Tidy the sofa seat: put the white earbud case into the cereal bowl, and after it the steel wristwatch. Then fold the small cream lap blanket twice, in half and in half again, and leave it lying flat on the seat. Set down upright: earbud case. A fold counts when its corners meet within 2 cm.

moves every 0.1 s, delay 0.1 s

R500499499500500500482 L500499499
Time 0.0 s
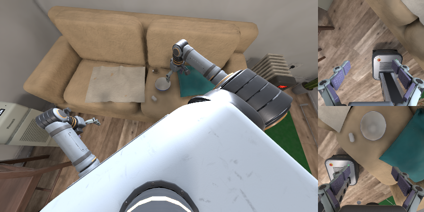C567 R532654368500600500580500560106e586599307 L406654277500600500580500560106e451622215

R495500498
R488502497500499500464
R474505495500498500500
R461509493500497500460
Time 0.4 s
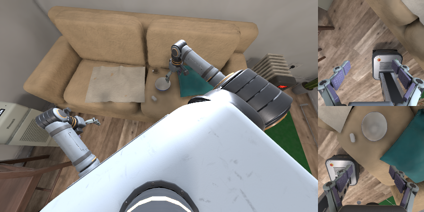C567 R529655368500600500580500560090e584601307 L406654277500600500580500560106e451622215

R449511491501496500500
R443513490501495500500
R442513490501495500500
R443513490500496500500
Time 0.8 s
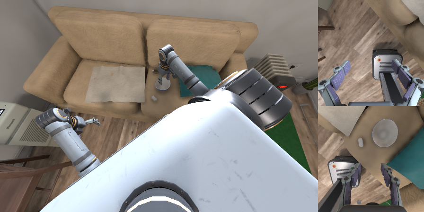C568 R505658364500600500577500564056e557612301 L399653276500600500580500559106e445621213

R453510491501497500500
R465507493501497500500
R480504496
R491501498
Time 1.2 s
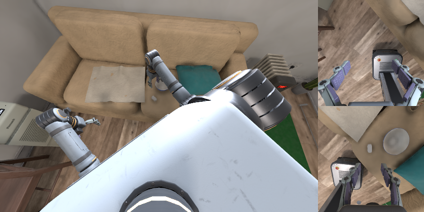C568 R489662361500600500574500567056e537617296 L399653276500600500580500559106e445621213

hold
hold
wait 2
R501499499
R502498499
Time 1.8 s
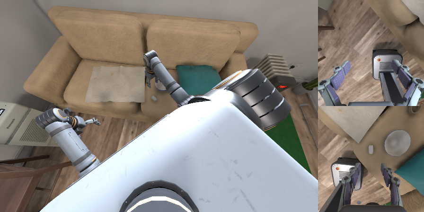C568 R487663361500600500574500568056e535617295 L399653276500600500580500559106e445621213

hold
hold
hold
R500500499 L500500499
R500503499e499503501 L500503499e499503500
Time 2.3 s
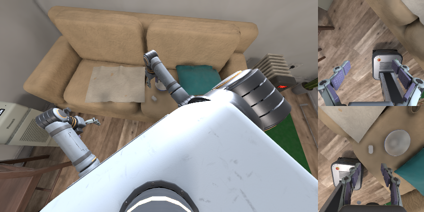C568 R488662361500600500574500568056e535617295 L399653276500600500580500559106e445621213

R500508499e499508501 L500508499e499509500
R500514499e499515501 L501515499e499516501
R500520500e499521501 L501521499e500521501
R500526500e499524501 L501526500e500524500
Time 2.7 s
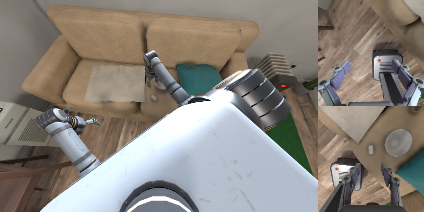C568 R492666360500600500572500570056e541620296 L406657272500600500579500562106e454624211

R500530500e499525500 L500530500e500525499
R500528499e499525500 L500528499e500525500
R501525499e499525500 L500525499e499525500
R501523499e500525501 L500523499e499525500
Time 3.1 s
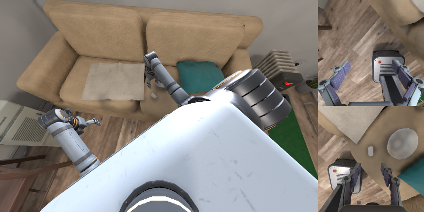C567 R489666364500600500573500568056e536617299 L401656278500600500580500560106e448621216

R501523499e499525501 L500523499e499525501
R500524499e499525501 L501524499e500525500
R500524499e499525501 L501524499e500525501
R500524499e499525501 L501525500e500525501
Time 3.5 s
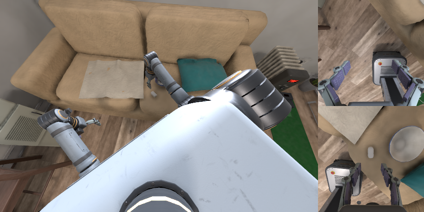C567 R494668365500600500573500568056e542620300 L406658279500600500580500560106e453624217

R500524500e499525501 L500524500e499525501
R500523500e499525501 L500524500e499525501
R500524500e499525501 L500524499e499525500
R501524499e499525501 L500524499e499525500
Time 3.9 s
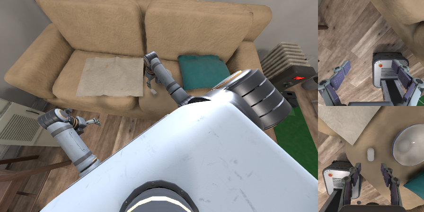C567 R486665360500600500573500569056e534617295 L398655274500600500579500561106e446621212

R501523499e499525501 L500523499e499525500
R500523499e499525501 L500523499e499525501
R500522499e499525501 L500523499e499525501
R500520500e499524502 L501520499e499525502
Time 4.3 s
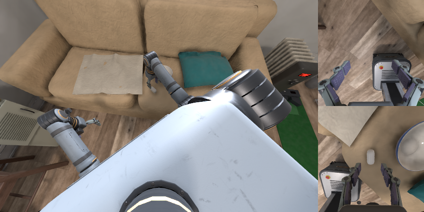C567 R492666361500600500573500568056e540618296 L404656275500600500580500560106e451622213

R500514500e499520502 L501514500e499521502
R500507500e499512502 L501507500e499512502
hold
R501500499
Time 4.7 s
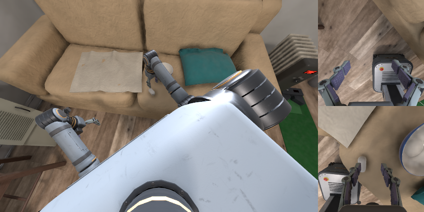C567 R491663369500600500573500568056e539618304 L403654283500600500580500560106e450622221

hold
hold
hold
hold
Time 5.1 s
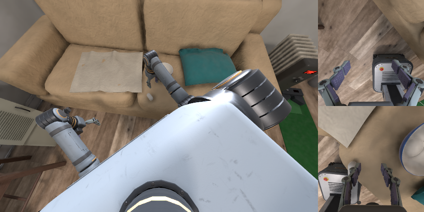C567 R491663369500600500573500568056e539618304 L403654283500600500580500560106e450622221

R499500495500501500500
R497500490500502500500
R494501481500504500500
R492502474500506500500
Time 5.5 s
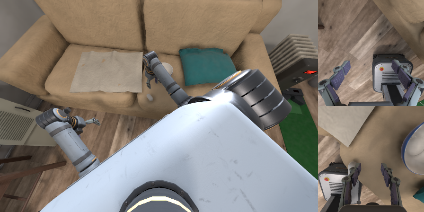C567 R491664367500600500574500567056e539618303 L403654283500600500580500560106e450622221

R491505470500507500500
R491508471500507500500
R493515477500505500500
R495521483500503500500
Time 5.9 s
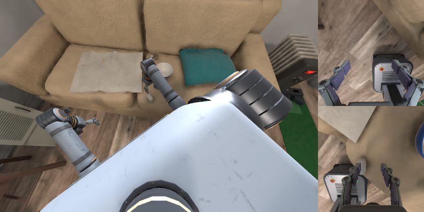C568 R486665348500600500580500560056e534620285 L402653274500600500580500560106e448622212

R497523491
R499521496500501500500
R501518499
R504518501500501499462
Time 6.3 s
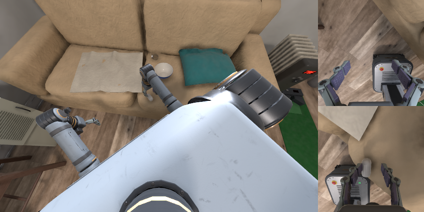C566 R486671351499600500581501559057e535621286 L404654280500600500580500560106e450622219

R506516502
R503509502501500499500 L500499501
hold
hold
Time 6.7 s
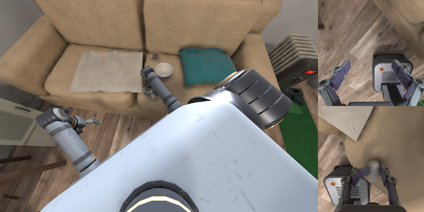C567 R487675354500600500581500558044e535622289 L403654283500600500580500560106e449622222

hold
hold
hold
R499500499500500501513
R499499499500500501523 L501499500
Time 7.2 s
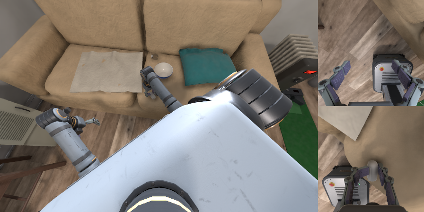C567 R487675351501600501581499558037e535621286 L404654280500600500580500560106e450622219

R500497499
R500496499 L501499500
hold
hold
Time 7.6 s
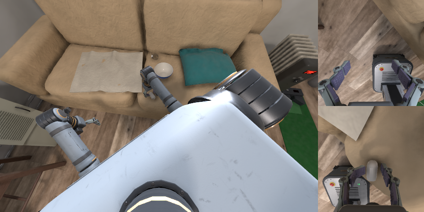C568 R485674345500600501581499559061e533621279 L402653274500600500580500560106e448622212

hold
hold
hold
R504500498
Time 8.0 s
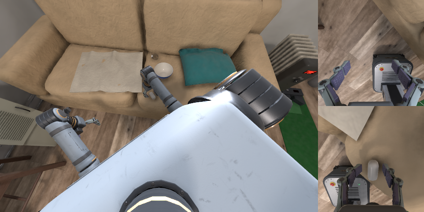C568 R485674345500600501581500559064e533621279 L401653274500600500580500560106e448622212

R507501495
R509503493
R509503493
R506502496
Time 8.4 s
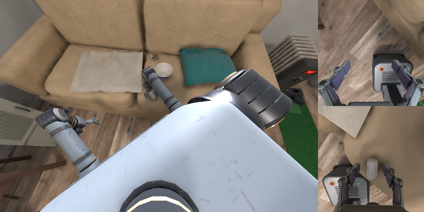C568 R487675343500600501581500559066e535622278 L402653274500600500580500560106e448622212

hold
hold
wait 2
R500499500500500500460
R500499500500500500460
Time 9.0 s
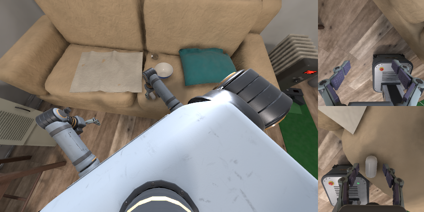C568 R488675342500600501581500559066e537622277 L401653274500600500580500560106e448622212

R501499500500500500460
R501499499500500500462
hold
hold
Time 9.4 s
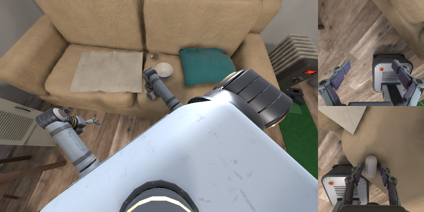C568 R488675342500600500581500559040e537622277 L401653274500600500580500560106e448622212

hold
hold
R500500500500500500495
hold
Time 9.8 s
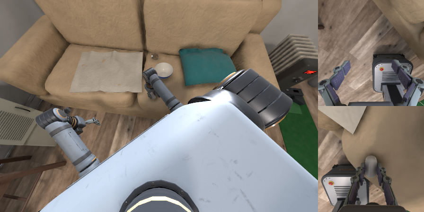C568 R488675342500600500581500559029e537622277 L401653274500600500580500560106e448622212

hold
R501491502
R503481505500499500500
R505466510500496500500
R507456514500492500500
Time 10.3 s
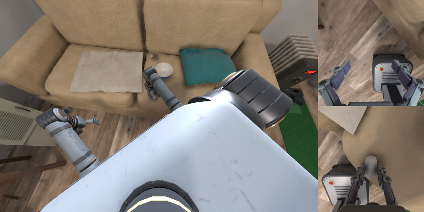C568 R488673343500600501581500559029e537622278 L401653274500600500580500560106e448622212

R509454520500483500500
R511459524499476500500
R514470530499470500500
R516480535500467500500
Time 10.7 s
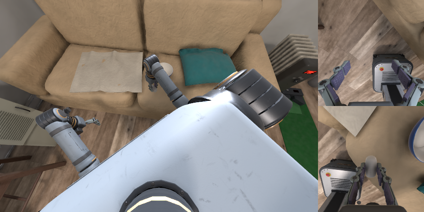C568 R491658350500600500569500572029e540620287 L401653274500600500580500560106e448622212

R518489540500465500500
R520494543501465500500
R521496546501466500500
R521498546501466500500
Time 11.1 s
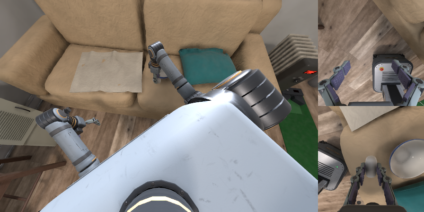C567 R499653373500600499533501595029e547615310 L403654283500600500580500560106e449622221

R521499547501466500500
R521501546501465500500
R520503544502466500500
R518505540502469500500
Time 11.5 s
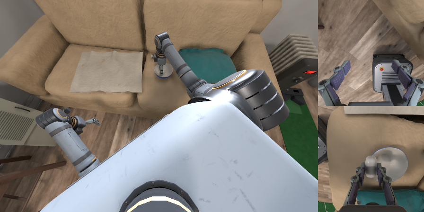C567 R507653390500600499490501599029e548608322 L403654283500600500580500560106e449622221

R514505532502476500500
R510503522501483499500
R505501511501490499500
R502500503
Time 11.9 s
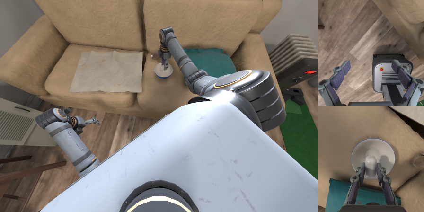C567 R512655403499600499458500591029e546602329 L403654283500600500580500560106e449622221

R500499500501499500500
R500499499
hold
hold
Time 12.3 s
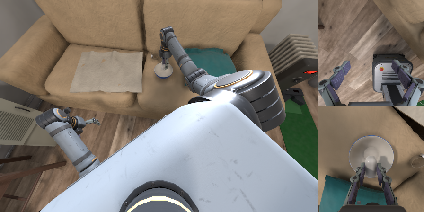C567 R513655404500600500455500589029e546602329 L403654283500600500580500560106e449622221

hold
R499498499
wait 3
R500503499
R500508499
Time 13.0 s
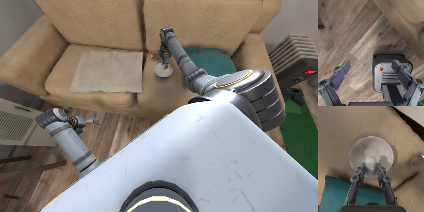C567 R513655404500600500455500589029e546602329 L403654283500600500580500560106e449622221

R499517498
R499523498
R500528499
R500528499
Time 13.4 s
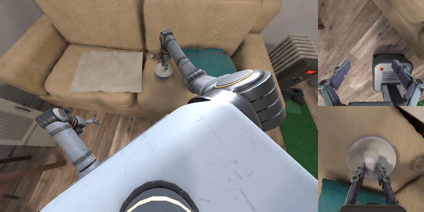C567 R512661404500600500455500589029e544603329 L403654283500600500580500560106e449622221

R499525499
R499520499
R500513499
R500508499
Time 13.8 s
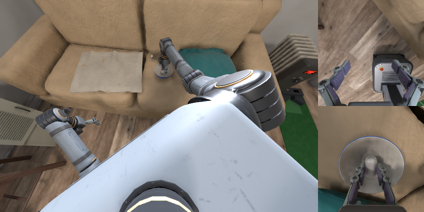C567 R512671404500600500455500589029e542603328 L403654283500600500580500560106e450622221

hold
R501500499500500500517
R501500499
hold
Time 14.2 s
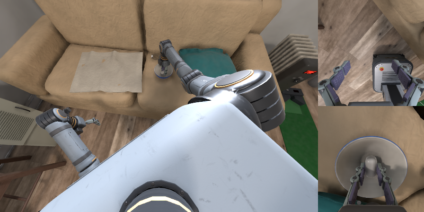C568 R510672395500600500455500589029e539602319 L402653274500600500580500560106e448622212

hold
hold
hold
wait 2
R500495499
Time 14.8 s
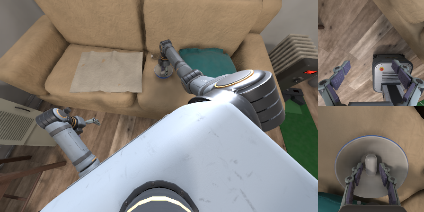C567 R512673404500600500455500589046e541603328 L403654283500600500580500560106e450622221

R500489499500500500503
R500478500500500500503
R499467502501501500507
R497459507502505500500
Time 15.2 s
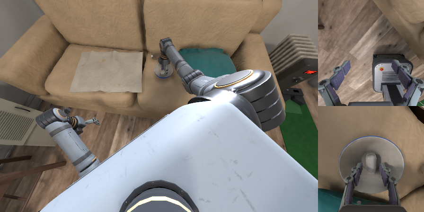C567 R512669404500600500455500589049e542603328 L403654283500600500580500560106e450622221

R495455512503511500510
R492457518505519501500
R490460522506526501509
R490463524508531502500
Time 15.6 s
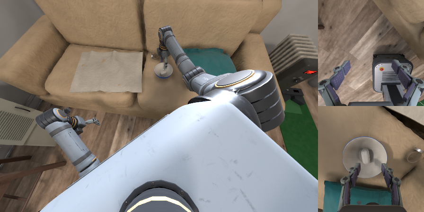C567 R510653409500600505470495595060e543601331 L403654283500600500580500560106e449622221

R489464524509533503505
R490465524510534504500
R489465524509534505506
R489465524509534506500
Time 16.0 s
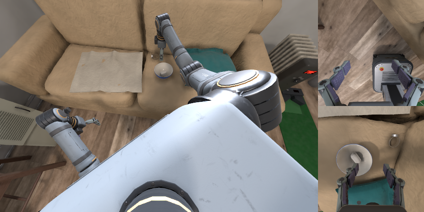C567 R506641418500599516512484598070e539596334 L403654283500600500580500560106e450622221

R489464524509534506506
R490464525510533507500
R490464525510533508506
R490465524510533510500
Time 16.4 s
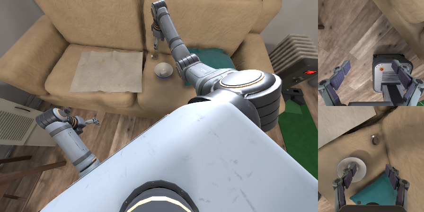C567 R503628427501596527552477582081e534590338 L403654283500600500580500560106e450622221

R490465523510533511503
R490465524511532512500
R490464524511531512500
R489464524510531513500
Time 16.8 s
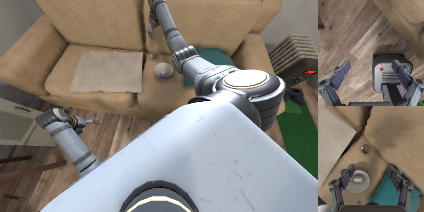C567 R499616436502593538584478550087e529584342 L403654283500600500580500560106e450622221

R489464524510531514500
R490466523510530514500
R491468521510527514500
R492474516508521512500
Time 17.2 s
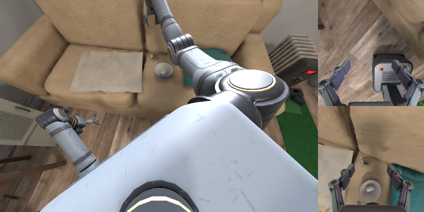C567 R495604446503588548599490512087e523574345 L403654283500600500580500560106e450622221

R495481511506514509500
R498490505503508504500
hold
hold
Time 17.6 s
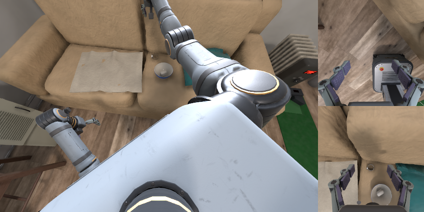C567 R493598450503585553600500494087e521568346 L403654283500600500580500560106e450622221

hold
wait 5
R501499498 L500500499
R501503498e500505500 L500504499e499504501
R501508498e500510500 L500509499e499509501
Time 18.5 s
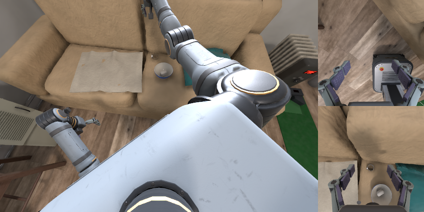C567 R493598450503585553600500494087e521568346 L403654283500600500580500560106e450622221

R500514498e500515500 L500514499e499516501
R500518499e500519500 L500518499e499520501
R500523499e500523500 L500523499e499524501
R500527499e500526500 L500528500e500526500
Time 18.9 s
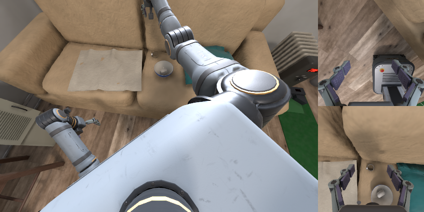C567 R492598444503585553600500495087e520568340 L402655277500600500580500560106e449622215

R500530499e500527500 L500531500e500526500
R500529499e500527500 L500530500e500526500
R500527498e500527500 L500528499e500526500
R500525498e500526500 L500526499e500526500
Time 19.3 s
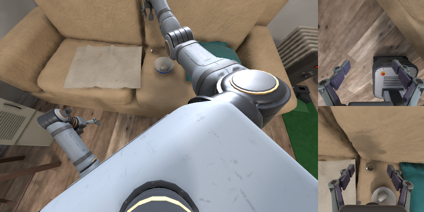C567 R494596445504585553600500494087e521565341 L403652279500600500580500559106e449618217

R500525498e500525500 L500525499e500525500
R500523499e500523500 L500523499e500524501
R501521499e500523500 L500522499e499524501
R501522499e500523500 L500523499e499525501
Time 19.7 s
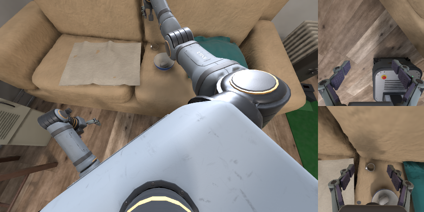C567 R494599441504585553600500494087e521568337 L403655275500600500580500559106e449621212

R501524499e500524500 L500525500e500525501
R500524499e500524500 L501524500e500525501
R500524499e500524500 L501524500e500525501
R500523499e500525500 L500524499e499525500
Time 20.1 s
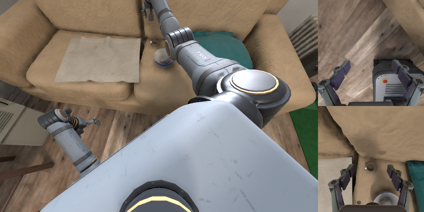C568 R492600444503585553600500494087e519568340 L402656277500600500580500560106e448621215

R500524499e500525500 L500526499e499525500
R500524499e500525500 L500525499e499525500
R500524499e500524500 L500525500e500525501
R500523499e500524500 L500523500e499525501
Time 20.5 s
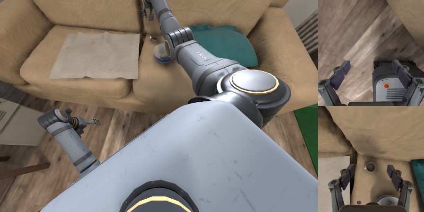C567 R492598444503585553600500495087e520567340 L402654277500600500580500560106e449620215

R500523499e500524500 L500524500e499525501
R500524498e500525500 L500525499e499525500
R500524498e500525500 L500525499e500525500
R500524499e500525500 L500525499e500525500
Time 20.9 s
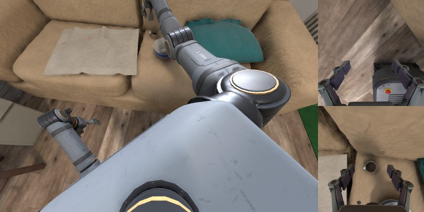C567 R497597446504585553600500494087e524565342 L406653280500600500580500559106e452618218

R500523499e500524500 L500523500e499525501
R500520499e500523501 L500521500e499525502
R500515499e500520501 L500516500e498523502
R500510499e500514501 L500511499e499516502
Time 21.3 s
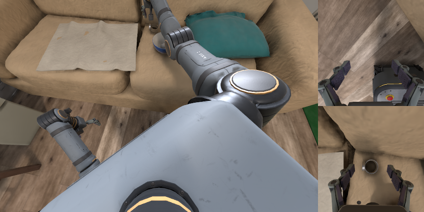C567 R493602448503585553600500494087e520571344 L403658282500600500580500560106e449624219

hold
hold
L500500500
hold
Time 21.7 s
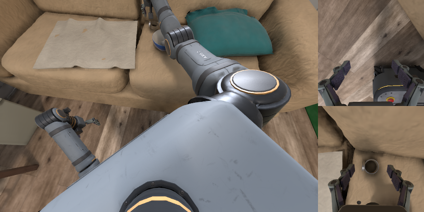C567 R496598443503585553600500494087e523569339 L405654277500600500580500560106e451622215

hold
hold
R500504499
R500509500500499501500
R499519500
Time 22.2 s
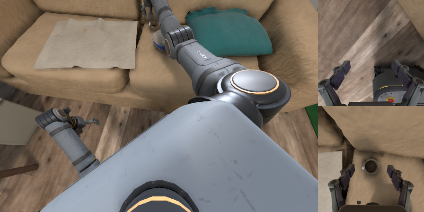C567 R496599443504585553600500494087e522569340 L405654277500600500580500560106e451622215

R499524500501498500500
R499527499
R499524499
R500517499
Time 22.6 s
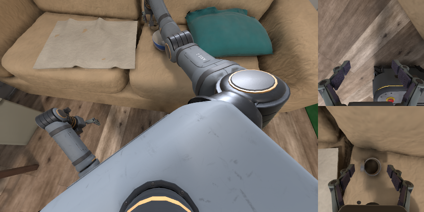C567 R495608444502585553600500496087e523572339 L405654277500600500580500560106e451622215

R500510499
R500504499
hold
hold
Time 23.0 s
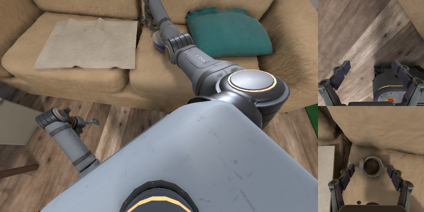C567 R495612444502585553600500496087e523574338 L405654277500600500580500560106e451622215

R500498499500500500467
hold
hold
hold
hold
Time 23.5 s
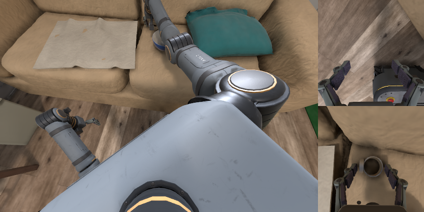C567 R495612444502585553600500496069e523573338 L405654277500600500580500560106e451622215

hold
hold
hold
R501491497
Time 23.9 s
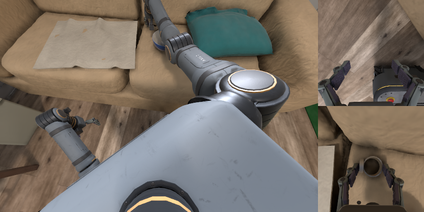C567 R495612444502585553600500496066e523573338 L405654277500600500580500560106e451622215

R502480494
R504463488500498500500
R506451482500495499500
R509448473500490496500
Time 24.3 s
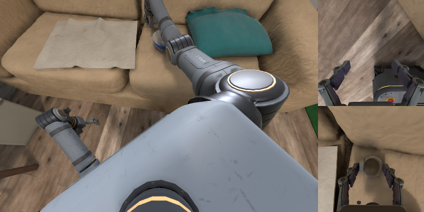C567 R495606442502585553600500497066e524575338 L405654277500600500580500560106e451622215

R512454464501486494500
R515468453501483493500
R518481445501481493500
R520492439500480492500
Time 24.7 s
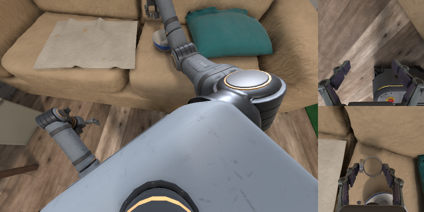C567 R499590430498584555599494512066e531583336 L405654277500600500580500560106e451622215

R521498436501479492500
R521503437501480492500
R519506440501481492500
R515507452500485494500
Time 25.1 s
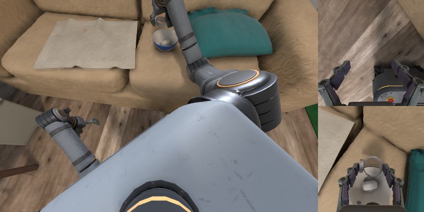C567 R506588408492582556592484536066e551595330 L405654277500600500580500560106e451622215

R510506466500489496500
R505504482499494498500
hold
hold
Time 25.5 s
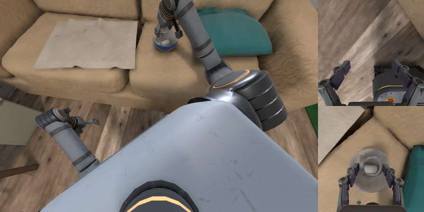C567 R505590394489582556585478549066e562592325 L398653278500600500581500559106e444621216

hold
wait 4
R501498500
hold
hold
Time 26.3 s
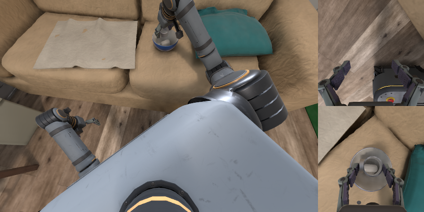C567 R504595393489583555584479550066e563597325 L399658276500600500580500560106e445626214

hold
R499501499499500502500
R499505499498501505500
R499510499495502509500
R500514499494502512500
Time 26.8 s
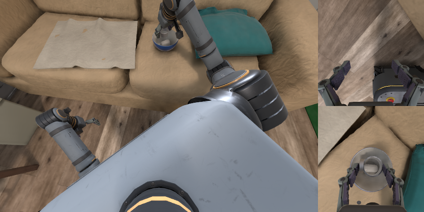C567 R504596393487583554585481550066e564596324 L399658276500600500580500560106e445626214

R499517498493502512500
R499518498494502510500
R498514498496501507500
R499509499
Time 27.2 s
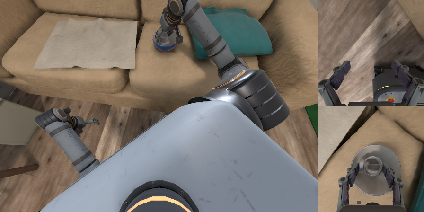C567 R503602393477585548588497548066e574591323 L398658276500600500580500560106e444626214

R500503499
R500501499500500500510
R502500500
hold
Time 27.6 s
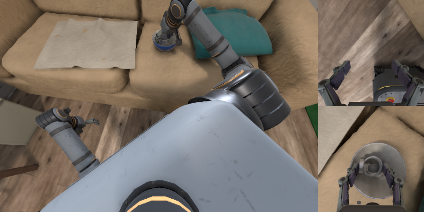C567 R504599394475585547588500547066e577585322 L398653278500600500581500559106e444621216

R502498500
hold
R501498500
hold
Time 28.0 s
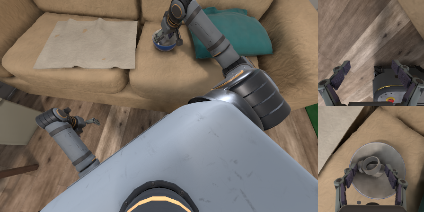C567 R504605393475585546588500548076e577590322 L399658276500600500580500560106e444626215

hold
R500499499
hold
R500498499 L500498500501500500496
R500495499 L499492501504500499500
R499489498 L498482503509500499492
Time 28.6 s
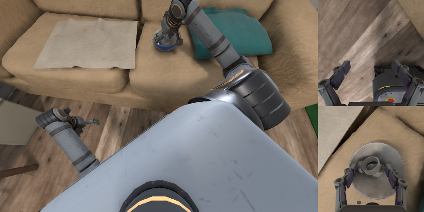C567 R505600394475585547588500547076e577584322 L398653278500600500581500559106e444621216

R497479497 L495466505515500498500
R494470495 L494451508521500497496
R490463494 L492437510522500496500
R488462492 L493430512522500495495
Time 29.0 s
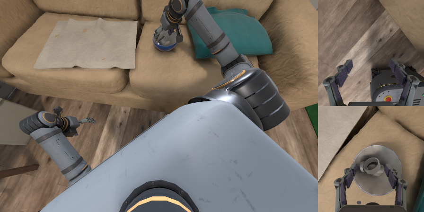C567 R503599393475585546588500548076e574589324 L397648278502599516580489559094e436625207

R489468493 L492425512519501495500
R491477494 L492424512516501496496
R495487497 L490424513514500499500
L487426516514498503496
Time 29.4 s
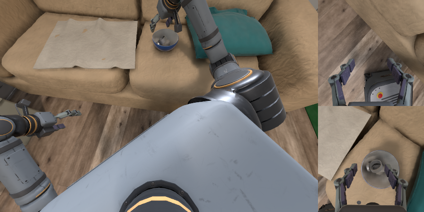C567 R504581391474585546587500549076e569586329 L400616282506592539579472554085e418609196

L479435524514497507500
L471446533513497509496
L461464544510497511500
L454479552507496513496
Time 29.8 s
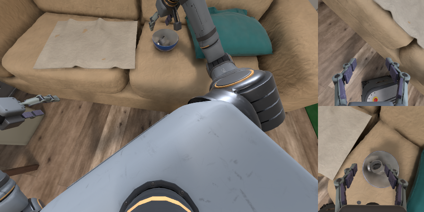C567 R499581391475585547588500547076e562587329 L387593293500584554580468550077e399602205

L450491556503495514500
L450496557498494514496
L450498557495494514500
L450498557493494514500
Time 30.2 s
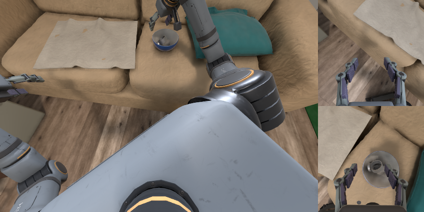C567 R505582391475585547588500548076e568588330 L376589311485581557582478553069e413603231

R500499499 L449499557494495513500
L449499557496495513500
L450501557500496512500
L452504556505497512500
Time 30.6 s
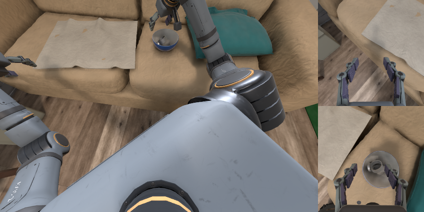C567 R505582391475585547588500548076e568588330 L358589332470582549580494559069e416590252

L455508552508498511500
L460512546510499510500
L471511533508499507500
L482508521506500505500
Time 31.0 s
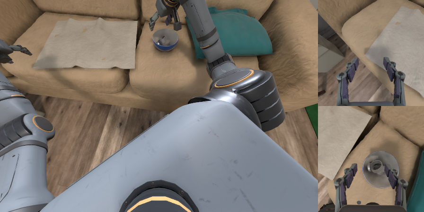C567 R505582391475585547588500548076e568588330 L341592351459574553579500561069e413574260

R501499499 L492503509
L497501503502500502500
hold
hold
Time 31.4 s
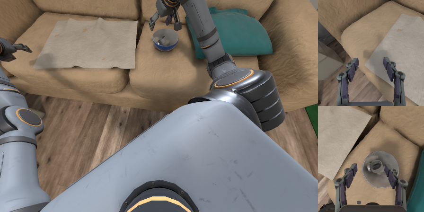C567 R505582391475585547588500548076e569588329 L337595357456570556579500561069e412568262

hold
hold
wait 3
L500503498501500500500
L500508498
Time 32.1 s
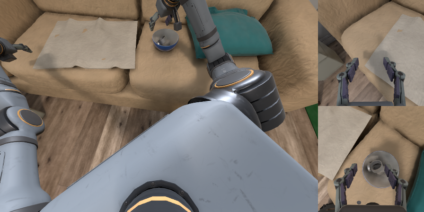C567 R505582391475585547588500548076e569588329 L336595357456569557579500562069e412568262

L499517498503501500500
L498523499504501500500
L498528499504501500500
L498529499504501501500
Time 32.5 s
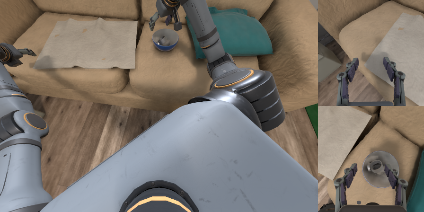C567 R505582391475585546588500548076e569588329 L336602357456568559579498561069e412572261

L499527499
L499523498
L499516499
L500509499
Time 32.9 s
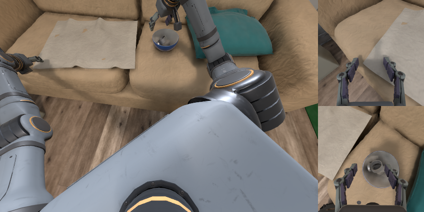C567 R505582391475585546588500548076e569588329 L335611357456565562580497560069e412575259

L500503499
hold
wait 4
L500500499
L500501500
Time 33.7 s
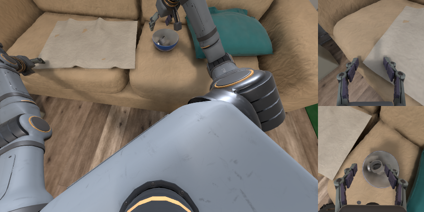C567 R505582391475585547588500548076e569588329 L335613357456565562580497560069e412575259

L499501501
L499501502500500500487
L501500502501500499500
L504500501501501499476
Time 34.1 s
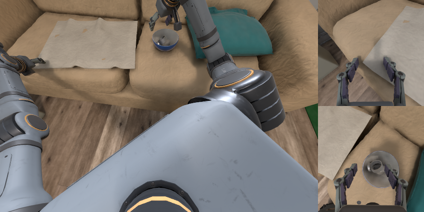C567 R505582391475585547588500548076e569588330 L334614358456565562580497560069e412572260

L506500501
L506500501500501499490
L505502501501500499490
L505502502501501498490
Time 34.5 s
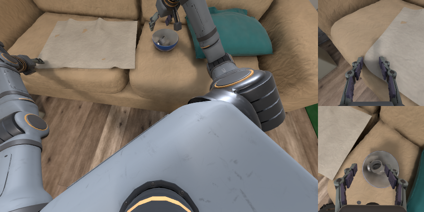C567 R499586390475585547588500548076e562592329 L329617358458565563580495559045e405576259

L505502503502502497490
L505503503503503495500
L505503503505504493490
L505503502506504492490
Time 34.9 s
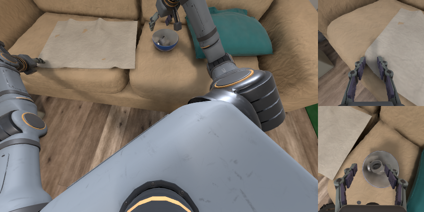C567 R499581391475585547588500547076e562587329 L331612362461565566582491557035e405569261

L507503502504504494490
L508504502502502496464
hold
R500499499
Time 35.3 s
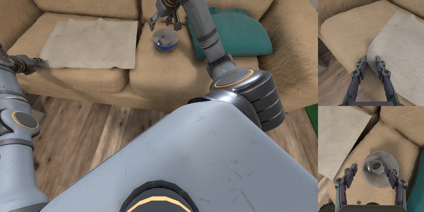C567 R499581391475585547588500547076e562587329 L332612363468563570583483553026e403567261

L504503500
hold
hold
L501502497
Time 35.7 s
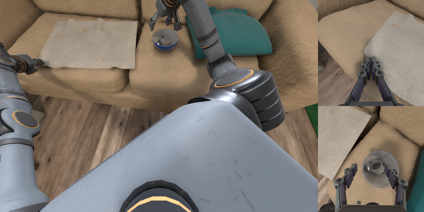C567 R499586390475585547588500548076e562592329 L333617361468564570583482553002e403571260

hold
hold
hold
L502499497499501500500
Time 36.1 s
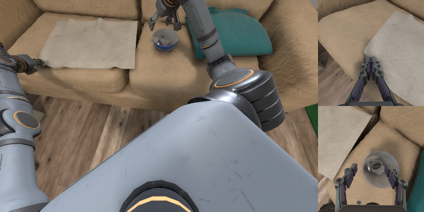C567 R505582391475585546588500548076e568588330 L339613362468563571583482553002e410569260

L504496498498501501500
L509489499496502502500
L515481501494503503500
L522476502492504503500
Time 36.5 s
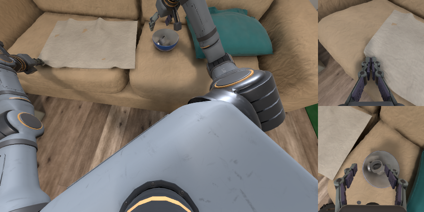C567 R505582391475585546588500548076e569588329 L340612362469565569583484553002e411571260

L526476503490504504500
L530479504490505504500
L530481505491505504500
L525486504493504503500
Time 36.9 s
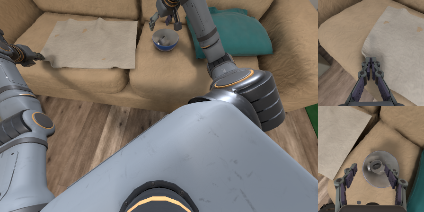C567 R505582391475585547588500548076e569588329 L349604363469571563586494550002e415574262

L518490503494503502500
L510495501
hold
hold
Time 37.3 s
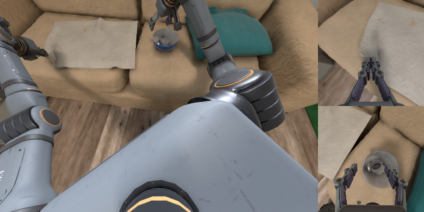C567 R505582391475585546588500548076e569588329 L356601365469575559588500547002e419574265

hold
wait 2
R500496499 L500496499
R500492499e497495500 L500492499e500492500
R500485499e498488500 L500485499e500485500
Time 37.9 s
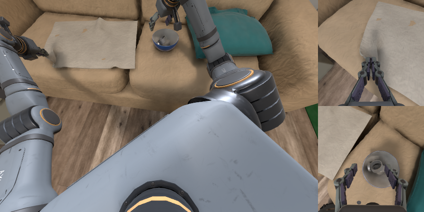C567 R505582391475585546588500548076e568588330 L356601365469575559588500547002e419574265

R500478499e499481499 L501478499e500478500
R500473499e497477500 L501473499e500474500
R500468499e495475502 L501468499e499471501
R501468499e495475502 L500469499e499471501
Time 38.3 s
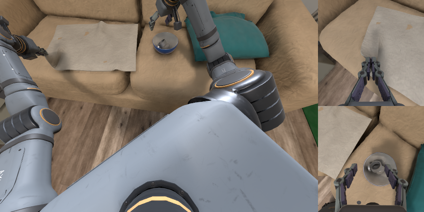C568 R499579393474585546587500549076e564586333 L351597365468575558588500548002e416571266

R501472499e497477501 L500473498e499473501
R500476499e498478500 L500476498e499475500
R500476499e498478499 L500475498e500475500
R500474499e497477500 L500474499e499474500
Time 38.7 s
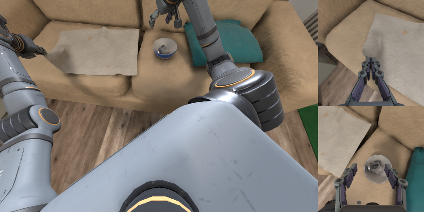C567 R506575394475585547588500548076e568582333 L357593368469575559589500546002e419568268

R501475499e498477500 L500475499e500474500
R500476499e498478499 L500476499e500475500
R500476499e498478499 L501476499e500475500
R500475499e498477500 L501475498e500474500
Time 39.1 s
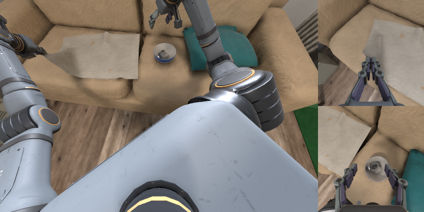C567 R501577391474585546588500548076e564584331 L353595364469575559588500547002e416569265

R500473499e498476500 L501473498e499473500
R500473499e498475500 L500472498e499472500
R500472499e497475500 L500472499e499471501
R501473499e498476500 L500473499e499472501
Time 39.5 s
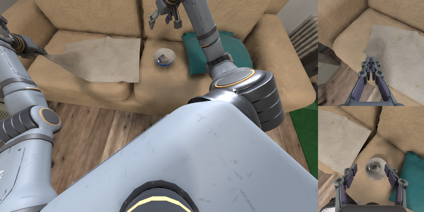C568 R501578391474585546588500548076e564585330 L353596364469575559588500547002e415571265

R501475499e498477500 L500475499e499474501
R501477498e499478499 L500477498e499475500
R500480498e500479498 L500480498e500476500
R500485498e501484497 L500486498e500481500
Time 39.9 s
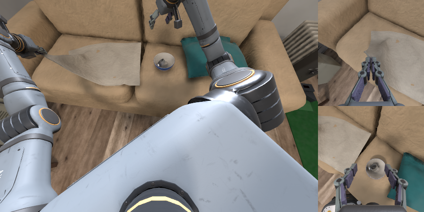C567 R503578389475585547588500547076e566585327 L354596363469575559589500546002e416570263

R500492499
L501497499
hold
hold
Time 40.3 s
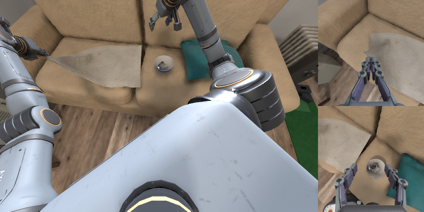C567 R506580391475585546588500548076e569585330 L357598365469575559589500547002e420571265

L500497498
hold
hold
hold
hold
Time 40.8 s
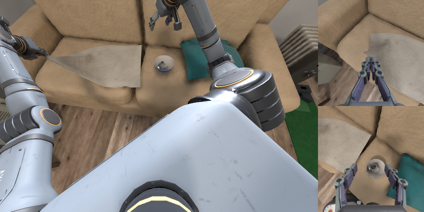C567 R506579391475585546588500548076e569585330 L357597365469575559589500547002e420571265

R497504496500496498500
R494511493499491496497
R487522487497482493500
R483531483495475491500
R478538480495470491500
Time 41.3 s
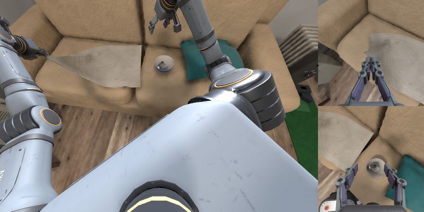C567 R504583389474587543582497557073e567588329 L357597365469575559588500547002e420571265

R477540479495467491500
R476541478495466492500
R476541478495465494497
R475542478495465496500
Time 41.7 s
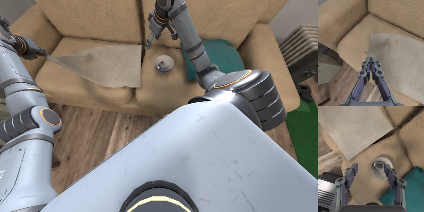C567 R495598382470592525553494585073e559596325 L357597365469575559588500547002e420571265

R476542478496465497496
R476542478496465499500
R476541478497464501500
R476541478497464503500
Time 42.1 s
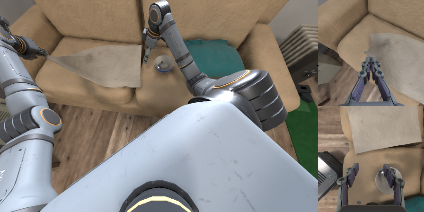C567 R486614375467594506511498599069e550603319 L357597365469575559588500547002e420571265

R476541478497465504500
R476541478497465506500
R476540478498466508500
R477539479498467509500
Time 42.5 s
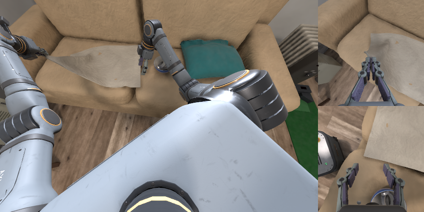C567 R477630367465593486467502594069e541607314 L357597365469575559588500547002e420571265

R479536480498470510500
R483528485499476509500
R489519489500483507500
R494509494
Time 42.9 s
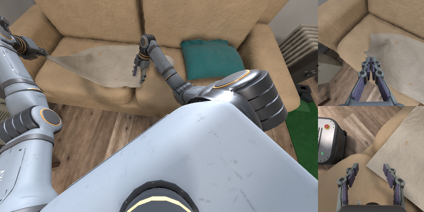C567 R469643360463588469433499575069e535608311 L357597365469575559588500547002e420571265

R498503497500497501500
hold
hold
hold
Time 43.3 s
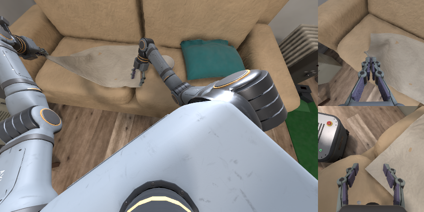C567 R468646359463587466428496569069e533608310 L357597365469575559589500547002e420571265

R500502500
R500507500
R500514501500499500500
R500520501
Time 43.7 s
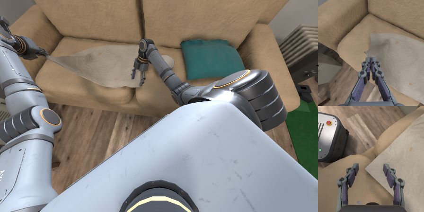C567 R468648359463587466428497569069e533608310 L357597365469575559589500547002e420571265

R500521501
R500519501501499500500
R501513501
R501508501
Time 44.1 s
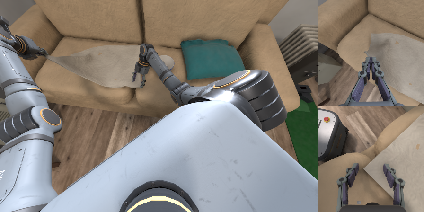C567 R468656359464587465427497568069e532608310 L357597365469575559589500547002e420571265

R501503500
R500501499
R500499499
hold
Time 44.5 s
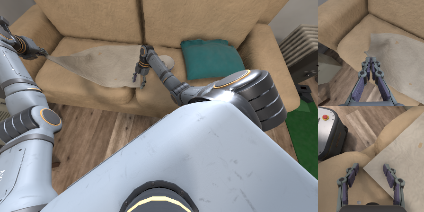C567 R468657360464587466427496568069e532608310 L357597365469575559589500547002e420571265

hold
R500499499
R500501499
R499502498
R499503498
R498502499500500501488
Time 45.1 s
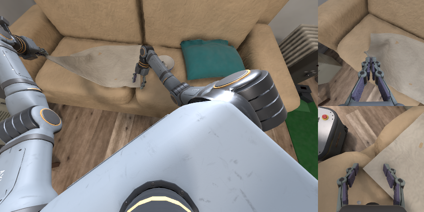C567 R467658359464587466427496568069e532608310 L357597365469575559589500547002e420571265

R497500501
R496499502500500501476
R495499503501500501500
R496500503502501501473
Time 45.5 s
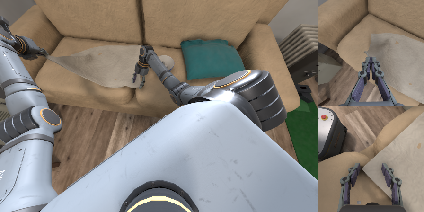C567 R466658360463586466427495568055e531608311 L357597365469575559589500547002e420571265

R496502503502501502500
R497502502502501503490
R496503503503502504490
R496503503505502505490
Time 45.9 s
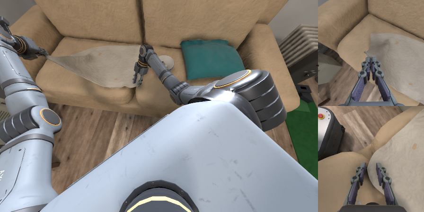C567 R460657361460586468427492568025e526607310 L352597364469575559588500547002e415571264

R496502503507503507490
R496502503507503508490
R496501503505502505492
R496501503502501503494
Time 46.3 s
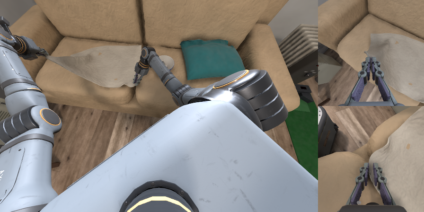C567 R459657362453585476431482570009e529609308 L352597364469575559588500547002e414571264

hold
hold
hold
hold
R500500499500500500490
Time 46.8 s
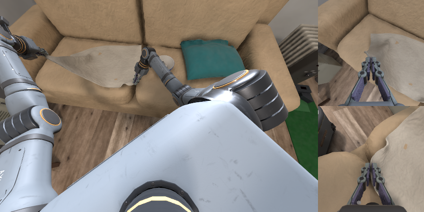C567 R463657364452584476431480570005e534610308 L357597365469575559588500547002e420571265

hold
hold
hold
hold
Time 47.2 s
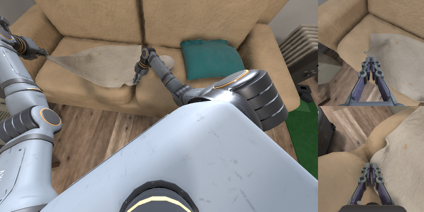C567 R463657364451584477431480570004e534610308 L357597365469575559589500547002e420571265

hold
R501500500 L501498499
R501496500e498494501 L501494499e499493500
R501489499e498488501 L501488499e499486500
R500481499e498480500 L500480499e499479500
R500474499e498476501 L501473498e499474501
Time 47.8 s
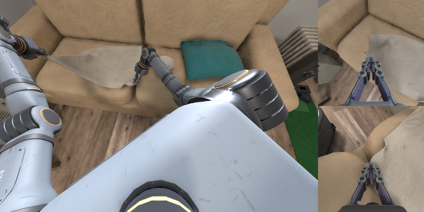C567 R463657364451584477431480570004e535610308 L357596365469575559589500547002e420571265

R500469499500500499500e498474501 L501468498e499471501
R500469499e498474501 L501469498e499471501
R501473499e498475501 L500473499e499472501
R500476499e498476501 L500476499e499474500
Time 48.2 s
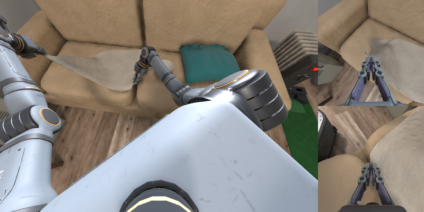C567 R455655363452585477431480570004e527610308 L350595364469575559588500547002e413571265

R501477500e499476501 L500477499e499475500
R500476499e499476501 L501476498e499475500
R501476499e499475501 L501476498e499475500
R500476499e498475501 L501476498e499474500
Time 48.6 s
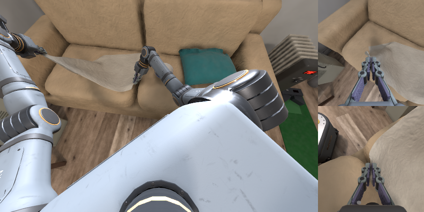C567 R460657369452585477431480570004e532612314 L354597371469575559588500547002e417573271

R500476499e498475501 L501476498e499474500
R500475499e498475501 L501475498e499474500
R500475499e499475501 L501475498e499474500
R501476499e499475501 L501475499e499473501
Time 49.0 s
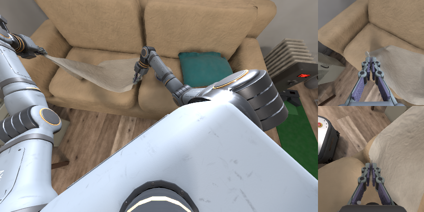C567 R457654363452585476430480569004e529609309 L351594363468575559588500548002e415570264

R501479499e498475501 L501478499e499474500
R501485499e498478501 L500484499e500479500
hold
hold
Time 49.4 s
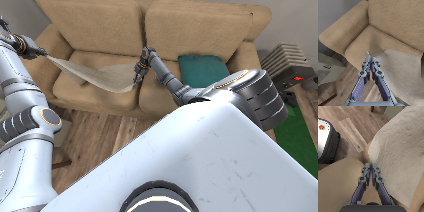C567 R455658360452585476430480569004e527611306 L349598361468575559588500548002e413572261

R500499500
hold
L501497498
hold
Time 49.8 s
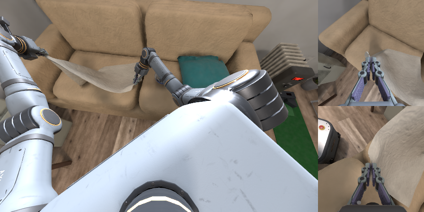C568 R454659360452585476430480569004e527611306 L349599361468575558588500548002e413572261

hold
hold
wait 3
R504493495499500501500 L502497497502501499500
R508485491498500502500 L503497495503502497500
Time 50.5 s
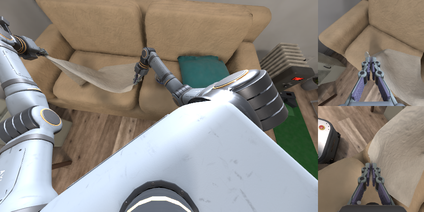C568 R454659360452585476430480569004e527611306 L349599360468575558588500548002e413572261

R516473485496501504500 L505496491505502495500
R521462480495501504500 L507495489505502495500
R527455475496502502500 L509494488504501496500
R528451472497502501500 L511493488
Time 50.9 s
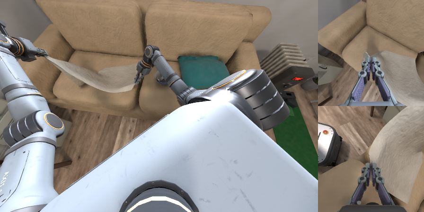C568 R459651356449582474432480571004e534613304 L350598358473573563589493546002e412577259

R529450472497502500500 L511494487501500498500
R529449472496501499500 L511493487501499499500
R529449472495500498500 L511493487
R530449471494500497500 L512493487500499499500
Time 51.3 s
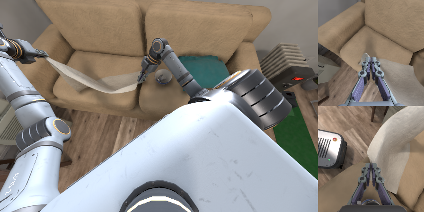C567 R469633347448581474434481573004e550612303 L354596354475572564588490546002e414583256

R531450472492500495500 L514492485500499498500
R533451474490499494500 L515491484
R533454477488498493500 L517490483
R533458480486498494500 L518490483500499499500
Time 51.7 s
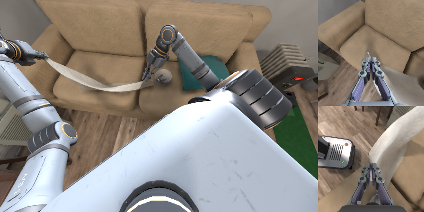C567 R480615337452581468434490574003e567602310 L358593349475572564587489547002e416588254

R530465483483498495500 L518489484
R528470486480497497500 L516490485500499499500
R525474489478497499500 L515491487
R524476490478497499500 L514492488
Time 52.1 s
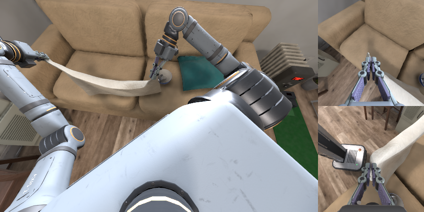C567 R491602331458577451432509573003e580586317 L365590344474572564587488548002e420593253

R523477490479496499500 L515492487500500499500
R524477488479496498500 L515491486501499499500
R524477488479496498500 L515491486
R524478488479496498500 L514491487
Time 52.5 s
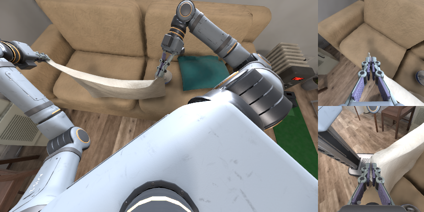C567 R499594328461561431429528565003e584578319 L370587339474572564586487549002e423596252

R521480489480496500500 L513492488500500499500
R519482490482497501500 L511493489
R514486492486498501500 L508495492
R510491494490499501500 L505495494
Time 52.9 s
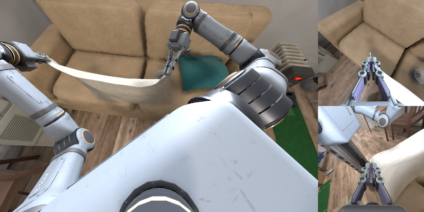C568 R506585323464542417427543553003e587571316 L375582335475572564586487549002e425595250

R505495496 L503498497500500499500
L501498498
L500499499
hold
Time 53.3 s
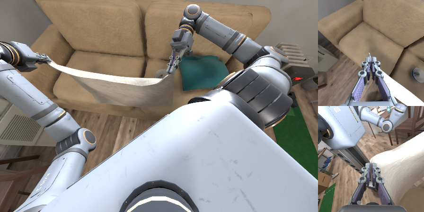C568 R509582322464534413426547549003e588568316 L376581334476573564586486549002e426596250

hold
hold
hold
R502499496
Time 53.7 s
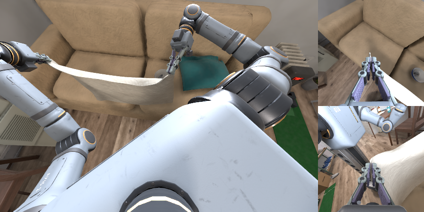C567 R509585324465535413426547548003e589571318 L377584334475573564586486549002e427598251

hold
hold
hold
hold
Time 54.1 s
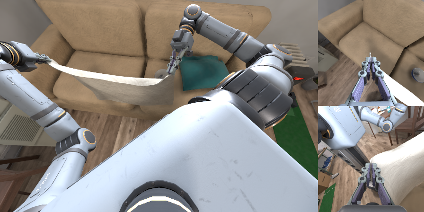C567 R509585323465535413426547548003e590569318 L377584334475573564586486549002e427598251

hold
hold
hold
hold
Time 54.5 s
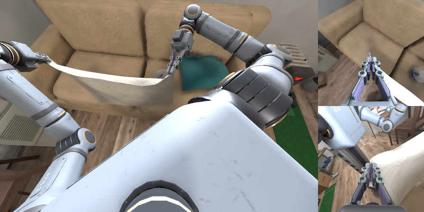C567 R509585323465535413426547548003e590569318 L376584334475573564586486549002e427598251

hold
hold
hold
hold
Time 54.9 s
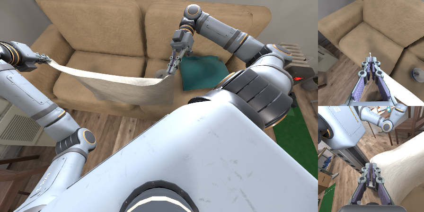C567 R509585323465535413426547548003e590569318 L376584334475573564586486549002e427598251

hold
hold
hold
hold
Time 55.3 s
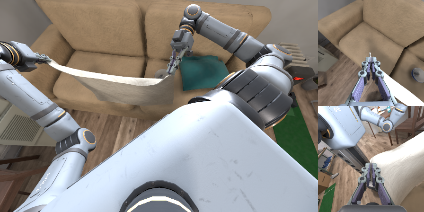C567 R509585323465535413426547548003e590569318 L376584334475573564586486549002e427598251

hold
hold
hold
hold
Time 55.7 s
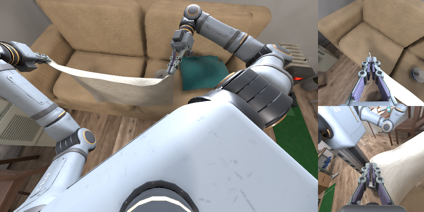C567 R509585323465535413426547548003e590569318 L376584334475573564586486549002e427598251

hold
hold
hold
hold
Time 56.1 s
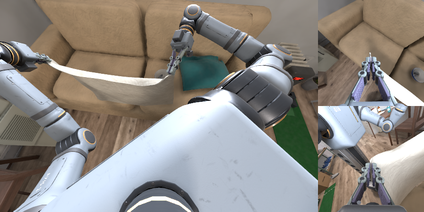C567 R509585323465535413426547548003e590569318 L376584334475573564586486549002e427598251

hold
hold
hold
hold
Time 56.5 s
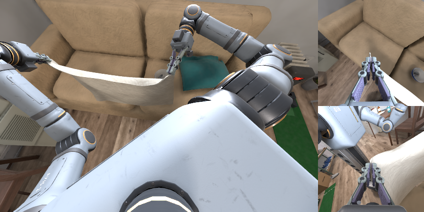C567 R509585323465535413426547548003e590569318 L376584334475573564586486549002e427598251

hold
hold
hold
hold
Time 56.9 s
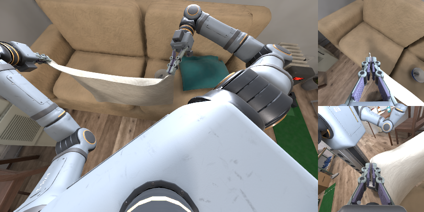C567 R509585323465535413426547548003e590569318 L376584334475573564586486549002e427598251

hold
hold
hold
hold
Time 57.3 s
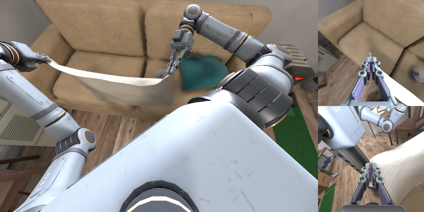C567 R509585323465535413426547548003e590569318 L376584334475573564586486549002e427598251

hold
hold
hold
hold
hold
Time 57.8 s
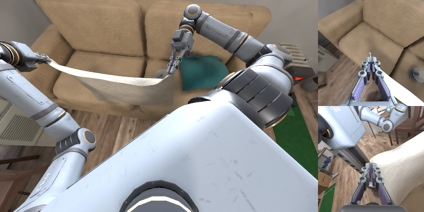C567 R509585323465535413426547548003e590569318 L376584334475573564586486549002e427598251

hold
hold
hold
hold
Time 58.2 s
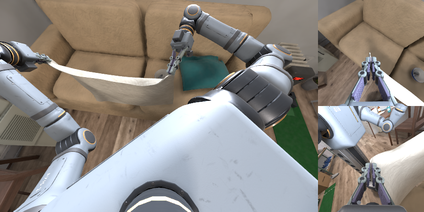C567 R509585323465535413426547548003e590569318 L376584334475573564586486549002e427598251

hold
L499498499499499499500
L497498499497499498500
L495498500492500497500
L493499501489500496500
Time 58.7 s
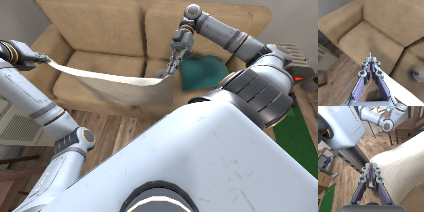C568 R509582321464535413426547549003e589567316 L376581334476575562586486550002e425595251

L491498502486500495500
L491497502486500494500
L491496501486500495500
L491497500487500495500
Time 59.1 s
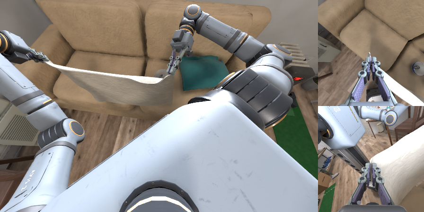C567 R509585323465535413426547548003e590569318 L373583336482586548585489552002e421588257

L493497500489499496500
L495498499493499497500
L497498499497500499500
L499498498499500500500
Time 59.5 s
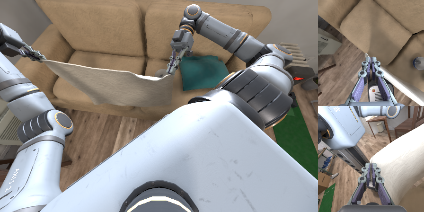C567 R509585323465535413426547548003e590569318 L371583336486592536584492554002e416578261

L499498499
hold
hold
hold
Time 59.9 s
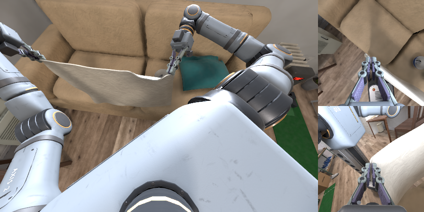C567 R509585323465534413426547548003e590569318 L371583336486593535584492554002e416577261

hold
hold
hold
hold
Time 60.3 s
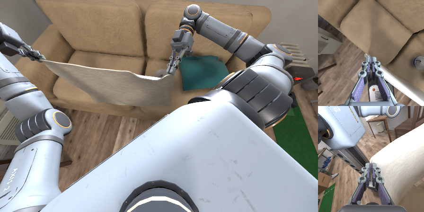C567 R509585323465534413426547548003e590569318 L371583336486593535584492554002e416577261

hold
hold
hold
hold
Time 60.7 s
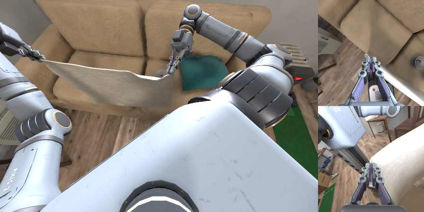C567 R509585323465534413426547548003e590569318 L371583336486593535584492554002e416577261

hold
hold
hold
hold
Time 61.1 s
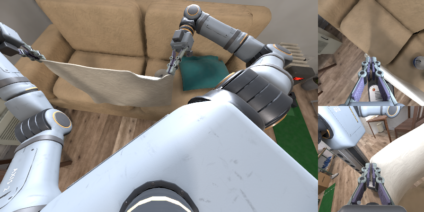C567 R509585323465534413426547548003e590569318 L371583336486593535584492554002e416577261

hold
hold
hold
hold
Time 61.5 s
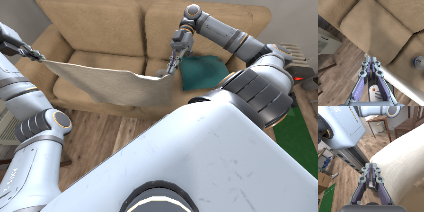C567 R509585323465534413426547548003e590569318 L371583336486593535584492554002e416577261

hold
hold
hold
hold
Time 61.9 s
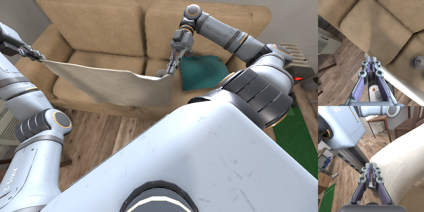C567 R509585323465534413426547548003e590569318 L371583336486593535584492554002e416577261

hold
hold
L500499498503500502500
R502500497499499498500 L500500498505500504500
R501501496498500496500 L501501496508500505500
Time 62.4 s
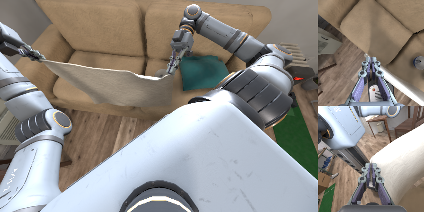C567 R509585323465534413426547548003e590569318 L371583336486592536584492554002e416578261

R501503495498501494500 L501502495509499505500
R501505494497503492500 L500503494510500503500
R501507494496504490500 L499503494509501499500
R501509493495504487500 L499503493507502497500
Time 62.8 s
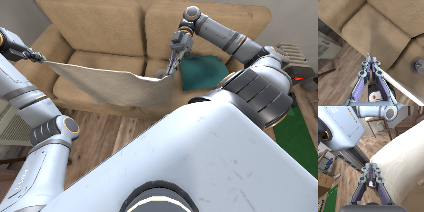C567 R509586322465534413430552548003e589571318 L371584335481587545584491553002e418585258

R500510493495505486500 L499503493505501496500
R500510493497504484500 L499503493
R501509493499504483500 L500503493502500499500
R501508493500503483500 L500502493
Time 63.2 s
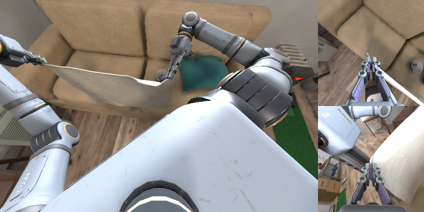C567 R509590321466535413442565549003e590572317 L371585333486585551585484551002e417589254

R500507494501502484500 L500502494
R500506495500502487500 L499502495
R501504496499502490500 L499502496
R502504498497502496500 L500502498
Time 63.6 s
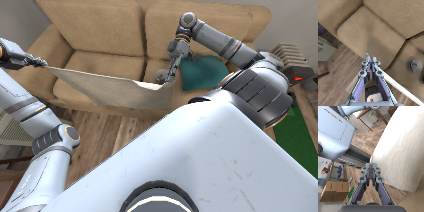C567 R508593319470542414456574551003e588576317 L371586331486585551585483551002e416590253

R503503500496503501500 L501501501
R504506504494504507500 L501504505
R505508508492505511500 L502506509
R506513513492507514500 L503510514
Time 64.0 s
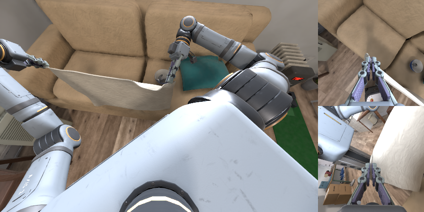C567 R509595320467538414458576549003e589575316 L372587332486585551585483551002e417591253

R507515517493508516500 L504513518
R509518522497510516500 L505517522
R510519524500511516500 L506518525
R510520527503511514500 L507519528
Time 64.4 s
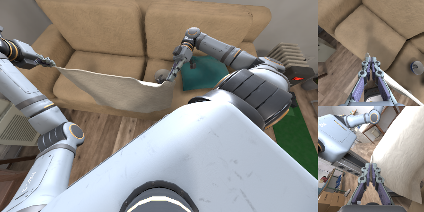C567 R511601326452522415449572547003e590577313 L373592338486585551585484551002e420590255

R510520528507511512500 L508519530
R510520531510510508500 L509520532
R511520532514509504500 L509520534
R511519533515508501500 L510521535502500499500
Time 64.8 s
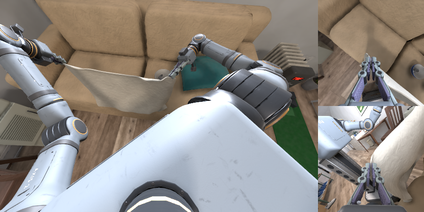C567 R514608337438519424446560559003e590579312 L375600350486585551585484551002e423587259

R511519534516507498500 L509521535503501498500
R510519535516507496500 L509522534506501497500
R509520534515506495500 L509522534510502497500
R509519533515505495500 L508522532515501497500
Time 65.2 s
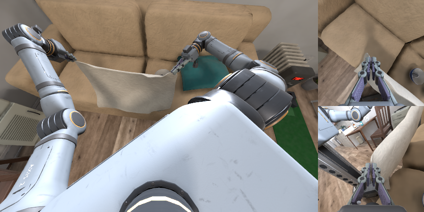C568 R518613348431532435452548574003e587578311 L379606362488584553585481549002e423578263

R508518531515505495500 L508520531519501498500
R508516530513505495500 L507519529520501500500
R507515528511505497500 L507517527520500504500
R506513526509504500500 L507515524519498507500
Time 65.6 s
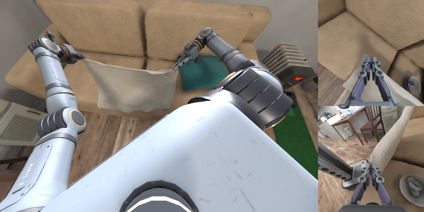C568 R521623362430546446459536584003e584583315 L382617375491573568585470543002e425581264

R505512523507504502500 L507514521517497508500
R504509517 L505510516514497508500
R503505511503502500500 L503506510510498506500
R501501504502501500500 L501502504506498503500
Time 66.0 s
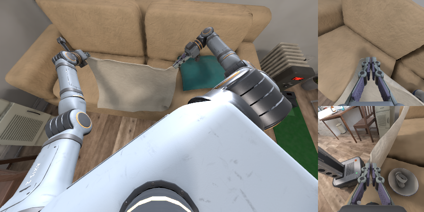C568 R523626369426549454463528589003e577584316 L384620383484556581587470538002e427581262

R501499500 L501499500503499501500
L500498498
hold
hold
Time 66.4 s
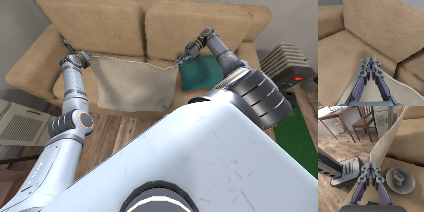C568 R523629372426550454463527589003e577587319 L384623385480552583587470539002e429584264

hold
hold
hold
hold
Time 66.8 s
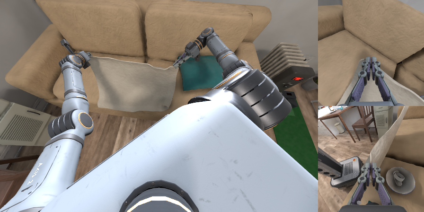C568 R523629372426550454463527589003e577587319 L384623385480552583587470539002e429584264

hold
hold
hold
R499496496500500499500 L499496495500501498500
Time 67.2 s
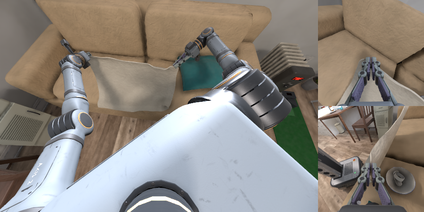C568 R523629372426550454463527589003e577587319 L384623385480552583587470539002e429584264

R498493491499500499500 L497493490499503495500
R496487484498499498500 L495487483497504491500
R494483477496498497500 L493481476495506489500
R492478470492496495500 L492475470494506489500
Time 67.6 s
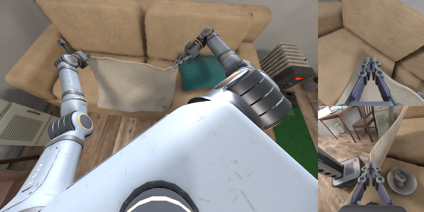C568 R522625368427550454464529589003e579583315 L383619382486554583587466537002e427583261

R491475466488495494500 L491473465493505491500
R490473464485495497500 L491473463495503494500
R491473464484495502500 L490473463497502497500
R491474463483496505500 L491473463
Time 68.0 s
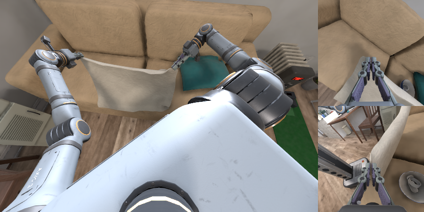C568 R519619360433548444461541582003e586580316 L380613371496561579584460535002e425590258

R491474463483496505500 L490473463
R490474463483494501500 L490473463500500499500
R489473464484492497500 L489473463
R489473463484491495500 L490473463
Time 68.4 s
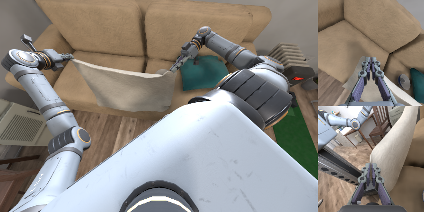C568 R515608345433533433456555571003e589574311 L377601358498562578585459534002e421594250

R489474462483492495500 L490474462
R490475460483492496500 L490474460
R491476459484492496500 L490475458
R491479459487492493500 L491480458
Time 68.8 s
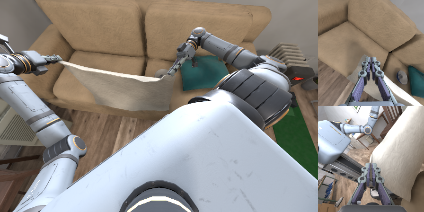C567 R511602334443522421453570553003e591576313 L373594345497562579584459535002e418599244

R492485459489491490500 L492486459
R493494459492491489500 L493496460
R494504460493492490500 L493504461
R495516464496495493500 L494517464
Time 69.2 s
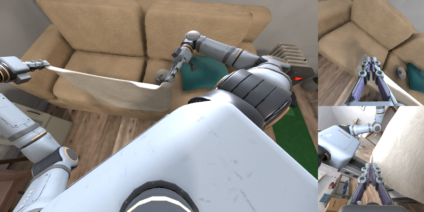C567 R508597320454516413456582538003e592575313 L371589331497562579584459535002e411602234

R497525468498498495500 L496526468
R500531477500500497500 L498532477
R501533484501502498500 L499533484
R502531491 L500531491
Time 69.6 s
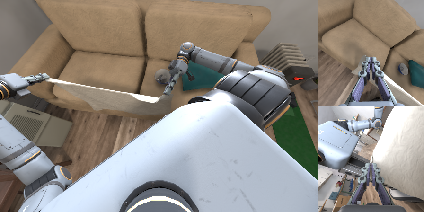C567 R507605309458515411461586533003e592582307 L369597319498562578584459535002e409606219

R502525494 L500526494
R501517496 L500518496
R501510497 L500510497
R501504498 L500504498
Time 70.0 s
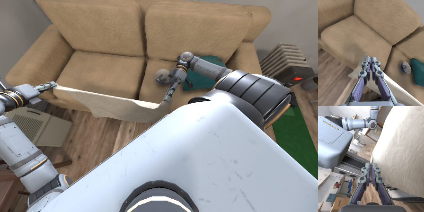C567 R507615306456516412462586535003e590589302 L369607317498562578584459535002e411609213

L500501499
hold
R501499499
hold
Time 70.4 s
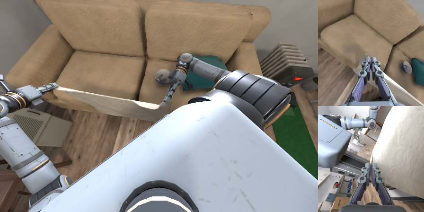C567 R507616306456517412462586535003e590590301 L369608317498562578584459535002e412609212

hold
hold
hold
R503499501 L502499501499500499500
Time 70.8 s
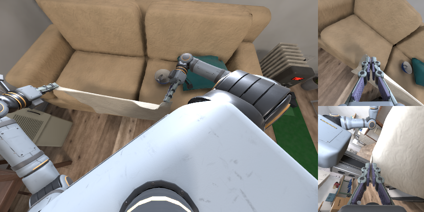C567 R507616306456517412462586535003e590590301 L369608317498562578584459535002e412609212

R505499505501500500500 L505499504497501498500
R510499511502501501500 L510499511495501497500
R514500518504502503500 L514499519494502496500
R518501525506504504500 L517500527495502497500
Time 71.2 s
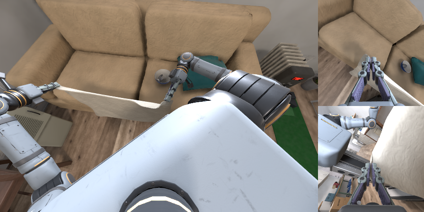C567 R511618314455517412462585536003e593591308 L374611326500565576584458535002e415611223

R518501532508505506500 L518500534497501498500
R516501538509505506500 L516501539
R513501541510505507500 L513501542
R511501543511506508500 L510502543500500500500
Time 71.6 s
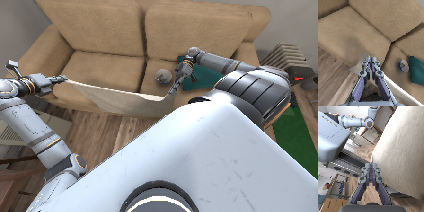C567 R514617319450522416458579545003e593580307 L377609330503568573583457536002e419608232

R509502542511507508500 L508502543
R508503542512507507500 L507503543
R507503540514506506500 L507503542
R506503538516506504500 L506504539
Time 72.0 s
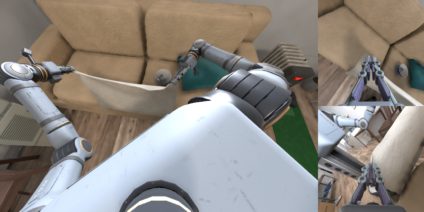C567 R518618335441527424455568559003e590580310 L380611347504569572583458536002e423602245

R506503536517506502500 L505504537
R506504535517507503500 L504504535
R506504535516507504500 L505504535
R506505535515507504500 L505505536502499500500
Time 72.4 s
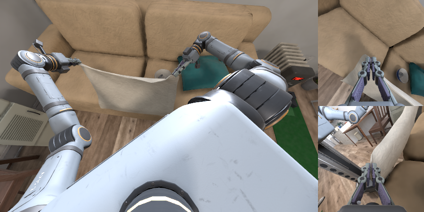C567 R520619349434538435457552574003e589579313 L382613361504569572583458536002e424593254

R506505536514505502500 L505506537503499501500
R505505534514504500500 L504507534506498503500
R504505531513504500500 L504507530509497505500
R504505525510503500500 L503506524511496506500
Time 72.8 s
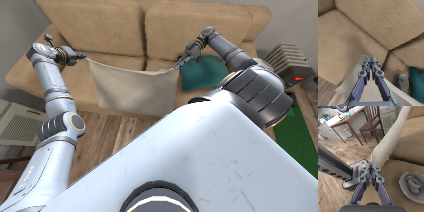C568 R522619361428546447461537585003e584578313 L384613375503567574584458535002e422580261

R503504520507502501500 L503504519511496507500
R502502513504501501500 L502503512509497505500
R501501508 L501503507506498503500
L500500502504499501500
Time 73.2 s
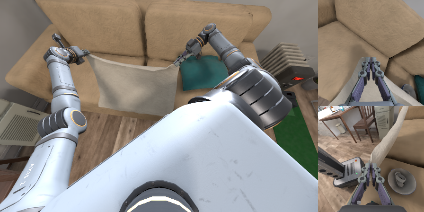C568 R523621369426550454464528589003e580581316 L386615383495558581586461534002e424578263

hold
R500498499 L500498498
hold
hold
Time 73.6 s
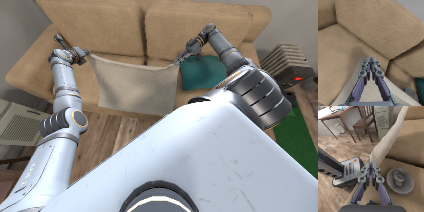C568 R524624372427550454463528589003e579584319 L386618385493555583585460534002e426581264

hold
hold
R500498499501501500500
L500497497
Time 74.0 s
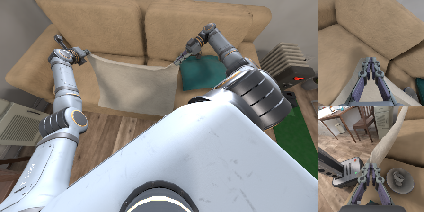C568 R524624372427550454463528589003e579584319 L386618385493555583585460534002e426581264

hold
hold
hold
hold
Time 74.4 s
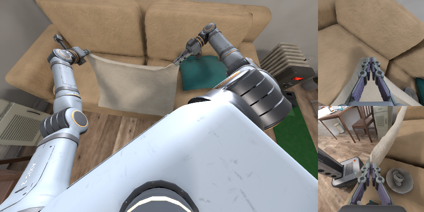C568 R524621371426550455465527589003e579581316 L386616384493555583586460533002e425579263

hold
L500498498
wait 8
R500498499
R500494499e496498502 L500495498e500494501
R500490498e496493501 L500490498e500489501
R500488498e497491501 L500487498e500486501
R500491498
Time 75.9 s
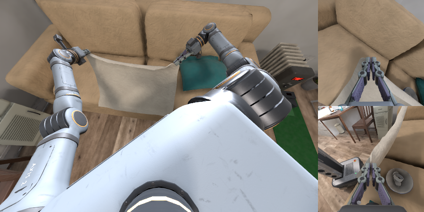C567 R527622376426550455464527589003e582582321 L389617389493555583586460533002e428580268

hold
hold
hold
hold
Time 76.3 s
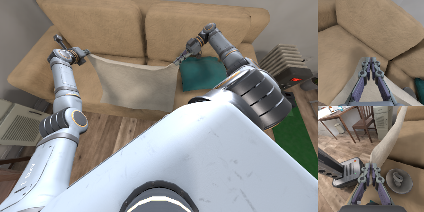C567 R529624376426550456465527590003e584584321 L391618389494555583586460533002e430581268

hold
hold
hold
R500499498
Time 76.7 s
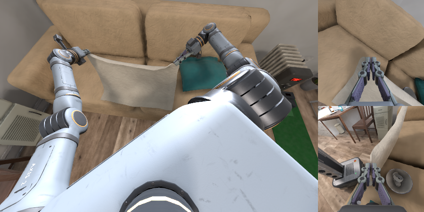C566 R527621377426550455464527589003e583581323 L389615390493555583585460534002e429579269

R500502498 L501501498
R500508498e496511501 L501508498e500507501
R500517498e496520501 L500517498e500516501
R500525499e496528501 L500526498e499523501
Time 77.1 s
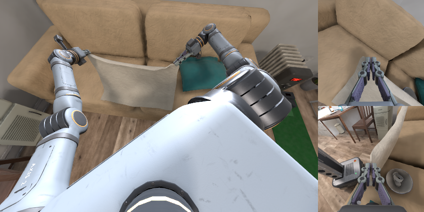C566 R527622377426550455464527589003e582582323 L389616390493555583585460534002e429579269

R500529499e495530501 L500529498e499523501
R500527499e495528501 L500526498e499522501
R500525498e497527501 L500524498e499521501
R500523498e498526501 L500522498e499522501
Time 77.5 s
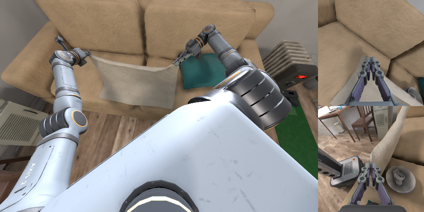C567 R529624376425550456465527590003e583583321 L391618390494555583586460532002e429579269

R500522498e498526501 L500522498e500523501
R500522499e498526501 L500523498e500523501
R500521499e498526501 L501522498e500523501
R500517498e500523501 L501518498e500524501
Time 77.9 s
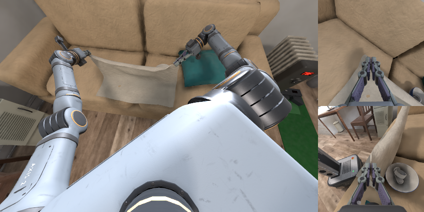C567 R524629375426550455464527589003e579588321 L386623387493555583585460534002e426585266

R500509498e500515501 Le500516501
L500502498
hold
hold
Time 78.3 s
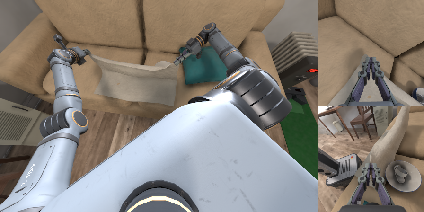C567 R528625375426550455464527589003e584585321 L390619388493555583586460533002e430582268

hold
hold
hold
R500500497502499498500 L500500497
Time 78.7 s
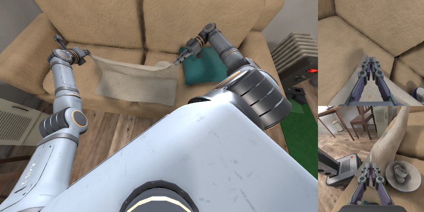C568 R530624374426550456465527590003e585583319 L392618388494555583586460533002e431581267

R500502495504499496500 L500502495
R499505492506498491500 L499507492500500500500
R498507490508496487500 L499510489499500499500
R496509488508494483500 L498512487497501498500
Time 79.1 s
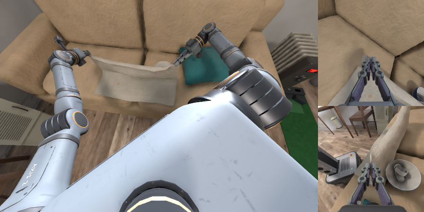C568 R530625373429555457465526590003e587582318 L392619387494555583586461533002e431582266

R496510487508494482500 L498514486495501497500
R496511486508494481500 L497514486495502496500
R497511486508493481500 L498514486495502496500
R496510486509493481500 L498513486
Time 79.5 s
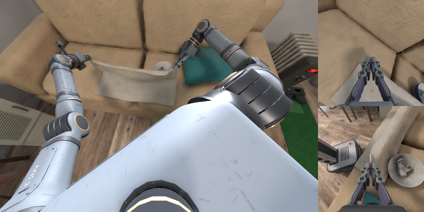C567 R527630370447573458463525590003e589582319 L389626383496560580585460534002e429586265

R496510487510494482500 L498513487497500499500
R496511486512494483500 L498514486495500500500
R496513484513494484500 L498515486492499501500
R496515482513493486500 L498517484491499501500
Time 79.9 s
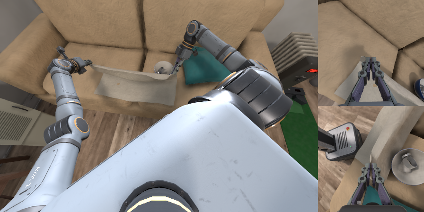C567 R525634366469588464462523590003e588584318 L389631379498564577584460535002e429588263

R496517480512493487500 L497520482490499501500
R496521477510492491500 L496524478492499501500
R496525475507491494500 L496528476492500501500
R497527474504490498500 L496530474491499502500
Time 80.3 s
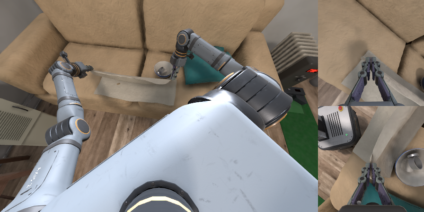C568 R525640358487596477458515589003e589588312 L389637372497572569585465540002e430589261

R497526475502490501500 L496528476489499502500
R498524477501491502500 L497527477488498504500
R498522479501493502500 L497524480489498506500
R498516484501495501500 L499518484491497507500
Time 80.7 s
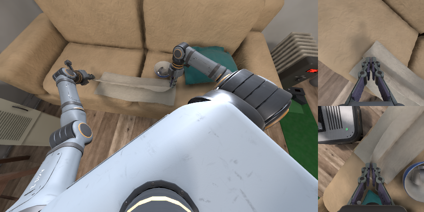C567 R522651350490597479447512584003e588595307 L386650365494580560585473545002e429593260

R499510489501496501500 L499511489494497506500
hold
R500501498
L500499499499500501500
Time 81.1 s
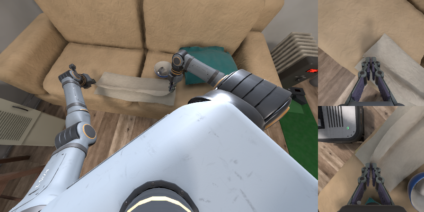C568 R523655345489597480443511581003e589596301 L387654359487584552585483549002e433594259

hold
hold
hold
hold
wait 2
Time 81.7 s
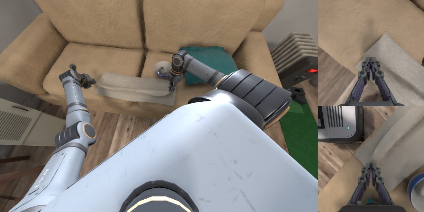C568 R523655345489597480443511581003e589596301 L387654360487585551585483549002e433593259

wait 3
R500500498500499499500 L499500497502500498500
R500501496 L498502495503501497500
R499504492 L497506490504502495500
R499507487500500500500 L495510486505502494500
R498512483 L494515481
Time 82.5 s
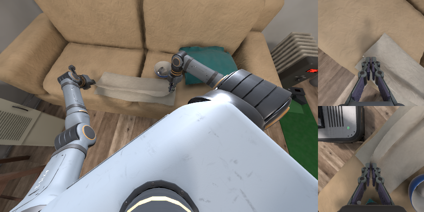C568 R523656344490597480442511581003e589597300 L387655358490584554585479548002e432595257

R498515480 L493519479
R498518481 L494523479
R499519482 L494524481
R499517486 L495521485498499503500
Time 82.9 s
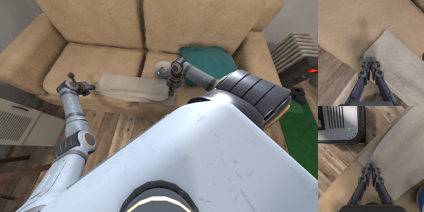C567 R521663339490597479442511581003e587602297 L383663352494582557585474547002e430601253

R500514490 L497518489496498505500
R501510494 L498511494495498506500
R501506496 L499506496496498506500
hold
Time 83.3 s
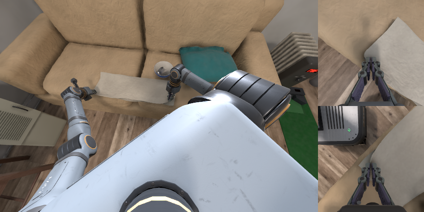C567 R520669335490597479442511581003e585605291 L382670348490584554585479548002e431603251

hold
L498501498
hold
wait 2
R503498496500500499516 L495498496499500501517
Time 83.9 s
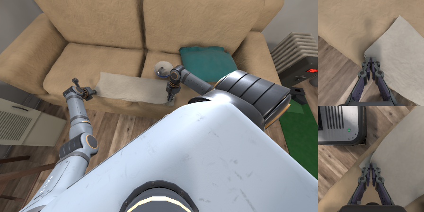C567 R521668333489597480442511581003e586605289 L384669348487584553585482549002e432602251

R505496493500500499531 L492495494499500501532
R507495491 L490494493
R506495491500500500537 L491495494499499501540
R507497491 L492496494500499500538
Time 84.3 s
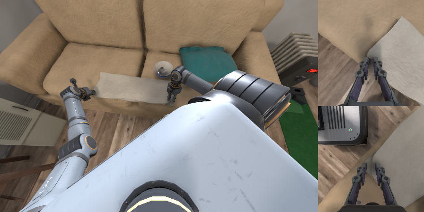C567 R522668332490597479442511581031e587604291 L380669347487584552585483549018e431603251

R506497492 L492496494500500500500
R504497494 L494497495
L497497498
R500496499 L499496499
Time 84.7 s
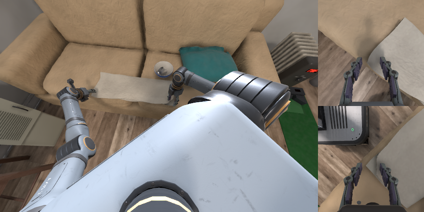C567 R525667329490597480442511581050e593599289 L379667344487585552585483549050e430602249

R500493499 L500492499
R500485499 L500485499
R500479500 L500479500
R500473500 L501473500
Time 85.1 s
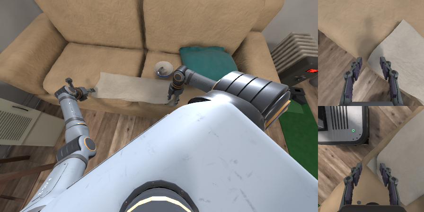C567 R524665330490597479442511581050e593598293 L377665345486585551585483550050e430604249

R500472500 L501472499
R500476499 L500476499
R500482499 L500483499
R501490499 L500490499
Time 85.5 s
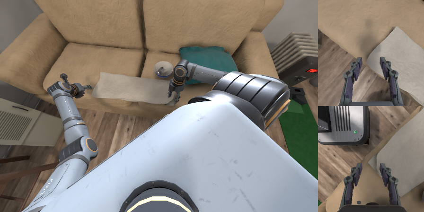C568 R525655329490597480442511581050e599586299 L378655344487585552585483549050e432604248

L500495499
hold
R500499499
hold
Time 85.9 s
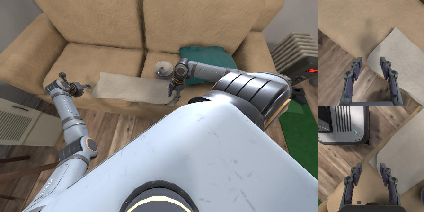C568 R525653329490597479442511581050e601581302 L379653344487585552585483549050e432603248

hold
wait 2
L500500500
hold
hold
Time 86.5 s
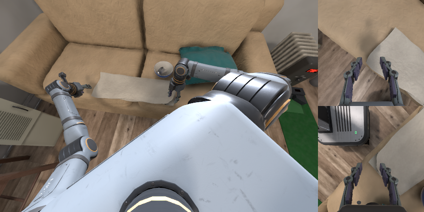C568 R525653329490597479442511581050e601582302 L378653344487585552585483549050e432603248

L500499500
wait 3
R501497500 L500497499
R501491500e500492500 L500491499e500492501
R500482499e500484500 L500482499e500483501
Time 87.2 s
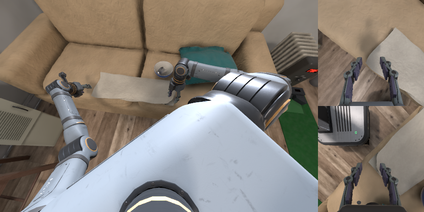C568 R525653329490597479442511581050e601581302 L378653345487585552585483549050e432603248

R500473499e501474502 L500473499e500476501
R501469499e502466506 L500469499e500474501
R501470499e501467505 L500471499e500474501
R501473499e500473501 L500473499e499474501
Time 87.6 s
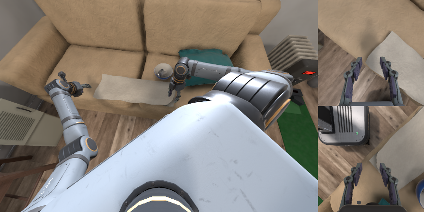C567 R519653330490597479441511580050e596580306 L373653344486585551585483550050e427605248

R500474499e500477499 L500475499e499474501
R500475499e499478498 L500475499e499474501
R500477499e498483495 L500478499e499475501
R500483499e497494490 L500483499e499477501
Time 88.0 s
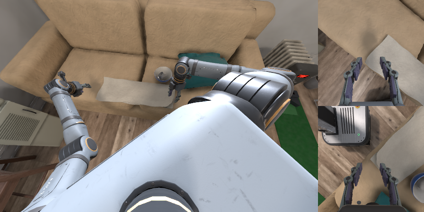C567 R523650330490597479443511582050e599576305 L377650348487585552586483548050e429602250

hold
hold
hold
hold
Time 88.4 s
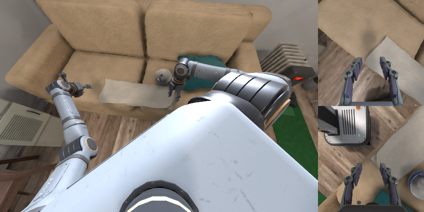C568 R519651325490597479442511581050e594580299 L372651341487585552585483550050e426601244

hold
R499503501501500500506
R497509504501500500512
R493519509502499499500
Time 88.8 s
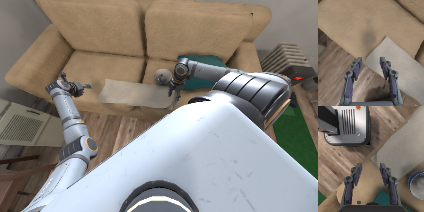C567 R519654328490597479441511580051e595583301 L373654342486585551585483550050e427603245

R490527514503499498509
R486535517504499498500
R485540519505499498503
R484542519505499498500
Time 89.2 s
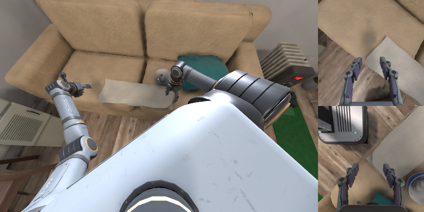C568 R515660330491598482441510581068e582600288 L372651341486585552585483550050e426601244

R485543519505499498500
R488543516505499498500
R491543512505499498500
R495538507 L500499499
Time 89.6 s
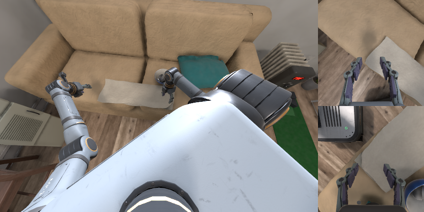C567 R510679339494599486440508580070e566614285 L373654342486585551585483550050e427603245

R497531504
R499521502
R500512501
R500505500
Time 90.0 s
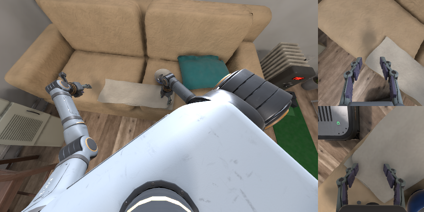C567 R509691341495599488439506579070e558617283 L373654342486585551585483550050e427603245

R501501499
hold
hold
hold
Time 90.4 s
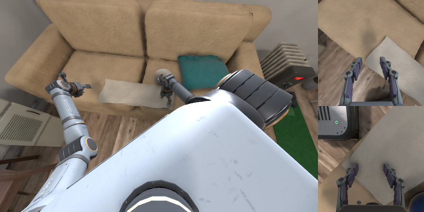C567 R509693341495599489439506579070e558618283 L373654342486585551585483550050e427603245

R500500499
R500501499
R500502499
R500502499
R499502500501500500490
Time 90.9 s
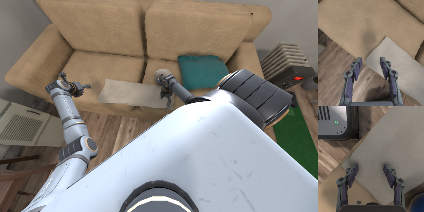C567 R509693341495599489440506579070e557618283 L373654342486585551585483550050e427603245

R498501502
R497501504501500500490 L500499499
R496501505501500501490
R496502504501500501490
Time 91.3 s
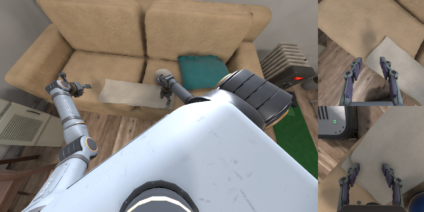C567 R508694342495599491440504580060e557618283 L373654342486585551585483550050e427603245

R496501504501500501490
R496501505501500501490
R496502505501500501490
R495502505501500501490
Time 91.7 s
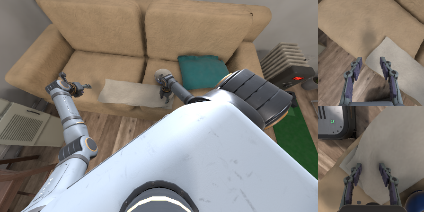C567 R510696350494599492440503580051e558620290 L376656349486585552585483550050e429606252

R495502506501500501490
R495502506501500502490
R495502506502500502490
R495501507502500502490
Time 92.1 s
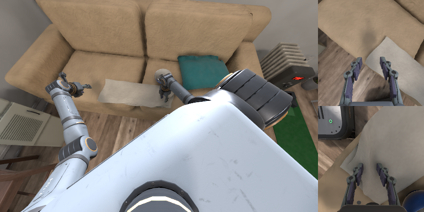C567 R504695346494599492441503580041e552619285 L371655344487585552586483549050e424605247

R494502507502500501490
R495502506501500501490
R496502504501500501490
R498502502501500501490
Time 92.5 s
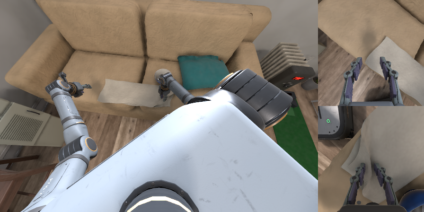C567 R503695348493600493441502581027e550619286 L371655344487585552586483549050e424605247

R499502501501500501490
R499502501501500501490
R499502501501500501490
hold
hold
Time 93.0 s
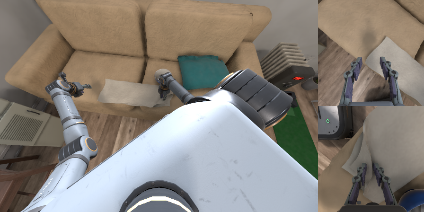C567 R507696354493600493440501580023e555620292 L375656349486585552585483550050e429606253

hold
R499502501501500501490
R499502501501500501492
R499502501501500501494
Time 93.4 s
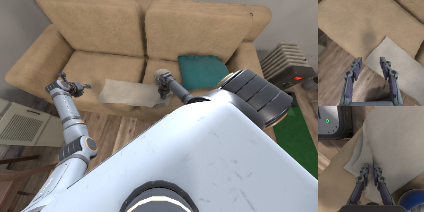C567 R507696354493600494440501580008e555620292 L375656349486585552585483550050e429606252

hold
hold
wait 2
R500502500500500500490
hold
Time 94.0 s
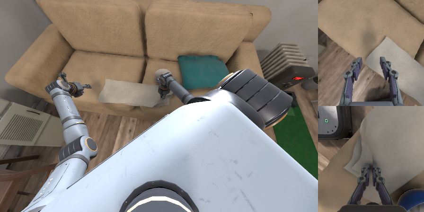C567 R507696354492600494440500580005e555620292 L376656349487585552585483550050e429606252

hold
R500502499500500501510
R501501498
R502501497500500501517
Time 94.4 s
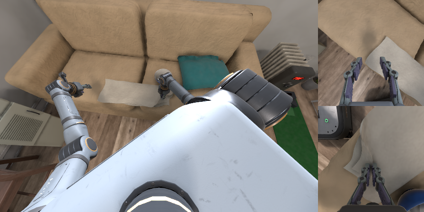C567 R507696354493600494440500580006e555621292 L376656349487585552585483550050e429606252

R504501495
R505501494500500500511
R505501493
R505502494499500500513
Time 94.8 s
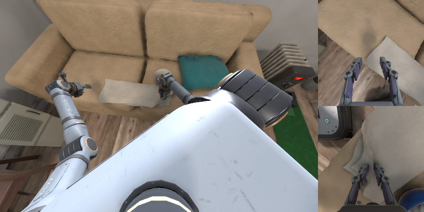C567 R505693347492600494439500580027e554618285 L373654342486585551585483550050e427603245

R504502494
R504502494500500500511
R505502493
R505502493500500500511
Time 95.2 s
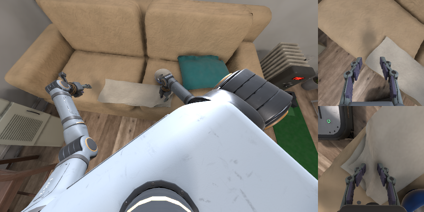C567 R506693345492599494439500580046e556618284 L373654342486585551585483550050e427603245

R505502494
R504502494499500500512
R504502494
R504503494
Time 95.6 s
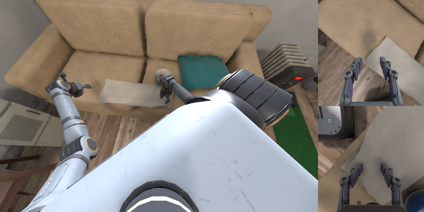C567 R507694343492599494439500580064e558618282 L373654342486585551585483550050e427603245

R503502495
hold
hold
R502502498499500499497
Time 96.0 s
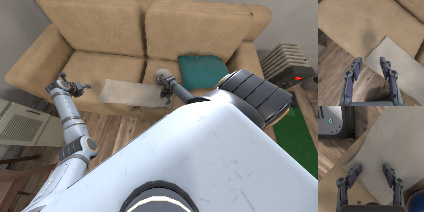C567 R508694342491599494439499580067e559617281 L373654342486585551585483550050e427603245

R502502498499500499496
R502502498499500499509
R502502497
hold
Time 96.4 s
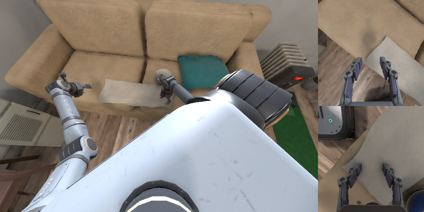C567 R508694342492600495439499580064e559618281 L373654342486585551585483550050e427603245

hold
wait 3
R501501498
R502500498
R503500497
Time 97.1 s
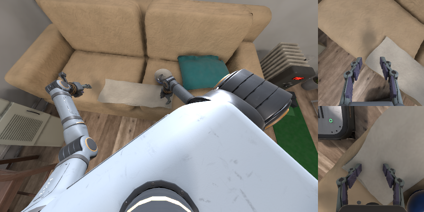C567 R508694342492600494439499580067e559618281 L373654342486585551585483550050e427603245

R505501496
R507501495
R509501494
R510501494
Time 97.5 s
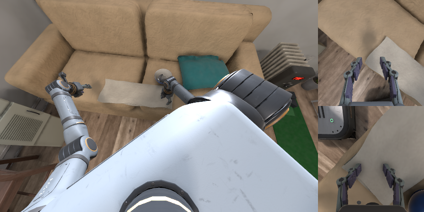C567 R509694341492600494439500579067e560617281 L373654342486585551585483550050e427603245

R510501494
R509501494
R507501496
hold
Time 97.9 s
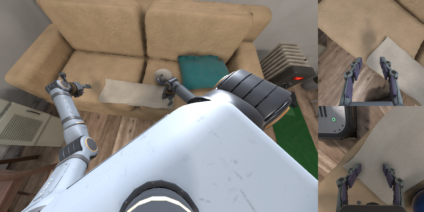C567 R512694340492599494439500579067e563616280 L373654342486585551585483550050e427603245

R503501498
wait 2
R502498498 L501490500500500500507
R502493498 L503480500499501501514
R501484499 L505462502498502501500
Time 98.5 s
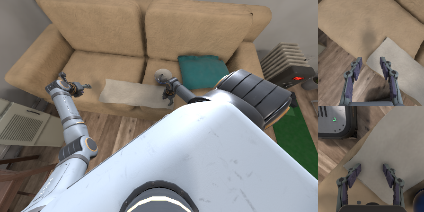C567 R513694340492599494439500579067e564616280 L373653342486585551585483550050e427603245

R497475500500500500497 L507449502497503501520
R487466505501502501500 L507437504497504501500
R476461509501504502500 L508434504497504501500
R462458515502508504500 L508434504497504501500
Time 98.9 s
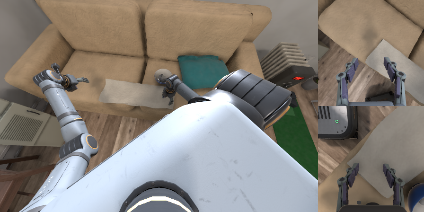C567 R511686340492600494440500580068e566615280 L375637342486586549587486548071e428602248

R452459518503512506500 L508438504497504500500
R446460521504515507500 L506450503498503500500
R443461522504517508500 L504464502499502500500
R442462522504517509500 L502481500499501500500
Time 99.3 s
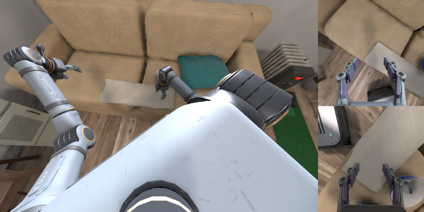C567 R496672346485599499451493587065e556618284 L377615344488587547589488544071e426595254

R441464522504517510497 L501491500
R441465522504517511500
R441464523504517511496
R441464522503517511500
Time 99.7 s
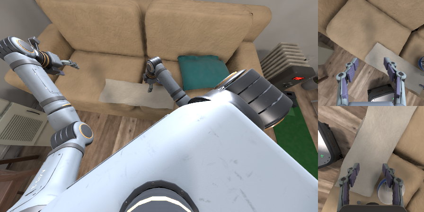C567 R474659354474596508472485595062e538619287 L378610344488588546589489544071e426593256

R441464522502516511500
R442465522502516512500
R442464523502516512500
R442464522502516513497
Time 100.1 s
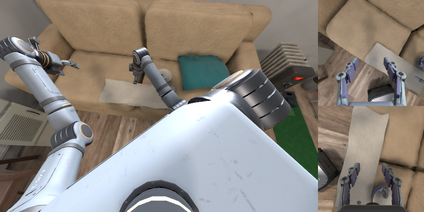C567 R453646362464592517495480598061e521616291 L378610344488588546589489544071e426593256

R441464522501515513500
R442464522500515514500
R442464523500515514500
R442464523500515515500
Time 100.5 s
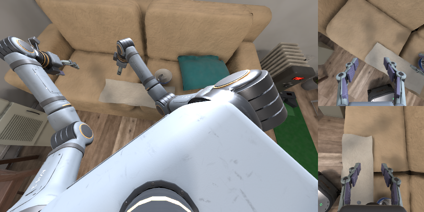C567 R431633371455586525517481597058e506609296 L378610344488588546589489544071e426593256

R442464523500514515500
R443464523499514515500
R443464522499513515500
R446466521498512515500
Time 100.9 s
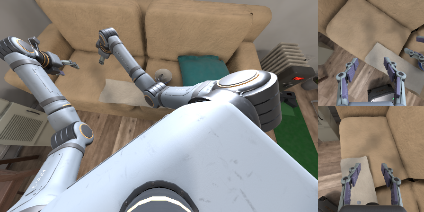C567 R409621379446577533538487592058e494597302 L378610344488588546589489544071e426593256

R450468519498511514500
R462475516499509512500
R474482511499506509500
R488491506500503505500
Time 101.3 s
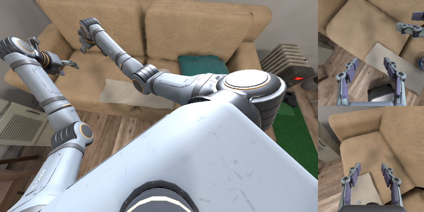C567 R390609386439569539551497586058e485581309 L378610344488588546589489544071e427593256

hold
hold
hold
hold
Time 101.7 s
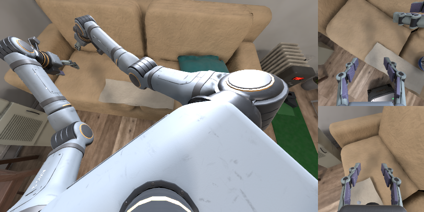C567 R387607388437566540554500584058e484577311 L378610344488588546589489544071e427593256

R502499499
hold
R502501499 L501501499
R502505499e500503502 L501504499e499504500
R501510499e499508502 L501510499e498510500
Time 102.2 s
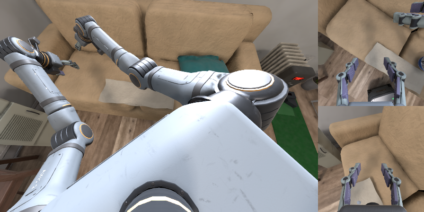C567 R387607388437566541554500584058e484577311 L378611344488588546589489544071e426593256

R501515499e499514502 L501515499e498516501
R501519499e499518502 L500519500e498519501
R501523498e500521501 L500523499e499522500
R501528498e500522501 L501528499e499524499
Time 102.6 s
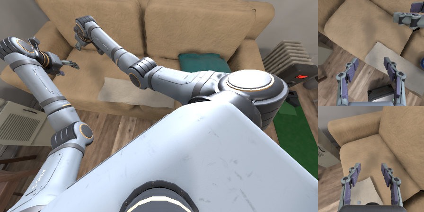C567 R392606394438566542555500583058e488574315 L383609350489588547590489542071e430590261

R501529499e500522501 L501529499e500525499
R502528499e500522502 L501528500e499525500
R502524499e500522502 L501524500e499524500
R502521499e499521501 L501522499e498523501
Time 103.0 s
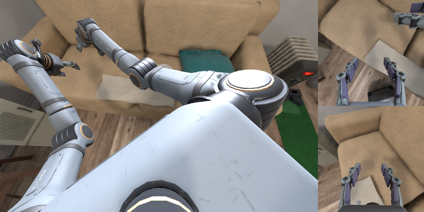C567 R393608392437566541554500584058e490575314 L385612349489588546589489543071e433592259

R501521499e499521502 L501521499e498523501
R501522499e499522502 L501523499e498524501
R501525499e499523501 L500524500e498524501
R501525499e500523501 L501525499e499525500
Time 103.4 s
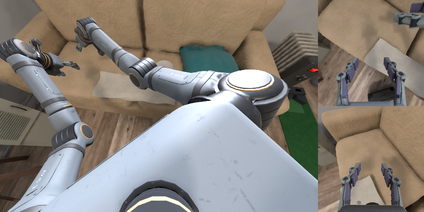C567 R391611392437566541554500584058e488578314 L383614348489588546590489543071e430594259

R501526498e500523501 L501525499e499525500
R501524498e500523501 L501524499e499524500
R501524498e500523501 L500525500e499524500
R501522499e500522502 L500523500e498523501
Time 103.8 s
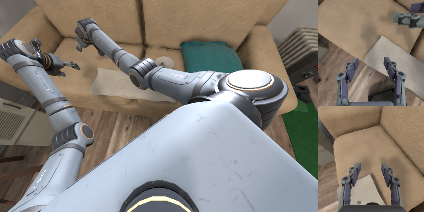C567 R394607393437566542555500583058e490574315 L384610350489588547590489542071e431591261

R502524499e500522502 L500524499e499524500
R502523499e500521502 L501523499e499523500
R502522499e500521502 L501522499e499523500
R501522499e499521502 L501523500e499523501
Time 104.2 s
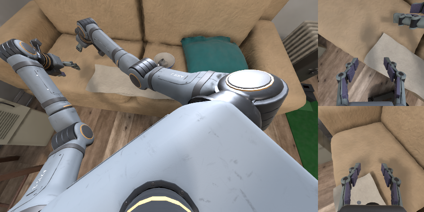C567 R393610389437566542555500583058e489577311 L384614346489588547590489542071e431594257

R501523499e499521502 L501523500e499524501
R501524499e499522502 L501524499e499524500
R501523499e500522501 L501523499e499524500
R501522499e500522501 L500522499e498523500
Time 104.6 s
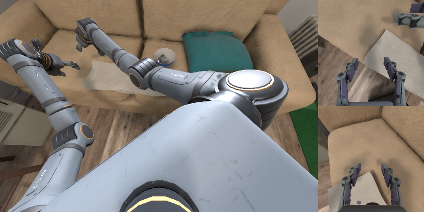C568 R391611391437566541555500584058e488578313 L382614348489588546590489543071e430594259

R501522499e499522501 L500522500e498523501
R501523499e499522501 L500523500e498524501
R501524499e500523501 L501525499e499525500
R501524499e500523501 L501525499e499525500
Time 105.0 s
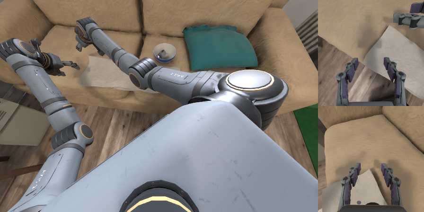C567 R391609391437566541555500584058e488576313 L382612348489588546590489543071e430592259

R501522499e500523501 L501523499e499524500
R501519499e499522501 L501519500e498522501
R501514499e499518501 L500514500e498518502
R501509499e499511501 L500509500e498512501
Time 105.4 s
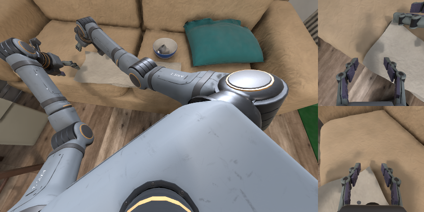C567 R396607394437566542555500583058e492575316 L387610351489588547590489542071e433591262

hold
hold
hold
L501500499
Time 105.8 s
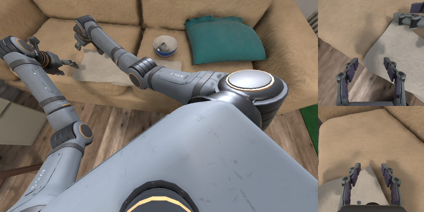C568 R393608390437566541554500584058e490578313 L384611347489588547589489543071e432594258

hold
hold
R501503499 L500503499
R501508499 L500508499
R502516498 L500515499
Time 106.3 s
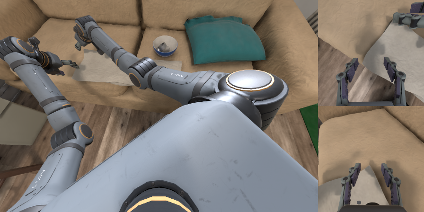C568 R393609390437566541554500584058e490578313 L384612346489588546589489543071e432594258

R502521497 L500520499
R502524497 L500521499
R502521497 L499520499
R502515498 L499514499
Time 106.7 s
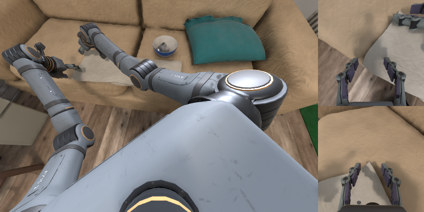C568 R393616389437566541554500584058e490580312 L384618346489588546589489543071e433596256

R502509498 L500508499
R501503499 L500503499
hold
hold
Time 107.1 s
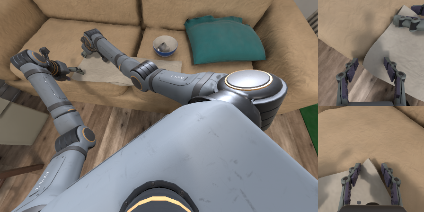C568 R393621389437566541554500584058e491581312 L384623346489588546589489543071e433598255

R501499499500500500488 L501499500
hold
hold
R501498499
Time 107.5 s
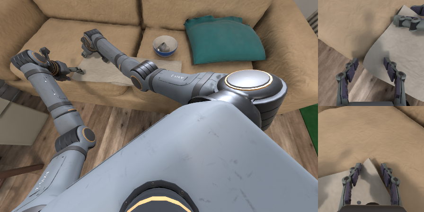C568 R393621389437566541554500584051e491581312 L384623346489588546589489543071e433598255

hold
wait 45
R501499499500500500490
R501499499500500500490
R501499499500500500490
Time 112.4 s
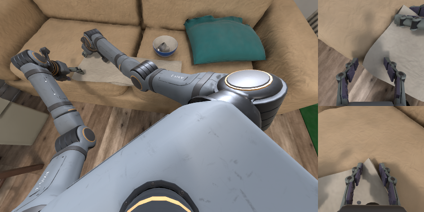C568 R393621389437566541554500584046e491581312 L384623346489588546589489543071e433598255

R501498499500500500490
hold
hold
R501499499
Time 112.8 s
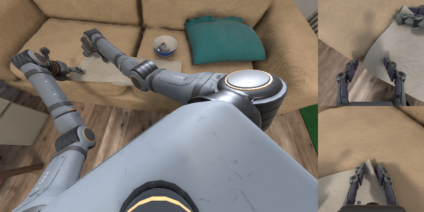C568 R393621389437566541554500584033e491580312 L384623346489588546589489543071e433598256

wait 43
R501498499500500500490
hold
hold
R501499499
hold
R501499499500500501497
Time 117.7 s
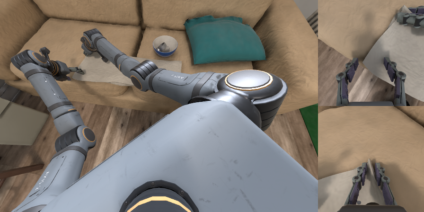C568 R393620389437566540554500584023e491580312 L384623346489588546589489543071e433598256

hold
hold
hold
hold
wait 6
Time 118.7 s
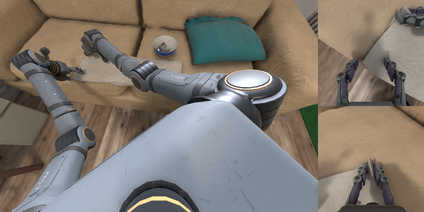C568 R393621389437566540554500584020e491581312 L384623346489588546589489543071e433598256

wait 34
R501499499500500500490
hold
hold
hold
hold
R501498500501501500497
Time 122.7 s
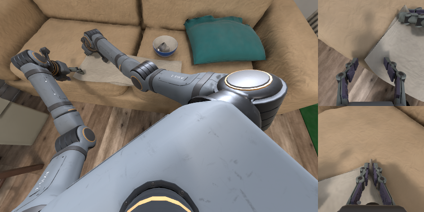C568 R393621389437566540554500584010e491581312 L384623346489588546589489543071e433598256

hold
hold
R501499499500500500500
hold
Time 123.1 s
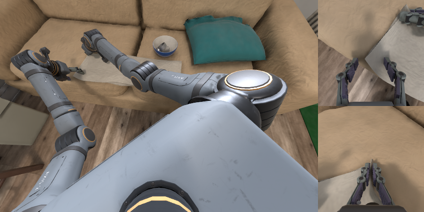C568 R393620389437566541555500584006e491581312 L384623346489588546589489543071e433598256

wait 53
L500500499
L500501500
L500502501
L500503501
hold
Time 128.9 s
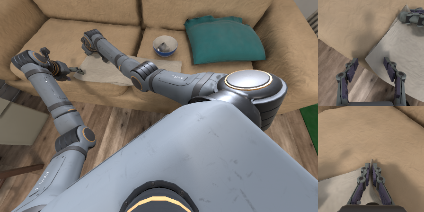C568 R393620389437566541554500584006e491581312 L383623346488588546589489544071e433598256

R500499500
hold
hold
hold
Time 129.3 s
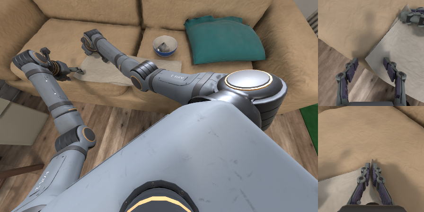C567 R388619392437566541555500583006e485579314 L378622350488588546590490543071e427596259

hold
L501498501500501501497
L501494501500501502500
L501493504
L502494506
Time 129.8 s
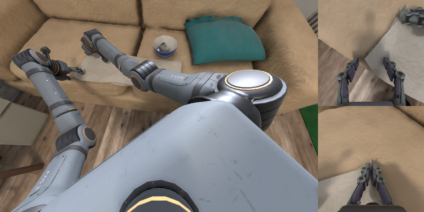C568 R393621389437566541554500584006e491581312 L383622347487588546590491543069e434597256

L504498508
L504500508
L503503505
L501505502
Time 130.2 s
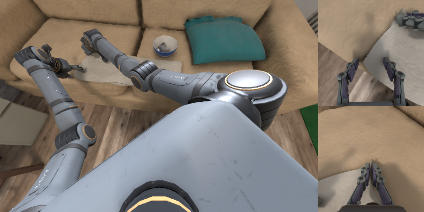C568 R393621389437566541554500584006e491581312 L384622350487588546590491543069e434596258

L501504500
hold
hold
hold
L501502500
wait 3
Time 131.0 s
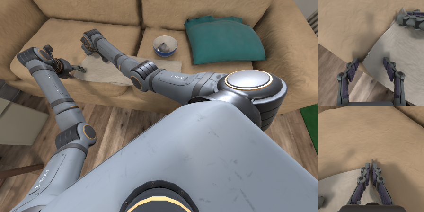C568 R393620389437566541554500584006e490581312 L384623350486588546590491543069e434596258

L500503501
L501502501500500500490
L502502501
L504501501501501499480
L505502501501501497500
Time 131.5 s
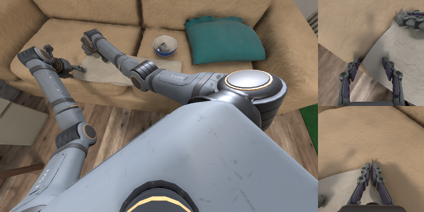C567 R388619392437566542555500583006e485579314 L379621354486588546590492543058e428594261

L505503501501501497490
L505503501501501496490
L506503502501501496490
L505504501502502495490
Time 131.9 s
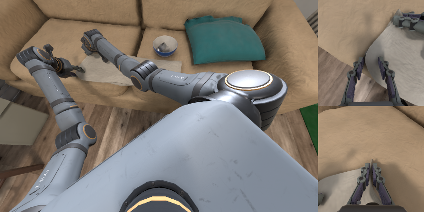C567 R388619392437566542555500583006e485579314 L381621354490587548590488541039e428594261

L505504501503502494490
L505503501502502494490
L506503501501501495490
L507502502501501497490
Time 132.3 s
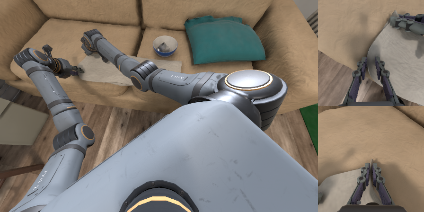C567 R388619392437566542555500583006e485579314 L382621355496586551590481539019e426594260

L507502502501500498491
L507501502500500499493
L506501501499500500495
L505501500
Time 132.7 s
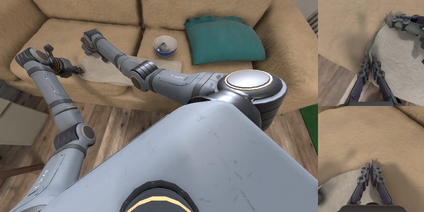C568 R393621389437566541554500584006e491581312 L389622353497586552589479539005e433596257

L503501500
hold
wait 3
R501496499501499501500 L501498499500500499500
R501493500501499503500 L500494499499501498500
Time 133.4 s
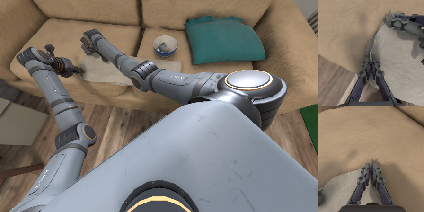C568 R393620389437566541554500584006e491581312 L390622353497586551590480539004e434596258

R501488500500498505500 L500487499499501497500
R501483501499497507500 L499480499
R501476500499495507500 L499472498
R500470501499495505500 L499467498
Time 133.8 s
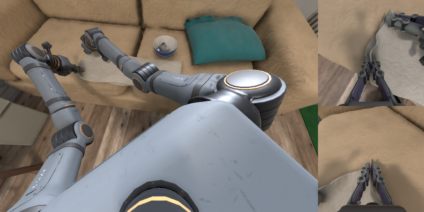C568 R393617389433563539552503585006e492583312 L390619353500586550589478539004e432594259

R499466501500496503500 L498463498
R499466501501497501500 L498463498
R499472500502498500500 L498469498
R500479500502499499500 L500478498
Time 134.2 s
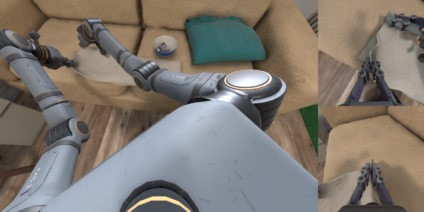C568 R393606389428560535548505588006e492582313 L389606352500586551589478539004e430590261

R500488500 L500488499
hold
hold
hold
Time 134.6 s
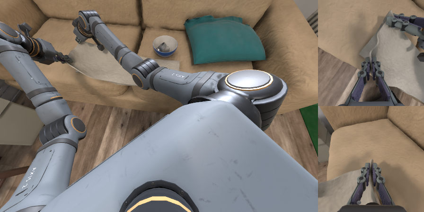C568 R393601390428560536547503588006e492580314 L389601352500586550589477539004e429587262

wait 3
R500501499 L501502501499500501500
R500502499 L502506504498499503500
R501506499 L504513508497498505500
R501508499 L505519512497498508500
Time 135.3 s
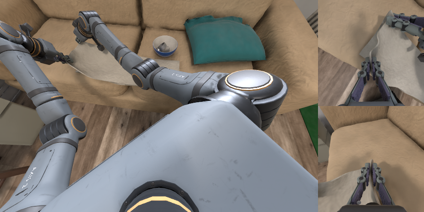C568 R393602390428560536547503588006e492580314 L389602352499587549589479539003e429587262

R501511499 L505523514496497509500
R501511499 L505524515496497510500
R501510499 L505522514497497510500
R501509499 L504519512497498509500
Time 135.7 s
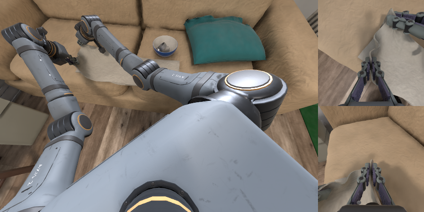C568 R393606390428560536547504588006e492581313 L390610357489589545590490543003e435587265

R501507499 L503514508498498506500
R501505500 L502508505499498504500
R501502500 L502503502500499502500
L501501500
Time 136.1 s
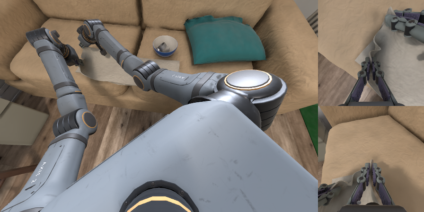C568 R393609390428560536547503588006e493582313 L392616361480589542589499545003e438586267

hold
L500499499
hold
L500499499
L500503499501500498500
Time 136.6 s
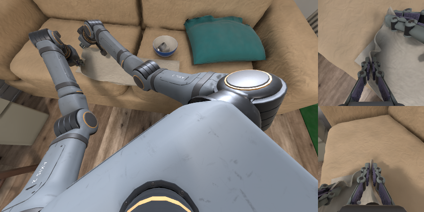C568 R393609390428560536547503588006e493582313 L392616361479588542589499546003e439586267

L500508500502501496500
L500512500502501496500
L500512500
L501507499
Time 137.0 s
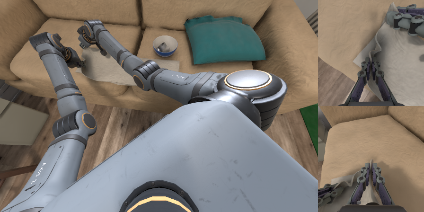C568 R393609390428560536547503588006e493582313 L391620362483588543589495545003e437586266

L500503499500500500516
L498500497499500502500
L495499496498499504532
L493498495498499504500
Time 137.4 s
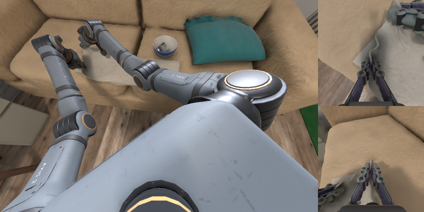C568 R393609390428560536547503588006e492582313 L391621361482588543589496545007e437587266

L491498495499499503540
L490499495
L490501495500500500533
L490502495
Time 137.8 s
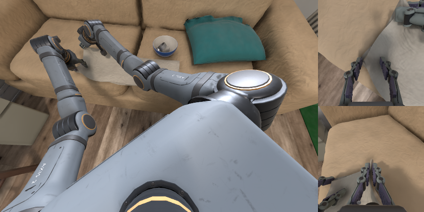C568 R393609390428560536547503588006e492582313 L388621360479588542589500546057e437587265

L490502495
L493501497
hold
hold
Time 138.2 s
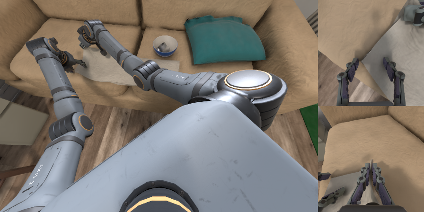C568 R393609390428560536547503588006e493582313 L384622358479589542589499546069e434587264

hold
L500500499500500500507
L498503499501500499500
L496506500502501498500
L496507500502501497500
L498506501502501497500
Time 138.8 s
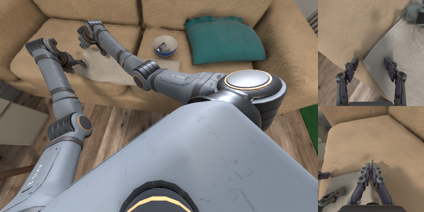C568 R393609390428560536547503588006e492582313 L383623358481588543589498545076e433587264

hold
L499503500
hold
hold
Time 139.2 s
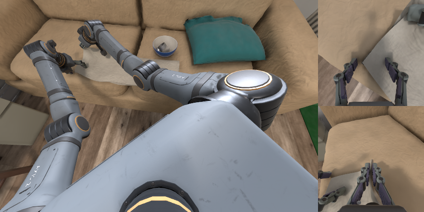C567 R387607393428560537548503588006e487580316 L378622362484588545590494543076e425586266

L499504500
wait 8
L500504500500500500491
L502503501
L504502501500500500483
L506501502
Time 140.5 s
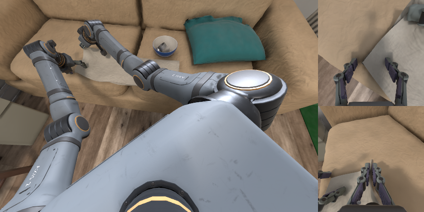C567 R387607393428560537548503588006e487580316 L378622362485588545590494543076e425586266

L506502501500500499482
L504503501
L504504501500500499490
L504504502500500499500
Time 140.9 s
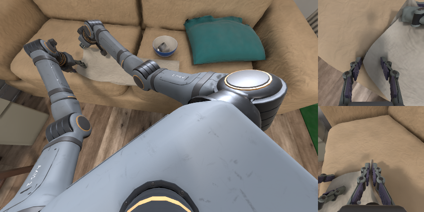C567 R393607392428560536547503588006e493580315 L386621361486588545590492544053e433586266

L504504501500500499493
hold
L501505500
hold
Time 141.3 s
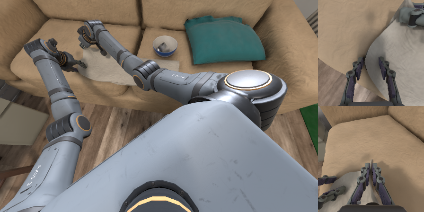C567 R387607393428560537548503588006e487580316 L381621363487588546590491543043e426586267

hold
hold
L502505500
L500500500500500500500
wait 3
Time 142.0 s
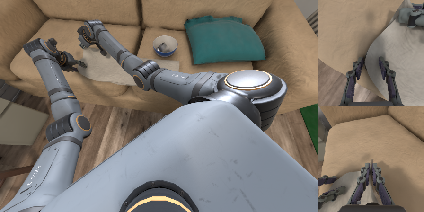C567 R388608393429560536548503588006e487580316 L381621363488588546590490542042e426586267

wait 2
L501501500
L502502500
L502503500500500500500
L502504500
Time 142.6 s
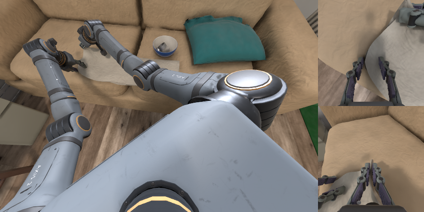C568 R393609390428560536547503588006e492582314 L386622360487588546590490543042e433587264

L501504500500500499500
L501504500500500499492
L502504501
L504504502501500498490
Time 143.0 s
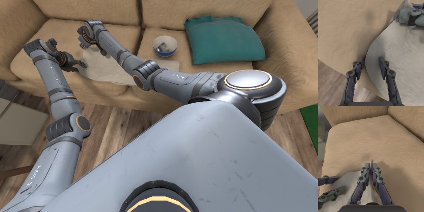C567 R387607393428560537548503588006e487580316 L381621363488588547590489542042e426586267

L504504502501500497490
L504504502502501496490
L504504502502501496490
L504504501502501496490
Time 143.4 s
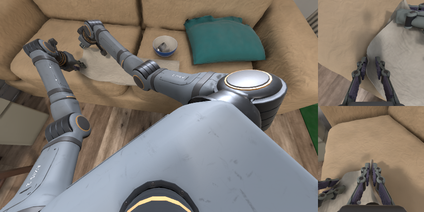C567 R388607393429560537548503588006e487580316 L382621364492587548590486542023e426586267

L504504501502501497500
L505504501501501498492
L506504502500501499493
L506504502499500499494
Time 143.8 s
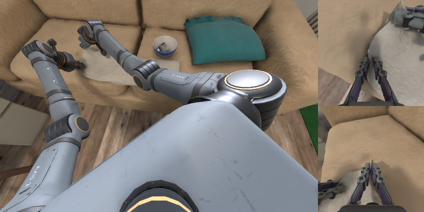C567 R388607393429560537548503588006e487580316 L383621365496586551590481540011e425586266

L505504502
hold
L504504501
hold
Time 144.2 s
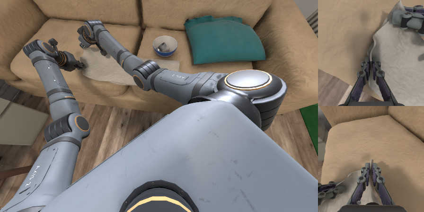C567 R388607393429560537548503588006e487580316 L384621365496586550589481540005e426586267

hold
L503504500500500500490
hold
hold
hold
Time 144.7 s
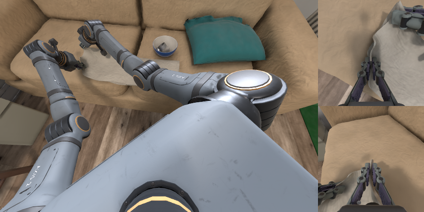C567 R388607393429560537548503588006e487580316 L384621365496586551590481540004e426586266

R500498499 L503500499499501498500
R500495499 L503495498499501497500
R500491499501499500500 L502486496499501496500
R501486499 L501476493499501496500
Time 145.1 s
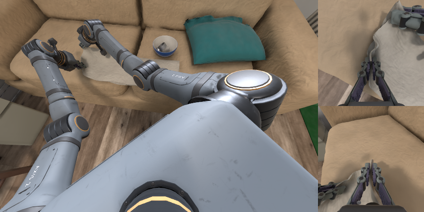C568 R393608390428560536547503588006e492582313 L390622362497586550589479540004e432587263

R500482499502499499500 L500467491
R500479499502499499500 L499463490
R499477499502498499500 L498462489
R499477500502498499500 L497461489
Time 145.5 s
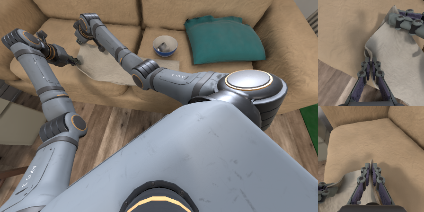C568 R392602390428560536546501589006e492581313 L390610359500587550589477540004e430586264

R499477500502498499500 L497462490
R499478499 L496465491
R499482499501499500500 L497473492
R499487499501499500500 L498480494
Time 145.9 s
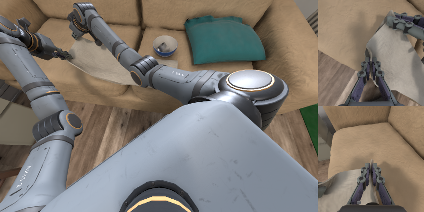C568 R392595390428560536544499590006e491578314 L388597355500587550589477540004e428583264

hold
R501497499 L500495499
hold
hold
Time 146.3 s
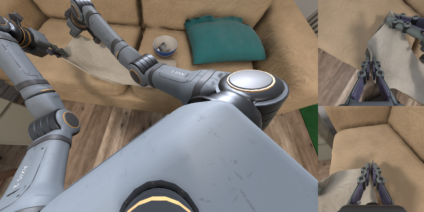C568 R392592390428560536543498590006e490576315 L388594354500587550589477540004e427581265

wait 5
R500495500 L500495499
R500491500501500500500 L499490499
R498481500501499499500 L497480499500501501500
R497472499502499499500 L495471499500502501500
R495461500502498499500 L493461499500503501500
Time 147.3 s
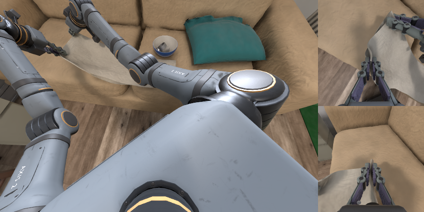C568 R391590390428560536543498590006e490575315 L388591354500587550589477540004e426580265

R495456499502498499500 L492455498499503501500
R494453500502497500500 L491451498500503502500
R495453500502497502500 L491450498500503502500
R496454501503497505500 L491452499500503502500
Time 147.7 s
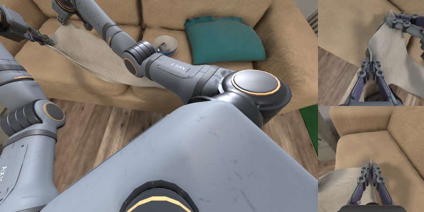C568 R389575390428560535541495591006e488565317 L385576354501587549591479537004e422569267

R496455501504497508500 L491453499500503502500
R496456500505497509500 L491454499500503502500
R496455500507498509500 L492453498501503502500
R496455499509499507500 L492453498503502504500
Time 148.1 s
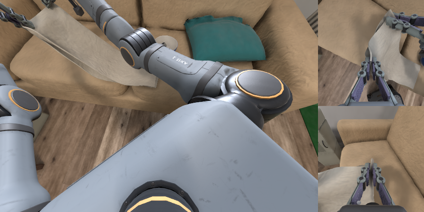C568 R387559390422552535537494593006e488558319 L381559354501587549592480533004e418553268

R496455499510501506500 L493453498505502505500
R496455499510501506500 L493455498507501507500
R496456500511501506500 L493455497509501509500
R496457500510501506500 L494457497510501510500
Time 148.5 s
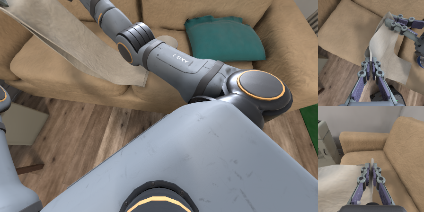C568 R385543390418542540538487592007e487554319 L378543354497585553594484530004e417540267

R496460500509501505500 L494460498509501509500
R497465499507501503500 L495466498506501506500
R498472499505500501500 L496472498503501503500
R499481499503500500500 L498480498
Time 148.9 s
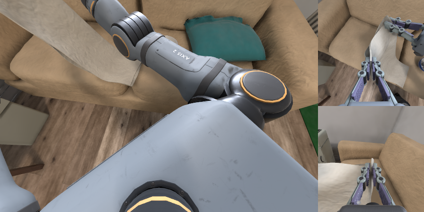C568 R383529391416532545540480589006e486548318 L376528353489577562596491528003e416537267

R500488500 L499487499500501501500
R501494500
hold
hold
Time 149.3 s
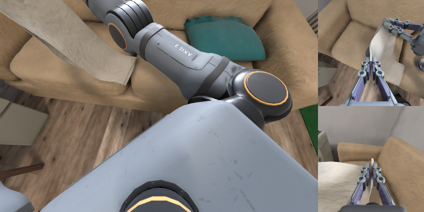C568 R382524391416531545540478589006e486542318 L375523354489577563596492527003e417530265

hold
hold
hold
hold
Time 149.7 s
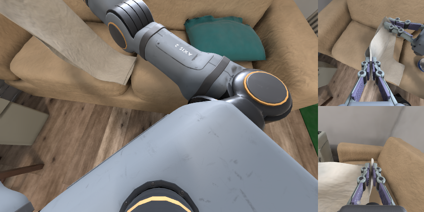C568 R382524391416531545540478589006e486542318 L375523354489577563596492527003e417530265

hold
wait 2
R502498499500499502500 L501498498
R502497499499498504500 L501497498
R502496500501497507500 L500494499500500501500
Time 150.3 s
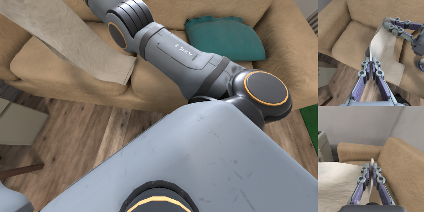C568 R382524391416530545540478589006e486542318 L375523354489577563596492527003e417530265

R501494500503497509500 L500492499501501502500
R500492499505498509500 L499489499504501505500
R499488498505500507500 L498488498505501506500
R498484498505500503500 L497484498505501507500
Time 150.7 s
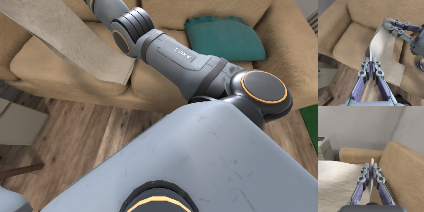C568 R382522391412521543539480590007e487548319 L374521354488575565596493526003e417529265

R498481499504500500500 L497480499504502506500
R499482499503500499500 L498481499503502505500
R500487499502500499500 L499486499501502503500
R500493499
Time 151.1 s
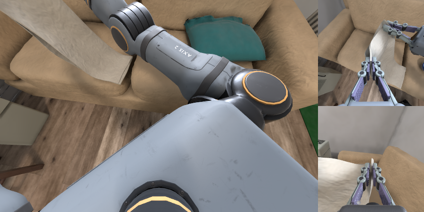C568 R381516391412517544540476589006e487544319 L373515354484571569597499524003e417529265

L500496499
hold
L501498498
hold
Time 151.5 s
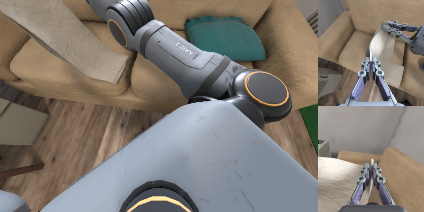C568 R381515391412517544539476589006e487541319 L372513354483570569597500523003e417526264

hold
hold
hold
hold
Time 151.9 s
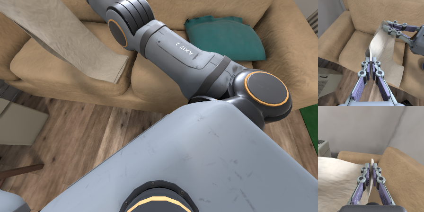C568 R381515391412517544539476589006e487541319 L372513354483570569597500523003e417527264

hold
hold
hold
R502500499501500500500 L501500498
R503505499503499499500 L502505498499501501500
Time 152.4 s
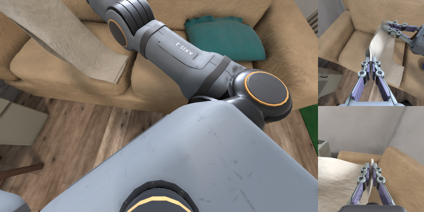C568 R381515391412517544539476589006e487541319 L372513354483570569597500523003e417527264

R504512498505498497500 L502512499498503502500
R505523499507497492500 L502524499496505502500
R506531499509495488500 L503533499494507502500
R507537499510493485500 L503539498492508502500
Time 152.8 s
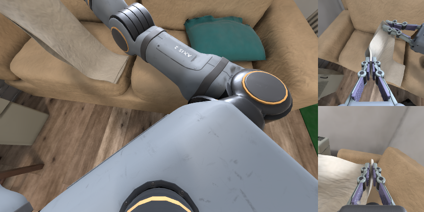C568 R382519391412519543537470588007e487546319 L373517354484571568598502520003e416531265

R507540499509491483500 L503542499491509502500
R508541499510490483500 L503543499490510502500
R509542499510489483500 L504544498490511502500
R511543499511489485500 L505544497490511501500
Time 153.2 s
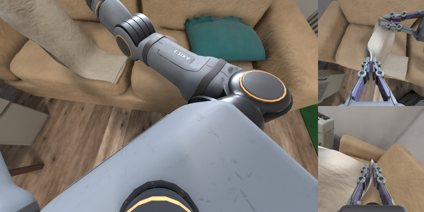C568 R383533390412531537520454587007e488551320 L373533354490577562599506510003e416539266

R512543500512489485500 L506545497490511501500
R514542500512488485500 L508543497490511500500
R517539500511487485500 L511541496490512500500
R520537499508486485500 L515537495491512499500
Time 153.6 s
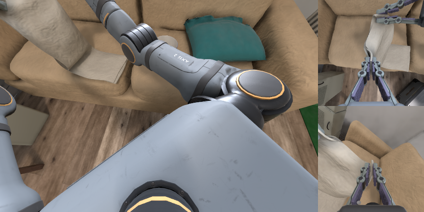C568 R387549390414542530499441581008e489557321 L375549354497584554600507495003e416545267

R523533499507485485500 L519534494493511498500
R526531499506484485495 L522533494496511496500
R529530499507484486495 L524533493500512494500
R532532499509485488495 L526533492505513492500
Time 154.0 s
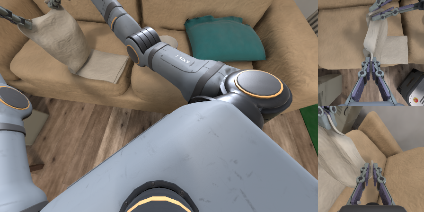C568 R393561388419555518474437573009e492560323 L382562354506588548598503481003e417553268

R533533498512485491500 L527534490509513492500
R534533498515486493500 L528534490510513493500
R535533498517486495500 L528535490509512495500
R535534499518486495500 L529534490506511497500
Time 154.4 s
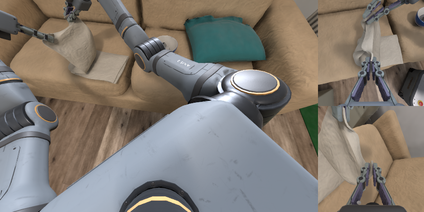C568 R404573387422562510454433558007e496570324 L392575352522581555594498466003e419572264

R536534499518486496500 L529535490504511499500
R536534499519486496500 L528534490501512498500
R536534499519486497500 L527534491499514495500
R534533500519486498500 L526533491496515493500
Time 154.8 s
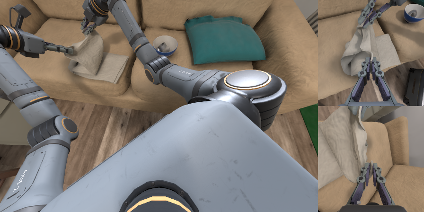C568 R415586385423563509444425535007e504586321 L403587351532575558588498453003e424586260

R533532501517487499500 L524531491493515493500
R530527502514488501500 L521527491492513494500
R526523503511490502500 L516521492492511496500
R519515505508493503500 L510515492493508498500
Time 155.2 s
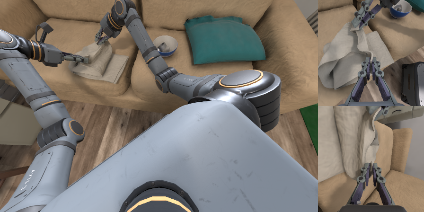C568 R425597383421560507440421511008e514597319 L413599350548572549578489439003e427589260

R514509506506496502500 L505509493494506499500
R509503506505498501500 L501504493
R506501506
hold
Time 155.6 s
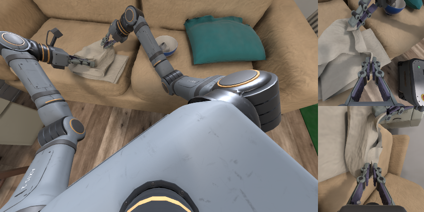C568 R429602382418557503444418503008e520600319 L416603350554573542573484434003e428588261

hold
R505499506504502496500 L497500493498501499500
R505499504505504494500 L498500493500501497500
R506500502507506491500 L499501494501501496500
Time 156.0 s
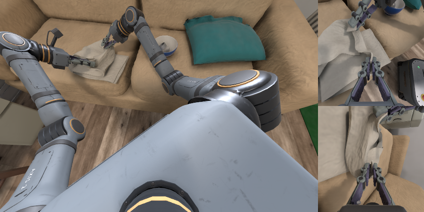C568 R430602382418557503443418503008e520600319 L417603350555572543573484434003e428588261

R508501499508508489500 L501501494502501495500
R511503496507509490500 L504502496501502496500
R514505494504511493500 L507502497501502498500
R517509493502511498500 L510502498
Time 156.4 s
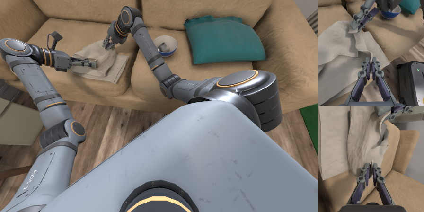C568 R432603380425565514435424504008e517602315 L418605349559567545571482432003e427590259

R518510492500510503500 L512503498499502500500
R518511493498509505500 L513503498497503498500
R519511494496508504500 L513504498496505497500
R520512495493508503500 L513504498495505497500
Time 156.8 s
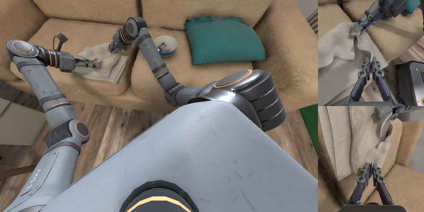C568 R438607378425563522438422513007e523609308 L422606349561567542570480431003e430592259

R520512495491507504500 L513504498495504498500
R519511497490505505500 L513503498495503501500
R516509498490503507500 L511502498496502505500
R511506499492502507500 L507501498496501506500
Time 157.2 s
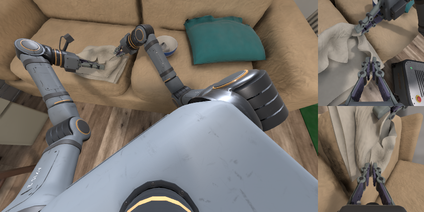C568 R445611376424561521444421526006e532613307 L427608349564568536566475429003e431590261

R507504499494500506500 L504500499496501506500
hold
hold
hold
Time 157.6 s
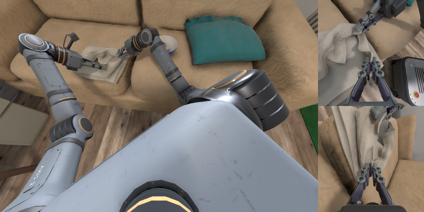C568 R447613376420557517449420531006e538613308 L428608349560573532567476429003e433589263

hold
hold
hold
hold
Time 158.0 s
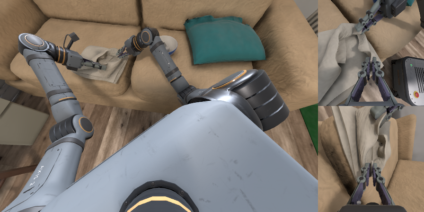C568 R447613376420557517449420531006e538613308 L428608349560574532567476429003e434589263

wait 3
R500499500500503498500
R500498500500505496500
R498496501499509493500
R498495502498513492500
R497494503495516494500
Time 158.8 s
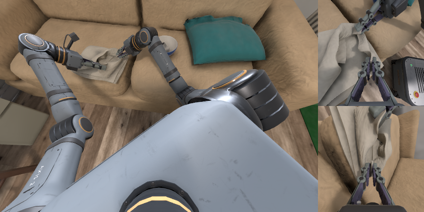C568 R447612376423561521448422535006e536613307 L428608349560574532567476429003e434589263

R498494503491517497500
R498494504488516501500 L500499499
R498495505486515504500
R498496505486515506500
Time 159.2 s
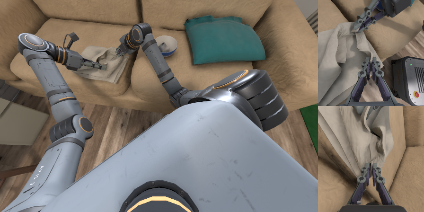C568 R445611377431567529453429552005e528613305 L428608349560574532567477429003e434589263

R498495505486515507500
R498495505486515507500
R499495506485515507500
R500496506485515506500
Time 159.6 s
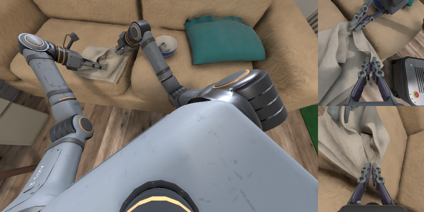C568 R445609379432567530470437572005e527611307 L428608349560574532567477429003e434589263

R500496506485514506500
R499496506484513506500
R500497506483512506500
R500497505482509506500
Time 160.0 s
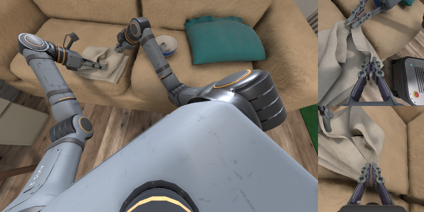C568 R444608382432567529488451587005e526610309 L428608349560574532567477429003e434589263

R501498505481506506500
R501498505480503508500
R501498505481502510500
R501499504482502511500
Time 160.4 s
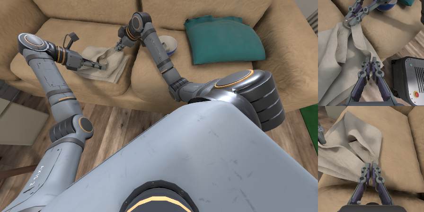C568 R444608384429567519500473596004e528606315 L428608349560574532567477429003e434589263

R501499504484502511500
R501499503488502510500
R501499502492501507500
R501499500496501504500
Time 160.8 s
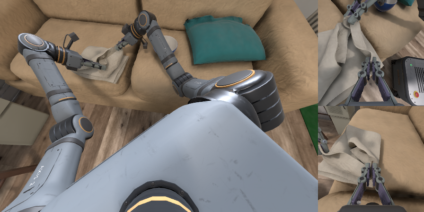C568 R445608386420560507504494600004e532604319 L428608349560574532567477429003e434589263

hold
hold
hold
R500498499499499498500 L500499499501500499500
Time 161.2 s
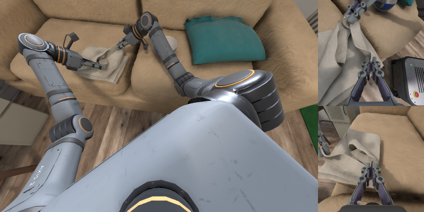C568 R445608386418557506505497600004e534604319 L428608349560574532567477429003e434589263

R500498499499499495500 L500500499502500497500
R501498499498499490500 L500501498503500493500
R501499499498500485500 L500502498504500490500
R503500499498500483500 L501502498503501488500
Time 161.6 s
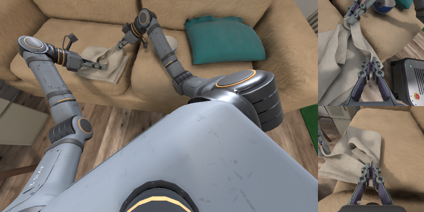C568 R445608386423563504504499600004e531603320 L428609349563570534565475429003e433590262

R505501499498500483500 L502502499502502487500
R510504498498499487500 L505503499501502489500
R515507497498499491500 L507503498500501492500
R519510496 L510504498
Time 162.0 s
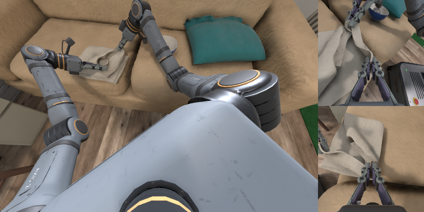C568 R447609385436577502503500600004e525599322 L430610348574559534560467427003e430590261

R521511496501501499500 L512503498
R520511497503501501500 L511503498498501503500
R516509497505502503500 L509501499497501505500
R511505497505502504500 L506501499495501506500
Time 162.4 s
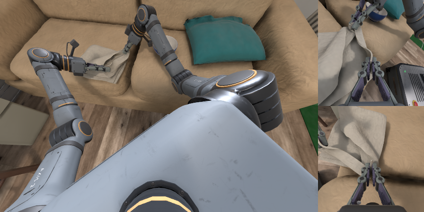C568 R454613384437578504504498600004e531602321 L433611348574559533559466427003e432592260

R506503498505502504500 L503500499496501505500
L501499499497501504500
R501500500502500501530
hold
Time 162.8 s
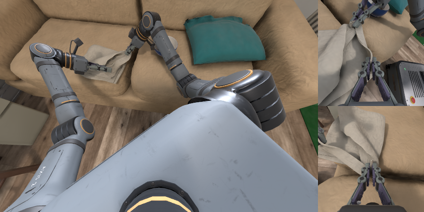C568 R456615384434574509506494600004e537605318 L434612348570565529561467428003e434591262

hold
hold
R500498499
hold
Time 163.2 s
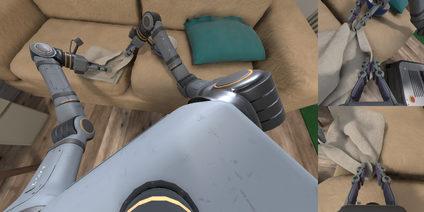C568 R457615384434574509506493600033e537605318 L434612348570565529561467428003e434591262

R500498499
R502496498
R506493498
R512486496
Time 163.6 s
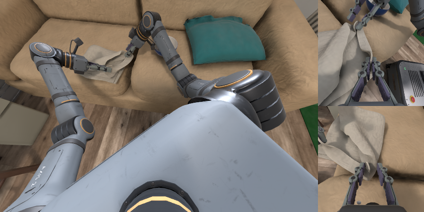C568 R457614384434574509506493600034e537605318 L434612348570565529561467428003e434591262

R517480495
R520475494
R521474494
R518478494 L498497499500500501500
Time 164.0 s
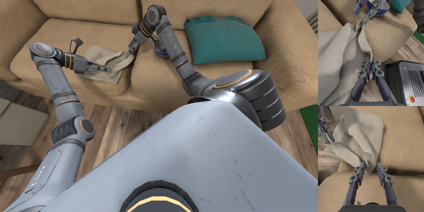C568 R463607382434574509506493600034e543604320 L434612348570565529561467428003e434591262

R513484496 L496496499500499502500
R507491497 L491494499500499505500
L488492499501498506500
L485491499501498508500
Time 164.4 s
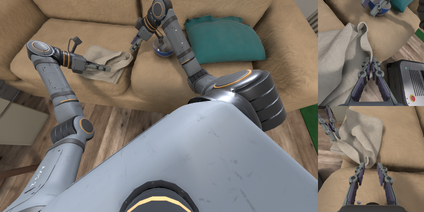C568 R467602381434574509506493600034e549602322 L432611348567567530563469428003e434590262

L486491499501498508500
L488493499500499507500
L492494499500499505500
L495496500
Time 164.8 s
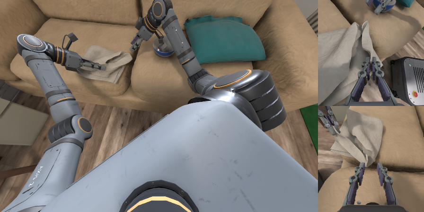C568 R467602381434574509506493600034e549602322 L428608348561573531566475429003e433589263

hold
L499499499501500500500
hold
hold
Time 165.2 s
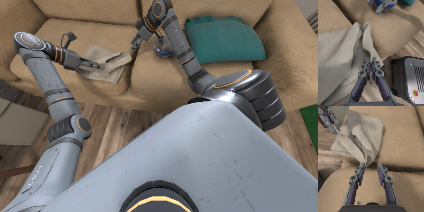C568 R467602381434574509506493600034e549602322 L427607348560574532567477429003e432589263

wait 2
R500496499
R500492499e498493500 L500500500e500494499
R500486499e498487500 Le501490498
R500482499e499482499 Le501486497
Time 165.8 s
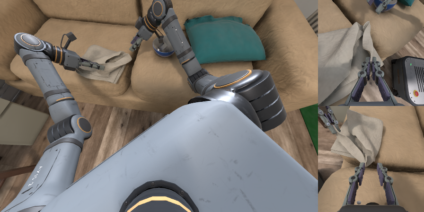C568 R467601381434574509506493600034e549601322 L427608348560574532567477429003e432589263

R500480499e498480499 Le502485496
R500478499e498479499 Le502484496
R500478499e498479500 L500499498e501484497
R500481499e498482500 Le501485497
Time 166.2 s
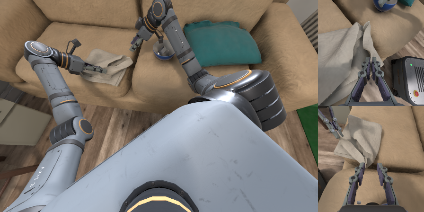C567 R466600382434574509506493600034e548599323 L425613349560573532566476429003e431588262

R500485500e498486500 L500498499e501488498
R500490500e498491500 Le500491499
R500494499
hold
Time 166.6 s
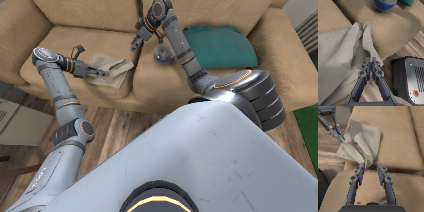C567 R466600382434574509506493600034e548600323 L425618349560574532566477429003e431590261

hold
hold
R496501494500499500492
R492503486500497500485
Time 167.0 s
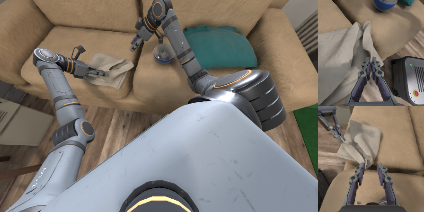C567 R466600382434574509506493600034e548600322 L425619349560574532566477429003e431590261

R485508474499494499500
R479512465498492499482
R474515458498490499500
R472516455498489500494
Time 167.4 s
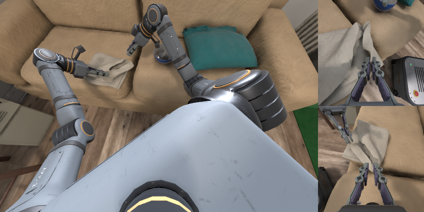C567 R460604372434575503499495600011e543603319 L425619349560574532566477429003e431590261

R472516454498488500500
R471518454498488500500
R471521457498488500500
R471526461497488501500
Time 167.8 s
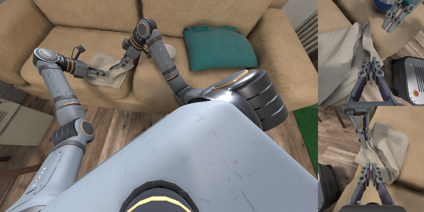C567 R450610356434575492484497599005e532610308 L425619349560574532566477429003e431590261

R473532468497488501500
R474536475497488502500
R479536483498489502500
R484532490499492502500
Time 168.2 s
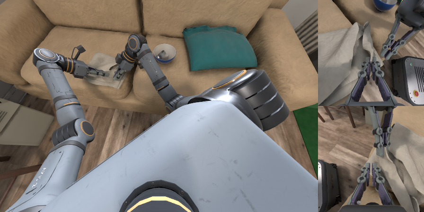C567 R440623345435573480470500595005e522613298 L425619349560574532566477429003e431590262

R491522495499495501500
R495513498500497500500
R498505499
hold
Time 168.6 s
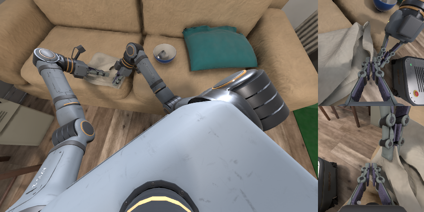C567 R436631343436572474463500593005e520613296 L425619349560574532566477429003e431590261

hold
hold
R500501500
R500503500
R501504500
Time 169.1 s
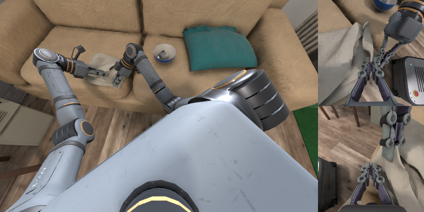C567 R436631343436573474463500593005e519613295 L425619349560574532566477429003e431590261

R501504499
hold
hold
hold
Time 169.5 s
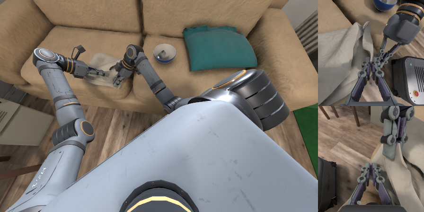C567 R436633343436573475463500593005e520613295 L425619349560574532566477429003e431590262

hold
R501500499
R503500499
R506500499
R509500498
R510500497
R510500497
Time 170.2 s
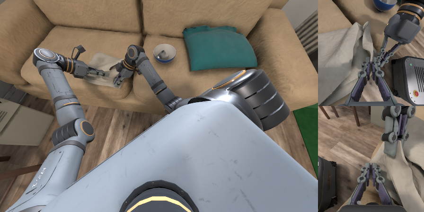C567 R438633343436573475463500593005e521614295 L425619349560573532566477429003e431590262

R508500498
R506500499
R504500499
hold
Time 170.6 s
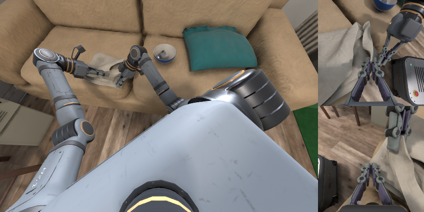C567 R440633342436572475463500593005e524615294 L425619349560573532566477429003e431590262

hold
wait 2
R505499499
R510499498
R514499497
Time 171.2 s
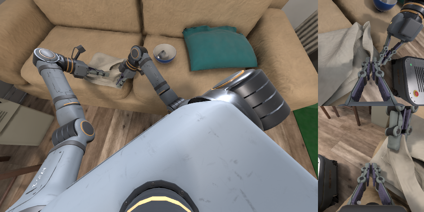C567 R441633342436572475463500593005e524615294 L425619349560573532566477429003e431590262

R514499497
R510499498
hold
hold
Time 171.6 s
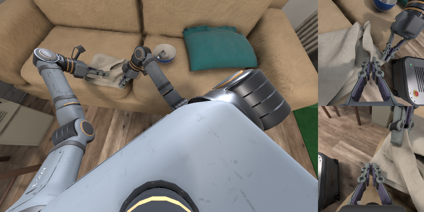C567 R445633341436572475463500593005e529616294 L425619349560573532566477429003e431590262

hold
R500494500
R501488501500501499512
R501475505503503497500
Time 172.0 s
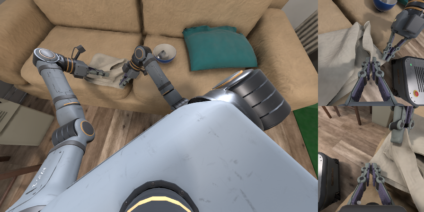C567 R446632341436573474463500593005e529616294 L425619349560573532566477429003e431590262

R502466509506506495525
R502461517511510493500
R505464525514513491529
R508470535515515489500
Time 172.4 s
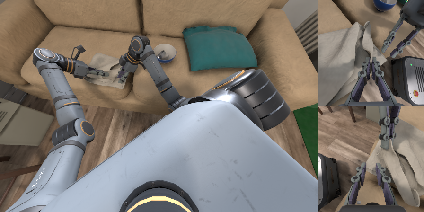C567 R447621346439578487471494596033e525614296 L425619349560574532566477429003e431590262

R511478543514516486516
R514488549513517484500
R516496552511516483500
R518501550508515482500
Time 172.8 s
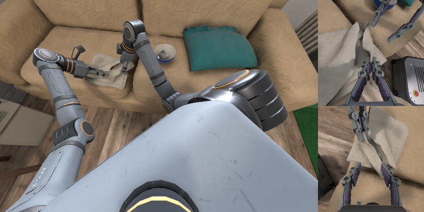C567 R451614362454588511488481598056e518610301 L425619349560574532566477429003e431590262

R517502545504513482500
R513502533501509484500
R509501521499506488500
R504501510
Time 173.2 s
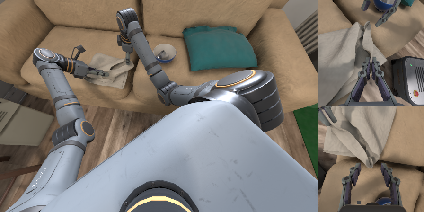C567 R456615377475595520498479598056e513603309 L425619349560574532566477429003e431590261

hold
hold
hold
R500501498500500500483
R500504496500500500474
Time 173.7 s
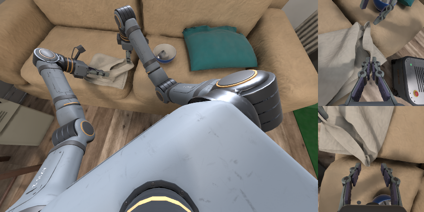C567 R457615378479596520499479598056e511601311 L425619349560574532566477429003e431590261

R500509494
R499514493
R499517494
R499519495
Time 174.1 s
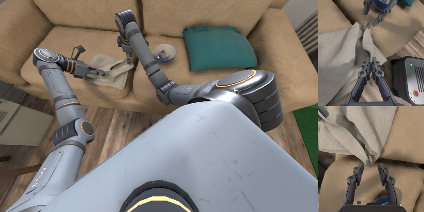C567 R457618377479596520499480598035e511603309 L425619349560574532566477429003e431590261

R499518498
R499516499
R500512500
R500508500
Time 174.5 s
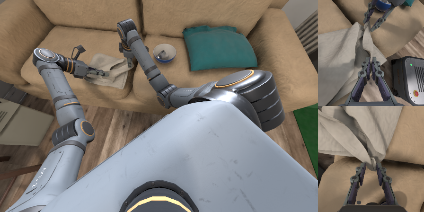C567 R456625376479596520499480598030e512605306 L425619349560574532566477429003e431590261

hold
hold
hold
R500499500500500500470
hold
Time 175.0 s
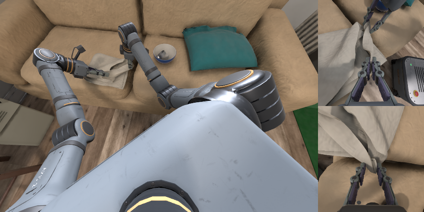C567 R456627376479596520499480598030e513606305 L425619349560574532566477429003e431590261

hold
hold
hold
hold
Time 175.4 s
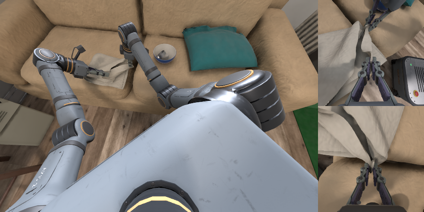C567 R456628376479596520499480598006e513606306 L425619349560573532566477429003e431590261

hold
hold
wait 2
R498496501 L499496499
R494490501500500501500 L497493499
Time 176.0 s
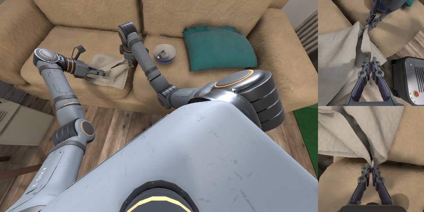C567 R456627376479596519499480598004e513606306 L425619349560573532566477429003e431590261

R486480503499500503500 L494487500
R479471505498500505500 L492482500499499500500
R473464507497500507500 L491476500500498501500
R469460507496500508500 L490473501501497501500
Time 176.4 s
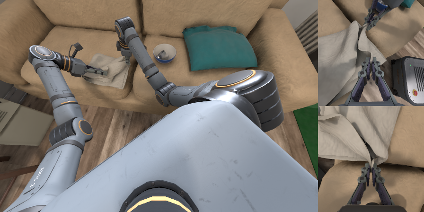C567 R451622377476595518499481598004e510602308 L424616349560573532567476429003e430589262

R468457507495500508500 L489472501504496503500
R467456507496501507500 L487472500507495505500
R467457507 L485471500510494507500
R467458507499501503500 L483470500510493508500
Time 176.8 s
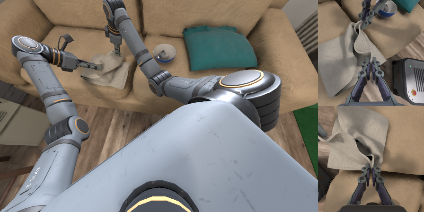C567 R440607380468594513501486599004e503591316 L420606350556574537571481432003e429587262

R467459506499501501500 L481469501510493509500
R468460507 L478469502509493511500
R468461506500501501500 L476468503507493512500
R468461506502502502500 L474467503505493512500
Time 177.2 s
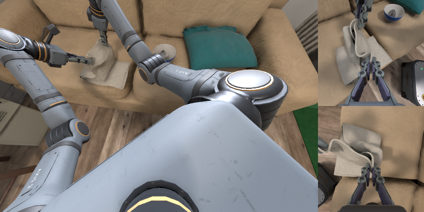C567 R428593383466593512502488599004e494576321 L413595350544574551577498437003e428589261

R467461506504502504500 L471465504503494509500
R466461506506503506500 L469464504501496507500
R466462506508503509500 L467465504498496506500
R466464505510503511500 L468467505495496507500
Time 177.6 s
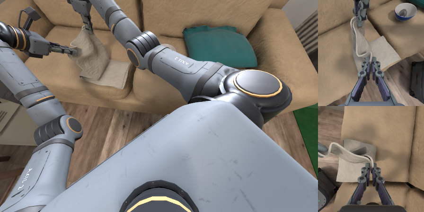C567 R416579385464592516504485599004e489558323 L402583352531577556581510442003e423583263

R468469505510502515500 L469471505493496508500
R470475505509501518500 L472476505493496510500
R472483505506500520500 L474482504494497509500
R473487505504499521500 L474487503495497507500
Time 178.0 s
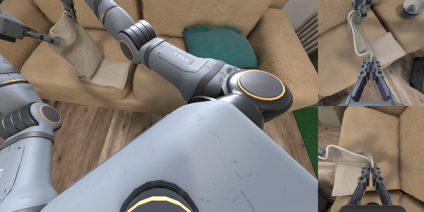C567 R404568387450583526510476596004e487553321 L391573354522583551583512445003e417567267

R472490506502499521500 L471490503498497505500
R470491506501499520500 L469492503501497504500
R469493506502499517500 L469493503504497504500
R472493504503500514500 L472494502506497504500
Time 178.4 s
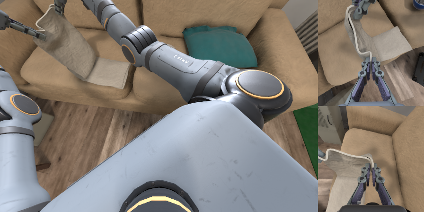C567 R393564389431567527515476596004e487555321 L380569355515586548583516447003e414555267

R480496503504501510500 L480496501506497504500
R488496501 L488498500505498503500
R495498501502501503500
hold
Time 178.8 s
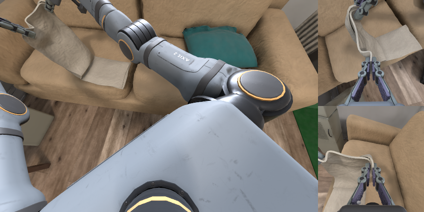C567 R384563391423557529518475595004e486551321 L372567356510584554584522450003e411553266

hold
hold
hold
hold
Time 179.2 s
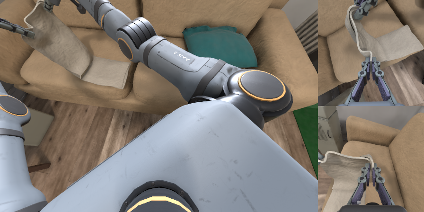C567 R383562391423556529518475595004e486550321 L371567356509583555584523451003e411554266

R503499498 L502499499
hold
L502499499
hold
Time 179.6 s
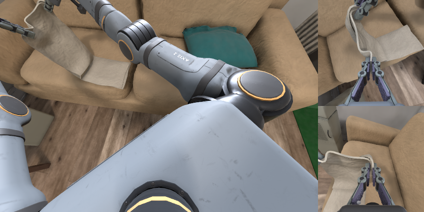C567 R384562391422556530518475595004e486552321 L372567356509583555584523451003e411554266

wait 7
R499495499503501502500 L498495499501500501500
R497492500504502503500 L495491500502500502500
R493490499506502505500 L492489500502500503500
R492491500506502506500 L492491500502500503500
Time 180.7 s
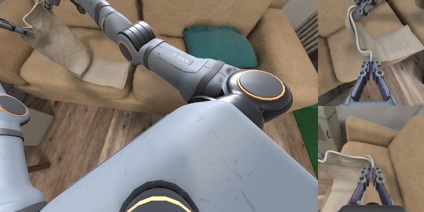C567 R383562391422554531519473594004e486553320 L371566356509583555584524451003e411553265

R496502499 L497503499500501502500
R501514499 L504516499499502500500
R509525498498500499500 L513528498496503498500
R515529498496499496500 L520534498494504497500
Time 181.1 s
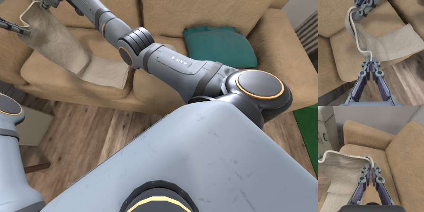C567 R381562391420549535522469593004e485557319 L369567357508583555583526450003e410552265

R522530497493498493500 L526533496493504496500
R526529496491498492500 L531532495492505496500
R529528496491498493500 L533531495492505495500
R530528495493498494500 L534531495491505495500
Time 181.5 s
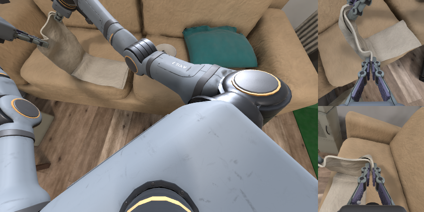C567 R387573390423557529518475595004e488564319 L377579356514586548581518444003e413560266

R531528495 L534531495490505494500
R531529494498499498500 L534529495490505494500
R531529494 L534529494491505494500
R531529494 L534529494492505494500
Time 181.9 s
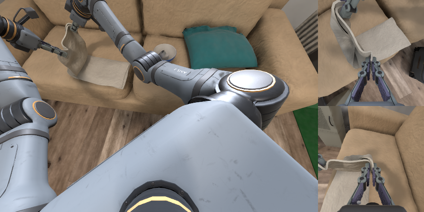C567 R398584389426562525515479597004e493576318 L389591354523590537578506438003e418565268

R530528495 L533530494493505493500
R528527495 L531528495495504493500
R525523496 L527525495498503492500
R521519496 L523521495501503492500
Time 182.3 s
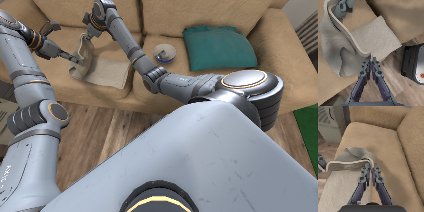C567 R409594387426562524515480597004e499589315 L401602353532591528575494434003e422570269

R515513497 L516514496503502493500
R509508498 L510508496503501495500
R504503499 L504503497
hold
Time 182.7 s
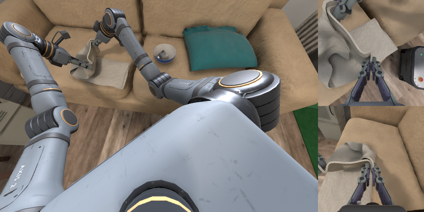C567 R415600386426562524515480597004e504595313 L407608352540587529572490432003e425577267

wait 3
L501499499
hold
R499498500
hold
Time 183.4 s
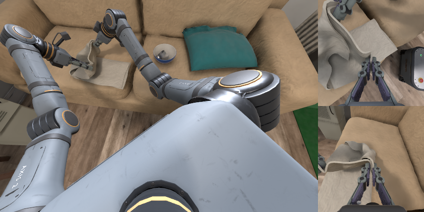C567 R415601386426563524514480597004e504595313 L408609352540587530572490432003e425578266

hold
hold
R502500498 L504501498
R504501497 L508503497
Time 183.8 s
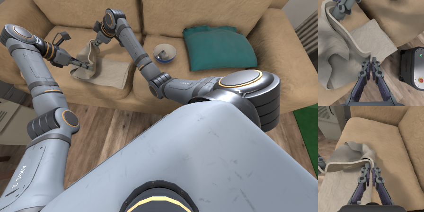C567 R415600386426563524514480597004e504595313 L408609352540587530572490432003e425578266

R508503496 L513507496498502498500
R510504496 L517509496496503497500
R512506495 L519511496493503495500
R512506495 L520512496491503493500
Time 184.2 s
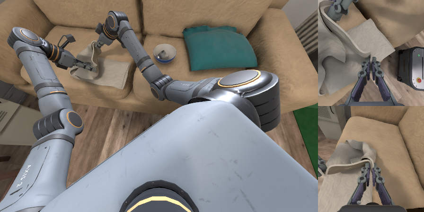C567 R417602385426563524514480597004e506597312 L412611351543586527571486430003e427580266

R512506495 L520512496491504492500
R512506496 L520512495493504491500
R513506496 L521513494497503491500
R513505495 L521513493500501491500
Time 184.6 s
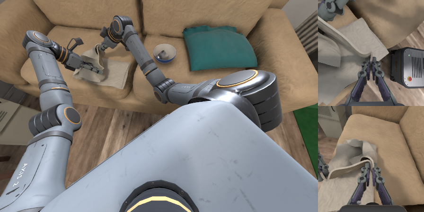C567 R422605383426563524514480597004e509601310 L419616350552584517566473429003e427576268

R512505495 L522514493500501492500
R512505496 L521514493498502492500
R511505497 L521513494496503493500
R510503497 L518512494494503494500
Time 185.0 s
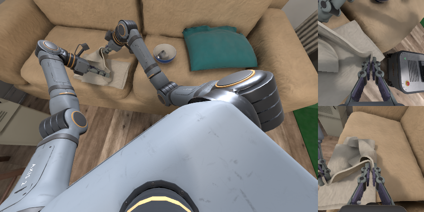C567 R426608381426563523514480597005e513604308 L427621349560578517562468428003e429581267

R507501498 L515509494
R505499499 L511507494496502498500
hold
hold
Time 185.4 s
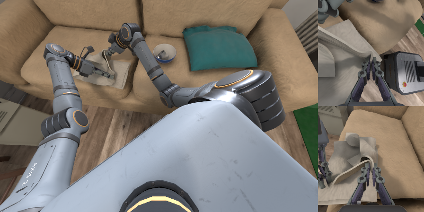C567 R429610380426564523513481597005e516606307 L431623348563576513559463428003e430581268

L502502496
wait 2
R500495502499501500500 L502502495499500497500
R501496502497500499500 L502503495501500495500
R502498500496499497500 L502504495502500493500
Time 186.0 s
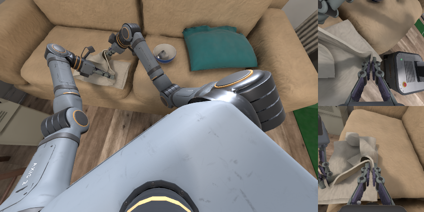C567 R429610380427564522513481597005e516606307 L431624348564576513559463428003e431581268

R504500498496498496500 L503504495503499492500
R506501496 L504505494504499491500
R507503495499499498500 L505505494505499491500
R508505493500499500500 L506506494504499492500
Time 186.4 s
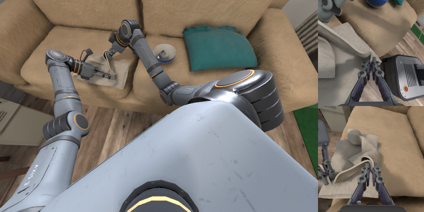C567 R431611379429569518510485598004e516605309 L432625348570569518556462427003e430584265

R509507493501498500500 L508507495502500494500
R510507493502498500500 L510508494
R509507493502498499500 L512508495497502499500
R508506494 L512509495494503501500
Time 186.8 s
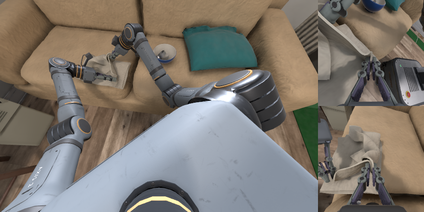C567 R434614377429569517508484598004e519607307 L434627346575563521554461426003e430588263

R506505496500498500500 L510508497491504501500
R504503498500498500500 L507508497491504502500
R503502499 L505506498492503502500
hold
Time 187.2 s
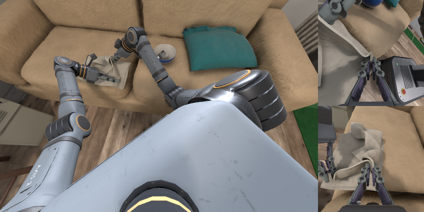C567 R438617379429569517507482598004e522610309 L438630349575565512551455427004e431585269

hold
L501500499499500500500
hold
hold
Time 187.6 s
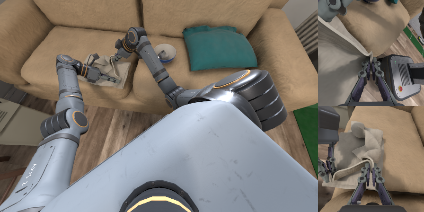C567 R437616375429569517506482598004e522609306 L438630345575566509551452428002e430581267

L501501498
hold
hold
L502498496500500500516
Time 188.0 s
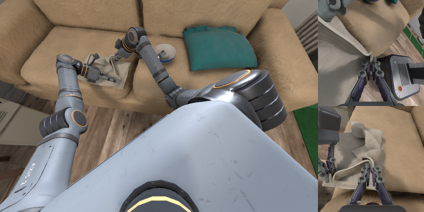C567 R437616375429569517506482598004e522609306 L438630345575566508550452428002e430580268

L504496493500500500532
L506495491
L507494490500500500540
L506494491500500500537
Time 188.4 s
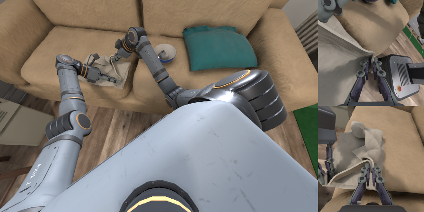C567 R437616375429569517506483598004e522609306 L439629344575566509551452428013e432585266

L505494491
L503496494
hold
hold
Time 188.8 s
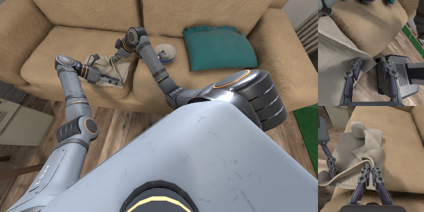C567 R437616375429569517506482598004e522609306 L441627341574566509551453428050e435590263

hold
hold
L500496499
L499492499
L497485499
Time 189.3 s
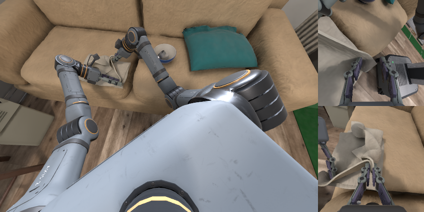C567 R437616375429569517506482598004e522609306 L441626341575566509551452428050e435590263

L494479499
L489475498
L486474498
L486478498
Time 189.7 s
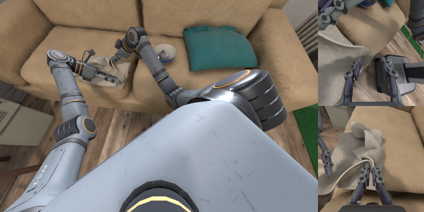C567 R437616375429569517506482598004e522609306 L438619341574566509551452428050e434588264

L490485499
L495492499
L498496499
hold
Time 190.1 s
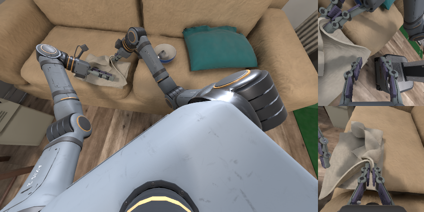C567 R437616375429569517506482598004e522609306 L435614341574566509551452428050e431586265

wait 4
L500499499
hold
L499499499
hold
L500499499
hold
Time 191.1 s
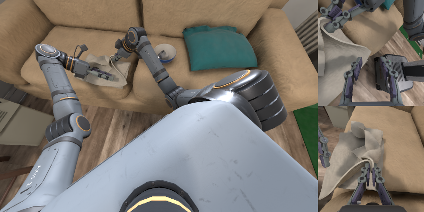C567 R437616375429569517506482598004e522609306 L434614341575566508551452428050e430585265

L500499500500500500504
L498500502501498502500
L495502506503496504507
L490504513505493507500
L486506520507491509504
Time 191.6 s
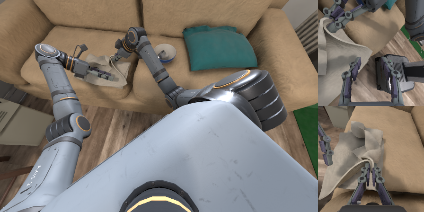C567 R437616375429569517506482598004e522609306 L433615342573568511553454429057e430586264

L483507524509489510500
L482508526510488511503
L482508526511487511500
L482508527511486511500
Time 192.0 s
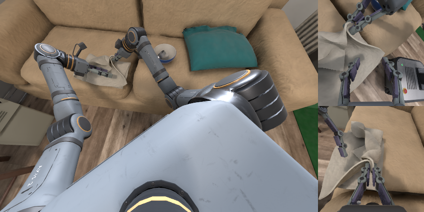C567 R437616375429569517506482598004e522609306 L428617350563574526566468432064e431586264

L481507527512486511500
L481507527512486510500
L482507524511487509500
L484505521510488508500
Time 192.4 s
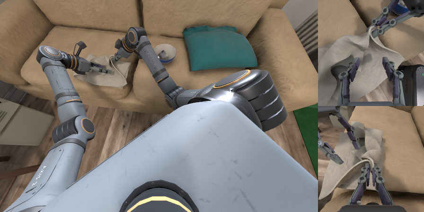C567 R437616375429569517506482598004e522609306 L421621360547576545580486441064e433589263

L488504516508491506500
L493502510506494504500
L497500505
L499499501
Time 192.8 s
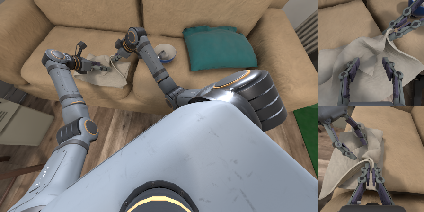C567 R437616375429569517506482598004e522609306 L416623367535574558587498450064e434590262

hold
hold
L500502499
L500506499501500501500
L501511499
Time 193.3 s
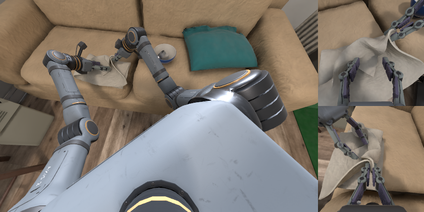C567 R437616375429569517506482598004e522609306 L416623367534573559587499451064e435591262

L501515499501499502500
L501517499501499502500
L501516499501499502500
L501511499501499501500
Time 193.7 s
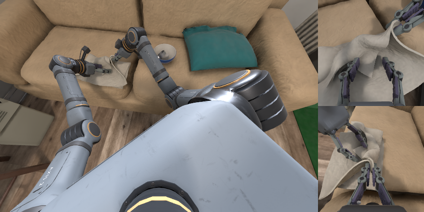C567 R437616375429569517506482598004e522609306 L416629367532573560588502452064e436593261

L501507499501499501500
hold
L500501500
R500499499
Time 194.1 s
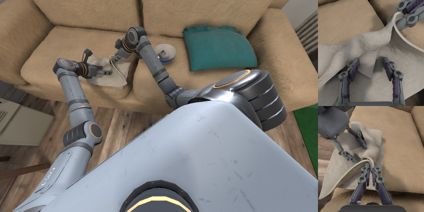C567 R437616375429569517506482598004e522609306 L416632367530573561588503453064e437594260

R500499499500500500500
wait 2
L498499500500500500490
L496498500500500500490
L493497501500500499490
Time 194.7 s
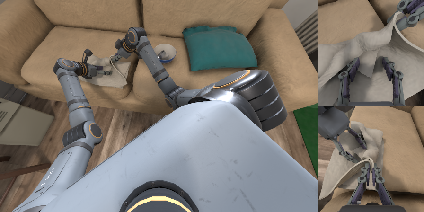C567 R437616375429569517506482598004e522609306 L416632367530573561588503453064e437594261

L492497502499501499490
L493498502498501498490
L493497502498502497490
L494498502498502496490
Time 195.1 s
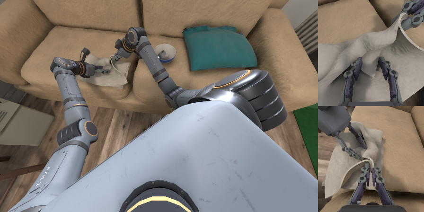C567 R437616375429569517506482598004e522609306 L413631368532573560588502452046e433591262

L493497502498502496490
L494498502499501498490
L494497502500500499490
L495498502500499500490
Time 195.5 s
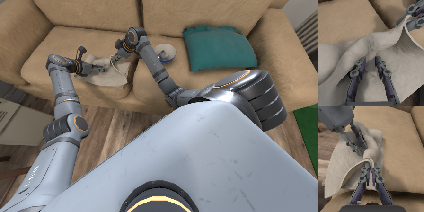C567 R437616375429569517506482598004e522609306 L411630369537573557586496450027e428584264

L495499503500499501490
L496500503500499501491
L498500502501500501493
L499499500501500501500
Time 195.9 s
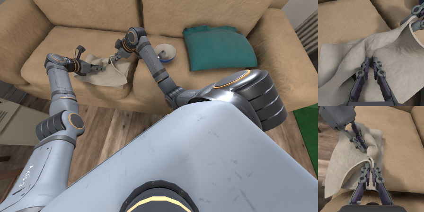C567 R437616375429569517506482598004e522609306 L409630370536573558587497450008e427581266

hold
hold
hold
hold
L501495499500499500500
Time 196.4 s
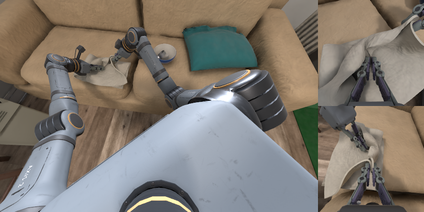C567 R437616375429569517506482598004e522609306 L408630370535573558587498450004e427581266

L500491497499499499500
L499484493498498498500
L498480487497498497500
L498478480497498496500
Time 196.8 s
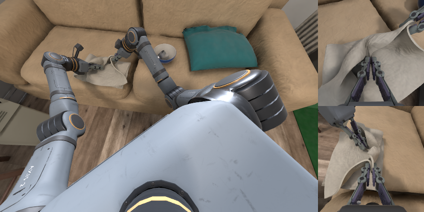C567 R437616375429569517506482598004e522609306 L408627369535574558587496452004e427582265

L497480476497498496500
L497485478
L498490483498499498500
L500494490
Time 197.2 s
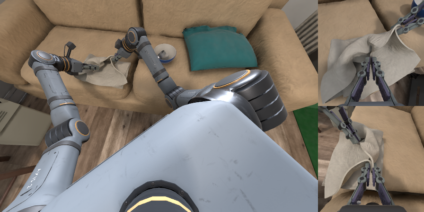C567 R437616375429569517506482598004e522609306 L407621362537574556588491454004e428589261

hold
hold
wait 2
L500499499
hold
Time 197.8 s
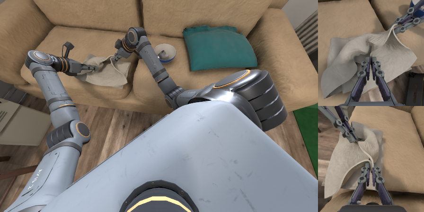C567 R437616375429569517506482598004e522609306 L407620360537574556588490454004e428590260

L501499498499501498500
L503498496498502495500
R501500499 L506498494494504492500
R502500499 L509498491491506490500
R503501500 L515497487490507491500
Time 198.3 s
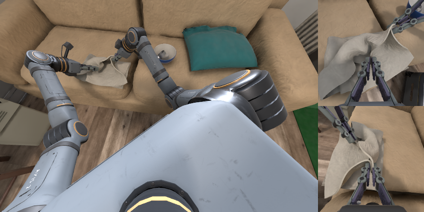C567 R437616375429569517506482598004e522609306 L408620359542574553587484453004e426588261

R503501500 L519497483491506492500
R503501499 L523498481491506493500
R503501499 L525500480491506493500
R503501499 L525501481491507493500
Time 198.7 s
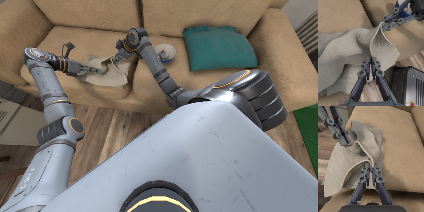C567 R438617375429569517506482598004e523609306 L414619354554574540580469449004e425586262

R503501500 L525502482491507492500
R503501499 L525503483492506493500
R503501500 L526504484494504495500
L521503487
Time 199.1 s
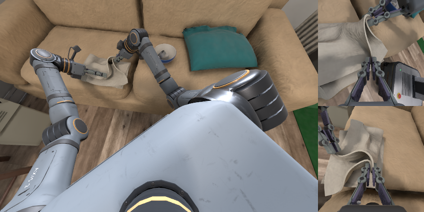C567 R439618375429569517506482598004e524610305 L423620348563573527573456447004e428587262

L515502490
R501499499 L508501494500501500500
L504500497
hold
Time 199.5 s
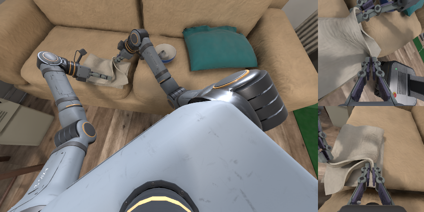C567 R439618375429569517506482598004e524610306 L429621344565572525571454447004e432592260

hold
hold
hold
L500499499500501497500
R501499500 L500500499500501494500
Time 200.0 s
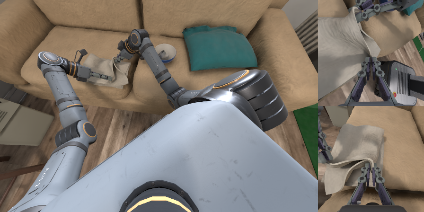C567 R439618375429569517506482598004e525610305 L429622344565572524571454447004e433592261

R502501502 L501500499499502491500
R505503504 L503501500499503489500
R507505507 L506501500498504490500
R509506508 L507501500496504491500
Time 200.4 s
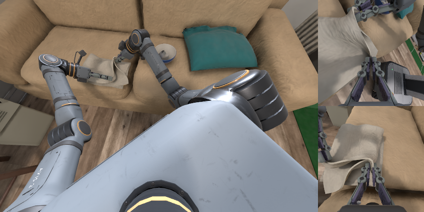C567 R440619376429569517506482598004e525610306 L430622344573565521564446445004e429589261

R510508509 L509501500496504494500
R511509509 L510500500496504496500
R511509509 L510500499496504500500
R510508508 L509499499496503504500
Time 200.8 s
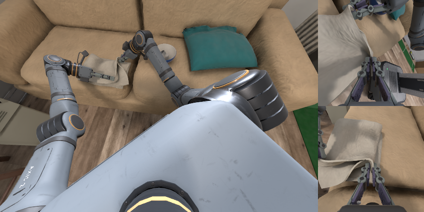C567 R444622380429569517506482598004e529610308 L433623345579560515557438445004e427583265

R508505506 L507499498496502506500
R504502504 L505499497496502506500
L502499497497502504500
hold
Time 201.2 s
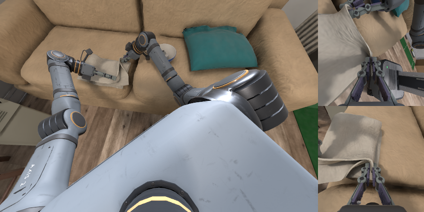C567 R446625381429569516505483598004e532610309 L435623345575565510559440447004e428581267

hold
hold
L500499500500500502500
L499499504502500503500
L498498508503499503500
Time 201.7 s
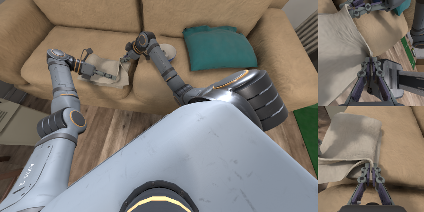C567 R446625381429569516505482598004e532610309 L435623346574566510560440447004e429580267

L497498509503499503500
hold
L499498502
L500499500501500501500
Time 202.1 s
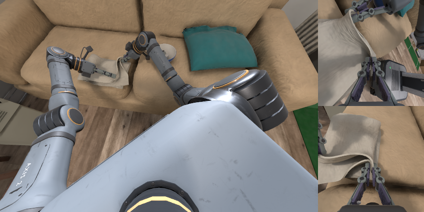C567 R446624382429569517506482598004e532609309 L434622349572568513563444446004e428577268

hold
hold
hold
R501499499500500500540
R501499499500500500540 L501498498
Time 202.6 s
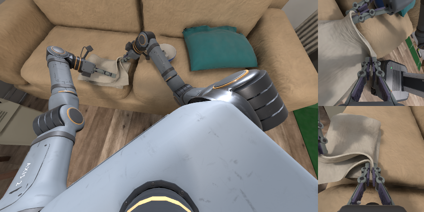C567 R446624382429569517506482598004e532609309 L434622349571569513563445445004e428577269

R501499499500500500540
R500499500500500500540
R500499500500500500537
hold
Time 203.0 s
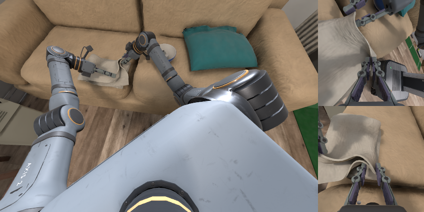C567 R446625382429569517506482598032e532610309 L434622349571569513563445445004e428578268

R500498499
hold
hold
R503497499
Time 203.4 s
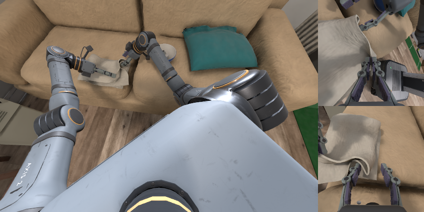C567 R446624382429569517506482598056e532609309 L434622349571569513563445445004e428578268

R508495498
R518492497
R526488495500500500497
R534485492
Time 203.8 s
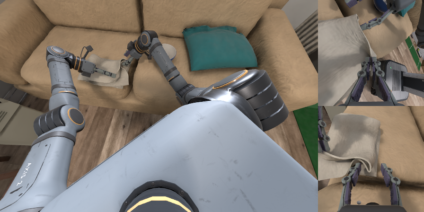C567 R450623381429569517507482598056e535610309 L434622349571569513563445445004e428577268

R537484488498501501496
R536486483493505503500
R531489480488509505497
R524493477482513507500
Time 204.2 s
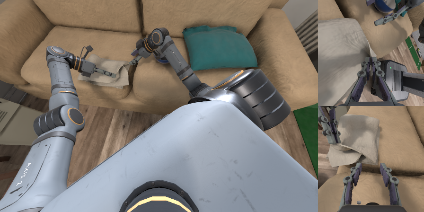C567 R463618377429568517511487599050e551609310 L434622349571569513563445445004e428577268

R518495477477516509500
R514497478474518510500
R511499478472519510496
R509501477472518510500
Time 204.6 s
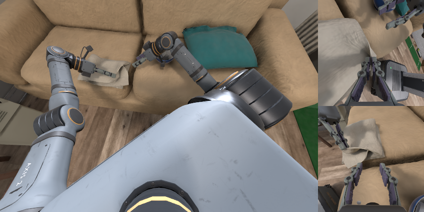C567 R470616369425564513531517594047e568605309 L434622349571569513563445445004e428577268

R506503476472518509497
R504505475472517509500
R502507475472517509500
R502508475471516509500
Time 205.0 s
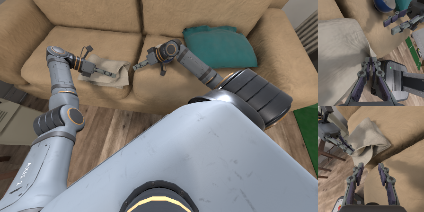C567 R471621357420559509546551572042e578603301 L433625345572569513563445445004e427580265

R501508475471516508500
R501508474471515508500
R500508474471515507497
R501508475471514507497
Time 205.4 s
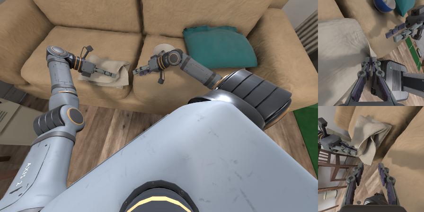C567 R472624348415553506551577538042e584601297 L433625345571569513563445445004e427580265

R500507477473513506497
R501506482478510505500
R500504487485507503500
R500501493492503502500
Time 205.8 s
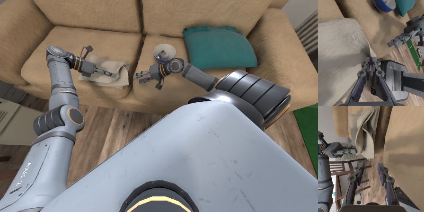C567 R472627340412548503548588504039e588601292 L433625345571569513563445445004e427580265

R500500496
hold
hold
hold
L503500498
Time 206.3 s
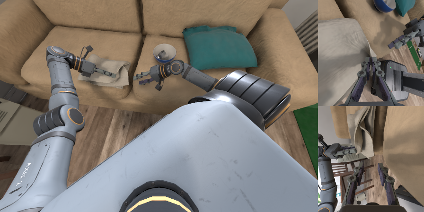C567 R472628339412547502547588499039e588601290 L433625345571569513563445445004e427580265

L505502498500500499500
L509505497500500498500
L512506496499500497500
L512505496
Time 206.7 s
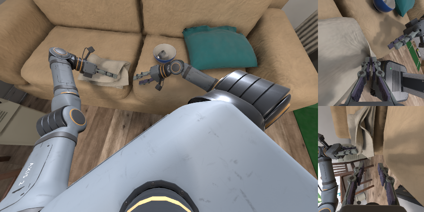C567 R472628339412547502547588499039e588601290 L435626345572568513562444445004e428581264

L509503496499501498500
hold
L502500498
hold
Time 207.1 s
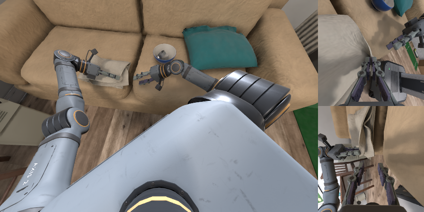C567 R472627339412547502547588499039e588601290 L438628344574566511561442446004e430583264

hold
hold
L500499499501500500526
hold
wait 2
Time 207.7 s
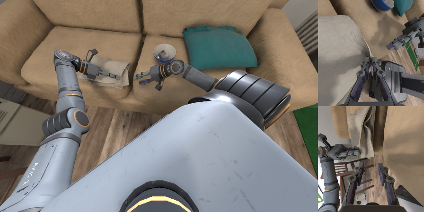C567 R472627339412547502547588499039e588601290 L438628344574566512561442445011e430584264

hold
hold
L500498499500500500507
L498496498
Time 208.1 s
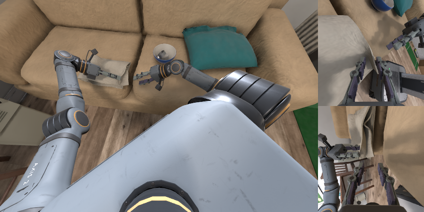C567 R472627339412547502547588499039e588601290 L438628344574566512561442445032e430584264

L495493498500500500505
L489488497500499500500
L483483496499498500500
L477482494498493501500
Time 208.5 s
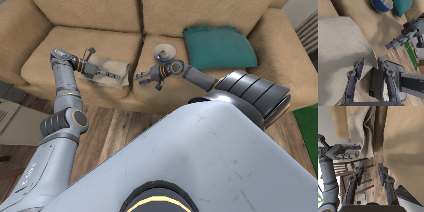C567 R472628339412547502547588499039e588601290 L436625344574566512561442446040e429583264

L473484492497487501500
L471489489495478501500
L469493488494471500503
L468496487494467499500
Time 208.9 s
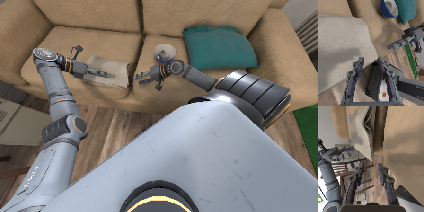C567 R472627339412547502547588499039e588601290 L426620341569568523571441461040e427588260

L467498487495465497504
L466498488496465494500
L466500489497465491500
L466502490499466489500
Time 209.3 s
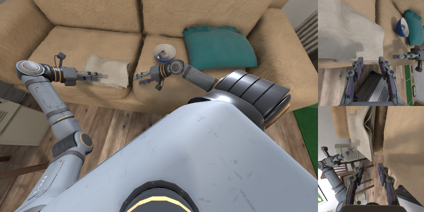C567 R472627339412547502547588499039e588601291 L413619337557568547577437498044e427601248

L467505491500466487500
L467506492502467485500
L467508494503468483500
L467510495505470481500
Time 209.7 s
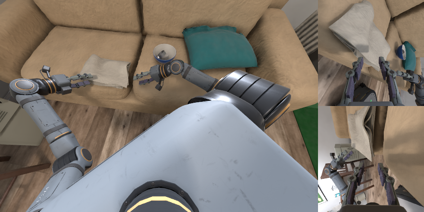C567 R472627339412547502547588499039e588601291 L401621334543559568560425528044e425609235

L467512495507472480500
L468511495508474479500
L471511495508476479500
L477508497507482482500
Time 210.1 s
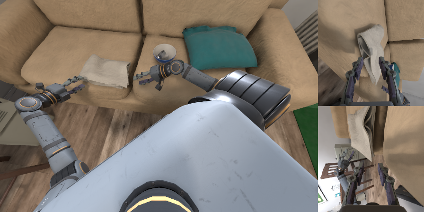C567 R474626346412547502547588499039e590600298 L391624340529544585527411537044e425612230

L484506497505488487500
L491502498503494494500
L497501499502497498500
hold
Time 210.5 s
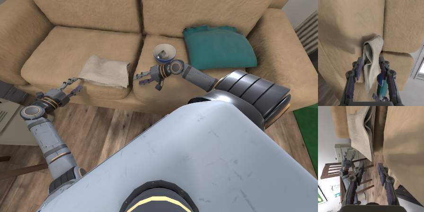C567 R474626346412547502547588499039e590600298 L385626339523535591508406534044e424613225

hold
L500499499
L500499499
L503500500
L507501501
L513503503500499500500
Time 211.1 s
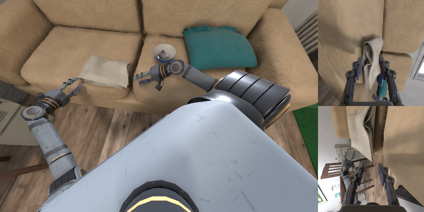C567 R474626346412547502547588499039e590600298 L386626339522534591507406533044e425613225

L517504506500498500500
L518504510500498500500
L516503514500498500500
L511501513
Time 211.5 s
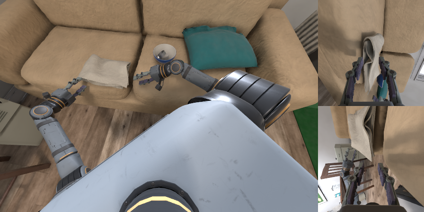C567 R472627342412547502547588499039e589601294 L390629337520534592507406534044e429616222

L507500510500499500500
L503499505
hold
L500499500
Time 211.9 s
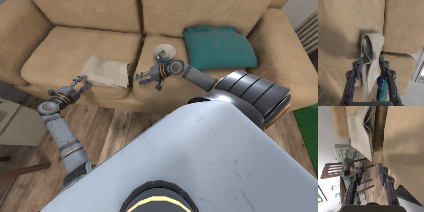C567 R472627339412547502547588499039e588601291 L392630338519535592506406534044e431617222

hold
hold
L499500501
L498500503
L498500508
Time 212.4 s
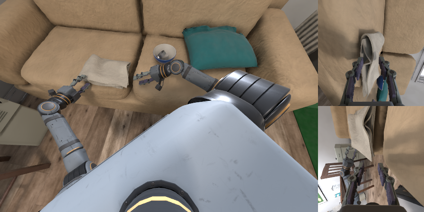C567 R472627342412547502547588499039e589601294 L393630342519535592506406534044e432617226

L499499511
L500499514
L501499515
L502499515
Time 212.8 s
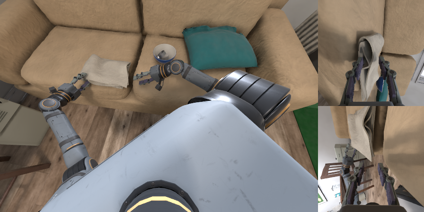C567 R472627339412547502547588499039e588601291 L392630343519535592506406534044e430615226

L502499514
L502499510
L502499507
L501499503
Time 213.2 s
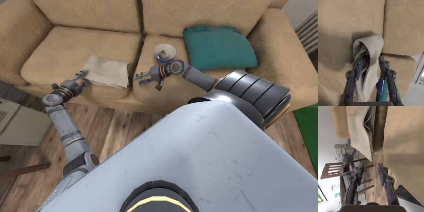C567 R472627339412547502547588499039e588601291 L392631348519534592506406534044e430614231

L500499501
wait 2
L500499499500500500460
L500499499500500500460
L500499500500500500460
hold
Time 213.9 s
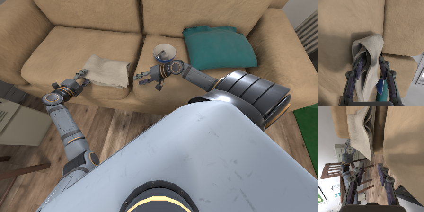C567 R472628339412547502547588499039e588601291 L392631349519535592506406534044e430613232

L500498500500500500462
hold
hold
hold
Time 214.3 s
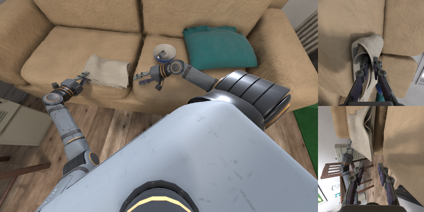C567 R472627339412547502547588499039e588601291 L392630349519535592506406534007e430613232

hold
hold
hold
hold
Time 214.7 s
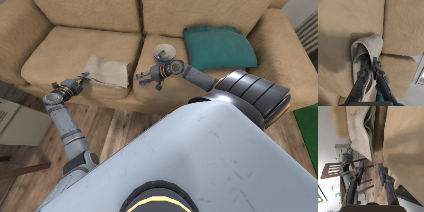C567 R472627339412547502547588499039e588601291 L392630349519535592506406534006e430613232

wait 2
R498500500500501500496 L499499499
R496502500500501500491 L497498498
R491505501500501500500 L494496498
R488507502500501500500 L492496498
R486509503500502500500 L491497498
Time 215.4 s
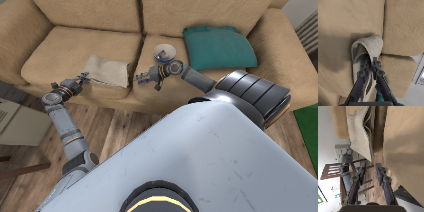C567 R470629339412547503547588498030e585605289 L391630349519535592506406534006e430613232

R487509503 L491499498
R489507502500502500500 L492500498
R493504502 L494501499
R496501501
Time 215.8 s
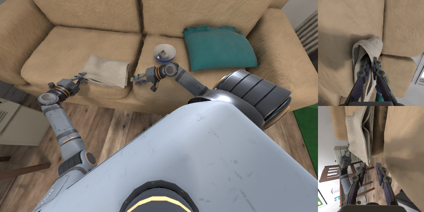C567 R466632344412547504547588497030e576612287 L389629351519535592506406534006e428612235

hold
hold
hold
R499501498500500501491
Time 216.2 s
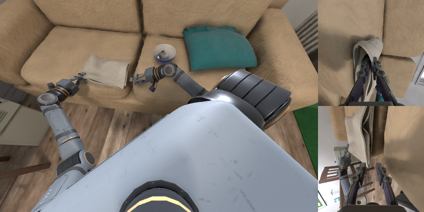C567 R465632344412547505547588497030e574614286 L388630351519535592506406534006e428611235

R496503497500500502487
R492506495501500504500
R488508495501500505500
R485508495501500506500
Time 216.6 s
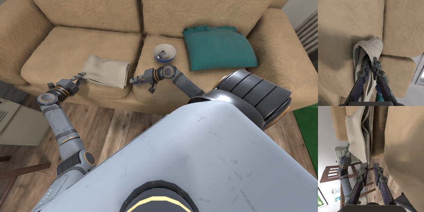C567 R463634343411544505544590498017e572615284 L388630351519535592506406534006e428611235

R483507496500500506500
R482505498
R483504500500500502500
R486502501
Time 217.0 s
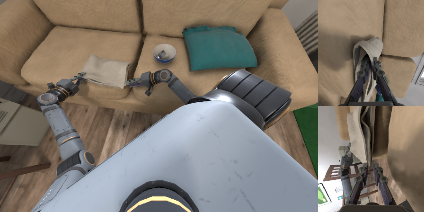C567 R457637342408539505538592498016e564619279 L388630351519535592506406534006e428611235

R490501501
hold
hold
hold
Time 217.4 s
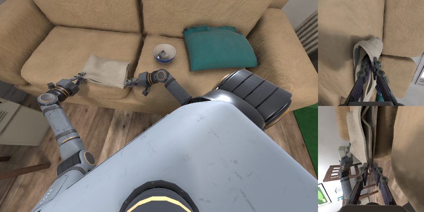C567 R454637343408538505538592498016e559621278 L388630351519535592506406534006e428611235

hold
R499499500
R498499499
R498498499500500500492
R498498498500500500492
R499498499500500500492
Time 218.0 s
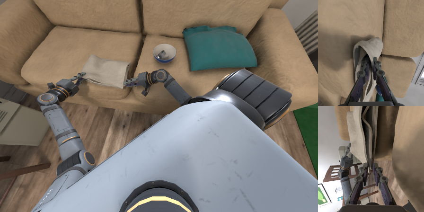C567 R453637342408538505538592498015e558621278 L388630351519535592506406534006e428611235

R500498499500500500494
hold
hold
hold
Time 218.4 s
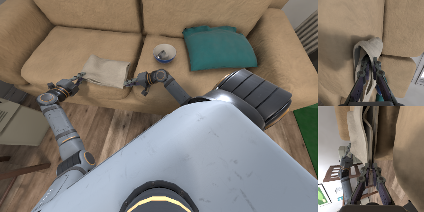C567 R454635346408538506538592497007e559620281 L389628356519535592506406534006e428610239

hold
hold
R500499500500500500495
hold
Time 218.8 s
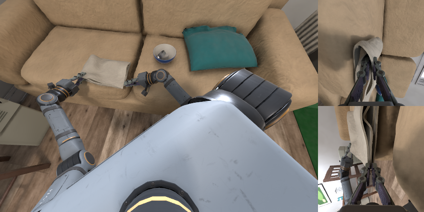C567 R454635346408538506538592497004e559620281 L389628356519535592506406534006e428610239

hold
hold
hold
hold
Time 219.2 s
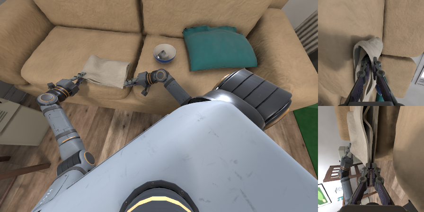C567 R454635346408538506538592497003e559620281 L389628356519535592506406534006e428610239

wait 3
R500498499
R499496498
R499494498
R499493498
hold
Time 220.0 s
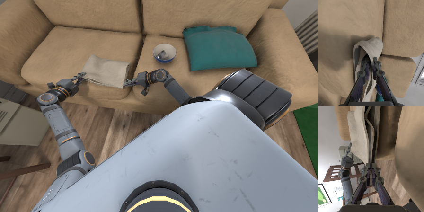C567 R454634346408538506538592497003e559620281 L389628356519535592506406534006e428610239

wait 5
R500500500
hold
hold
hold
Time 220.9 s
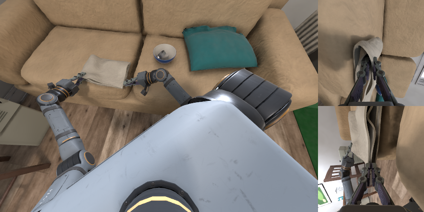C567 R454634346408538505538592497003e558620281 L389628356519535592506406534006e428610239

R499499498 L499499499
R498499497 L498499499
R495499495 L495499500
R493499494 L494500500
R492499493 L493500501
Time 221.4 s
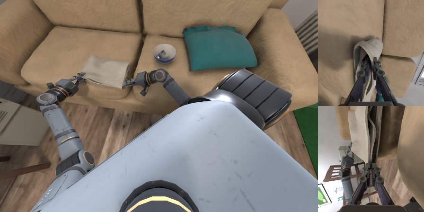C567 R451635341408538505538592498003e557621277 L387630352519535592506406534006e427611235

R492499494 L493500500
R493499494 L494499500
R495499496 L496499500
L498499500
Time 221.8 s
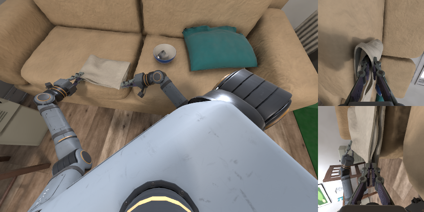C567 R450634343408538506538592497003e553621277 L386628356520535592506406534006e426608240

hold
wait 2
R500499501 L499501499
R500499502500500500511 L499502499
R500498502 L499502499
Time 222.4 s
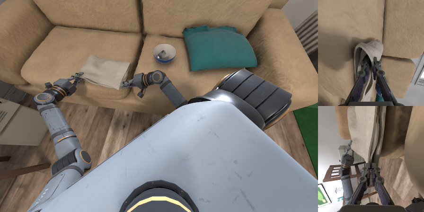C567 R449634343408538505538592497003e552621276 L386629356520535592506406534006e425608241

R500498501
R500498500
hold
hold
hold
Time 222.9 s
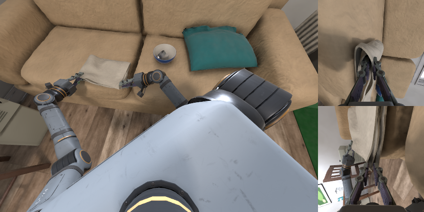C567 R449633343408538505538592497014e552621277 L385629356519534592506406534006e425608241

R502499499
R505499498
R510498498
R513498496501500501506 L500500499500500500522
R514498494
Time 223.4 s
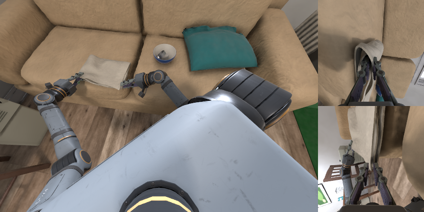C567 R452633343408538506538592497014e555621277 L386629356519534592506406534006e425608241

R512500490500500500508
R508501488
R505503486
R502502488
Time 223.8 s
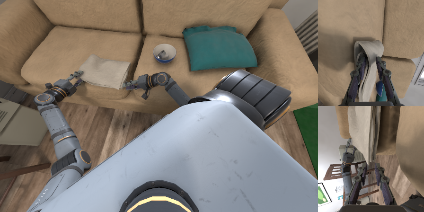C567 R456633339408538506538592497022e561619275 L385629356520534592506406534028e425608240

R500502491
L500499498
L499498495
L498498489
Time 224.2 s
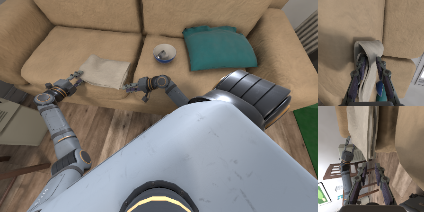C567 R456634337408538506538592497022e561619272 L385629356520534592506406534028e425608240

L498497484
L497497480
L497496478
L496494477
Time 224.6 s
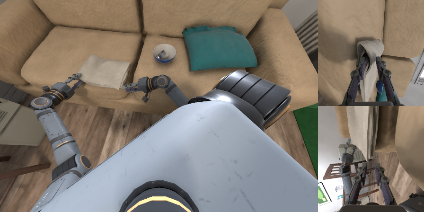C567 R456634337408538506538592497022e561619272 L384629350519535592506406534028e425610236

L497493476500500500500
L497492477
L497492479
L497493484
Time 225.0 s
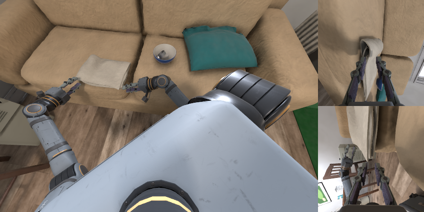C567 R456634337408538506538592497022e561620272 L383627342519535592506406534028e424612228

L498495488
L500496494
hold
R501499499
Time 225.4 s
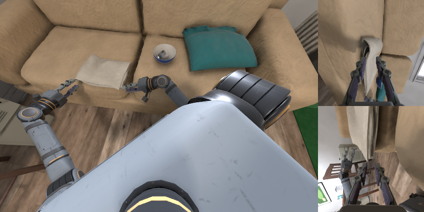C567 R456634337408538506538592497022e561620272 L382625338519535592506406534028e423613223

hold
hold
R498499499500500500497
R494499499500500500495
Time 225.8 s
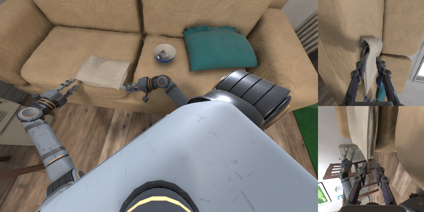C567 R456634336408538506538592497022e561619272 L382625338519535592506406534028e423613223

R489499498
R485499498
R483499499500499500500
R481500500 L500499499
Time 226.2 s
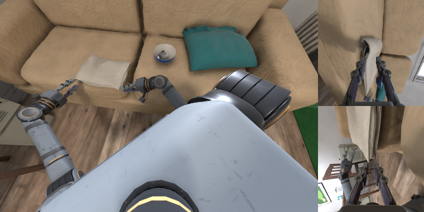C567 R451634336408538506538592497017e556621270 L382625338519535592506406534028e423613223

R482500502
R482500502500499500500
R487499501
R491499500
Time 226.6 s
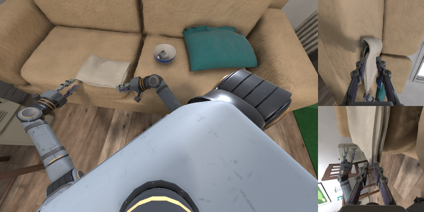C567 R445634337408538504538592498017e546622269 L382625338519535592506406534028e423613223

R496499500
hold
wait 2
R500499500500500501483
hold
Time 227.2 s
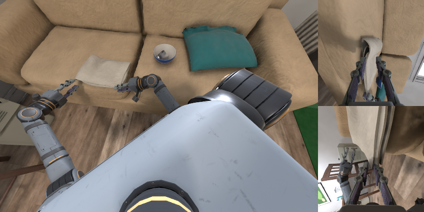C567 R443635337408538504538592498017e543622269 L382625338519535592506406534028e423613223

hold
hold
hold
hold
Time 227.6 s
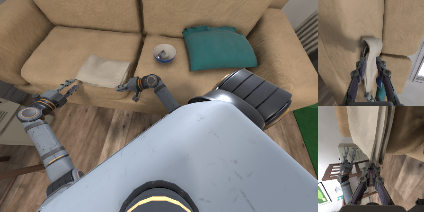C567 R443634337407538504538593498003e543622269 L382625338519535592506406534028e423613223

hold
hold
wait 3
R501498500499500500500
R501497501497500500500
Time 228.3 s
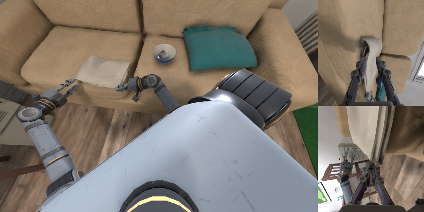C567 R443634337408538504538593498002e543622269 L382625338519535592506406534028e423613223

R501495502493500500500
R501494504490501500500
R501494505488501500500
R501494506488501500500
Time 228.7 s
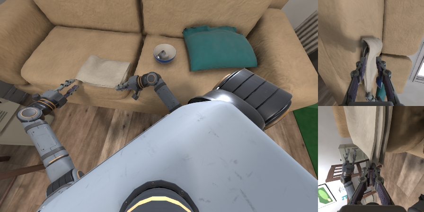C567 R443633338408538501538592489002e544622272 L382625338519535592506406534028e423613223

R501495507488501500500
R502497507488501500500
R502498506490500500500
R501499504493500500500
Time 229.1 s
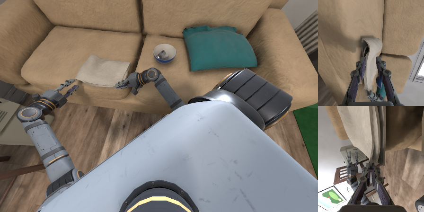C567 R443632340408538496538589475002e545622278 L382625338519535592506406534028e423613223

hold
hold
R501499500
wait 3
R500499501500500500511
R500498502
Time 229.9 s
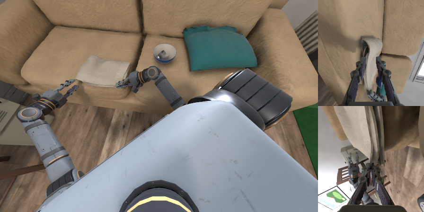C567 R444632341408538494538588472002e545622281 L382625338519535592506406534028e423613223

R500496502
hold
hold
R500499500
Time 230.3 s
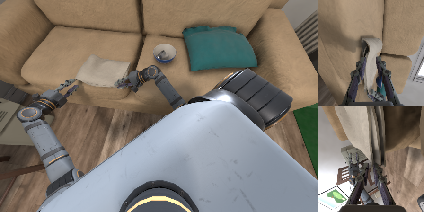C567 R443631342408538494538588472013e545621281 L382625338519535592506406534028e423613223

hold
R502499500
R506498500
R512498500500500500503
R517498501500500500512
R522498502503500500500
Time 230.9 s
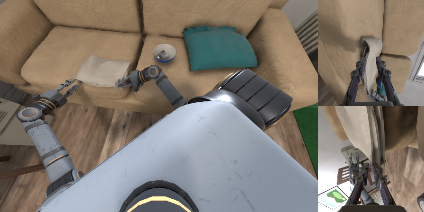C567 R445631342408538494538588472014e547621282 L382625338519535592506406534028e423613223

R525497504506500499514
R527496505510499498500
R528495506513498497509
R527495506515497497500
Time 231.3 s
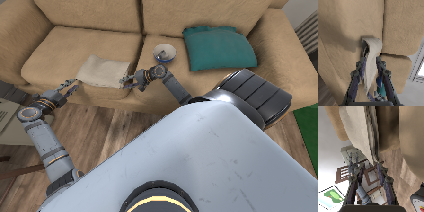C567 R454630343408540496540589477035e558619284 L382625338519535592506406534028e423613223

R525495506515497497500
R519496505512498498500
R514497504509499498500
hold
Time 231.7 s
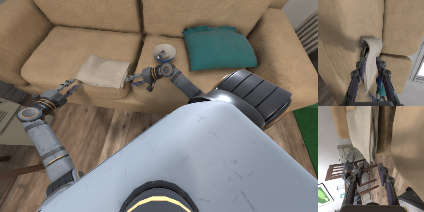C567 R463629345410544501544590495040e572614289 L382625338519535592506406534028e423613223

R503499500
hold
hold
L506497504499501501495
L514495510498503502490
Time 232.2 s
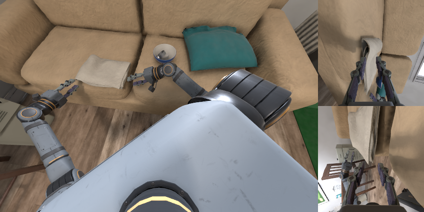C567 R464628346411545502545590498040e574613290 L382625338519535592506406534028e423613223

L526492521496507503500
L536489528494510503488
L544488534493512503500
L548488535493513503495
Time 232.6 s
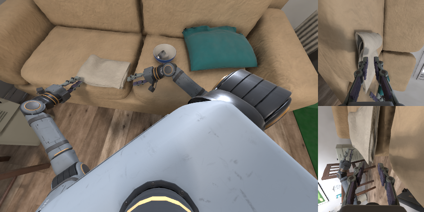C567 R464628346411545502545590498040e574613290 L390623344525539589511408537014e426613231

L551491536494513503500
R500499500501500500491 L552494535494514503500
R499500500501500501500 L553499534494514503500
R497502500500500501482 L553502532495515502492
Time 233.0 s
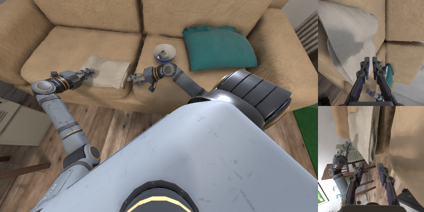C567 R463627343411545502545590499040e573612287 L407619354536547580521412542008e433607243

R494506500500501502500 L554505531496515502500
R491508500500501502479 L553507531497515501500
R488510500500502503500 L550511529497514501500
R487509500500501503500 L545515527497513500500
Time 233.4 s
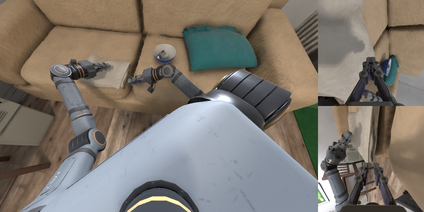C567 R461629343410543503543590498013e570614284 L426621366549553569532415542000e439599256

R486509501500501503500 L534518521498509500500
R487507501501501503500 L524519515499505500500
R489505500 L512517508500502500500
R492503499500501501500 L506511504
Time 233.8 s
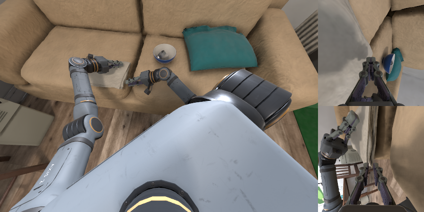C567 R456636339408539504539592498013e562620276 L440630371558555560537416540000e438591262

L501505501
hold
hold
hold
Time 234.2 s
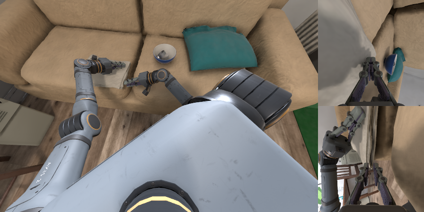C567 R454634343408538505538592497013e560618279 L442630376558555560537416540000e438586267

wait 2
R499499500 L500500499
R497499500
R495499500 L500501499
R493499500 L500501499
R492498499
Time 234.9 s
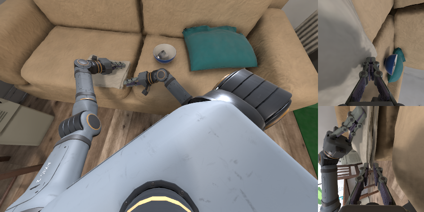C567 R453637340408538505538592497013e558621275 L442634372559555560537416540000e437589263

R491498499
R492497498
R493497498
R495496497
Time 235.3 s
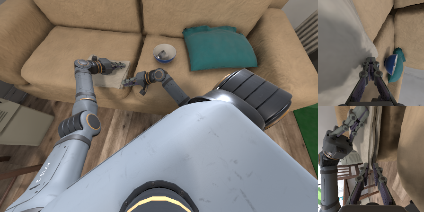C567 R450636340408538505538592497013e554622274 L442634372559554560537416540000e437589263

R496497497
R498498498
hold
hold
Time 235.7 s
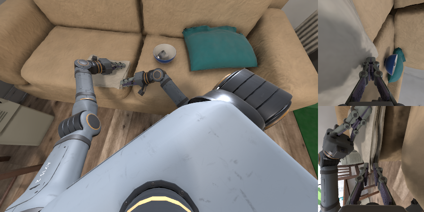C567 R448635339408538505538592497013e552622273 L442634372559554560537416540000e437589263

R500499499500500500486
hold
hold
hold
hold
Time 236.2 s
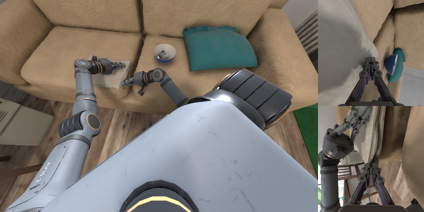C567 R448635339408538505538592497000e552622273 L442634372559554560537416540000e437589263

hold
hold
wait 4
R500499498 L500499500
R499499497 L501500502
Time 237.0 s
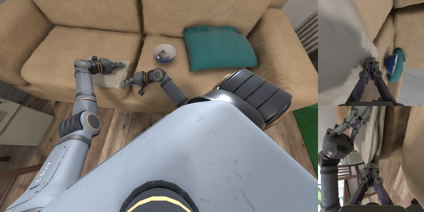C567 R448635339408538505538592497000e552622273 L442634372559554560537416540000e437589263

R499499496 L501500503
R498499496 L502500504
R499499496 L502500503
R499499497 L502499503
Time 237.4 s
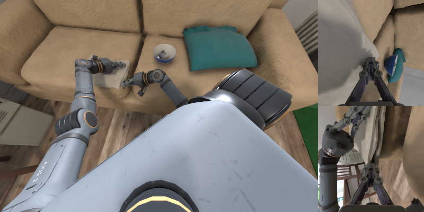C567 R449634345408538505538592497000e553621279 L444633381559554560537416540000e438585272

L502499501
R499499499
hold
R500499499
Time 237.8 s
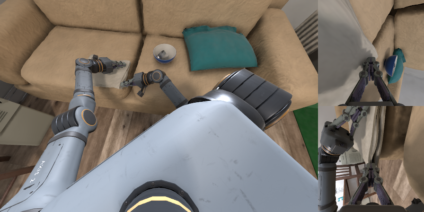C567 R448633341408538505538592497000e552620275 L443631378558555560537416540000e436581269

hold
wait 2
R502499499
R504499499501500500511
R508499499
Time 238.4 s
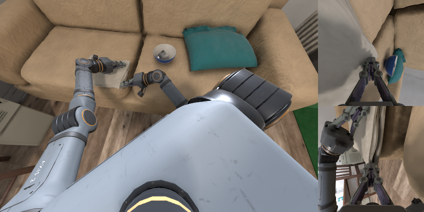C567 R449633341408538505538592497000e552620275 L443631378558555560537416540000e436581269

R510500500500500500518
R512501501
R512501501
R510500501
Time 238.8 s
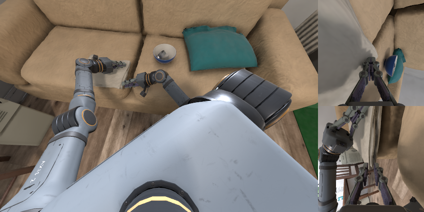C567 R452633341408538505538592498018e556619276 L443631378558555560537416540000e436581269

R507500501
hold
hold
hold
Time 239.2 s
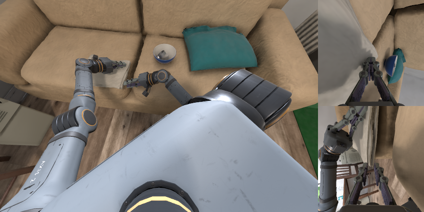C567 R454636338408538505538592497018e559621273 L442634374559555560537416540000e435584265

R500499499500500500504 L501499499497497497500
L501499499493494495500
L500498500489490492500
R500499500501500500503 L500498501487488490500
R497498502 L499497501486487488500
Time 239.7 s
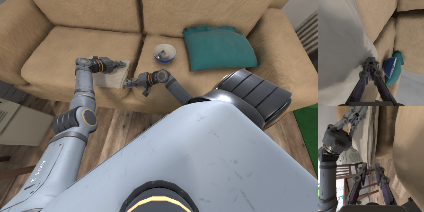C567 R455633341408538505538592497022e560618277 L443631378557556560530418548000e437582269

R493497505 L500498501486487488500
R490497506 L500498501486487489500
R489498505 L499498501486487489500
R489498503 L499498501487489490500
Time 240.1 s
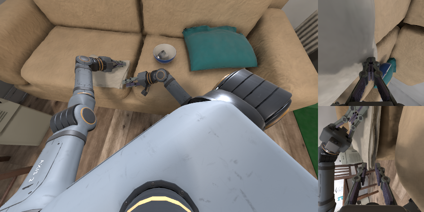C567 R452635339408538505538592498024e557621274 L442634375556558559509425565000e435582267

R490498502 L499499500489491491500
R491495501 L499499499494494495500
R493492500 L500499498497497498500
R492490497
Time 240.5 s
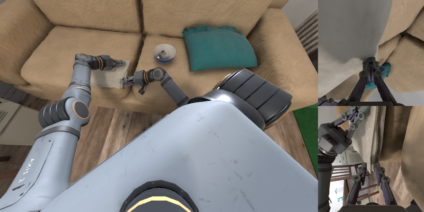C567 R449632344408538505538592498024e552619279 L442631380555560558492435575000e434573273

R491490495
R490493492
R491496489500500500494
R492499485
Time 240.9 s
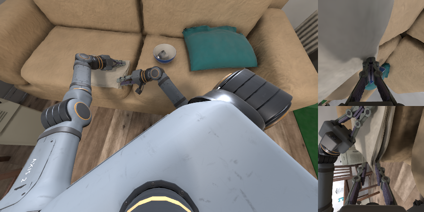C567 R446629343408538505538592498024e548620277 L442631380555560558492435576000e435574273

R495500484500500500491
R497501484
R499502486
R499502490
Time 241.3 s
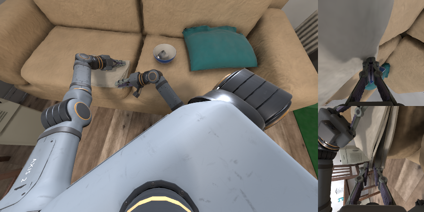C567 R444629338408538505538592498015e545620271 L442631380555560558492435576000e435574273

R499501494
hold
hold
hold
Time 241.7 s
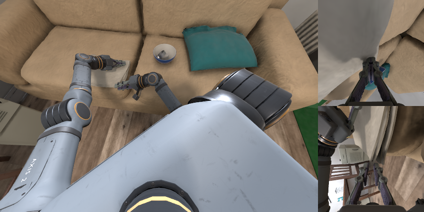C567 R443630335408538505538592498015e544620268 L442631380555560558492435576000e435574273

R499499500
R498499501
R497499502
R497500502
hold
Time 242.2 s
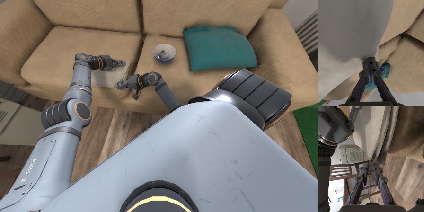C567 R443630335408538505538592498015e543620268 L442631380555560558492435576000e435574273

R499499500
hold
R500499500500500500493
R500499500500500500493
R500499500500500500493
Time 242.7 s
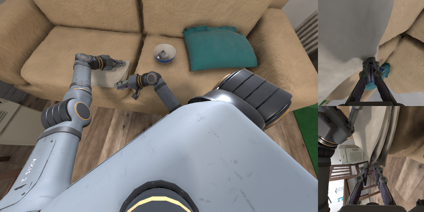C567 R442630336408538505538592498015e543620268 L442631380555560558492435576000e435574273

R500499500500500500493
R500499499
hold
hold
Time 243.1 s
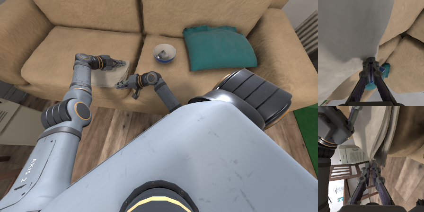C567 R442630336408538505538592498005e543620269 L442631380555560558492435576000e435574273

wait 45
R501499500
R503500500
R505500501
R507500500
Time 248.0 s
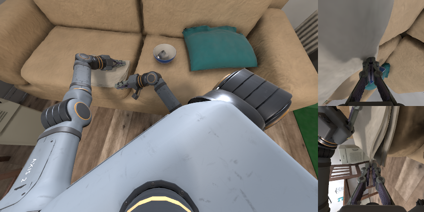C567 R442630336408538505538592498005e543620269 L442631380555560558492435576000e435574273

R508500501
R509501500
R507501501
R505500500500500500505
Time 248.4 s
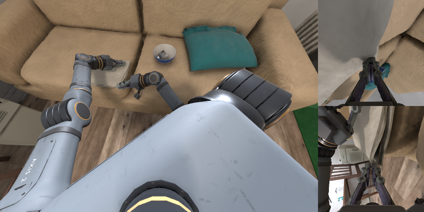C567 R445631336408538505538592498005e547620270 L442631380555560558492435576000e435574273

hold
hold
hold
R500499500500500500505
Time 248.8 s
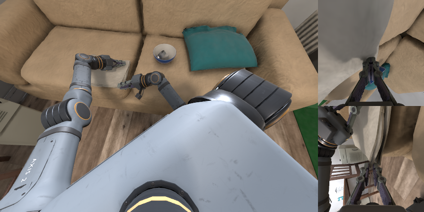C567 R446631337408538505538592498010e549620270 L442631380555560558492435576000e435574273

R500498500
R500497500
R500497499
R500497499
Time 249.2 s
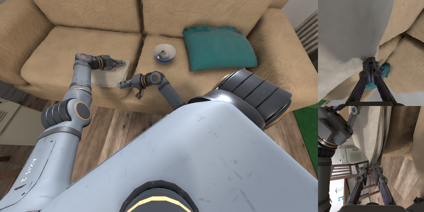C567 R446631337408538505538592498015e549620271 L442631380555560558492435576000e435574273

hold
hold
hold
R501498500
R503498499
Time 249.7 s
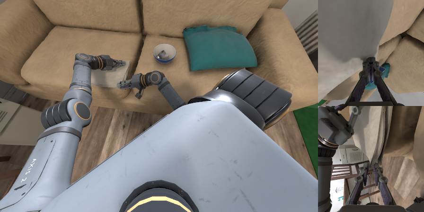C567 R446630337408538505538592498015e549620271 L442631380555560558492435576000e435574273

R506498499500500500505
R512498499
R518498501500500500518
R524497503500499498500
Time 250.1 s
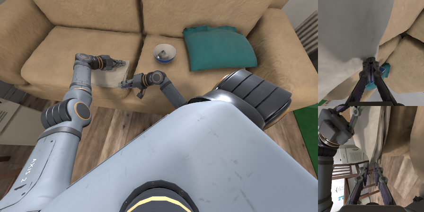C567 R449629337408538505538592498017e551620271 L442631380555560558492435576000e435574273

R526495506500499497519 L500498499
R526493508500498496500 L500494498501500498500
R524493508500498496500 L499489497502500496500
R519493507500498497500 L496478494503500492500
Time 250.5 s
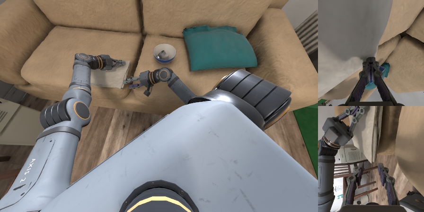C567 R458631335409542503542591498040e564619274 L441633376556559558491435575000e434576269

R513495505500499498500 L493468492501500489500
L487462486497500488500
R502498501501500499500 L480462479492499489500
L471467471491497492500
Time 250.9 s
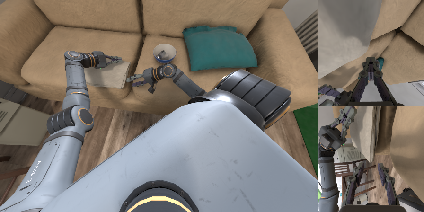C567 R462629337410544502544590498040e573615281 L438622373563553557483437576000e433583266

L465472466492494496500
R500499499500500500500 L461478462495491499500
L459481462499489502500
L460484464502487505500
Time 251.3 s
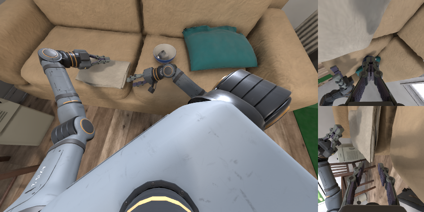C567 R463627341410544502544590499040e573612285 L426610365560555558473445579000e432589263

L463485467504486508500
L468487471503486511500
L474489476501488512500
L481492483500491511500
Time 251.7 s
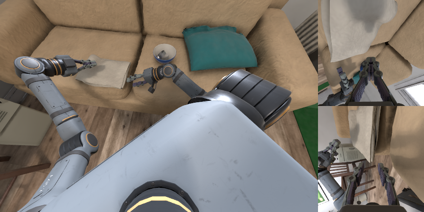C567 R463627341410544502544590499040e573612285 L413605353542558569466439572000e432600252

L487495490500494508500
L493497495
hold
hold
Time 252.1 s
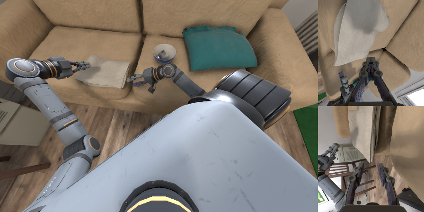C567 R462629337410545502544590499040e573615281 L408606346532562572467436570000e432606245

hold
R498502499500500501460
R494505498500501502500
R489510497500501503500
R485513496501502503500
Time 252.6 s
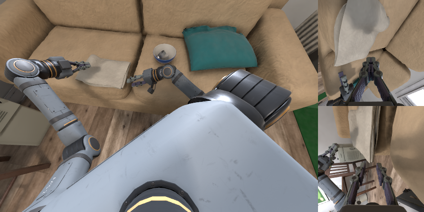C567 R461631337410543503543590498025e571616280 L408606346532562572467436570000e432606245

R481514496501502503500
R479513496500502503500
R479508496500501503500
R482505496500501502500
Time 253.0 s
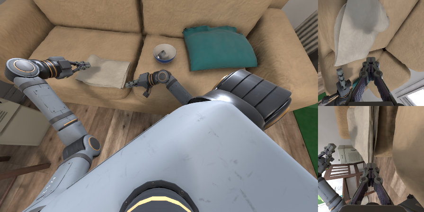C567 R456634343408539505539592498000e562619279 L409605353532562572467436570000e434604253

R486501497
R491500499
hold
hold
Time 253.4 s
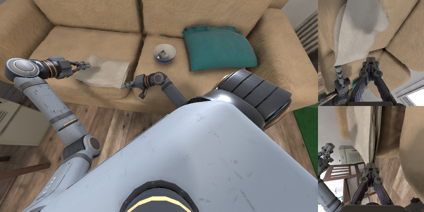C567 R451635342408538506538593498000e555621276 L409605353532562572467436570000e434604253

R504498499
R509497498500500500527
R517493499500499499500
R523489500500499498540
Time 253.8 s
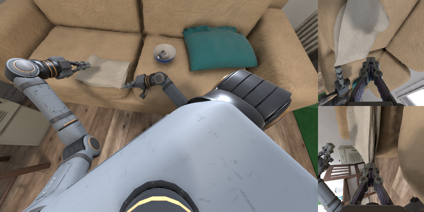C567 R453635342408538506538592498000e556621276 L409605353532562572467436570000e434604253

R527483502500498496540
R526480502500498496535
R521481503500498496500
R514486502500498497500
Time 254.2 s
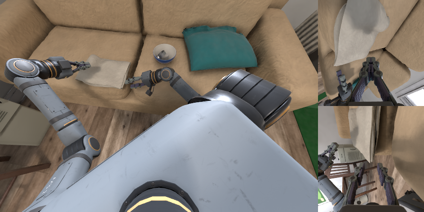C567 R461628339410542503542591499043e568615280 L408603350532562572467436569000e433603249

R507492501
R503496500
hold
hold
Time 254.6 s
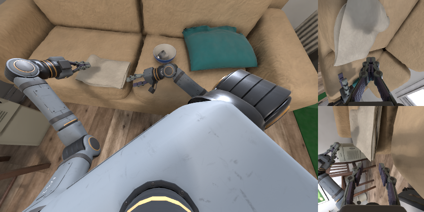C567 R464625340410544502544590499045e575611286 L408603350532562572467436569000e433603249

hold
L498501505501499503500
L494503513503498505500
L489506525506496509500
L484508534508495513500
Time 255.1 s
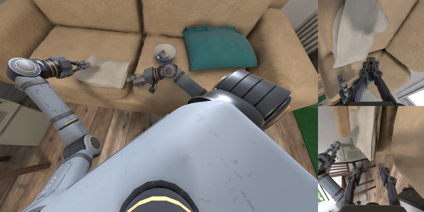C567 R465627343410544502544590499045e576612288 L409605355530562573468434569000e434604253

L481510542509494516500
L479511545510493517500
L479512546511492517500
L479514544511492518500
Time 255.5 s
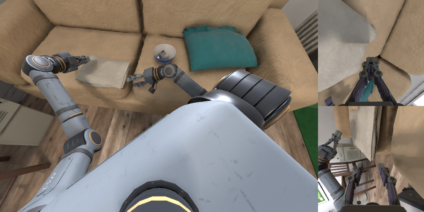C567 R463628336410544502544590499045e574614281 L400610362515558580477423560000e434602251

L482519539511493517500
L485525532510493516500
L490530523508495513500
L493531515506496509500
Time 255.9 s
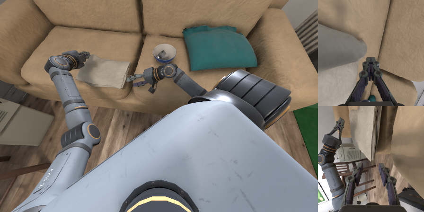C567 R463628336410544502544590499045e574614281 L394618377497548588489413548000e434597256

L496530508
L497525505502498502500
L498517503
L499511501
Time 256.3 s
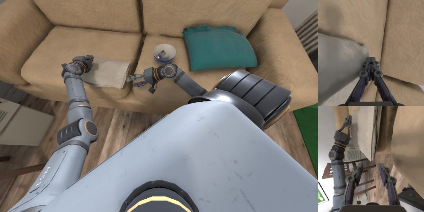C567 R464625340410544502544590499045e575611286 L392626386490543590494410543000e434591262

hold
hold
hold
hold
hold
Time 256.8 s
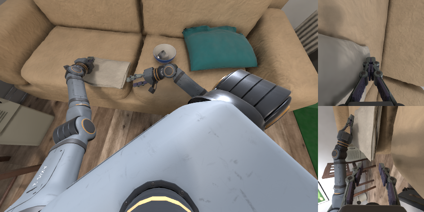C567 R463628339410544502544590499045e575614285 L391631386489542590495409542000e432591263

L502497498
L502491498
L501478497
L499465494499500500518
L496454487498500500500
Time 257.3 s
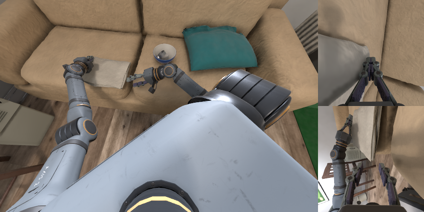C567 R463628336410544502544590499045e574614281 L391628382490543590495410543000e433593259

L493452480496500499540
L487457470495500499540
L482466461495500499540
L479474454495500499540
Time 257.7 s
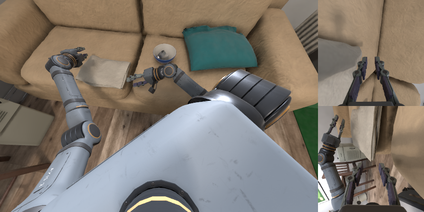C567 R463628336410544502544590499045e574614281 L389612376490547588494412546028e434597256

L478480450495500499540
L477483449495501500534
L477484448495501500500
L477485450495501499500
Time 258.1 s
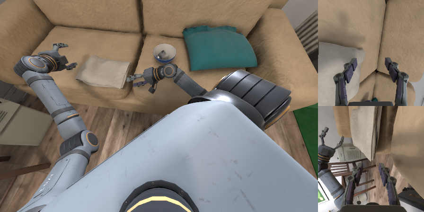C567 R464625340410544502544590499045e575611286 L382601363490552585493415552084e431600252

L479486453495500499500
L483488463496500499500
L488492473
L493495485
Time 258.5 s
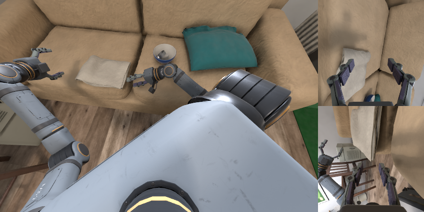C567 R465627343410544502544590499045e576612288 L376598350491557582493418556090e424604246

L497498493499500500500
hold
hold
R501493500500499499503
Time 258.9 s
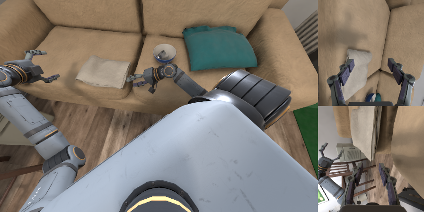C567 R465627343410544502544590499045e576612288 L374597346491558581493418557090e421604243

R503486499500499499528
R505474498500497498500
R507464498500496498540
R508456498500494497532
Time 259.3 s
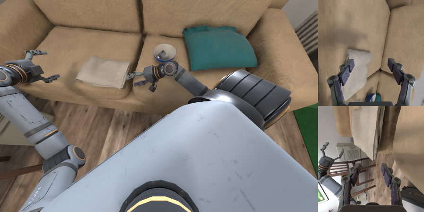C567 R465621340411545501545589500065e578609289 L373596342491558581493419558090e421603240

R508454498500494497522
R508455497500494497500
R508458497500494498500
R506466498500495499500
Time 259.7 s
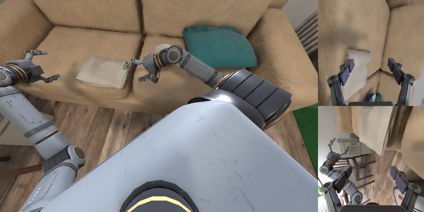C567 R467605339413549494549587503100e587595305 L373596342491558581493419558090e421603240

R505475499500496499500
R502486499
hold
hold
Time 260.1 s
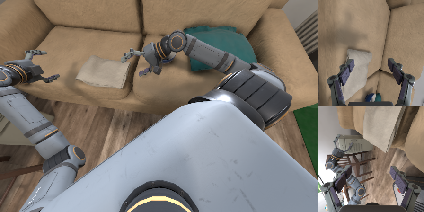C567 R469596339415551490551586505100e592581314 L373596342491558581493419558090e421603240

R501499499
hold
hold
hold
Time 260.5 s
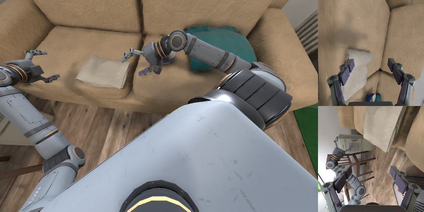C567 R469595339415551490551586505100e592581314 L373596342491558581493419558090e421603240

hold
hold
hold
hold
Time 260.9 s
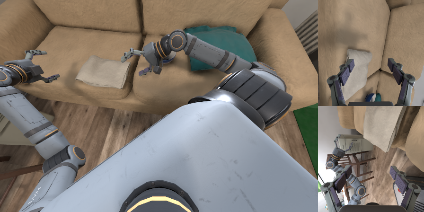C567 R469595339414551490550586505100e592581314 L373596342491558581493419558090e421603240

hold
hold
hold
hold
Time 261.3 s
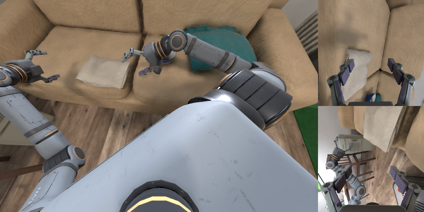C567 R469595339414551490550586505100e592581314 L373596342491558581493419558090e421603240

done
